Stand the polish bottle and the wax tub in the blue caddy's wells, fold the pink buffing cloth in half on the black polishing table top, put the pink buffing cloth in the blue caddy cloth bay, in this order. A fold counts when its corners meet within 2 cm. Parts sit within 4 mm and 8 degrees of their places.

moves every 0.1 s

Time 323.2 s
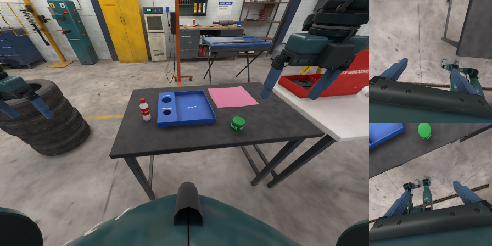C543 R566541320500600501600500499110e608484257 L373567328500600499600500499110e372512254

hold
hold
R502499499
R505498498501502500500
R509497497501503501500
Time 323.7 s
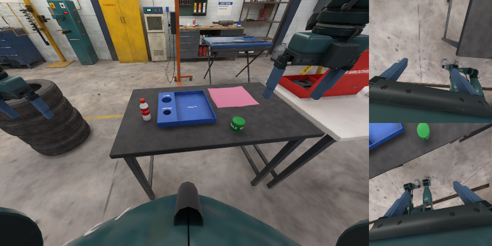C543 R567540319500600502600500497110e608484256 L373567328500600499600500499110e372512254

R512496496501503501500
R515495495501504501500
R518494493501505502500
R520494491502506503500e513508481
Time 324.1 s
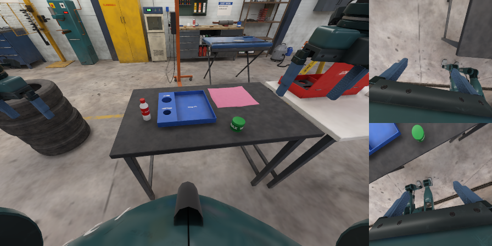C543 R574538317497600504599503490110e613487251 L373568328500600499600500499110e372512254

R522496490502507503500e513509479
R522496488502507503500e515513479
R522497487501506504500e517517479
R522499486501506505500e517521479
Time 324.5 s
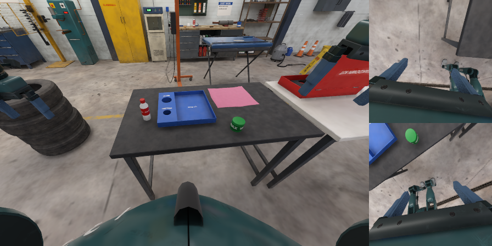C543 R584536311491599507598510481110e620492242 L373568328500600499600500499110e372512254

R521502485501506506500e518525479
R519504485501506507500e517527480
R517506486501505507500e516529483
R513508487501504507500e515532487
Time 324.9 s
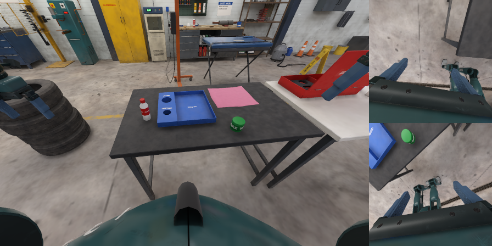C543 R592538305481598510594521473110e628505233 L373567328500600499600500499110e372512254

R510510490500503508500e513532490
R507511492500502508500e511532494
R504512495500501508500e509531498
R502512497500500508500e507529501
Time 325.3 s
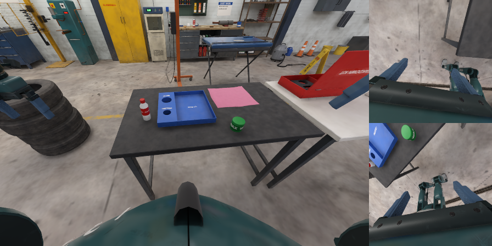C543 R595542302471595511590531471110e633519230 L373568328500600499600500499110e372512254

R500512500500499508500e506529503
R497511502500499507500e504524507
R495510504499498506500e503521511
R492509506499497505500e503520514
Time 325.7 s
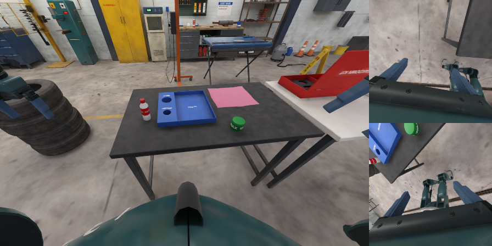C543 R594548303459591510587542473110e635530233 L373567328500600499600500499110e372512254

R490509508499496505500e501520516
R487508509500495504500e500518518
R485506509500494503500e499514520 Le501499500
R483504510499493502500e499510522
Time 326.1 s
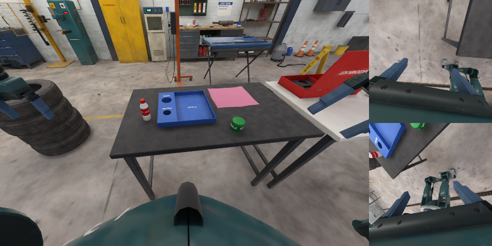C543 R588551307454588506586547479110e635538240 L373568328500600499600500499110e372512254

R481502511499492500500e497505526 Le501498500
R481501511499493499500e497500526
R483500509500494498500e496498522 Le499504500
R484499509500493497500e495494521 Le499504501
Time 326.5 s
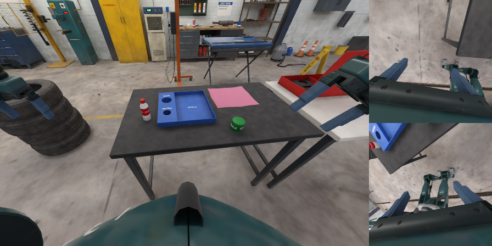C543 R580552311455589500589545488110e633539251 L373568328500600499600500499110e372512254

R486498509500494495500e495491521 Le500501500
R487497508500495494500e494488519
R488496507500495494500e493486518
R490495507500495493500e494484515
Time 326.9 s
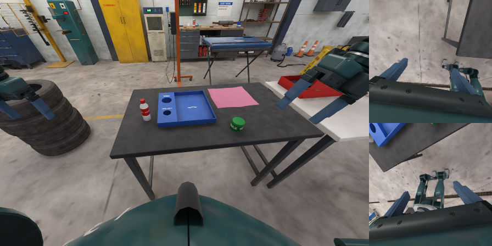C543 R574550315463593496593536495110e631534260 L373568328500600499600500499110e372512254

R492495507501496492500e494482512
R494494506501497492500e493482512
R496494504501498492500e493481509
R497494504501498492500e493479507
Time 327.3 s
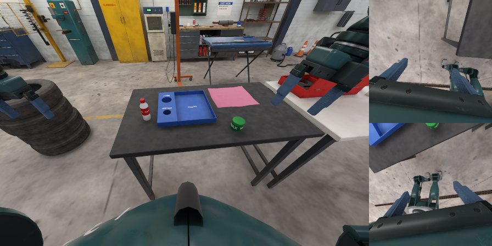C543 R572547317475597496597525500110e628526265 L373567328500600499600500499110e372512254

R499493504501499492500e494480504
R501493503501500492500e493480504
R502494503501500492500e494483503
R502494503501500493500e494484502
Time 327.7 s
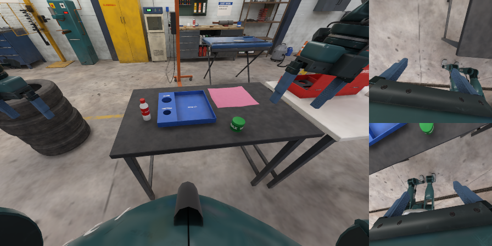C543 R572545319487599497599513501110e625517267 L373568328500600499600500499110e372512254

R503494502501501493500e495485500
R503494502502501494500e495486499
R503494501501501495500e496488498
R504495501501501495500e496490499
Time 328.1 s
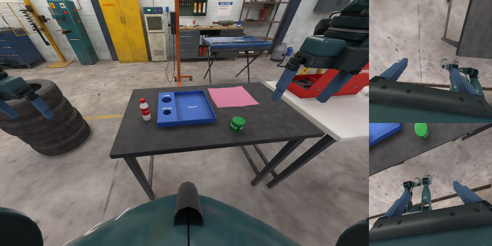C543 R574542319496600499600504499110e623511266 L373567328500600499600500499110e372512254

R503496501501501496500e497491499
R502497500501501497500e498493499
R502498500e498495499
R501499500500500499500
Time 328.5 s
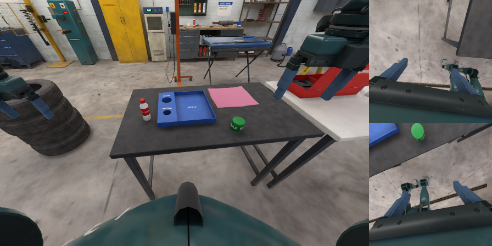C543 R575541319500600500600500498110e622508266 L373568328500600499600500499110e372512254

hold
hold
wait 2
L499500499
L497500498500498500500
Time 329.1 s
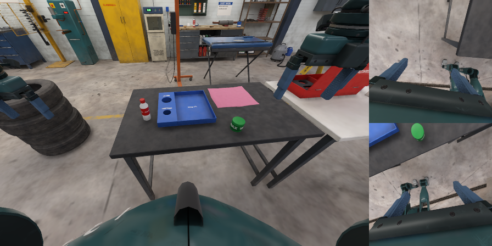C543 R575541319500600500600500498110e622508266 L372567328500600499600500499110e372512253

L495499496500497500500
L493499494501496500500
L491499493501495499500e497503491
L490500491500494499500e498501491
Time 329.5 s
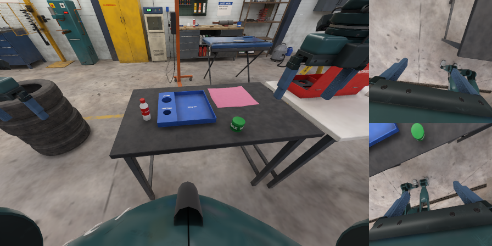C543 R575541319500600500600500498110e622508266 L369567325501600500600499506110e371514251

L489500490500493499500e497503490
L489501489501493499500e496506488
R500500500 L488502489501492499500e496508488
L489504488500492498500e496509488
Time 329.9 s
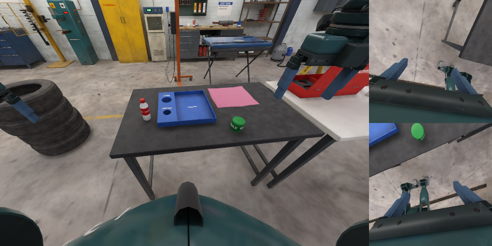C543 R575541319500600500600500498110e622508266 L364568321503600502598497517110e369516246

L491505488500491498500e495512490
L492506489500491497500e495514490
L494508490500492497500e496514490
L496510491500492497500e496515493
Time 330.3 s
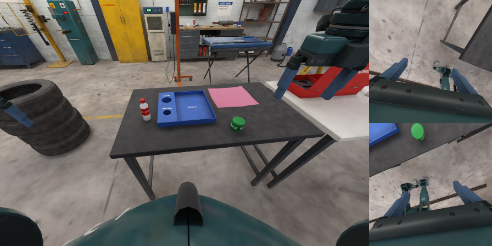C543 R575541319500600500600500498110e622508266 L361571316507600502595493530110e367522241

L499511493500492496500e497515493
L502511496500493495500e497517497
L505511499499494496500e497520501
L508511501499494496500e497520503
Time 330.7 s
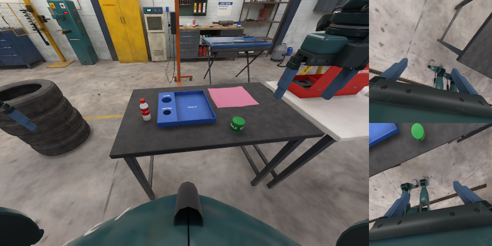C543 R575541319500600500600500498110e622508266 L362575315513599503591487539110e366530239

L510511504499495496500e499518504
L512509507499497497500e500516507
L514507508499498497500e500515511
L516505511499498498500e500515512
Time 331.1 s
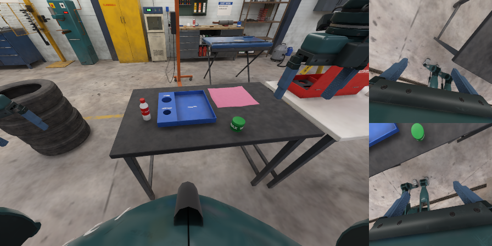C543 R575541319500600500600500498110e622508266 L367579317518598502588483544110e366537242

Re500498500 L518503513499499499500e501512514
L520502514499502499500e502509516
Re499499500 L523498516500504500500e503507519
L523497516500505501500e503505520
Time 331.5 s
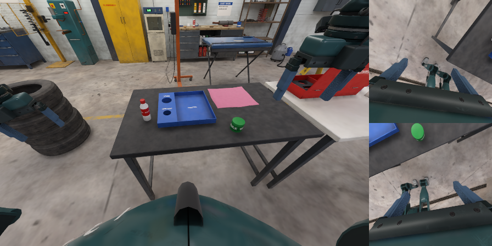C543 R575541319500600500600500498110e622508266 L377580324518598501589483542110e367542249

Re499501500 L521494515500505502500e504502520
L520492514499505503500e504498520
L518490513500505503500e504496518
L516490512500505504500e504495516
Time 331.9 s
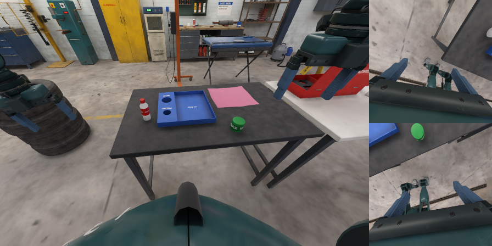C543 R575541319500600500600500498110e622507265 L386576330514599499593488535110e369541258

L514489511500504504500e504494515
L513488510501503504500e504494514
L511488508501503505500e504493512
Re500502502 L509489507501503505500e504491510
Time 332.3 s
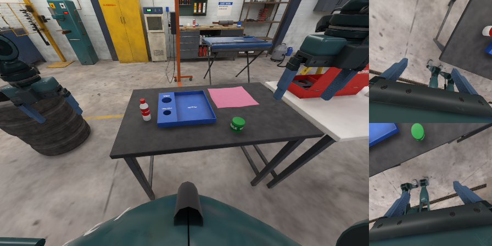C543 R575541319500600500600500498110e622508265 L391571334506600499595494530110e371539264

L507490506501502504500e504491509
L506491505500502503500e503495506
L505492504500502503500e503495506
L503495503e502494503
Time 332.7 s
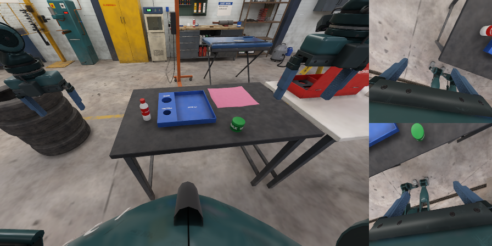C543 R575541319500600500600500498110e622508266 L393567336501600500596499527110e372535267

L502496502500501502500e501496501
hold
hold
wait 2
B503497501
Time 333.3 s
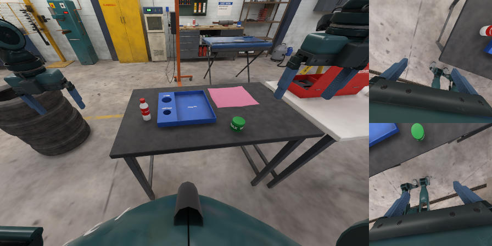C543 R575541319500600500600500498110e622508266 L394566337500600500597500526110e373534268

B507492502
B512488504
L501500501500500500500 B516484505
B519480506
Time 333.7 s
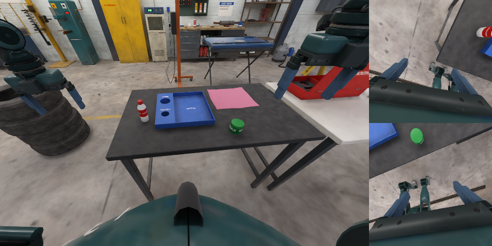C543 R575541319500600500600500498110e622508266 L394566337500600500597500526110e373534268

B523476507
B526473509
B529471510
B531468510
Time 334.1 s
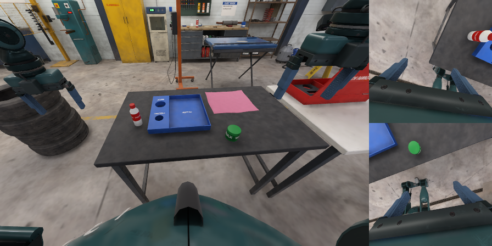C543 R575541319500600500600500498110e622508266 L394566337500600500596500526110e373534268

B533466511
B534464511
B535464511
B536463512
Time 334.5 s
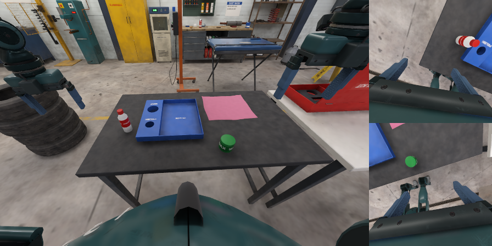C543 R575541319500600500600500498110e622508266 L394566337500600500596500526110e372534268

B536463512
B535463512
B534465511
B533466511
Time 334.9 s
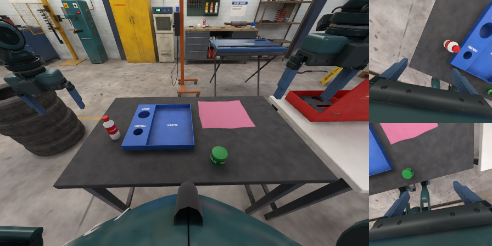C543 R575541319500600500600500498110e622508266 L393566337500600500597500526110e372534268

L500500500 B531468510
B529471509
B526474508
B522477507
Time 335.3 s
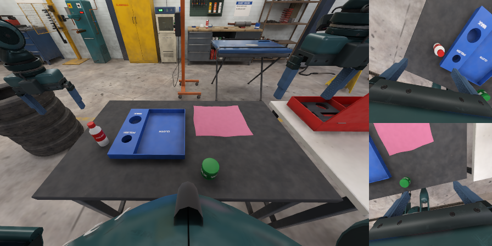C543 R575541319500600500600500498110e622508266 L394566337500600500596500526110e372534268

B519480506
B515484505
B511488504
B507493503
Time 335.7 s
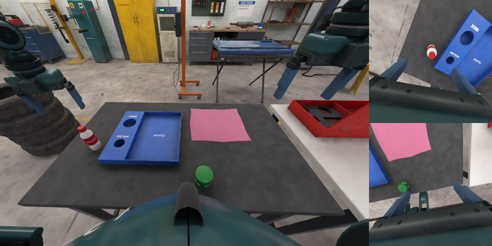C543 R575541319500600500600500498110e622508266 L394566337500600500596500526110e372534268

B503497501
hold
hold
hold
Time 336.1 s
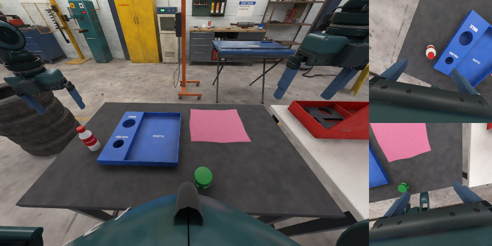C543 R575541319500600500600500498110e622508266 L394566337500600500597500526110e373534268

hold
L500514500500500500492
L500528500500500500485
L500535500
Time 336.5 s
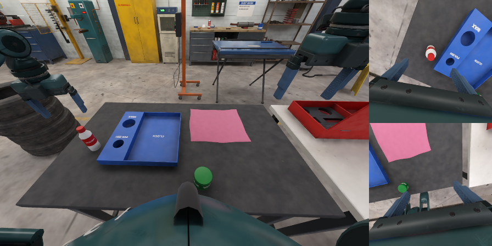C543 R575541319500600500600500498110e622508266 L394572337500600500597500526101e372535267

L499533499500500500489
L499526499
L500518500
L500511500
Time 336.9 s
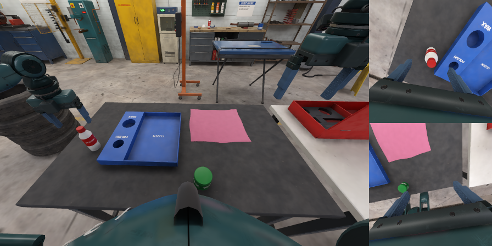C543 R575541319500600500600500498110e622508266 L394584336500600500597500526090e371538265

L500506500
hold
hold
hold
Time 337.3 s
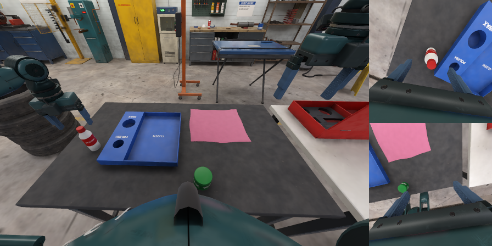C543 R575541319500600500600500498110e622508266 L393585336500600500597500526090e371539265

L502507500
L503516500
L502525500
L501530500
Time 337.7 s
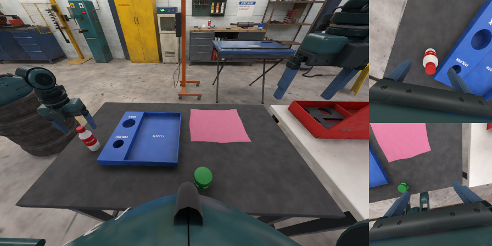C543 R575541319500600500600500498110e622508266 L394593336500600500597500526090e371540265

L501532499
L500531500
L500524500
L500515500
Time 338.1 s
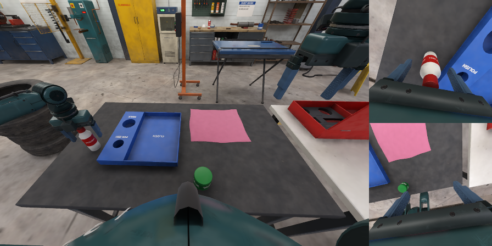C543 R575541319500600500600500498110e622508266 L395605336500600499597500526090e371543265

L500507500
hold
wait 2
L500500500500499500460
L500500500500499500460
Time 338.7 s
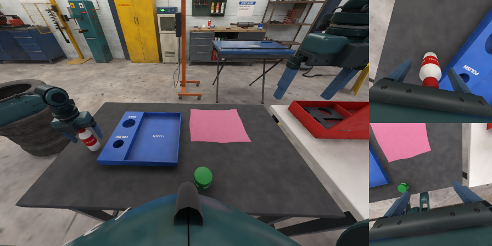C543 R575541319500600500600500498110e622508266 L394606336500600500596500527087e371544265

L500500500500500500460
L500500500500500500460
L500500500500500500465
hold
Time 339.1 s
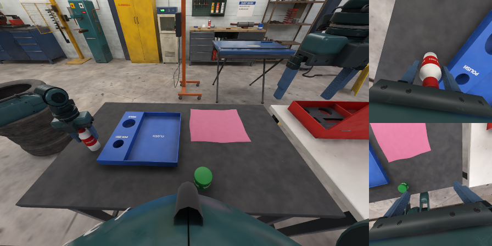C543 R575541319500600500600500498110e622508266 L394606336500600500596500527051e371544265

hold
hold
hold
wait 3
L500488500
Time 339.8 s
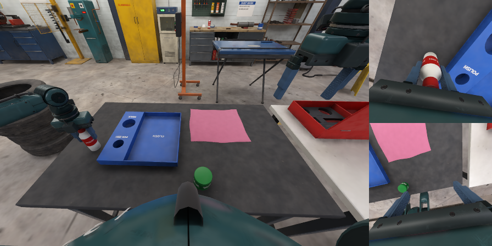C543 R575541319500600500600500498110e622508266 L394606336500600500596500527043e371544265

L501474500e499490500
L507461500
L515455500500501500500
L529463499500505500500
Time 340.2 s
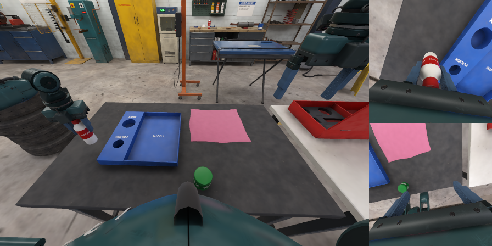C543 R575541319500600500600500498110e622508266 L397594336500600500596500527043e372540266

L542476499500508500500
L549489499500509500500
L549496499500508500500
L537500499500506500500
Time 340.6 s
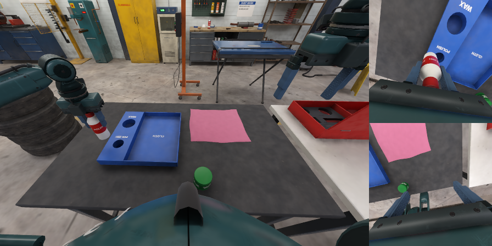C543 R575541319500600500600500498110e622508266 L417585336499600500599501514043e375539274

L523500500500503499500
L512499500500502499500
L505499500
hold
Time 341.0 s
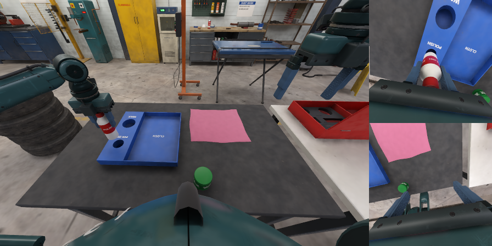C543 R575541319500600500600500498110e622508266 L424585336500600500599500511043e377539277

hold
L500500500
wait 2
L501509499e499499499
L501518499
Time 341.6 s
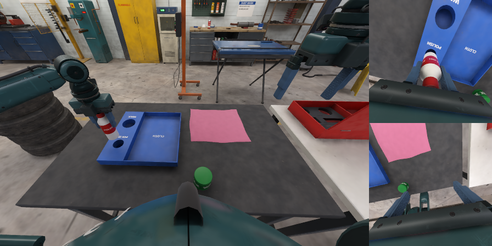C543 R575541319500600500600500498110e622508266 L424587336500600500599500511043e377539277

L501525499
L501528499
L501525499
L500520500
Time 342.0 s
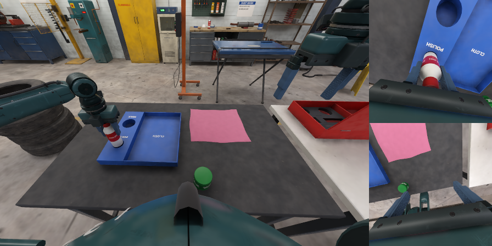C543 R575541319500600500600500498110e622508266 L425597335500600500599500511043e377543277

L500517500
L500516500
L500512500
L500507500
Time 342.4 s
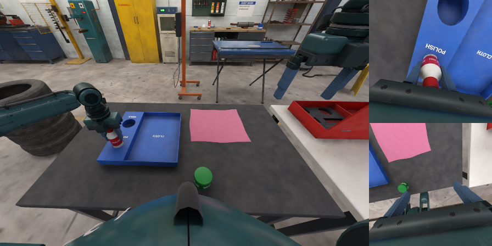C543 R575541319500600500600500498110e622508266 L425605335500600500599500511043e377545277

hold
L500503500
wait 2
L500503500500500500521
hold
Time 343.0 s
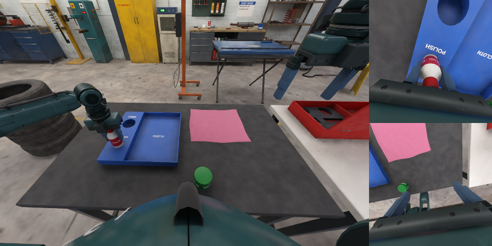C543 R575541319500600500600500498110e622508266 L425605336500600500599500511043e377545277

hold
hold
hold
hold
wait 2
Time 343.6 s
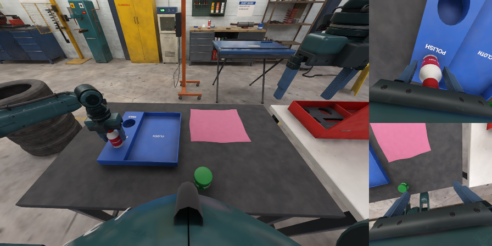C543 R575541319500600500600500498110e622508266 L425606335500600500599500511064e377545277

L500487500
L500473500
L500459499
L503452498500500500503e500483502
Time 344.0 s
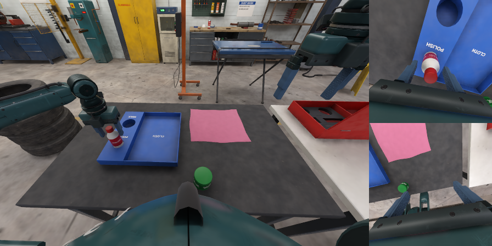C543 R575541319500600500600500498110e622508266 L425595335500600500599500511064e377542277

L515456494500503500500
L529467489500506500504
L541483484499508500500
L548495481499509500504
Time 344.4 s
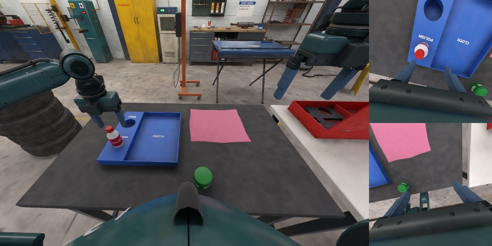C543 R575541319500600500600500498110e622508266 L433581332500600501600500505071e380537282

L550500480500510500500
L551501479500510500505e521496524
L551500479500510500500
L550500480499510500504
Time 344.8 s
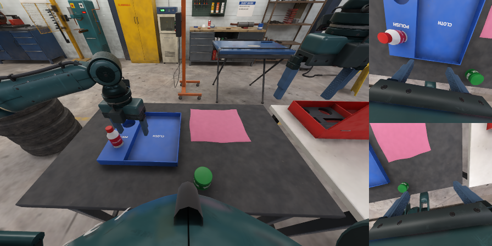C543 R575541319500600500600500498110e622508266 L458580322499600500599501488080e390536293

L551500480499510499500
L551500479500510499504
L550500479500510500500
L550500479500510500505
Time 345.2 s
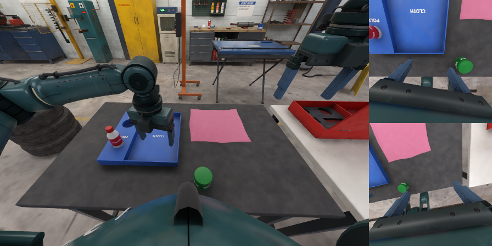C543 R575541319500600500600500498110e622508266 L480580313499600500596501473088e407536305

L550501480500510499500e546494519
L550500480500510499504e548493516
L551500479500510499500
L549502481500510499500
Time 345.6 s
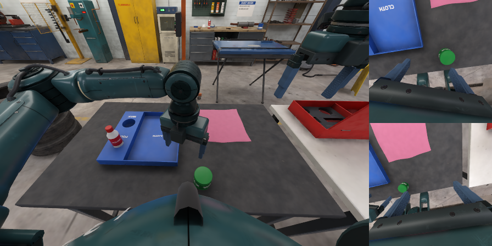C543 R575540319500600500600500498110e622508266 L503580304500600500591500459097e428533312

L542516484499509500500
L532530487500507500500
L517543493
L505548498500501499503
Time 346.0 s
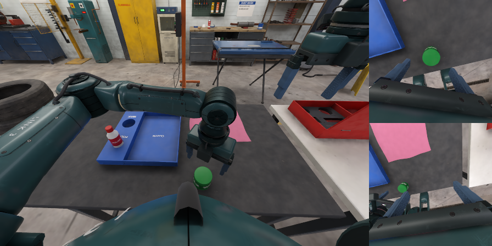C543 R575540319500600500600500498110e622508266 L517592299499600500586501450097e443539314

L500538501
L499523501
L500511500
L500505500
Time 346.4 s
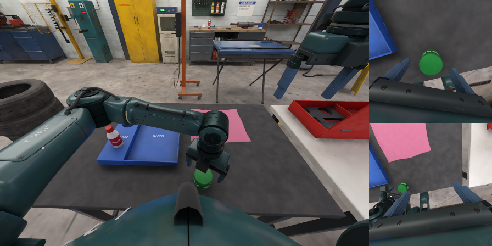C543 R575540319500600500600500498110e622508266 L517604299500600500586500449100e443546313

hold
hold
hold
L500511498
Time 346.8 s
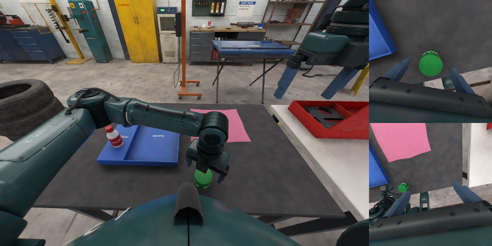C543 R575540319500600500600500498110e622508266 L517605299500600500586500449100e443546313

L500522497
L500521498
L500514499
L500507500
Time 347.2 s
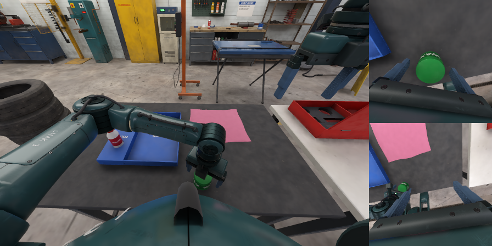C543 R575540319500600500600500498110e622508266 L517612298500600500586500449100e443551313

L500502500
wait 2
L500500500500500500460
L500500500500500500460
L500500500500500500460
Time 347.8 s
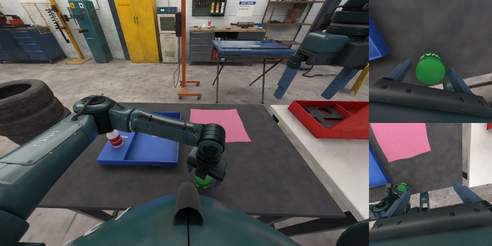C543 R575540319500600500600500498110e622508266 L517613298500600500586500449087e443551313

L500500500500500500467
hold
hold
hold
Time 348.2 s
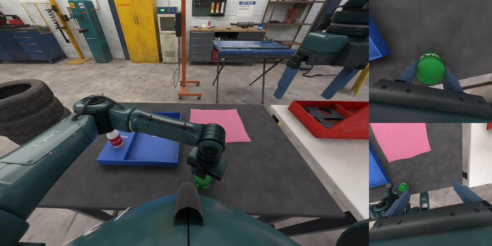C543 R575540319500600500600500498110e622508266 L517613298500600500586500449063e443551313

hold
L500500500500500500491
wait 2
L500487500e501491501
L500473501e500483502
L497460503e497478502
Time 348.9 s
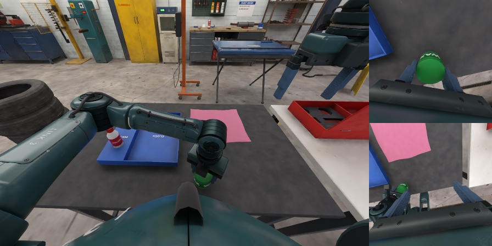C543 R575541319500600500600500498110e622508266 L517608298500600500586500449062e443548313

L492454506e490476502
L481459516e479477501
L471470525
L463484531
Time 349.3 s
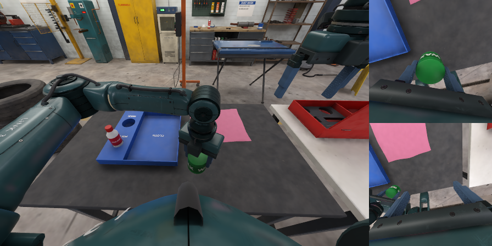C543 R575540319500600500600500498110e622508266 L509589305500600500586500449062e434537313

L460494534
L460500535
L460500535
L459500535
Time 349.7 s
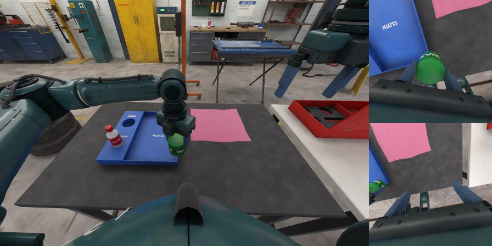C543 R575540319500600500600500498110e622508266 L491588319500600499586500449062e417538309

L459499536e470497488
L459499535e474496488
L460500535e477498488
L459500535
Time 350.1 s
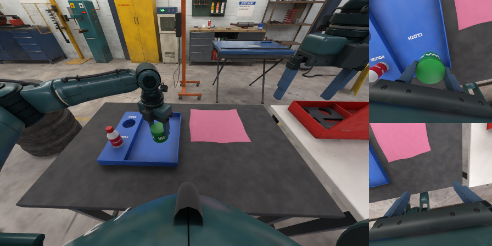C543 R575541319500600500600500498110e622508266 L473590335500600499586499449062e405539304

L460499535
L459499535
L459499534
L458499533
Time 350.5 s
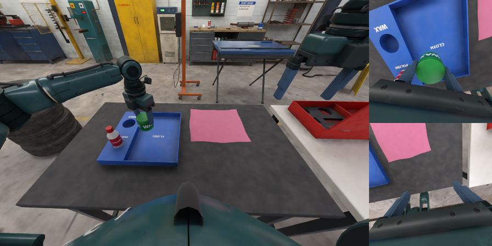C543 R575541319500600500600500498110e622508266 L457589348500600499586499449062e399539300

L459500531501498501500
L467500524501492501500
L476499516501486500500e497497499
L481499512501483500500e499497499
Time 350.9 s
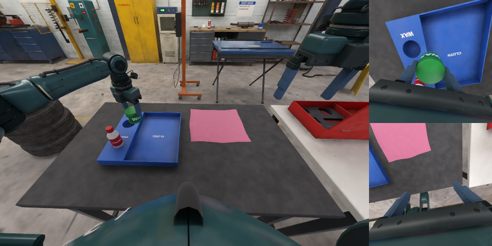C543 R575541319500600500600500498110e622508266 L440590361500600500591500459062e398539299

L481499512500482500500e500499500
L481499511500482500500e500499500
L482499511500482500500e501498500
L481499510500482500500
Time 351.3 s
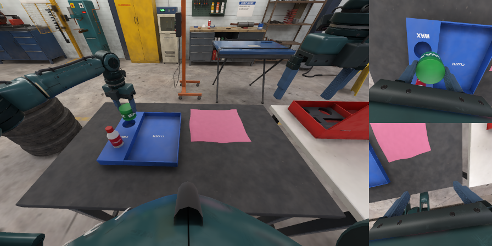C543 R575541319500600500600500498110e622508266 L432589366500600500599500486062e398538299

L482500509500482500500
L486500507500487500500
L492500504500492500500
L497499502
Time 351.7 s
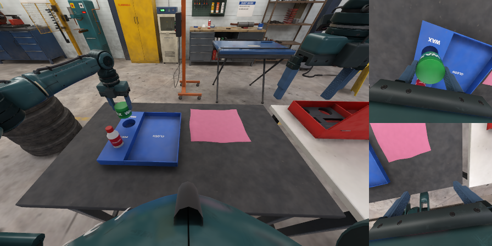C543 R575541319500600500600500498110e622508266 L426589369500600499600500505062e398538299

L499499501501499501500
hold
L500499500500500500500
hold
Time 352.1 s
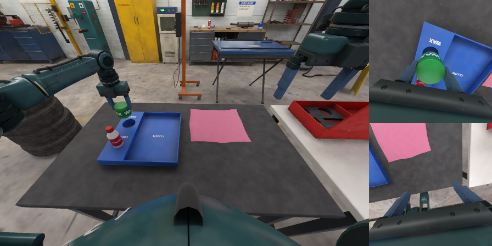C543 R575541319500600500600500498110e622508266 L426589369500600500600500507062e398538299

hold
L500507500
L499515500
L499523500
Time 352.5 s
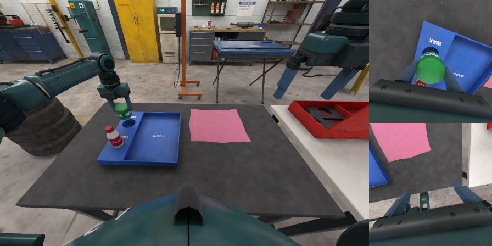C543 R575541319500600500600500498110e622508266 L426593369500600500600500507062e398540299

L499527500
L500525500
L500521500
L500518500
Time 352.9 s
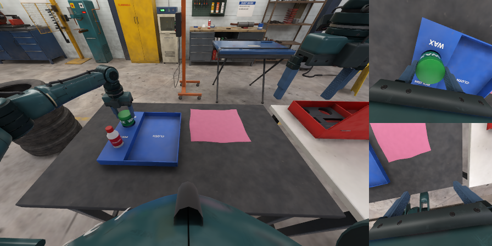C543 R575541319500600500600500498110e622508266 L425603369500600500600500507062e398545299

L500516500
L500515500e502503502
L500514500
L500510500
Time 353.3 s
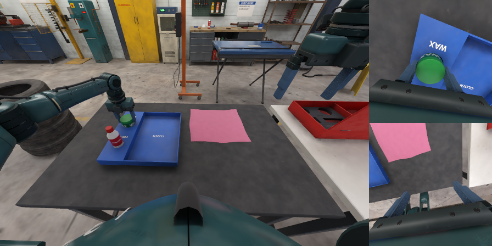C543 R575541319500600500600500498110e622508266 L425610369500600500600500507062e399547299

L500506499
L501502500
hold
hold
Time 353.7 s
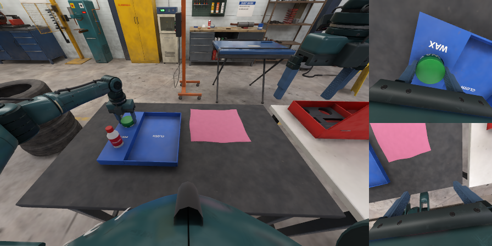C543 R575541319500600500600500498110e622508266 L425612369500600500600500507062e399547299

L500501500500499500522
hold
hold
hold
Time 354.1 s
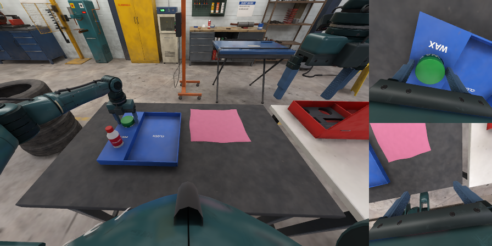C543 R575541319500600500600500498110e622508266 L425612369500600500600500508083e399548299

hold
hold
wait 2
L500488500
L500475500
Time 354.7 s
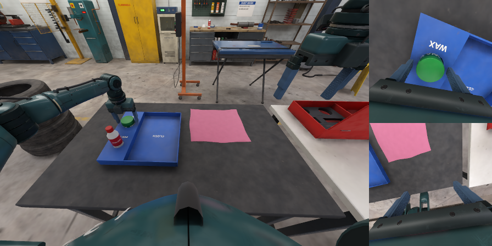C543 R575541319500600500600500498110e622508266 L425609369500600500600500508084e399547299

L500463500
L500456500
L500451500
L500453499e501478501
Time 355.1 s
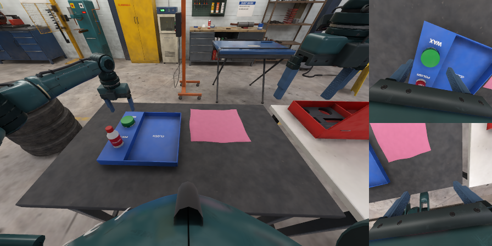C543 R575541319500600500600500498110e622508266 L425590369500600500600500508084e398540299

L500465500e502482501
L500479500
L500491500
hold
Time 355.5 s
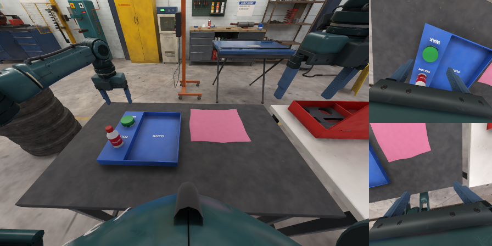C543 R575540319500600500600500498110e622508266 L425581369500600500600500508084e398534299

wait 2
B500499500
B502495500
B504488500
B506482500
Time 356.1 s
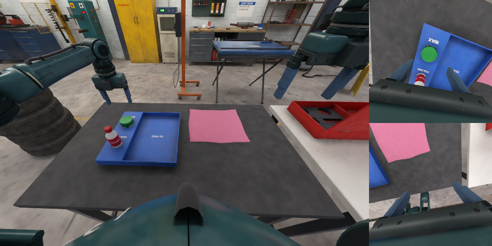C543 R575540319500600500600500498110e622508266 L426581369500600500600500508084e399534300

B508476500
B510472500
B511469500
B512467500
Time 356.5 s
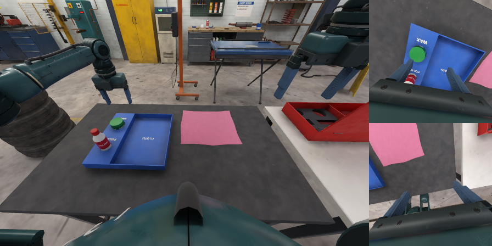C543 R575540319500600500600500498110e622508266 L425581369500600500600500508084e398534299

B512466500
B512465500
B511466500
B511469500
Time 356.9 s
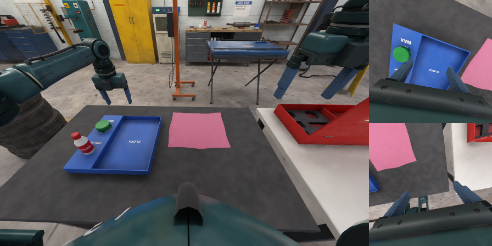C543 R575540319500600500600500498110e622508266 L425581369500600500600500508084e398534299

B510472500
B508477500
B506482500
B505487500
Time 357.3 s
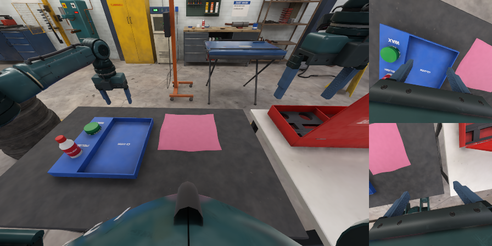C543 R575540319500600500600500498110e622508266 L425581369500600500600501508084e398534299

B503493500
hold
hold
hold
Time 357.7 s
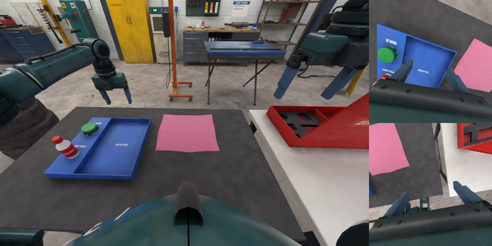C543 R575540319500600500600500498110e622508266 L425581369500600500600500508084e398534300

hold
hold
R497508508502500500496 L513503495501500500496
R493516518504500500488 L528507490501501500491
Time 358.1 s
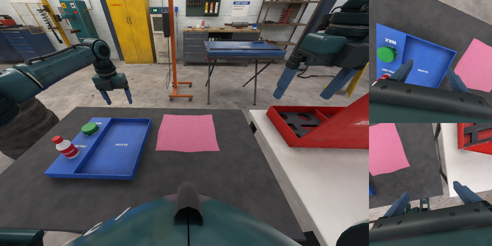C543 R574541320500600501600500498110e622508266 L426581369500600500600500508084e398535299

R490524528506500500500 L541510486501501500500
R487530535507500500479 L549512483502501500494
R486533537508500501500 L551513482502502501500e510505507
R486533537509500501483 L551513482502502501495e515502510
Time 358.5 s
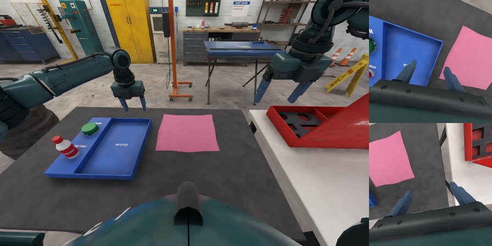C543 R569554335500599511600501498090e618511274 L447587361499600503600501505069e401537301

R487532537509500500500 L551513482502501500500
R486532537509500500492e488506519 L550512482502501500494
R485532538509500501500e487507520 L551512482502502500500
R486532537509500501492e486509521 L551513482502502500495
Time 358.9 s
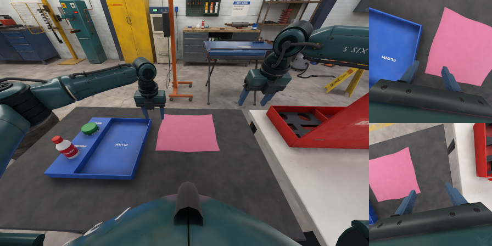C543 R563568351499597523600501498074e613513283 L470592354498600507600502503058e410539306

R487532537509500500500e485511521 L551513482
R486532537509500500492e483512521 L551512482502501500495
R486532538509500501500 L551513481502502500500
R486532538509500501492 L551512481502502500494
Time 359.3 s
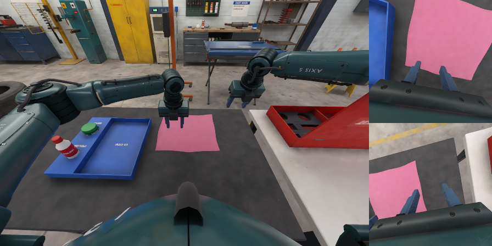C543 R557581367499594535600502498058e606519292 L492597346497599510600502501048e424542311

R486532537509500500500 L551512482502501500500
R486531537509500500491 L550513483502502500495e543504505
R485532536509500501500 L551515485502502500500e545504502
R483533534509500501496 L552515488502501500500
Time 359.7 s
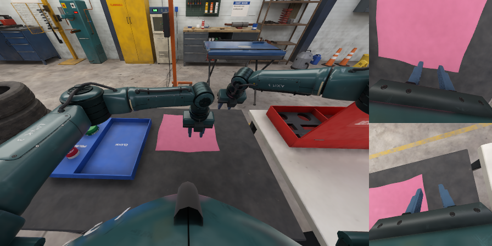C543 R550596383499589546600503498041e596527301 L515604338497599513600503499037e443545314

R479534529507500500500 L551518491
R476533523505500500500 L549519494
R479525513 L536515497
R485515505502500500500 L521509498
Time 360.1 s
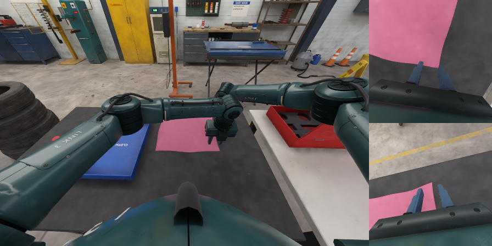C543 R541609393498585552600503498037e583537307 L535611335497599513600504499037e463549310

R492507502 L510504500
R496503500 L505502500
R499501500
hold
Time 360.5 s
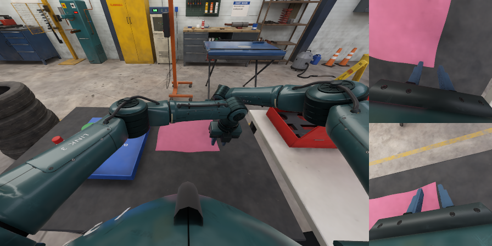C543 R539611393499585553600503498037e581538308 L537612335497599514600503499037e466550309

hold
hold
R502505504 L501505500
R504511509 L502511500
R505516512 L503516500
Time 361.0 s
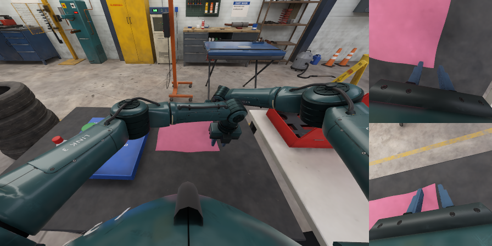C543 R540614395498585553600503498037e580540309 L538615335497599514600503499037e467551309

R506518513 L503518501
R504516512 L501517501e504505498
R501514510 L500514502
R501514507 L500510502
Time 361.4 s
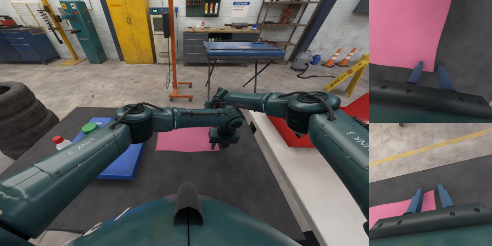C543 R541618401498585553600503498037e576546310 L539621336497599514600503499037e469554309

R501516507 L501509502
L501510502
hold
hold
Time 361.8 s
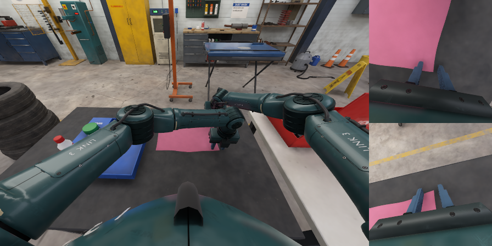C543 R541619401499585553600503498037e575547311 L539621337497599515600503499037e470554309

R500512506500499501491 L499508502499500500491
R498508506500499501484 L497507502499500501484
R497507506 L496506503
R499507504500501501489 L495506502500500501485
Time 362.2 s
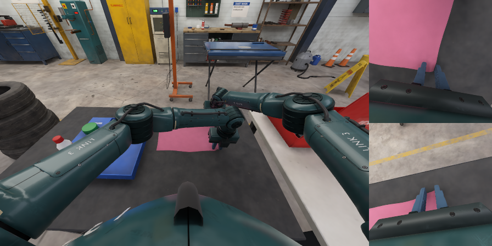C543 R540618402497585553600504499018e574547310 L538621336496599514600505499019e469554309

R499507503 L496506502
R500507503500500500493 L498506502500500500492
R498507503501500500493 L496506502500500500493
R499506503 L496506502
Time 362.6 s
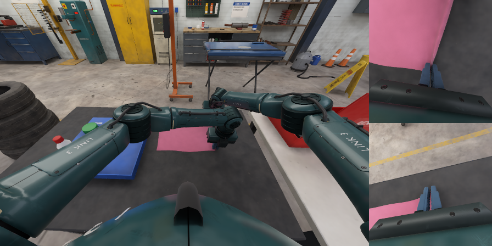C543 R538618402496585553600506499006e573547311 L536621336495599514600505498005e467554309

R500504503500501499495 L497503502500500500495
R500501503 L498500501
R502500502 L498500501
hold
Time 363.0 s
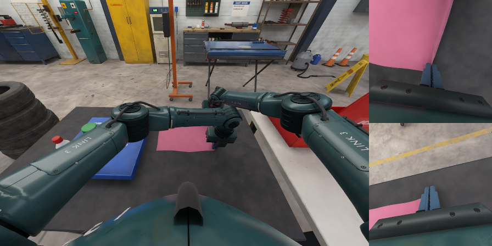C543 R537618401497585553600505498002e573547310 L535620336495599514600505499002e466554309

hold
L500500500
hold
hold
R497490501500499498500 L497489500500500497500
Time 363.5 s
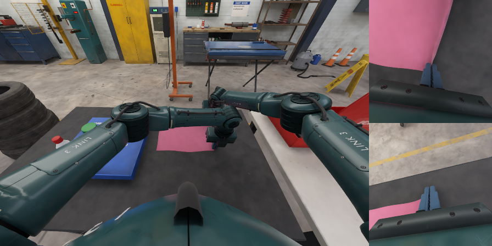C543 R538618401497585553600504498002e572547310 L535620336495599514600505498002e466553309

R493479501500500496500 L493479500500500495500
R485476501500500496500 L485477501499500496500
R481482500 L481482500
R487490501 L487490500
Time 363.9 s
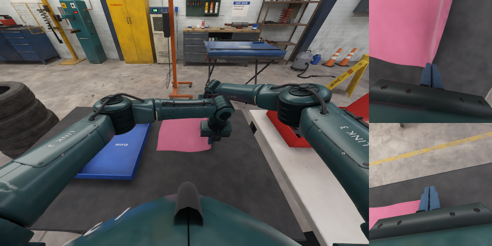C543 R531609402501585553600500498002e569542311 L529611336500599514600500499002e456550312

R495497500 L495497500500500500500
L500500500
hold
hold
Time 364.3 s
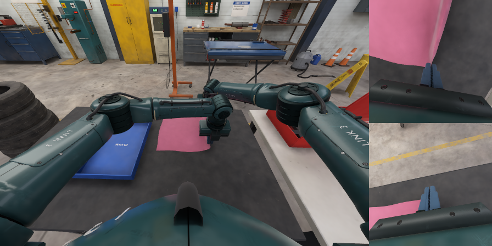C543 R531609402501585553600500498002e568541311 L528611336500599514600500499002e455550312

B500503500
B500508500
B500514500
B500519500
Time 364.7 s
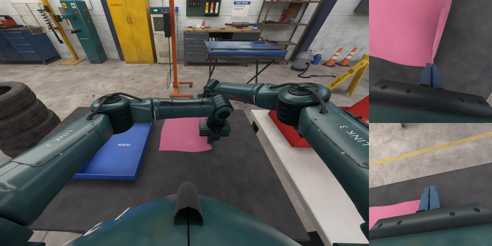C543 R531609402500585553600500498002e569541311 L528611336500599514600500499002e456550312

B500523500
B500527500
B500531500
B500534500
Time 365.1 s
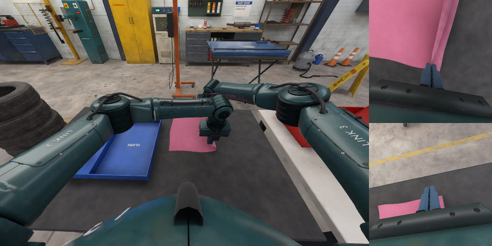C543 R531609402500585553600500498002e570541311 L528611336500599514600500499002e457550312

B500535500
B500536500
B500535500
B500535500
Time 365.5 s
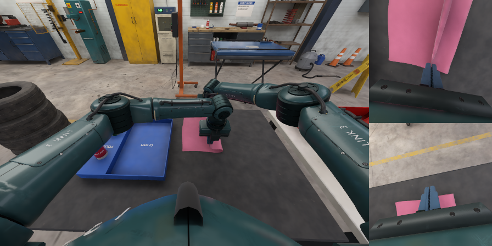C543 R531609402501585553600500498002e570541311 L528611336500599514600500499002e457550312

B500533500
B500531500
B500527500
B500523500
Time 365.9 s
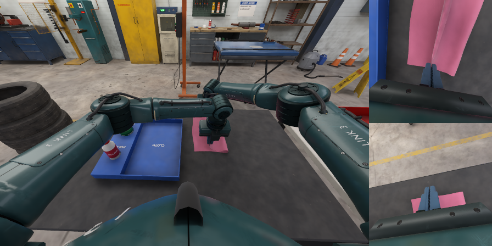C543 R531609402501585553600500498002e569541311 L528611336500599514600500499002e456550312

B500519500
B500514500
B500508500
hold
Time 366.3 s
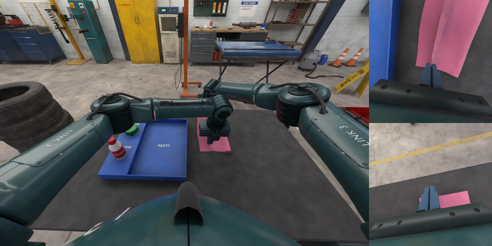C543 R531609402501585553600500498002e568541311 L528611336500599514600500499002e455550312

hold
hold
hold
hold
R497503498 L497503499
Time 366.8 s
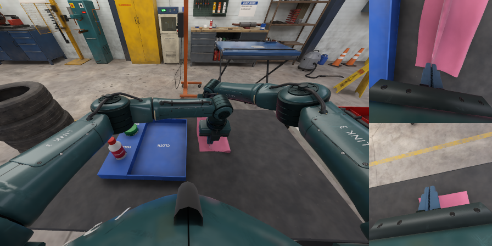C543 R531609402501585553600500498002e568541311 L528611336500599514600500499002e455550312

R493506497 L495507499
R490510495 L492510498
R488512494 L490512498
R486514493 L489513498
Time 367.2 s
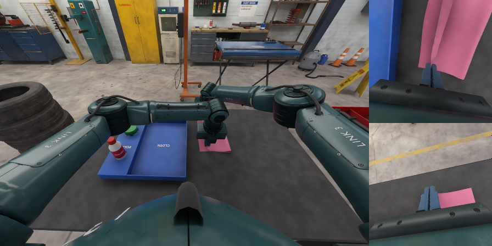C543 R527612400501585553600500498002e566543311 L525615335500599514600500499002e452552312

R487513493 L489512498
R490509495 L491510498
R493506497 L495507498
R497503498 L497504499
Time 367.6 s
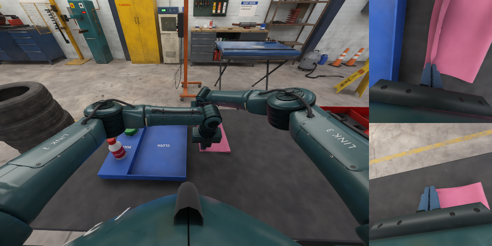C543 R522617397501585553600500498002e563545311 L521619334500599514600500498002e448554312

L499501500
hold
R500500500
R500500500500500500510 L500500500500500500510
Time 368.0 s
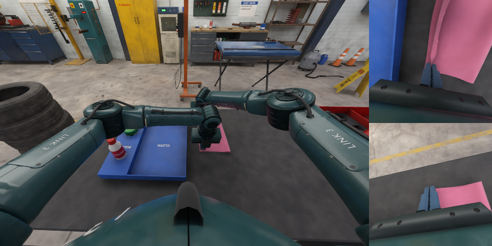C543 R522617397501585553600500498002e564545311 L521619334500599514600500499003e448554312

R498500500500500500507 L498500500500500500507
R497500500500500500513 L497500500500500500509
R494500500 L495500501
R493500500500500500513 L493500500500500500508
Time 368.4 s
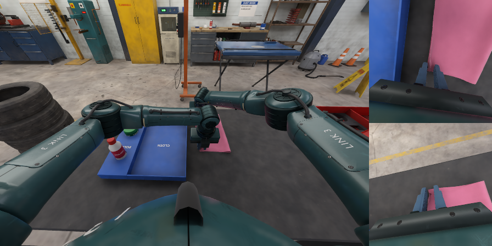C543 R520617397501585553600500498022e562545311 L519619334500599514600500498021e447554312

R491500500 L491500500
R490500500 L490500500
R491499500 L491498500
R493496500 L493497500
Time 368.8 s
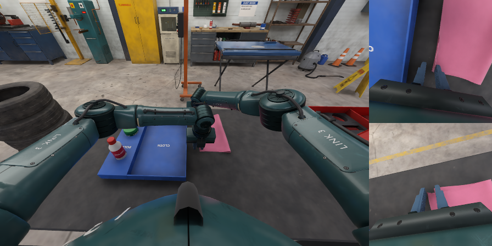C543 R517617397501585553600500498023e559546311 L515619334500599514600500499023e443554312

R496491500 L496495500
R500488498500500500516 L499492501500500500506
R506487490500500499500 L502489502
R509487481500500498531 L505487502500500500520
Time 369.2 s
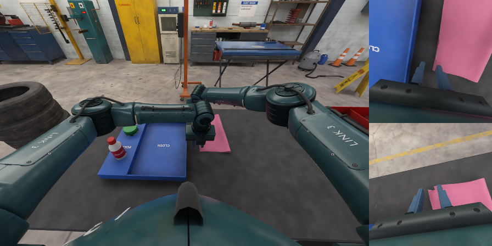C543 R517611394501585553600499499037e562542312 L515615335500599514600500499033e442553312

R512491475500500498500 L509489503500500499500e506493501
R512495474500500498519 L512491505500500498523e508493501
R510497480 L512494506500500498500
R506498488499500499500 L510496505500500498506
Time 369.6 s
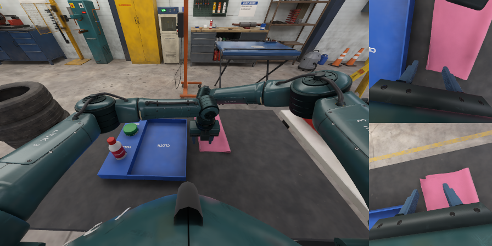C543 R522609385503585553600497499061e572534310 L520612337503599514600497499061e445550313

R503499494 L506498503
R500500496 L503499503
R499500497
hold
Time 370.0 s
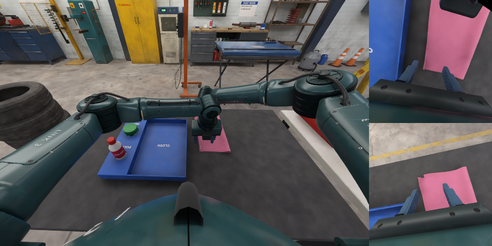C543 R523609384503585552600497499061e573534310 L522611337504599515600496499061e446550313

hold
R502503504501500500481 L499500501
R506506511501500501460
R511510519501500502460 L499501499
R513514522500501503460
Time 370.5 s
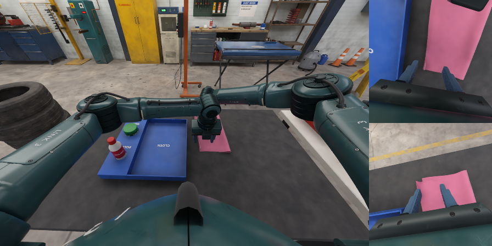C543 R525611388502585553600498499042e573537310 L521611337504599514600497499061e446550313

R509517516500500502464 L500500500
R505516508 L500500502
R505511503
R508506501
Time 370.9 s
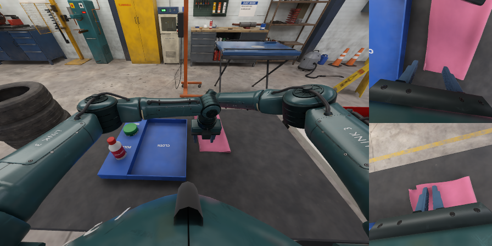C543 R528618393500585553600500499006e572542310 L521611338503599514600497499061e446550313

R511501500
R511498498500501500514 L500500499
R503489495 L500500496
R492480491500500499540 L500500493
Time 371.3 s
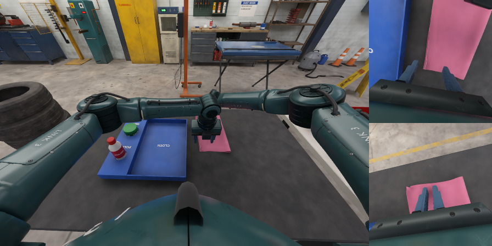C543 R532616392501585553600500498017e575541310 L521611337503599514600497499061e446550313

R483480485500500498533 L499500492
R478486480500500497535 L499500493
R481492483 L500500495
R488495490500500499518
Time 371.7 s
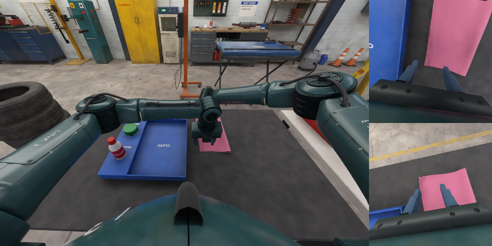C543 R524609385504585553600497498052e574535310 L521611334504599514600497499061e446550313

R494498495 L500500499
R497499498
hold
hold
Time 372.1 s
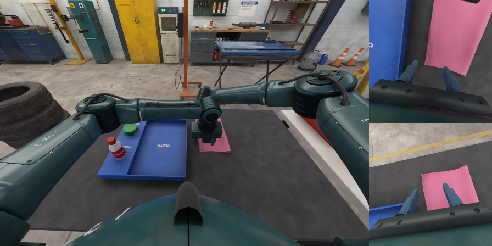C543 R522609384504585553600497498061e574534310 L521611334503599514600497499061e445550313

hold
R501501502500500500493 L502502500500500500492
R503502506500500500478 L503503501500500501476
R504504509 L505504501
R505505511500500501473 L506504502500500501460
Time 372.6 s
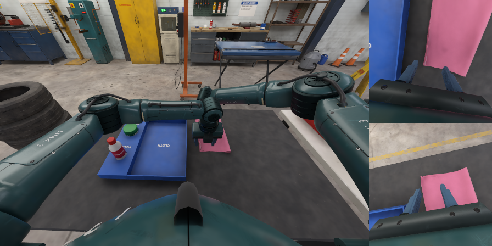C543 R523610386504585553600497498043e573535310 L522612334503599514600498499061e447551313

R505506512 L507505501500500501460
R506506512500500502476 L506505502500500501460
R505505511 L505506501500500501460
R505506511500500501490 L505507501500500501460
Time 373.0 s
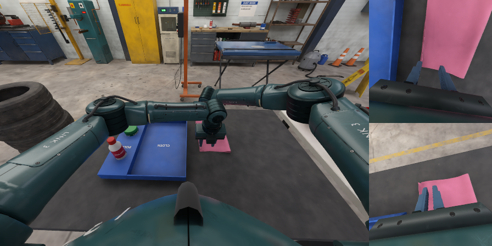C543 R526612391502585553600499498010e572539310 L525614335501599514600499499037e451552312

R503509509500500501500 L504512501
R503512507 L501516501
R502513503 L494512500
R502510500 L487505501
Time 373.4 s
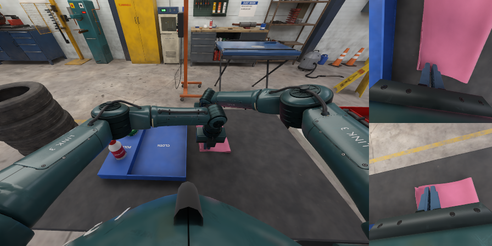C543 R527617394501585553600500498003e570543311 L525620335500599514600500498003e452555312

R504506499 L484501501
R506502499 L483500500e484496502
R507501498 L483500500
R507499498500500500510 L483499501
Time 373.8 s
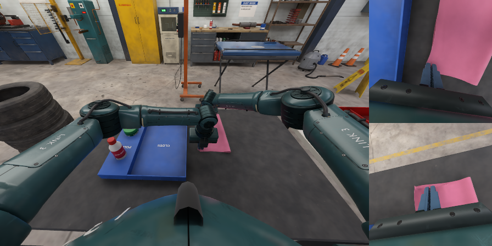C543 R529618394501585553600500498003e572543310 L518620335501599514600500498003e445554312

R502490495 L485495501
R496481492500500499540 L490489501500500500539
R488480485500500498535 L505483502500500499500
R483485479499500497538 L518481505500500498540
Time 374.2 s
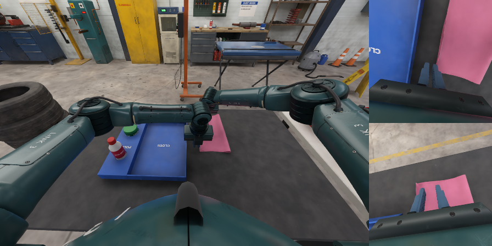C543 R527612389502584553600499499030e574538310 L515616336501599514600499499013e441552313

R486491482 L520485505500500498540
R490494488500500499522 L514491504500500499539
R495498494 L507496503
R496499496 L503499502
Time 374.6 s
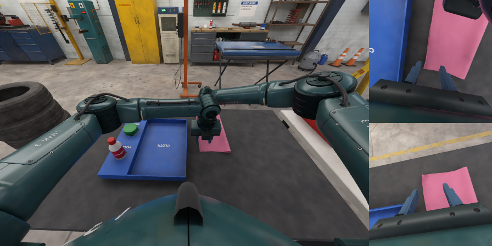C543 R523609384504585553600497499061e574535310 L521611337503599514600497499049e446550313

L501501502
hold
R498499498
hold
hold
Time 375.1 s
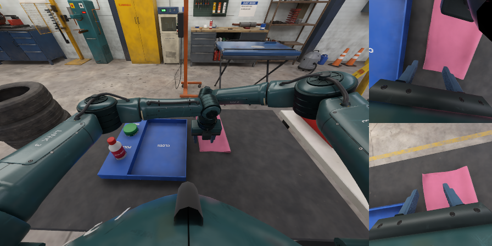C543 R523609384503585553600497499061e574535310 L521611337504599515600496499061e446550313

R496511505500501500494 L498513503499501500494
R495523511 L497524504
R497524512 L497526503
R499518510 L499520502499500501500e504505499
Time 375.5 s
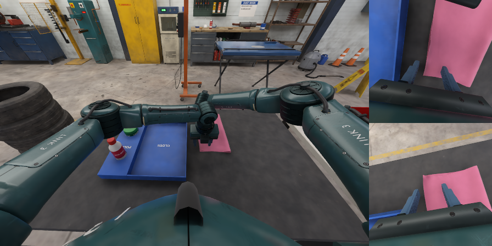C543 R522617388504585553600497498055e570540311 L521619339504599514600497498055e446554312

R500511507e490507501 L500512501e502503499
R500507504 L500507501e501503499
R501506504
hold
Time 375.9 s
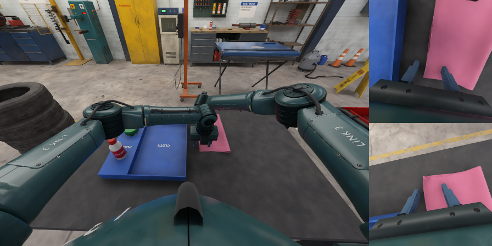C543 R521619389503585553600497499055e567542312 L521621340503599514600497498055e447555313

R501506503 L500506500
hold
R501506503500501499484 L500506501500500500484
R504506503 L503506501499500499500
R507506503500501499477 L506506500499500499478
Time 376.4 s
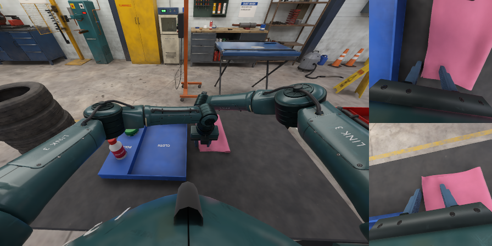C543 R521619389503585553600497499043e568542312 L522621340503599514600497498040e448555313

R510506503500501498500 L506506500500500499500
R509506502500500498490 L503506500500500499490
R506506502500500498494 L503506500
R507506501499501499490 L503506500499500499490
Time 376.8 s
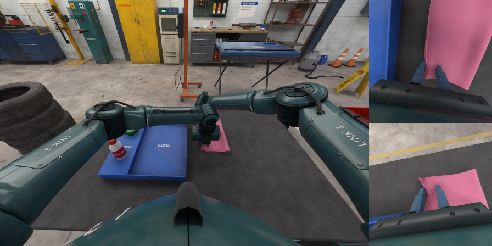C543 R523618390505584554600495499023e568541312 L524621340505599514600495498022e449555312

R508506501499501498500 L504506500500500498500
R505506501499500498492 L502506500500500499493
R506506501 L503506500
R505506501500500500494 L502506500499500500494
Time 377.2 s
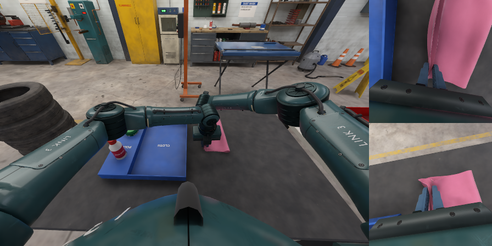C543 R525618390507584553600493499011e568541312 L525621340507599514600493498011e449556312

R506506501500500500495 L504506500499500500494
R505506501499500500500 L504506500
R505503501 L504503500500500500500
R504500501 L503500500
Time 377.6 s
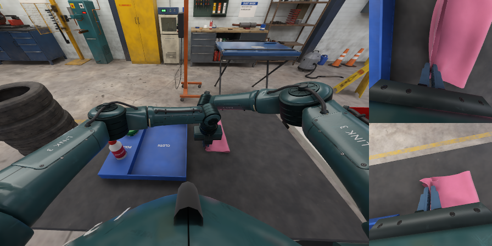C543 R526618390506584553600493499005e570541311 L526621339507599514600493498006e450556312

R503499501 L502499499
L501500499500500500490
hold
hold
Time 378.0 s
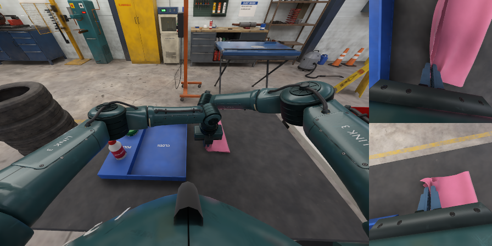C543 R527618389507585553600493499004e570540311 L526621339507599514600493498005e450556312

R501491500500500501500 L501491499500500501500
R502483500500500503500 L502482499500500503500
R502478500500500504500 L502479499500500504500
R501480500500500504500 L501480500500500504500
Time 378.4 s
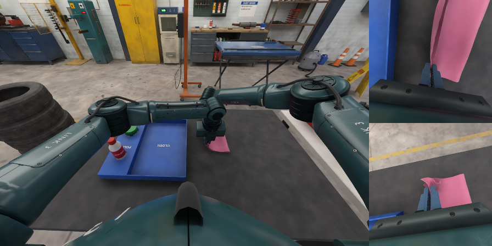C543 R527611389503585553600497499004e573537310 L526613339503599514600497498004e452552312

R501484501500500503500 L501484500500500503500
R501490501500500502500 L501489500500500502500
R501496500
R500499500
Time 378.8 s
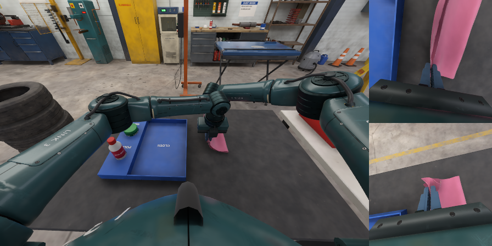C543 R528607389501585553600500499004e576534310 L527609339501599514600500498004e454549312

hold
hold
R498492499 L499492499
R497482498 L497482497e496488502
R496473496 L495473495e494483503
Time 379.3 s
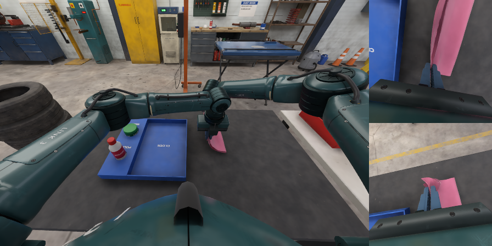C543 R527602389501585553600500499004e576532309 L526604338501599515600500498004e453547313

R495469493 L494468492e493481503
R492467490 L491466489e489484502
R489467487499501500500 L488466486e487484502
R485468484498501500500 L485469482
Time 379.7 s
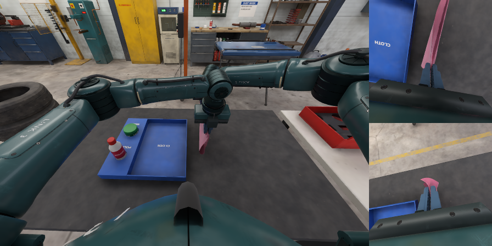C543 R523587383501585552600500498004e578523308 L522589333501599515600499498004e448539314

R483472480497500500500 L482472479
R481471479497500500500 L480473478
R481475478496501500500 L480476477499501501500
R485482483 L485482482
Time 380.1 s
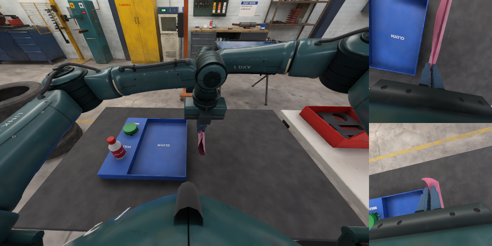C543 R516576375501588548600500498004e576516306 L514579325501599515600500498004e439534314

R491489490 L491489489
R496495496499500500500 L496495495
hold
hold
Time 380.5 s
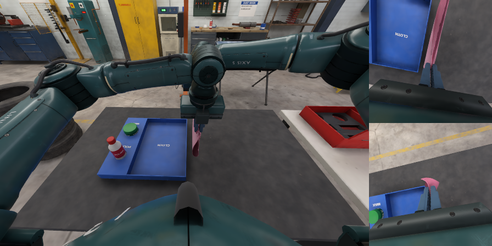C543 R513573372501588547600500498004e575514306 L512575322500599514600500497004e437532313

hold
B499502500
B495508500
B489517500
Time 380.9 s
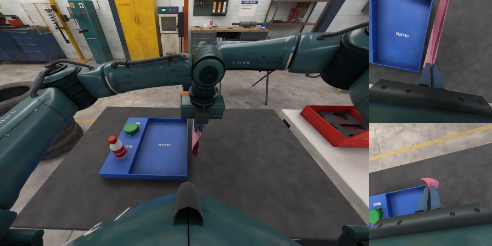C543 R513573372501588547600500498004e575514306 L511576322500599514600500497004e437532314

B485524500
B483528500
B484527500
B487522500
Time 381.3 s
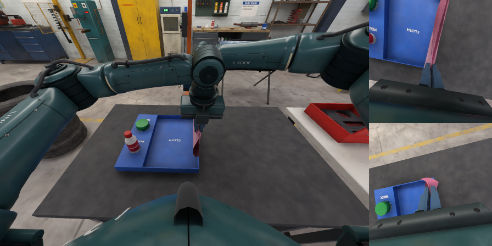C543 R513573372501588547600500498004e576514307 L512575322500599514600500497004e439532314

B491514500
B496506500
hold
hold
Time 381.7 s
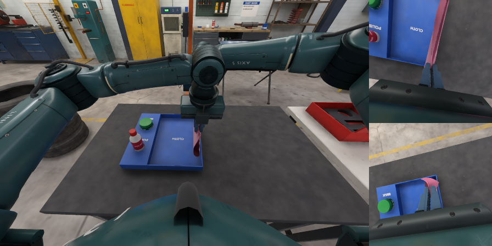C543 R513573372501588547600500498004e575514306 L512576322500599514600500497004e437532313

hold
hold
hold
hold
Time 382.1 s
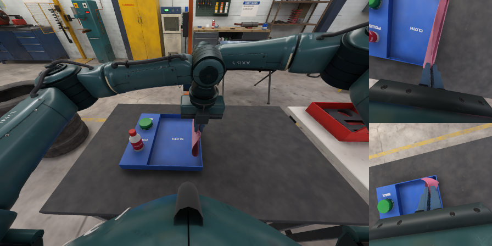C543 R513573372501588547600500498004e575514306 L512576322500599514600500497004e437532313

R498509500 L498509500
R494519500 L495518500
R488528501 L489527500
R483531502 L483531500
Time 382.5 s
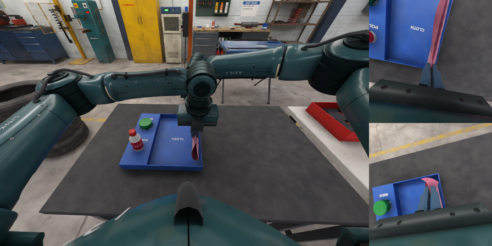C543 R509582372501588547600500498004e572518308 L508584322500599514600500497004e434536313

R479531501 L478531500
R475528501 L475529500
R472526501 L473527500
R471526501 L471526501
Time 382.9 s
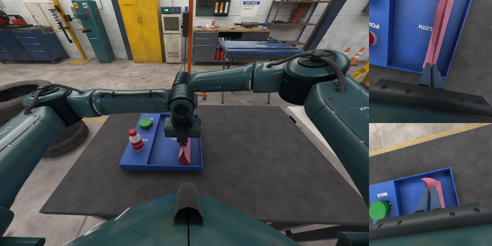C543 R498595373501589546600500497004e562525311 L497597322500599514600500497004e423544311

R472525501 L472525501
R474524501 L473525500e474508490
R475523501 L475524500
R477524501 L477524500
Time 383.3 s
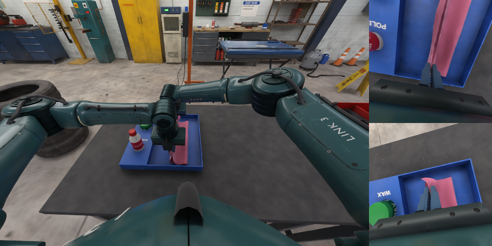C543 R487605373501589546600500497004e549533311 L486608323500599514600500497004e412548307

R482525500 L482525500
R488524500 L488524500
R495517501 L494517500
R499510501 L498510500
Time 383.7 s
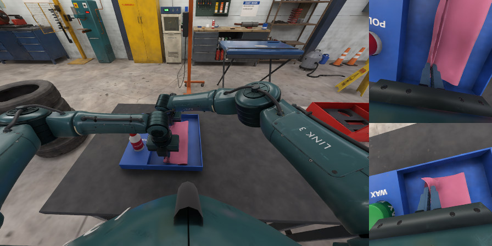C543 R483614373502589546600500497004e542541310 L481616323500599514600500497004e407553303

R500504500 L501504500
hold
hold
hold
R499500501500500500505 L499502500500500500510
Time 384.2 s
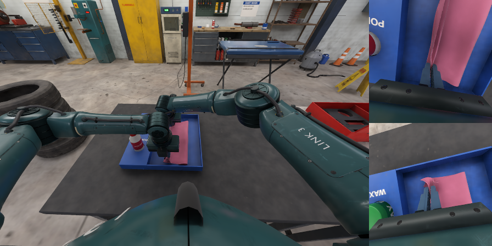C543 R483615373501588547600500497004e542541310 L481617323500599514600500497004e407553304

R497500501500500500515 L497502500500500500515
R495501500 L496501500
R494500499500500500510 L495499500500499500511
R494498500 L494498500
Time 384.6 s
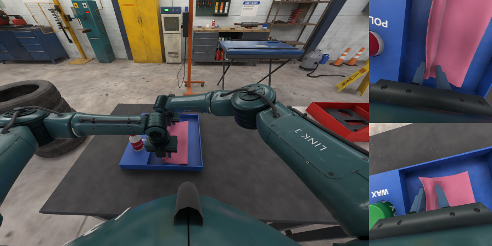C543 R481615373501588547600500497026e540542310 L479617323500599514600500498026e406553303

R494496500 L494495501500500500500
R496489500 L497488500
R499480499500500500509 L500480499499500500510
R503468494498500500500 L502469494498500500500
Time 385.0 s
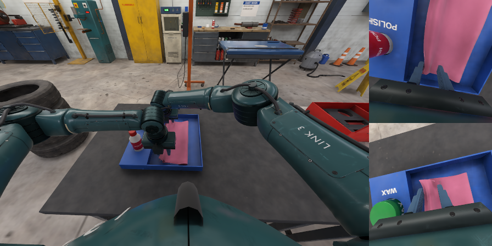C543 R479608373501589546600500497035e539539310 L478611322500599513600500498036e404551302

R506461488494500500519 L505460487497500500519e501479504
R508455481491500500500 L508454480495500500500e506475506
R510456477489500500515 L509455476493500501515
R508466481491500500500 L507466481494500501500
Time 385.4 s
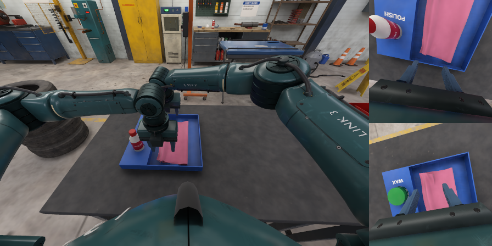C543 R483589365501594535600500498059e546528310 L481592314500600506600500498059e406542304

R505479488494500500500 L505480488
R502490494 L502491494498500500500
R501496498 L501496498
R500499499499500500500
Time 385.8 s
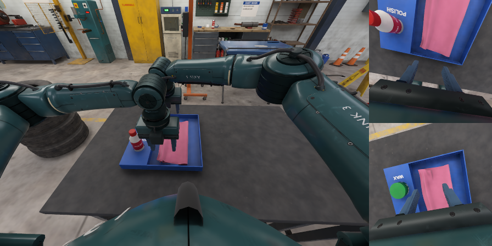C543 R484585362501595531600500498059e549524310 L482588311500600504600500498059e407539305

R500500500 L500500500
hold
hold
hold
R502506504501500503494 L500506502501500502493
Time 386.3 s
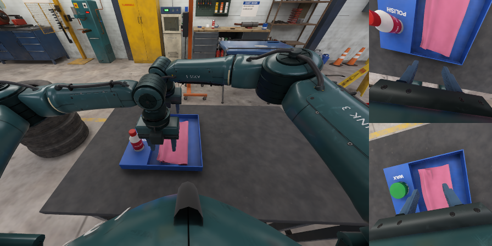C543 R484586362500595531600500498058e549524310 L482588312500600504600501498059e408539305

R504513508501500505481 L500512504502500505480
R506519513502501508500 L501518506502501508500
R507522516502501510482 L501523507503501509467
R507525517502500510500 L500525508504500510500
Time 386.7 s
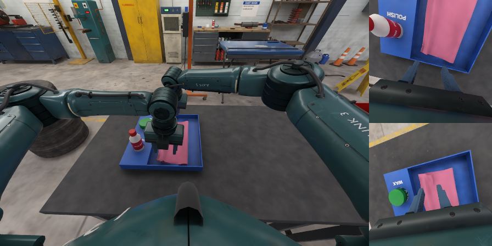C543 R486594368489594533599513497027e555530311 L482597314487599508599513497051e413541308

R507525517503500510482 L500524508504500511460
R507524517503500511500 L501524508503501510467
R507524516502500511489 L501524508503501510469
R506524515502500510500 L500524507504500510500
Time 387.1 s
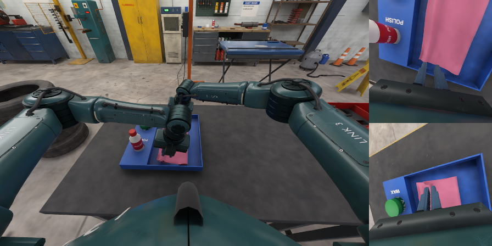C543 R489605376475589537596528498004e561539312 L483607318472595513596529497015e422545311

R505524513502501508500 L499522506503500508500
R501523508501500505500 L499520503502500504500e511505502
R498521503501500502500 L498518501
R492513500 L495513501500500500500
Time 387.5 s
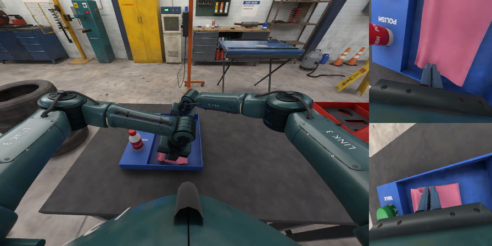C543 R489614379469587538594534498004e562547311 L482615319467593515594534498003e427547312

R487505500 L491509500
R484502501 L488505500
R484500501500500500497 L488502500
R484499500 L488500500
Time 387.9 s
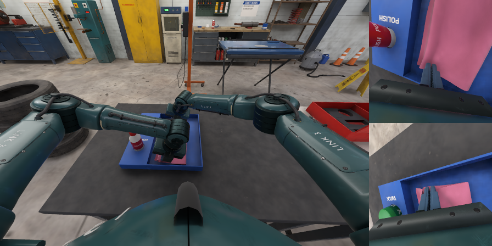C543 R483615379469587538594534498000e556548311 L477617319467593515594534498003e423548311

R484499500500500500505 L487499500
R484500500500500500506 L486500501
R484500500 L487500501
R484500501 L487500500
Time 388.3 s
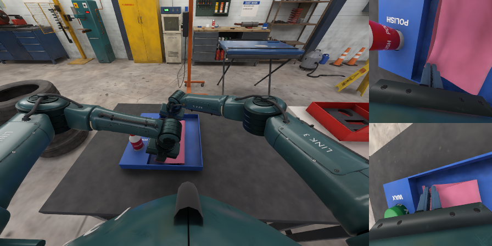C543 R476615379469587538594534498005e549549311 L471617319467593515594534498003e417547309

R484499501 L488498500
R486497500 L494490500
R490492500 L501482501
R498484500 L507481502500500497500
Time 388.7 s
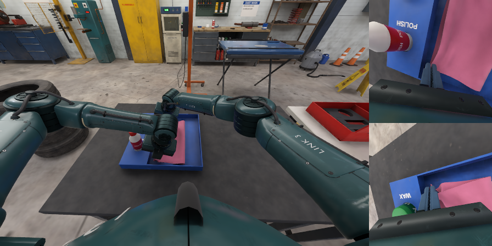C543 R471613379469587538594534498002e543549310 L469613319467593515594534498003e414545308

R506478500500500498500 L512483503500500493500
R516481499500500491500 L518487505500500489500
R523486497500500484500 L523490507500501486500e495498498
R527489496500500481500 L524492507499500485500e495498498
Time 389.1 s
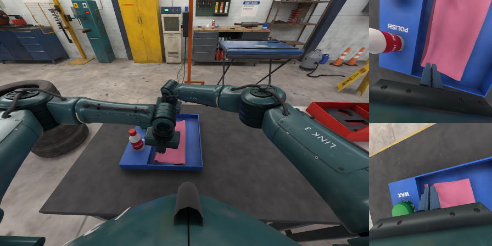C543 R477606378480590538597522498002e545542311 L477607321481597515598519497003e412543307

R527489496499500482500 L523492507499500485500
R521493497499500487500 L518494506500500488500
R512496498500500492500 L512496504500500492500
R507498499500500495500 L506498502500500496500
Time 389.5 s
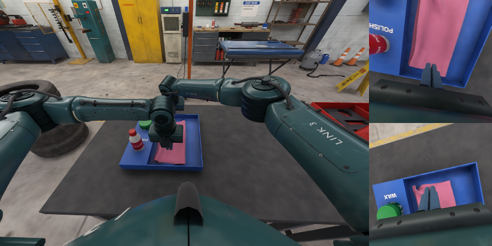C543 R486602377500593538600501498002e544537311 L485604324499599514600501498003e411544306

hold
L501500500
hold
hold
hold
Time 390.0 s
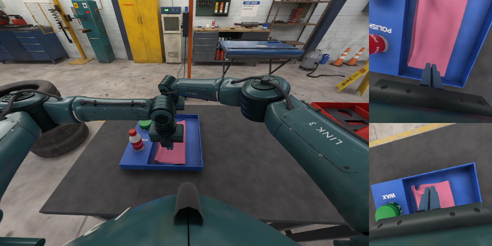C543 R486602377501593538600500498002e544537311 L485604324500599514600500498003e411544307

R496498498501504500500 L493501497502500499500
R492497496502508499500 L486503493504500499500
R487495495503511499500 L478505489506500500500
R485493494504514499500 L474506487507500500500
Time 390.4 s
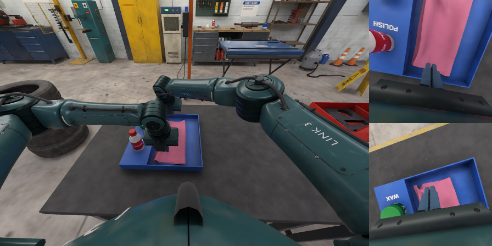C543 R483601375505592539599500487002e539536310 L480605321501598519600500498003e405545303

R485493493504515499500 L473506487508500500500
R484493492504515499500 L475506487507500500500
R487495494503512500500 L481504491505500500500
R492497497502507500500 L489503495503500500500
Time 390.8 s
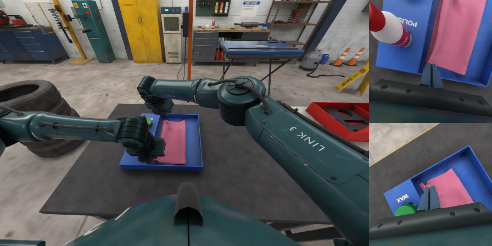C543 R477598372515589542594500467002e529536306 L469608316501596529600500497003e394546296

R497499499501503500500 L495502497
R499499500500501500500 L497501499
R500499500 L499500500501500500500
hold
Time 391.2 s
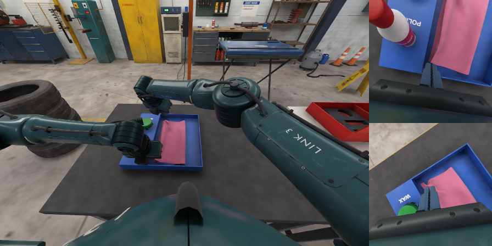C543 R476598372516589542593500464002e527536305 L468608315501595531600500498003e393547294

hold
hold
R504503501500496500500 L506499504498500500500
R509507503500492500500 L513498508495500500500
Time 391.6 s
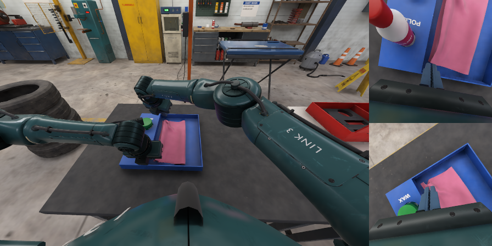C543 R476598372515589543594500466002e529536306 L469608316501595530600500498003e394547295

R514510505499487500500 L521498512493500501500e521496517
R515512504499483500500 L525499515492500501500e528495520
R514513503499482500500 L526502516491500500500
R512515503499483500500 L524506514491500500500
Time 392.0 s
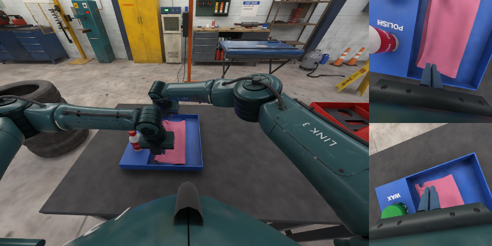C543 R482603374505590544599500488002e540536310 L479608322500598518600500498003e404546303

R509518502499490500500 L516511509
R506522501e504507500 L507517504
R503523501 L502520501
R501522500500500500500 L501519500
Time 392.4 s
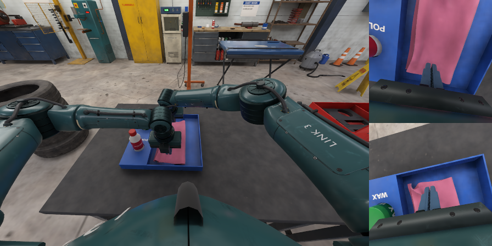C543 R485612375501590544600500497002e544540311 L483615325500599514600500498003e410549305

R501517500 L500515500
R500509500 L500510501
R502504500 L502505500
R505502499 L505502499
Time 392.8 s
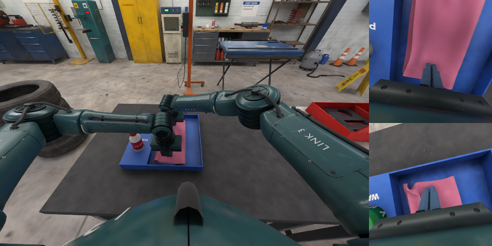C543 R486617375501590544600500497002e543542310 L483619325500599514600500498003e410552305

R509502499 L509502498
R513502500 L511502498
R514502500 L512502498
R514502500 L512502498
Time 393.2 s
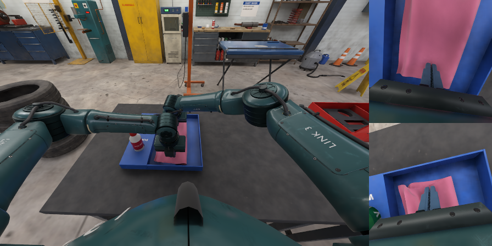C543 R490617375501590544600500498002e548541311 L487619324500599515600501498003e414552307

R514502500 L512502498
R513502501 L512502498
R510502501 L510502498
R508501500 L506501499
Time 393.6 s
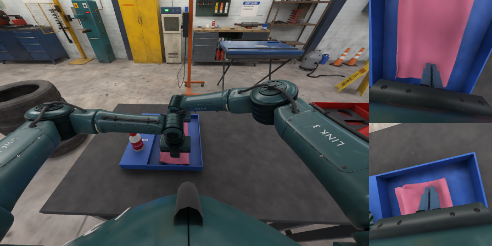C543 R494617375501590544600500498002e552540312 L492619324500599515600501498003e418553308

R505497500 L503495499
R502491500 L501487499
R499484501 L495478498e493486500
R498480501 L488475496502500500500e487483498
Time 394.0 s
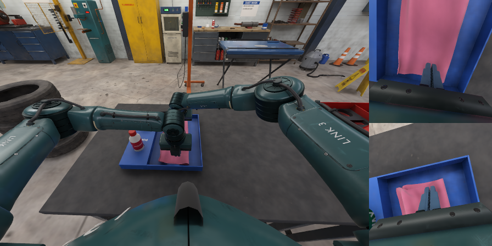C543 R495613374501590544600500498002e553538312 L492614323500599514600500498003e417550308

R493479501499500500500 L477482492505500500500e476488492
R487481501 L468492488508500499500e466494485
R479484501498500500500 L463496487509500499500e462495481
R476488501 L464498487508500500500
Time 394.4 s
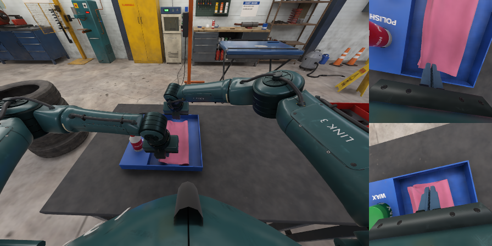C543 R491606375501590543600500498002e549535311 L481609319501597523600500498003e404547303

R480492501499500500500 L474499490505500501500
R487495501499500500500 L484499494503500500500
R493497501 L493499498
L497500499
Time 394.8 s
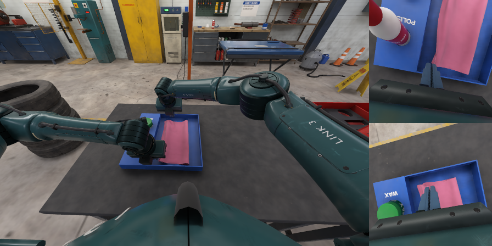C543 R484602375501591541600500498002e542535310 L471607315501595531600499497003e396546297

R499500500 L499500500500500501500
hold
hold
R510496500497500500510 L501496502501495499500
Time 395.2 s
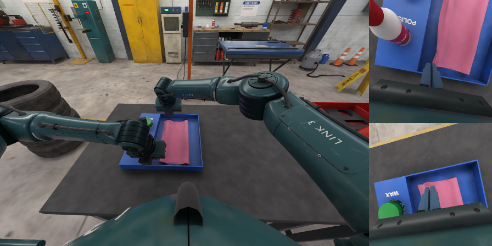C543 R483602375501591541600500498002e542535310 L471607315501595531600500497003e396546297

R522491500494500500526 L503492504502491498500
R535486501492500500500 L506487506503487497500
R542484499490500500529 L507484507503484496500
R545483497488500501500 L507483508503482495500
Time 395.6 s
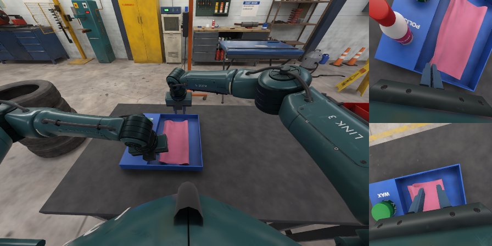C543 R494597375501595532600500498030e553532311 L473603317499594534599496513003e398545299

R545483494488500501521 L506484509503482495500
R545485490492500500500 L505486510503482496500e509494507
R545487485495500499510 L504488512503482496500e508495506
R544489480 L503489515503482496500e507498505
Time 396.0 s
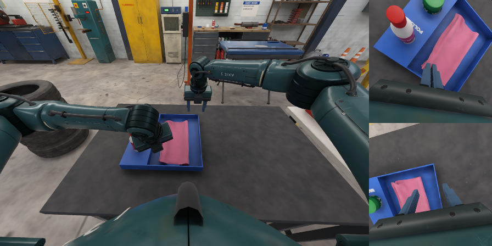C543 R516590371500598518600500498063e571528310 L475597322495592538590488542003e402544302

R542490477499501500507 L502489518504482495500e509496505
R541492476 L500491525504482496500e508497505
R541492475500500500507 L498493531503483496500
R541491474 L497496536503483495500
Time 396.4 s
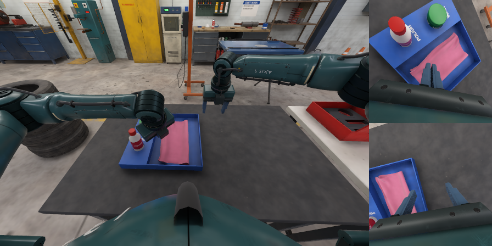C543 R535585360500598518600500498077e591523302 L475591333490591540574480564003e406542304

R539492475499500500503 L495499538503482495500
R529495482 L494501539504482496500
R518497489 L494501539504482496500
R508499495 L493501539504482495500e511500505
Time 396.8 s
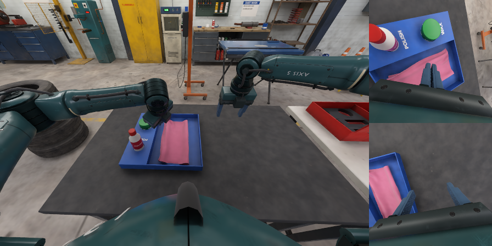C543 R548582352500598518600501498080e604522294 L473591350485590541552472581003e409544306

L493500538504483495500e511499505
L494500538504483496500e514500506
L494502538503482496500e517501507
L494502538503482496500
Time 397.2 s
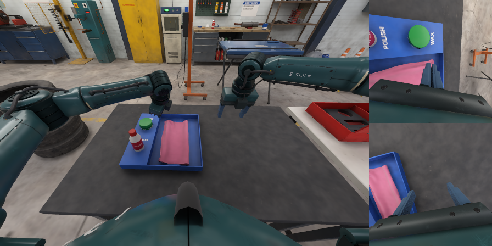C543 R548583352500598517600500498080e605522294 L470593367479589541526465590003e415544308

L494503538504483496500
L493506536504483495500
L493510534504482495500
L493513532504482496500
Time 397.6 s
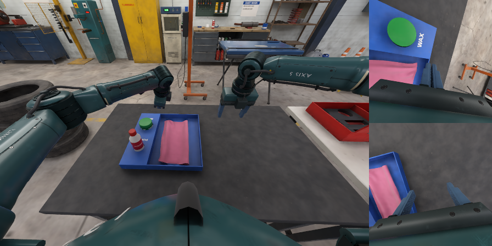C543 R548583352500598517600500498080e605522294 L467595382474589539499460592003e425546311

R500500500 L493515531504483496500
L493517529504483496500
L493519528504483496500
L495515520503488497500
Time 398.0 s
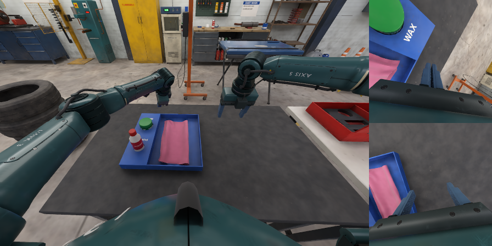C543 R548583352500598517600500498080e605522294 L463603395470588535472456585003e439550313

L497509512502493498500
L499503506502497499500
L500501503501499500500
hold
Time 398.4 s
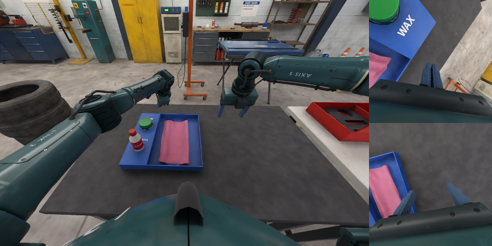C543 R548583352500598517600500498080e605522294 L462605399469588535465455582003e445550313

hold
L500500500
hold
hold
L508500492498499497500
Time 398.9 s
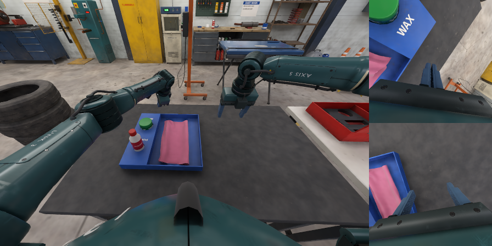C543 R548583352500598517600500498080e605522294 L463605399469588535466455582003e445550313

L516499482496499493500
L524499473494499490500e481500500
L530499467492499488500
L534498464491499487500
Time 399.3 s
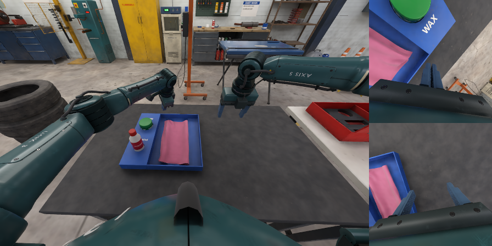C543 R548583352500599517600500498080e605522294 L472605388480594527459467585003e438551313

L533499463491498486500
L530505467492498487500
L525511472493499489500
L517518482495500493500
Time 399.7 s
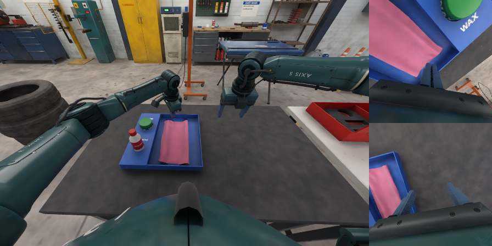C543 R548583352500598517600500498080e605522294 L485606374498599516453485587003e434556311

L508522492
L502524498e502508498
L500524500
L500518500
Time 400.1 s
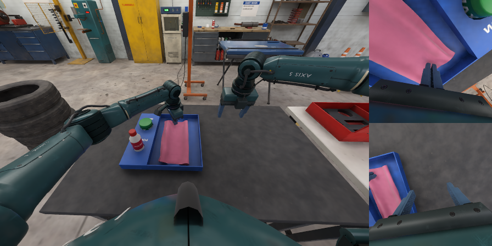C543 R548583352500598517600500498080e605522294 L487617372500599514452488587003e435560310

L501511500
L500504500
hold
hold
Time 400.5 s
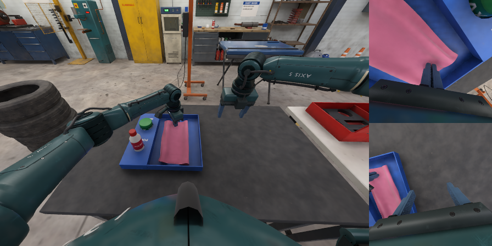C543 R548583352500598517600500498080e605522294 L487619372500599514452488587002e435562310

L503502500
L506503499
L510503498
L513503498
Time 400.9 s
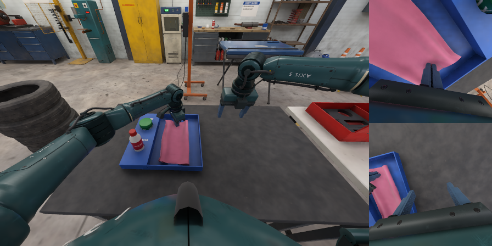C543 R548583352500598517600500498080e605522294 L490619372500599514452488587002e437562310

L514503498
L514503498
L510503498
L507502498
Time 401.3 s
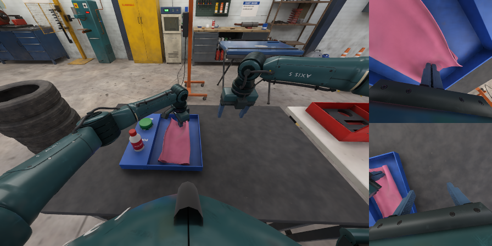C543 R548583352500598517600500498080e605522294 L494619371500599514452488587002e441562310

L504496499
L502489499
L501479500
L499474501
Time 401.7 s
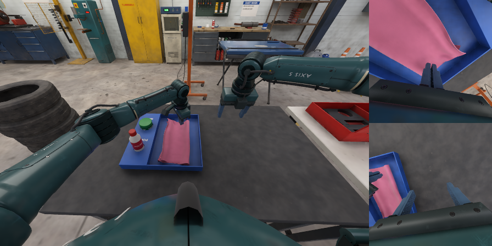C543 R548583352500598517600500498080e605522294 L496613371500599514452488587003e441560311

L496473503
L492475507500500501500e497483504
L482483515503500505500
L472492523506501509500
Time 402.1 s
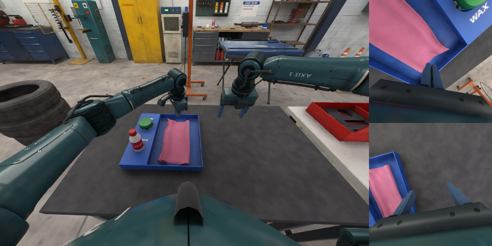C543 R548583352500598517600500498080e605522294 L490604375495598517453483587003e439553312

L468499527507501511500
L468502528506501511500
L469502528506501510500
L468502528507501510500
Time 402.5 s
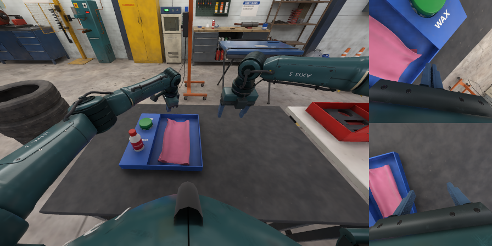C543 R548583352500598517600500498080e605522294 L475604388481594526459468585003e441551313

L468502528507501510500
L469502526506501509500
L477502520505501507500
L485501513503500505500
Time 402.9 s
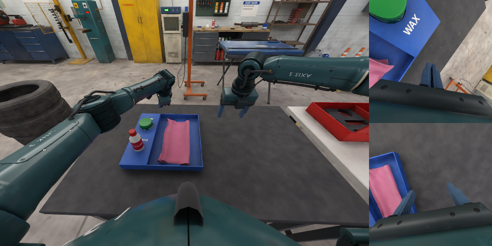C543 R548583352500598517600500498080e605522294 L464605397470589534464457583003e444550313

L493500506502500502500
L498500503
hold
hold
hold
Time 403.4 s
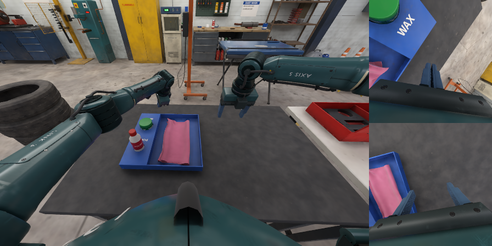C543 R548583352500598517600500498080e605522294 L463605399469588535465455582003e445550313

L500500500
R499500499500500500497 L500500499
R492502494501500500500 L504499495498503498500
R483504488501500500496 L508499490495505496500
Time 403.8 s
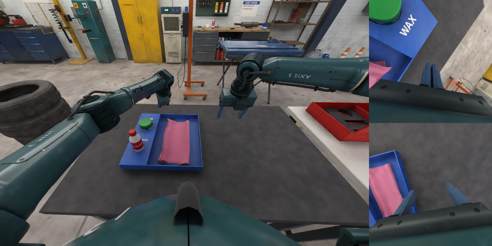C543 R546584350500598518600500498076e605522294 L464605397472590534466458584003e443551313

R475507482502500500500 L512499484492508494500e486498500
R469509478503500500497 L516500479490510492500e484499500
R466509476 L517499478490510491500e484499499
R465509476502500500497 L518499477490510491500e488502499
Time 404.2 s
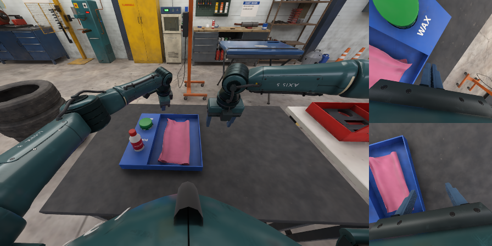C543 R532587340500598521600500498070e600522297 L471605388487596524475474593003e437550313

R466510476503500500500 L517499479490511491500
R467510476503500500497e477496512 L515502481490510491500
R466509476502500500500 L511509485493507494500
R465508477502500500497 L506516491496503497500
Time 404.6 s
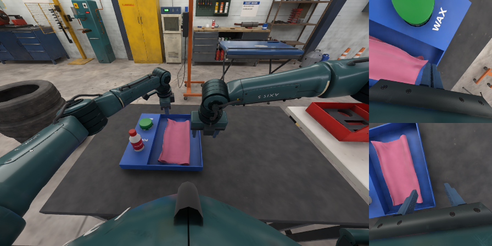C543 R517592330501597525600500497064e590520303 L476607381500599513485487598003e434553312

R466509476502500500500 L502519496
R466510477503500500497 L501520499
R465511478503500500500 L500520500
R465511480502499500500 L500520500
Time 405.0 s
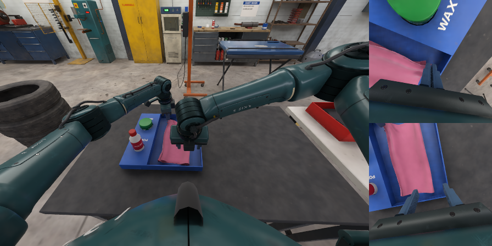C543 R502596320501596529600499497061e575522308 L477616380500599512485488598003e435557311

R466512485502499501500 L500515500
R468513489 L500509500
R471514492501500500500 L500504498
R473513495 L500503495
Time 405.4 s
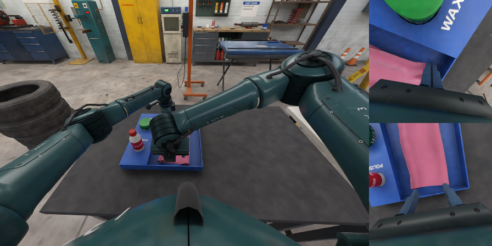C543 R488602315501595531600500498061e559526311 L477619380500599513485488598002e435559311

R474514498 L500503493
R475514500 L501503492
R481510500 L501503493
R489506500 L500501495
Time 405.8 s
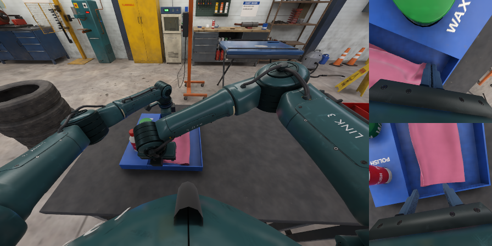C543 R479607315501595531600500498061e549530311 L477619378500599513485487598002e433560310

R495503500 L500496496
R498501500 L500488498
R499500500 L500478500e496487503
L500471501
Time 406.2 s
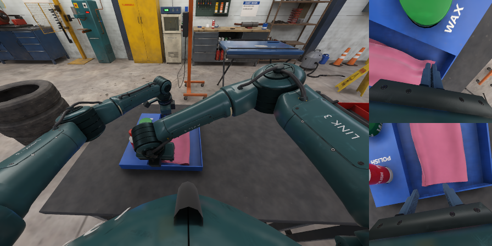C543 R478607315501595531600500498061e547531311 L477612377500599512485488598003e431557311

L498472503501499501500
L495476507502498502500
L490486516505495505500
L486495523509491508500
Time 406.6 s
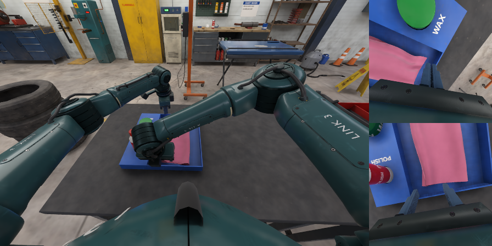C543 R478607315501595531600500498061e547531311 L474604382494598518480481596003e431552312

L483501526510489509500
L482503527511489509500
L481503528511489510500
L482503527510490509500
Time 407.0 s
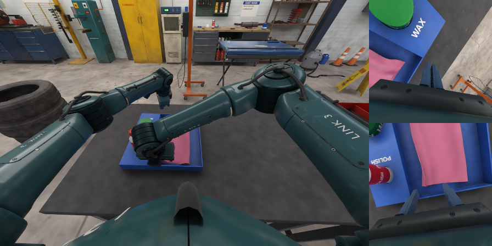C543 R478607315501595531600500498061e547531311 L466605394476592530468463587003e438551313

L487502520508492507500
L492501512506495504500
L496500506503498502500
L498501503501499501500
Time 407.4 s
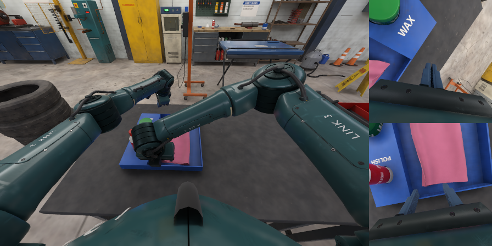C543 R478607315501595531600500498061e547531311 L463605398469589535465456583003e445550313

hold
hold
hold
R501500504499500500486 L504500492498502498500
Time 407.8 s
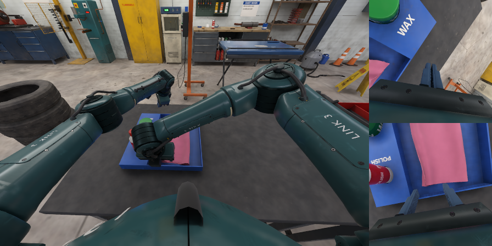C543 R478607315501595531600500498060e547531311 L463605398469589535465456583003e445550313

R504501508498500500463 L510501483495505496500
R506501512496500500500 L515502475491507494500e479499499
R507502514495500500460 L519502468489508492500
R507504513496500500500 L520501465489509492500
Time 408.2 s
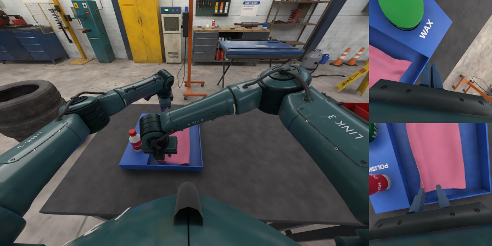C543 R481608321501597525600500498025e551532311 L470606386481595526471470591003e436551312

R506507511496500500500 L520502464488509491500
R503508508 L520502464488509491500
R502508505 L520503465488509492500
R501509502 L516507471490508493500
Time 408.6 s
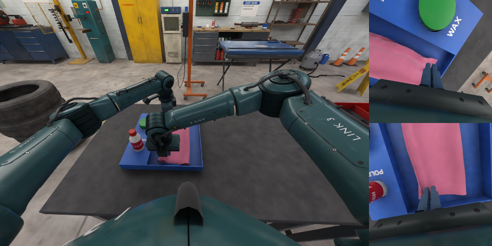C543 R482612324501597522600500498004e553534312 L478607371496599511481489598003e429554311

R501510500 L512512479492506494500
R500509500 L506517489495503497500
R500509500 L503519496
R500509500 L501520499
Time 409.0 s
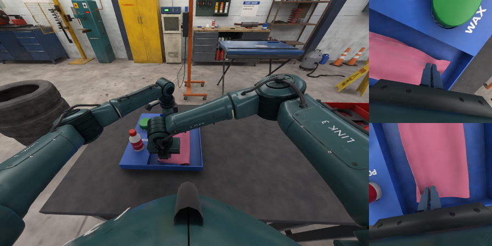C543 R482615324501597522600500498004e552537312 L481613367500600505485495599003e429559310

R500509500 L500519500
R500508500 L500515500e501503499
R500507500500500500497 L500509500
L500504500
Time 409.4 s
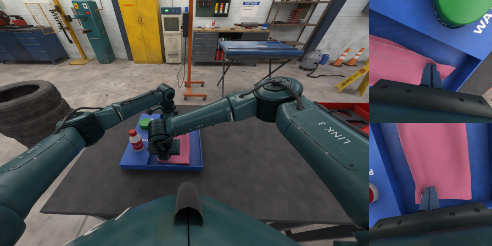C543 R482618324500597523600500498000e552538312 L481619367500600505485495599003e429561310

R500507500499500500506
hold
hold
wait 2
R504505499 L504503500
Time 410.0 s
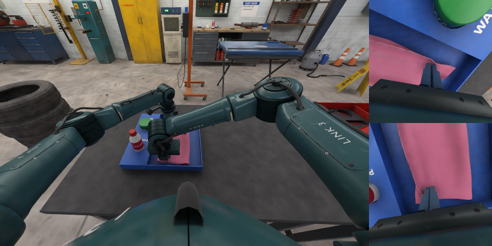C543 R482617324500597523600500498001e552538312 L481619367500600505485495599002e429561310

R507503499 L507503500
R511502499 L512502500
R513502500 L515502500
R513503500 L516503500
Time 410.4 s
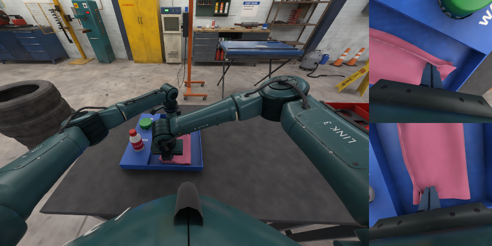C543 R485617324500597522600500498002e555538312 L484619367500600505485495599003e433561310

R513502500 L515502499
R514502500 L515502499
R514503500 L516502500
R514502500 L516502500
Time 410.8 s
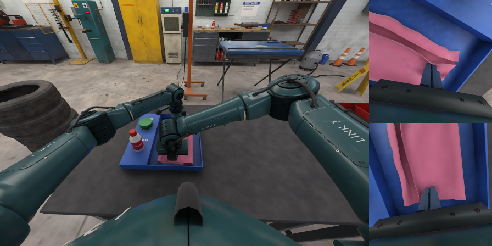C543 R490617324500597522600501498002e560537312 L491619367500600505485495599002e438561311

R513502500 L515502500
R511502500 L512502499
R508502500 L507501500
R505500500 L504495500
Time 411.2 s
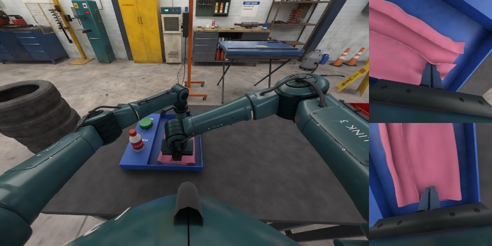C543 R494617323500597522600501498002e564536312 L495619367500600505485495599002e442561311

R503496500 L502487500
R501491500e500491499 L501478500
R500488500e500489499 L499473500e496486504
R500487500 L495474504501499501500e496482503
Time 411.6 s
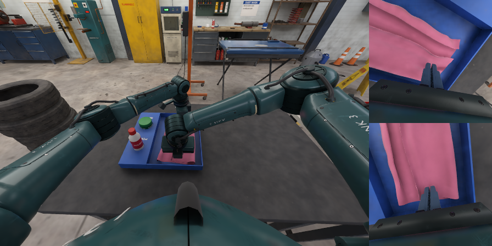C543 R495613323500597522600500498002e564532311 L496610367500600505485495599003e441556312

R500487500 L490476511503497502500
R499489500 L480489519506495505500
R498488500 L471496528509493507500
R495489498501500500500 L468501531510492507500
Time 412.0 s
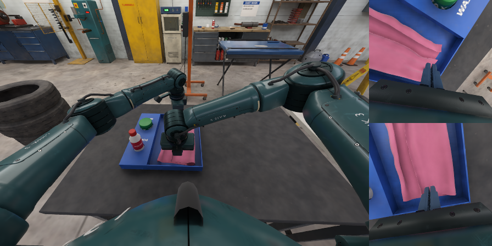C543 R494608323500597522600500498002e565530311 L488605375493599514479485597003e440552313

R492491496502500500500 L468501531510492507500
R487495495503500500500 L468501531510492508500
R484499494503500500500 L469501531510492508500
R484501494503500500500 L469501531510492507500
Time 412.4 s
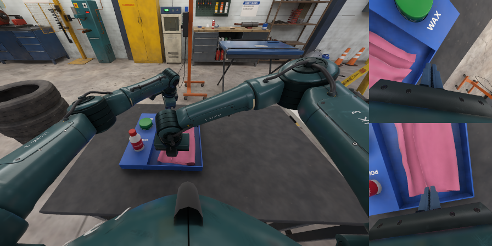C543 R489606321500597526600500498002e559529311 L474605388479594526470469590003e441551313

R484502494503500500500 L469501529510493507500
R485502494503500500500 L478500522508495505500
R488502494503500500500 L487500514505497503500
R492501497 L493500507503498502500
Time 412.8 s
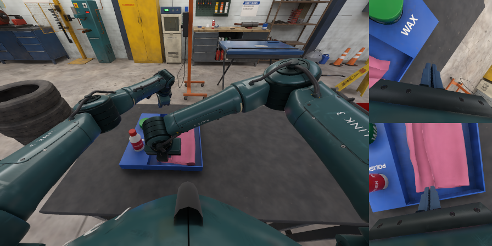C543 R483607318501595530600500498002e552529311 L463605398470589534465457583003e445550313

R496501499501500500500 L497500503
hold
hold
hold
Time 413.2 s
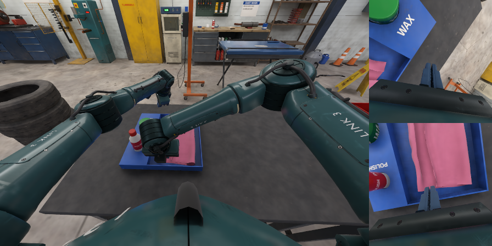C543 R482607318501595531600500498002e551529311 L463605399469588535465455582003e445550313

R495499501501500502500 L504500494497502499500
R489499502503500504500 L508501487494505497500
R484499503505500506500 L512501480492507495500e482498500
R482499505506501507500 L514501475489508494500
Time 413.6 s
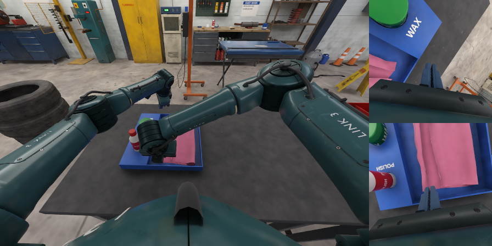C543 R478607319496594535600506498002e549530311 L466606393475592530469463587003e440550313

R481500505506501507500 L515501473488509494500
R483502504506500507500 L516501473488510493500
R488505503504500505500 L515501473488510493500
R493507501 L514502474488509493500
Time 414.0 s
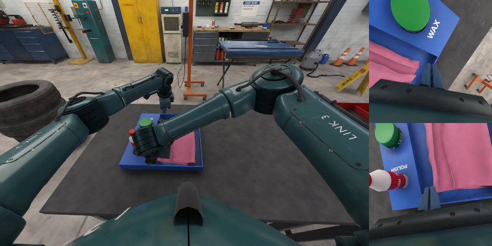C543 R471608321487590542599515498002e546532311 L472606382487598516480482596003e435551312

R497509501 L511508481491507495500
R499511501 L506513489494504498500
R500511500 L503516495
R501510500 L501517498
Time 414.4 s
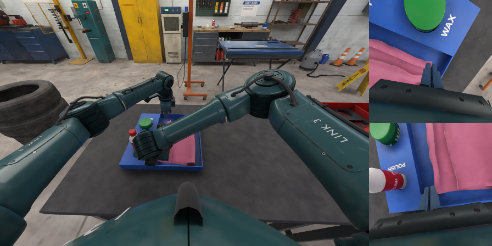C543 R470612321487590542599515497002e545534311 L476611376493599507486492599003e435555312

R502506500 L500514500
R503503499 L500510500
R505502499 L501508500
R505503500 L500508500
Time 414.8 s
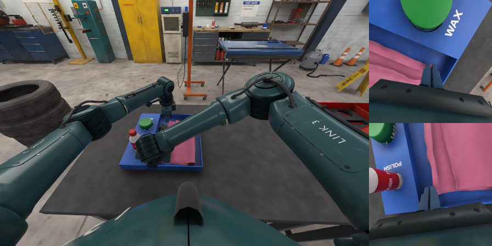C543 R471614321487590543599515497002e546535311 L476616376493599507486492599003e436557311

R505504500 L500507500
R505505500 L499507500
R504506500 L500507500
R502507500 L500507500
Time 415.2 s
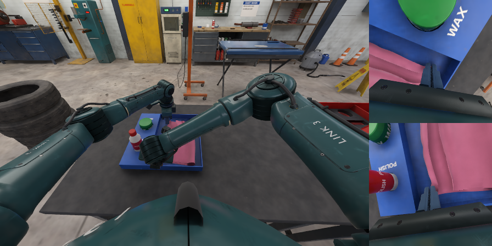C543 R473616321487590542599515497002e547536311 L476619376493599507486492599003e436558311

hold
hold
R498503500 L498503501
R496503499 L496503501
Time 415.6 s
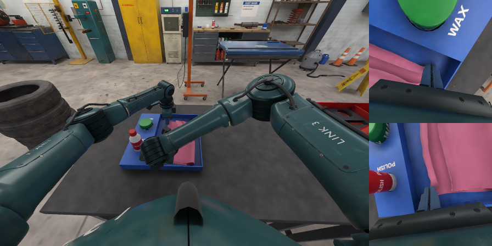C543 R473617321487589543599515497002e547537311 L476619376493599507486492599003e436559311

R494503499 L493503501
R492503500 L490503501500500500500
R490503500 L489503501
R490502500 L490503501
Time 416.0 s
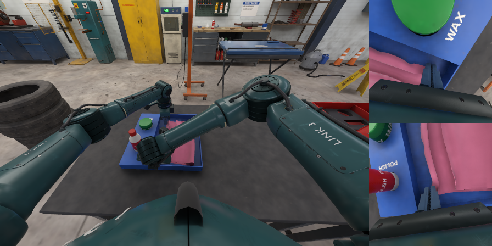C543 R471617321488590543599515497003e544537311 L473619376494600507486492599003e434559311

R492502500 L491503501
R495502500 L493502501
R497499500 L495496500e496494501
R498495500 L497488500
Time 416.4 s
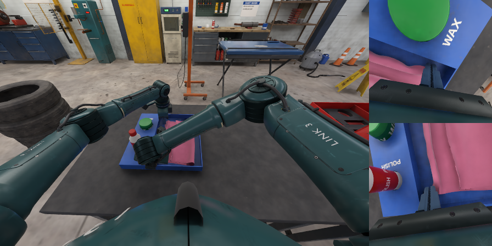C543 R469617321488590542599515497003e543537310 L471619376493600507486492599003e432558310

R498489500 L499478500
R500485500 L500473500
R500484501 L499473504501499501500
R501485501 L497477509503497502500
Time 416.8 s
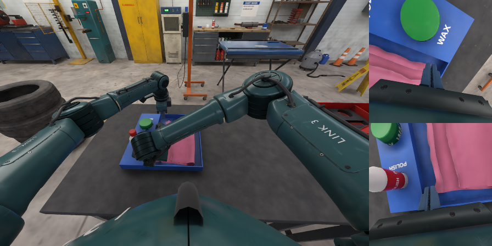C543 R469611321487590542599515497002e544534311 L470608377493599508485491598003e431554311

R503486499 L494486517507494504500
R506488499499500499500 L492495523511492506500
R511492498497500497500 L491500527512490507500
R515497497495499494500 L490502528513490507500
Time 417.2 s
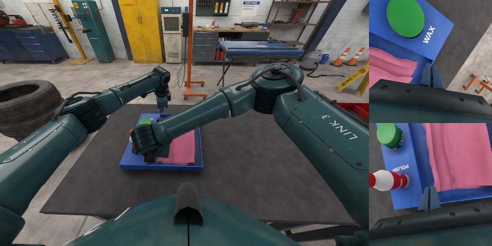C543 R471606320489591541599513497002e547531311 L467605386483597520475476594003e435551312

R518501496494499493500 L490502528513490507500
R519503495495500493500 L490502527512490506500
R518503496495500494500 L493501520509493505500
R515503497496500495500 L496500512506496503500
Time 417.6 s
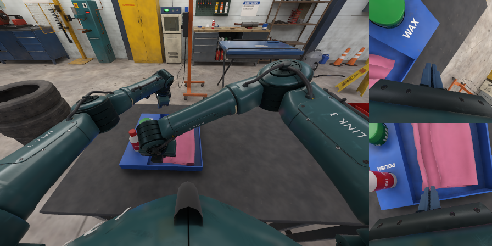C543 R479607319498594533600503498002e550530311 L463606397471590532466459584003e444551313

R509502498498500497500 L498500506504498502500
R504501499499500498500 L499500503
hold
hold
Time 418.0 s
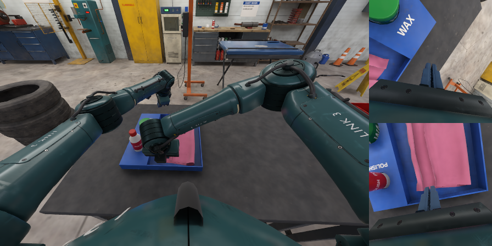C543 R482607318501595531600500497002e551529311 L463605399469588535465455582003e445551313

hold
R504500500500500501500 L507501494498502498500
R509500501500500502500 L515501488495504496500
R515501503501500504500 L523501482492507495500e496498501
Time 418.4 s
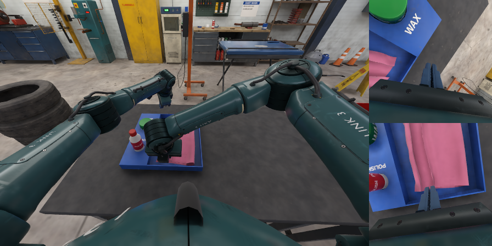C543 R484607318499595531600502498002e554529311 L467606395474591532467461586003e444551313

R518501504501500504500 L529502477489509494500
R518503504501500504500 L531501475489509493500
R515505504501500504500 L531501475489509492500
R510508502 L530501475488509493500
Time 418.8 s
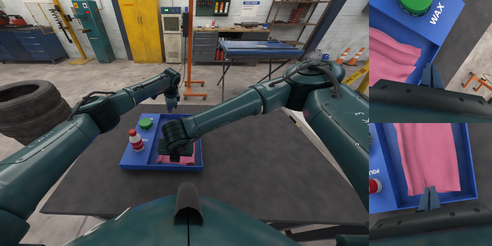C543 R492609320493594533600508498002e564530311 L480606385487597519477478595003e443551313

R505510501500500501500 L530502475489509493500
R502511500 L525507479491507494500
R501512500 L518512485493505496500
R500511500 L510517493496503497500
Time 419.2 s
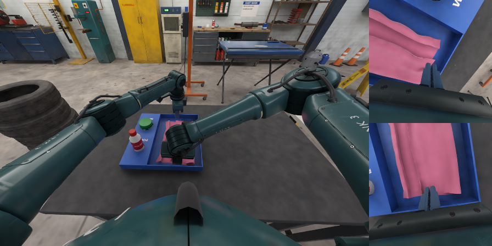C543 R492614320492594533600509498002e565532311 L490610376496600508485492599003e447553312

R499510500 L503519498
R495507500 L500516500500500500500
R491503500 L500510500
R490501500 L500508500
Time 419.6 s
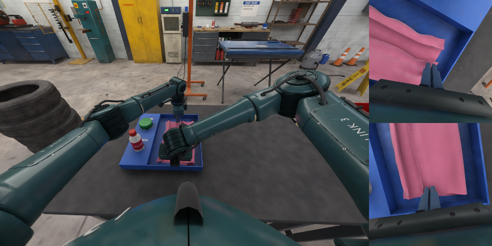C543 R490616320492594533600509498002e563535312 L491616376497600507485492599003e448556312

R490501501 L499508500
R491501500 L499508500
R492502500 L500507500
R495503500 L500506500
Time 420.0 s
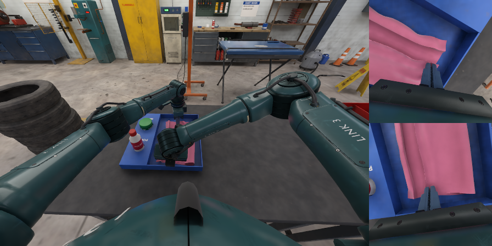C543 R486617321493594533600509498003e559536312 L490619376497600507485492599003e449558311

R498503500 L500504500
R497502500 L497503500
R494502500 L494503500
R491502500 L489503500e489499501
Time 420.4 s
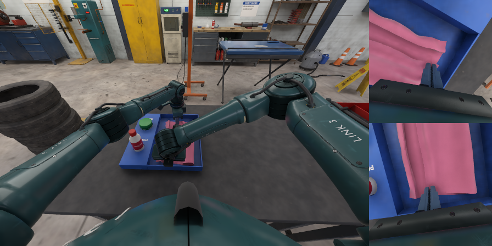C543 R484617321493594533600508497003e557536312 L489619376497600507486492599003e448558311

R488502500 L486503500
R487502500 L484503500
R487502500 L484503499
R487502500 L485503499
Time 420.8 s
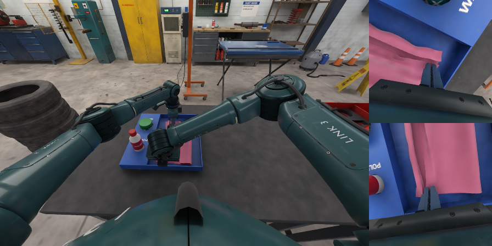C543 R479617321493594533600508497003e552537312 L483619376497600507486492599003e442558311

R487502500 L485503500
R487502499 L484503500
R487502499 L484503500
R487502499 L484503500
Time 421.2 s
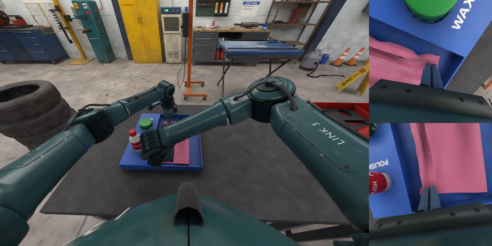C543 R474617320493594533600508498003e548538311 L478619376497600507485492599003e436559311

R488502500 L485503499
R490502500 L488503500
R493502501 L491502500
R496499500 L494496500
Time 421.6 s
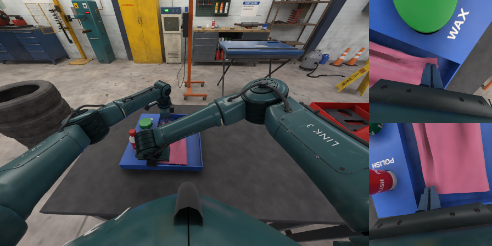C543 R471617320493594533600508497003e544539311 L474619376497600507485492599003e433560310

R498496500 L496488500
R499492500 L499478500
R500488500 L500472501
R500487500 L498474505501499501500
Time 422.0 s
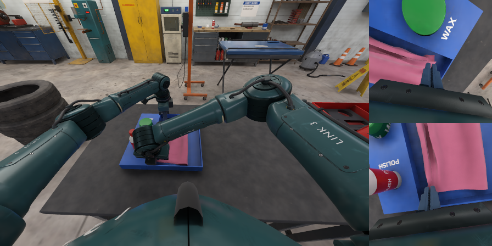C543 R471613320493594533600509498002e545537311 L474609376497600508485492599003e431556311

R500487500 L495478510504497503500
R501487500 L492487517508494505500e502487503
R503488500 L489495524510491507500
R507490499500500498500 L487501527511489508500
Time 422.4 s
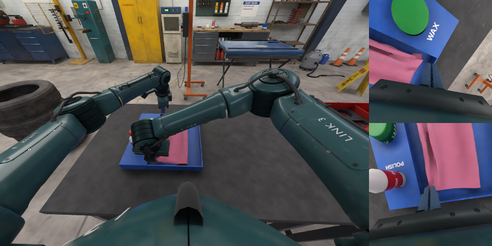C543 R472607320493594533600508498002e546533311 L470605385487597518476479595003e433551312

R511492498499500497500 L487502528512490508500
R515497497499500497500 L486502529513490508500
R518501497499500496500 L487501527513490508500
R517503497499500496500 L490500520509493506500
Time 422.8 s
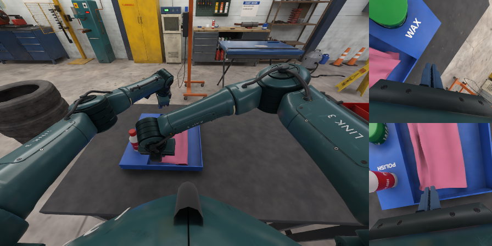C543 R478606319498595531600503498002e550531311 L464605396472590532466459585003e441550313

R513503497499500496500 L494500512506496504500
R509502498 L497500506
R505501499 L499501503
L500500502501500500500
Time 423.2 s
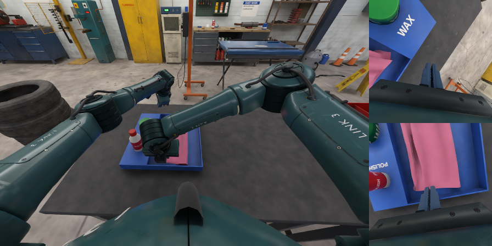C543 R482607318500595531600500498002e552531311 L463605399469588535465455583003e445550313

hold
hold
R498500501499496500500 L503501494497502499500
R496500502499492499500 L507501487494504496500
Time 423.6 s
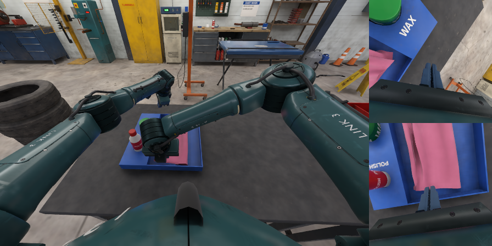C543 R481607318499595530600500502002e552531311 L464605397471590533466458584003e444550313

R493501504498489499500 L511502481491507494500
R491501504497486499500 L513502476489509493500
R491501504497485500500 L515502474489510492500
R492501504497485500500 L515502474488509492500
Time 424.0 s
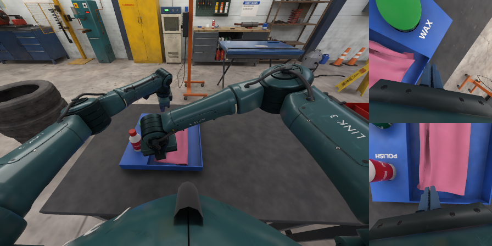C543 R478607320495596526597499522002e552531311 L470606387485596522475475593003e436552312

R492501505497485499500 L514501474488509493500e490502498
R492501504497484499500 L514502475489509493500e491501499
R492503503497485500500 L510508481491507494500
R494506503497487500500 L507515487494505496500
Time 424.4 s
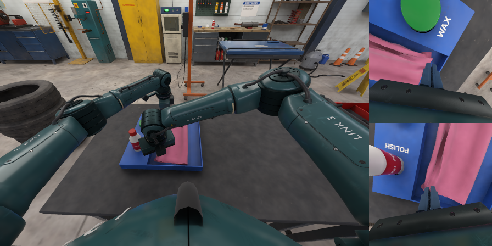C543 R474608322490598520590500544002e551533312 L475608377496600509484491598003e433553312

R496513502498492500500 L503520494
R497517501 L501521499
R496516501 L500517500
R495512501 L500513500
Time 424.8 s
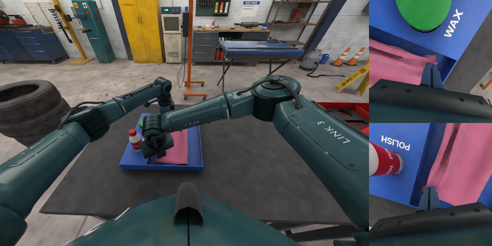C543 R473614322490598518588500548002e550537311 L475616376497600507485492599003e434557311

R495509500 L500510500
R496507500 L500508500
R498506500 L500506500
R499504500 L500504500
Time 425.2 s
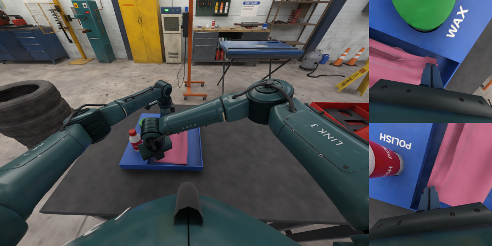C543 R471617323490598518588500548003e547539311 L475619377497600508485492599002e434559311

R497503500 L498503499
R495503499 L497503499
R494503498 L495503498
R494503498 L494503497
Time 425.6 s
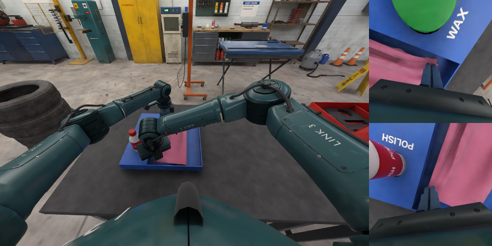C543 R470617322490598519588500548003e546539311 L474619376497600508485492599002e433559310

R495503498 L494503498
R496502499 L496502499
R497496499 L497496499
R498489499 L497488499
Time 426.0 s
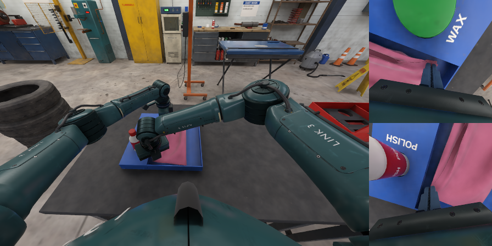C543 R469616322490598518588500548002e545539311 L473618375497600507485492599003e431559310

R500480500 L499478500
R502475500500501500500 L500472501
R506479499501505500500 L499473505501499501500
R509487498502510500500 L496478510503497503500e503483504
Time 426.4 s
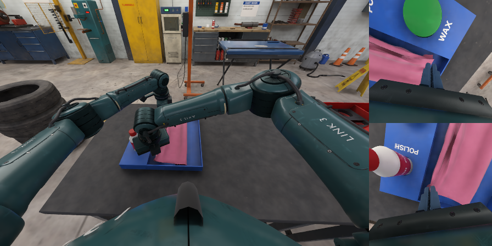C543 R470607321491598520590500543002e547534311 L473607377496600509484491598003e430555311

R511494496503514501500 L493487517507494505500e505487503
R513498496503516501500 L489496524511491507500
R514501496503517500500 L487501528512490508500
R514502496503516500500 L488502529512490508500
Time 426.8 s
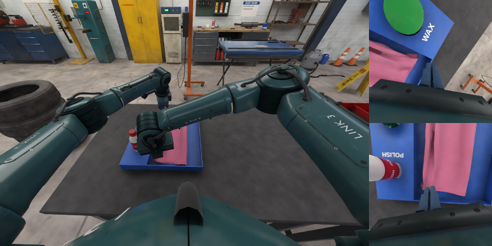C543 R476606320495596526598499520002e550531311 L468605387483596522474474593003e434551312

R515502496504516501500 L487501529512490508500
R514502496504516501500 L488501528512490508500
R511501497502512500500 L491501521510493506500
R507501498501508500500 L494500512506496504500
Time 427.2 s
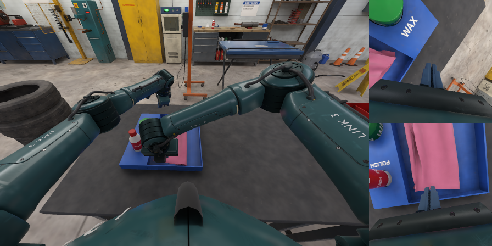C543 R481607318500595530600500500002e551531311 L463606397470589534466457584003e443551313

L496500506503498502500
R501500500500501500500 L499500503502499501500
R501500500
hold
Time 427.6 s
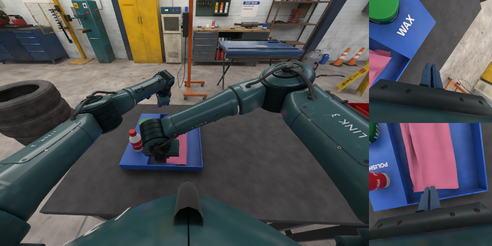C543 R482607318500595531600500498002e552531311 L463605399468588535465455582003e445551313

hold
hold
R498500501499496499500 L497490499500500500507
R496501502498491499500 L494478498500500500519
R495501503497486499500 L492466496
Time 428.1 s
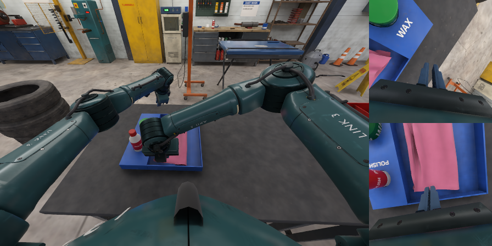C543 R481607319499596529600499504002e552531311 L461601398468588535466455582015e442549313

R494501504496483498500 L489460493499500499521e477482501
R494500505496482498500 L486461490498500498500e472480498
R493500504496481498500 L483467485495501496519
R494500504497481498500 L483475481491503493500
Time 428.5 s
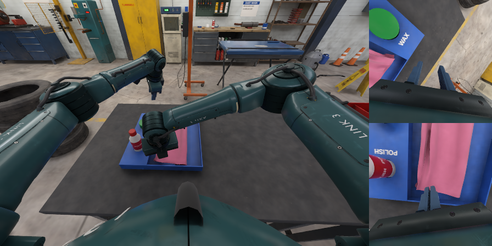C543 R478607320495597523595497531002e552531311 L455584394472590533465459584044e430541313

R494501504496482498500 L483481479487504490518
R494501504496482498500 L482484477486504489500
R494501504496481498500 L482486475486504490518
R494501504496481498500 L481487474486504490500
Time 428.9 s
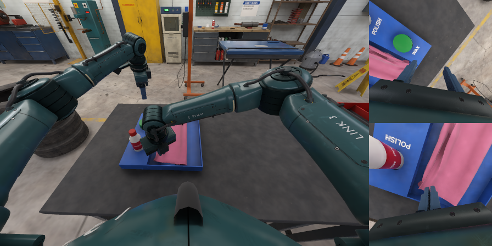C543 R476608322493598516582497557002e552533311 L448577384487598516465481592071e420539310

R494501504496482498500 L482487475487503490509
R494501504497482498500 L486490482490502492500
R495501504497481498500 L491494489493502495500
R496501504496481498500 L496497495
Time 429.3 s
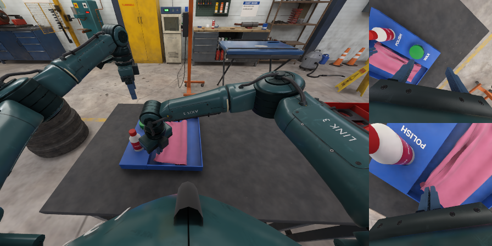C543 R473608324493599508563498578002e550535311 L442572375500600501468499595080e414538308

R496503503496483498500
R496511502498489498500
R496519502
R496519501500499500500
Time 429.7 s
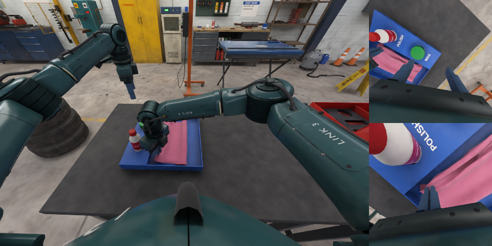C543 R472613325494600503549500587002e546539311 L441572375500600500468500595080e414538308

R497515500
R497511500
R498509501
hold
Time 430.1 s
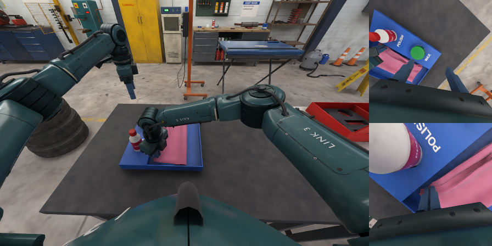C543 R470618325494600503549500587003e544542311 L441572375500600500468500595080e414538308

R500502500
R500496500
R500488499
R501484495
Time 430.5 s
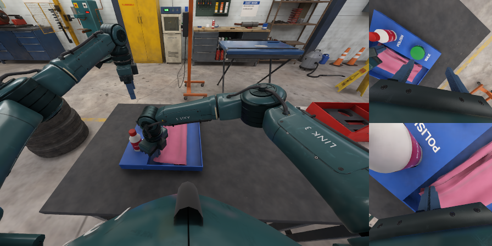C543 R470615325494600503549500587002e545541311 L442572375500600500468500595080e414538308

R501485490
R500494488
R499504489
R498511493
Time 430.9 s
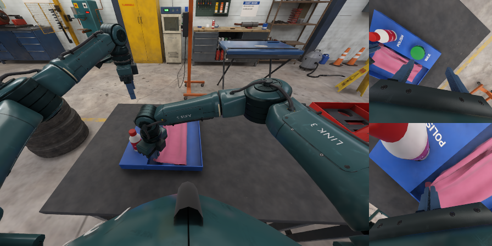C543 R470612320494600504549500587002e546539311 L442572375500600500468500595080e414537308

R497513497
R497513500
R498511500
R499506500
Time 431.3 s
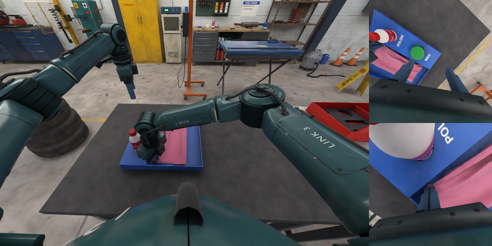C543 R469618320494600503549500587002e544542311 L442572375500600500468500595080e414537308

R499502500
R499496500
R500489500
R501480500e504485501
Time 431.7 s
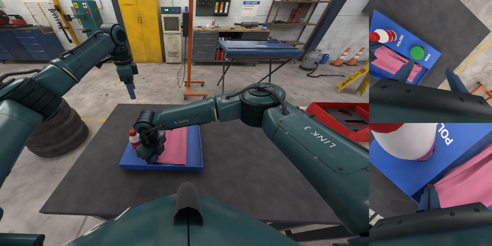C543 R469615320494600503549500587002e544541311 L442572375500600500468500595080e414538308

R501474499500501501500
R503478498501505501500
R505487498502510502500
R505493498503514503500
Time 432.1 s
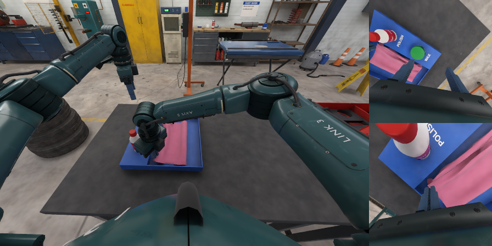C543 R470607319492600506556500583002e547535311 L441573375500600500468500595080e414538308

R505496497504516503500
R505498497504516503500
R506499498504516504500
R507499497504516504500
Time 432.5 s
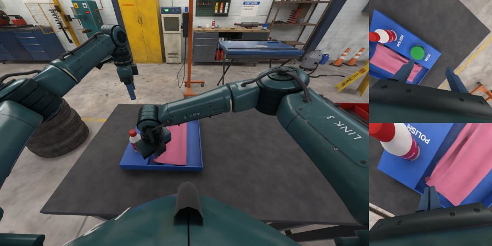C543 R473606318490598514574498567002e551532311 L441573375500600500468500595080e414538308

R507499497504517504500
R506499497504517503500
R506499497504515503500
R505500498503511502500
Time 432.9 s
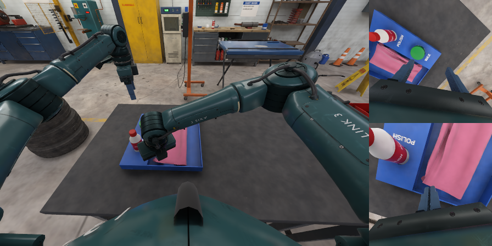C543 R476605317489597523588499547002e553530311 L442573375500600500468500595080e414538308

R504500499502507502500
R502500499501504501500
R500500499500502500500
hold
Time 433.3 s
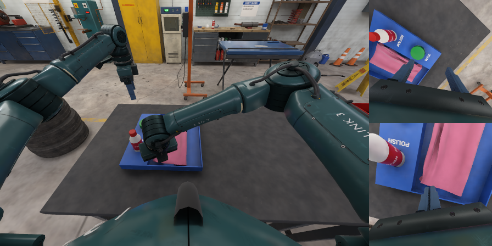C543 R477606316489596525592500540002e553530311 L441573375500600500468500595080e414538308

R500500500
hold
hold
hold
R499501501499496499500 L504504500501500497500
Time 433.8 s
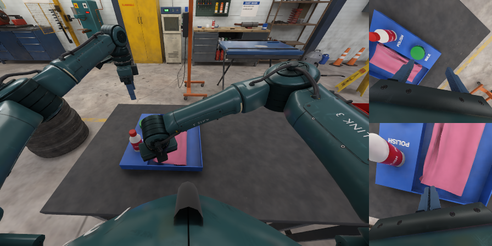C543 R477606316489596525592500540002e553530311 L442573375500600500468500595080e414538308

R498501501498492499500 L510507501502500494500
R498501501497489498500 L514510501503500491500
R498502501497486497500 L518511501504500489500
R497503501496485496500 L519513501504500488500
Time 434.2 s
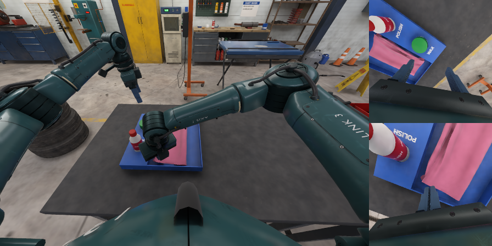C543 R476606317489598519582499557002e553531311 L448577376514599505468500595080e411543307

R497502502496484496500 L519513502504500487500
R497502502496484497500 L519513502504500487500
R497502501496485497500 L518511501504500488500
R498503501496485497500 L514508501503500491500
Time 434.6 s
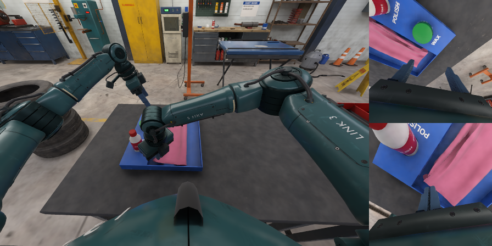C543 R474607317491599510567499575002e552533311 L456583376532594511468500595080e408550305

R498503501496484497500 L510506501502500494500e496504498
R498504501497485497500 Le497500499
R498505501497487497500 L501500500500500499500
R498512501498493498500
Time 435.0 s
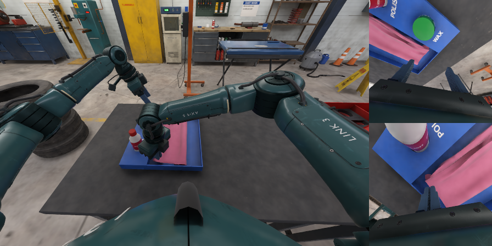C543 R473609318493600503550500587002e550535311 L458583377536593512468500595080e407551304

R498518501
R497518501
R497515500
R497511500
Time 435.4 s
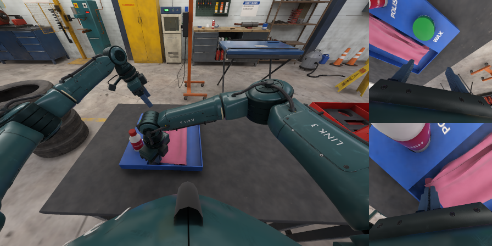C543 R472616318494600503549500587002e547539311 L458583376536593512468500595080e407551304

R497508500
R498505500
R499503500
R498503501500499500500
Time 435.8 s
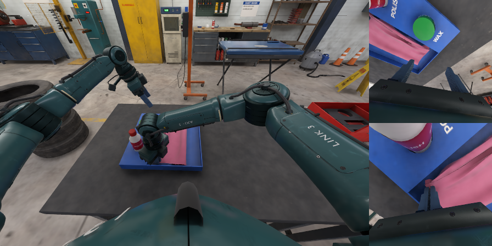C543 R472618318494600503549500587003e546541311 L458583376535593512468500595080e407551304

R496503501
R494503502
R493503502
R492503502
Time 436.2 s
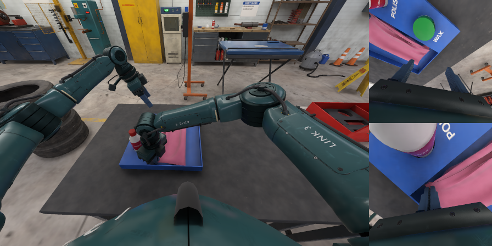C543 R469618319494600503549500587003e544541311 L458583376535593512468500595080e407551304

R492503502
R494503502
R496502501
R498496500
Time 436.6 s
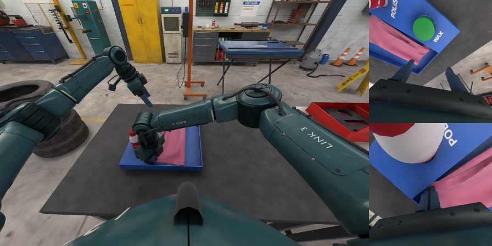C543 R468618319494600503549500587003e542541310 L458583376535593512468500595080e407551304

R499489500
R500479500
R502474500500501500500
R504479499501505501500e507484501
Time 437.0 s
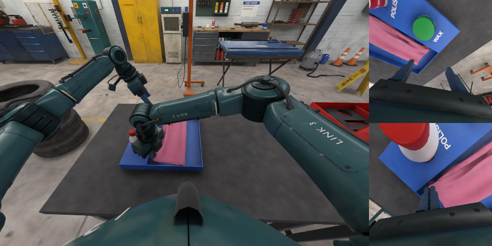C543 R468608319494600504550500586002e543537311 L458583376536593512468500595080e407551304

R506487498503510502500e510486501
R506493498504514503500e511490501
R506497498504516504500e511493501
R507498498504516504500e510493501
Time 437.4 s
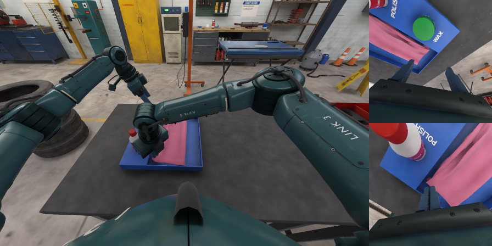C543 R471606318490599511567498574002e548532311 L458583376536593512468500595080e407551304

R507499497504516503500e507492500
R507499497504517504500
R508499497504517504500
R509499498503516503500
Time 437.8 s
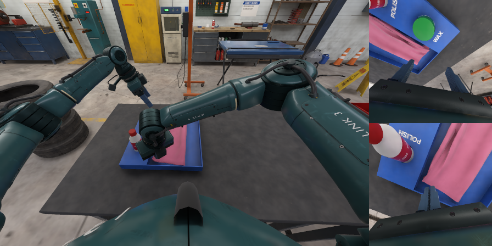C543 R474605317489597520584499554002e551529311 L458583376536593512468500595080e407551304

R508499497503515503500
R506499498503512503500
R504500499502508502500
hold
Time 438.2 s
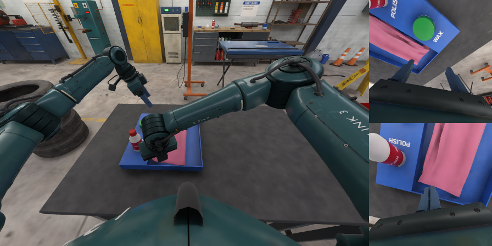C543 R476605316488596525591500541002e553528311 L458583376536593512468500595080e407551304

R501500500500501500500
hold
hold
hold
R506491499500500500508 L498496496500501500500
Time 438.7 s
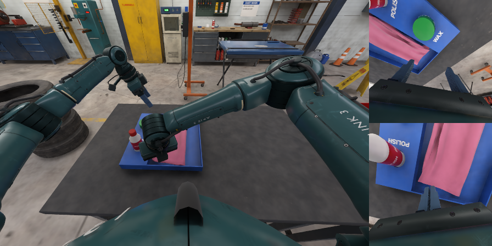C543 R477605316489596525591500540003e553528311 L458583376536593512468500595080e408551304

R514480498500500500521 L496491491500502500500
R522470497 L495485486500503500500
R529466496500500500521 L495483483500504500500
R537468494500498499500 L493482482500504500500
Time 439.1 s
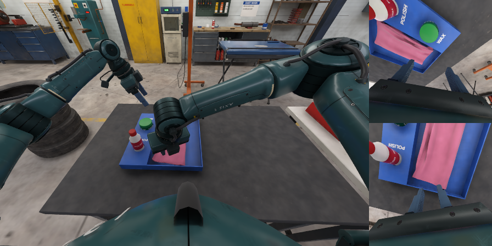C543 R488591315488596525591500541037e564521310 L456577370536593510473500596080e403550302

R544474493499496499518 L493481482500504500500
R548479492499495499500 L494481482500504500500
R550483491498495499517 L494481482500503500500
R551484491498495499500 L493481482499503500500
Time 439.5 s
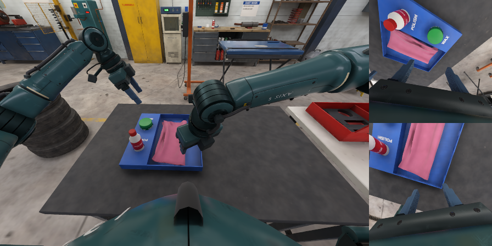C543 R509582311487596523588500547063e586516303 L453568362536593509478499597080e398548298

R551484492499495499517e554497469 L493482482499504500500
R551484492499494499500e554498463 L493482482500504500500
R549485491498495499509 L494482482500504500500
R536490494499496499500 L494485485499503500500
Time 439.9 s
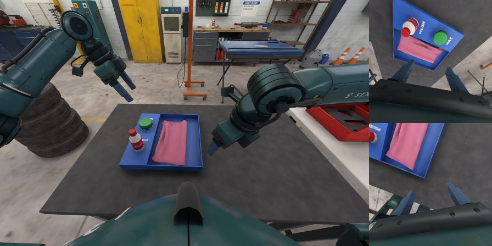C543 R530575308486597521584500554080e609516287 L450560354537593507483500599080e394545296

R521494497 L496490490499502500500
R510498499499499499500 L497495495500501500500
L499498498500501500500
hold
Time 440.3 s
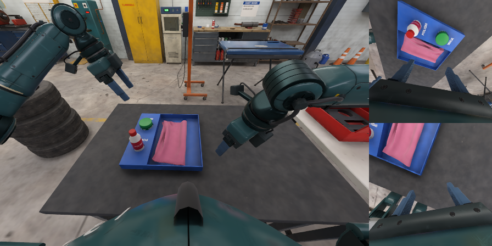C543 R534575307486597520583500556080e615517282 L449558352537593506485500599080e392544295

hold
hold
hold
hold
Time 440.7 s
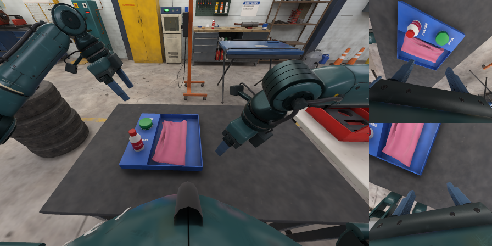C543 R534575307487597520583500555080e615517282 L449558352537593506485500599080e393544295

hold
hold
hold
hold
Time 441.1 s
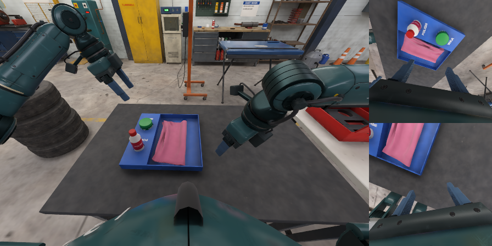C543 R534575307487597520583500555080e615517282 L449558352537593506485500599080e393544295

done
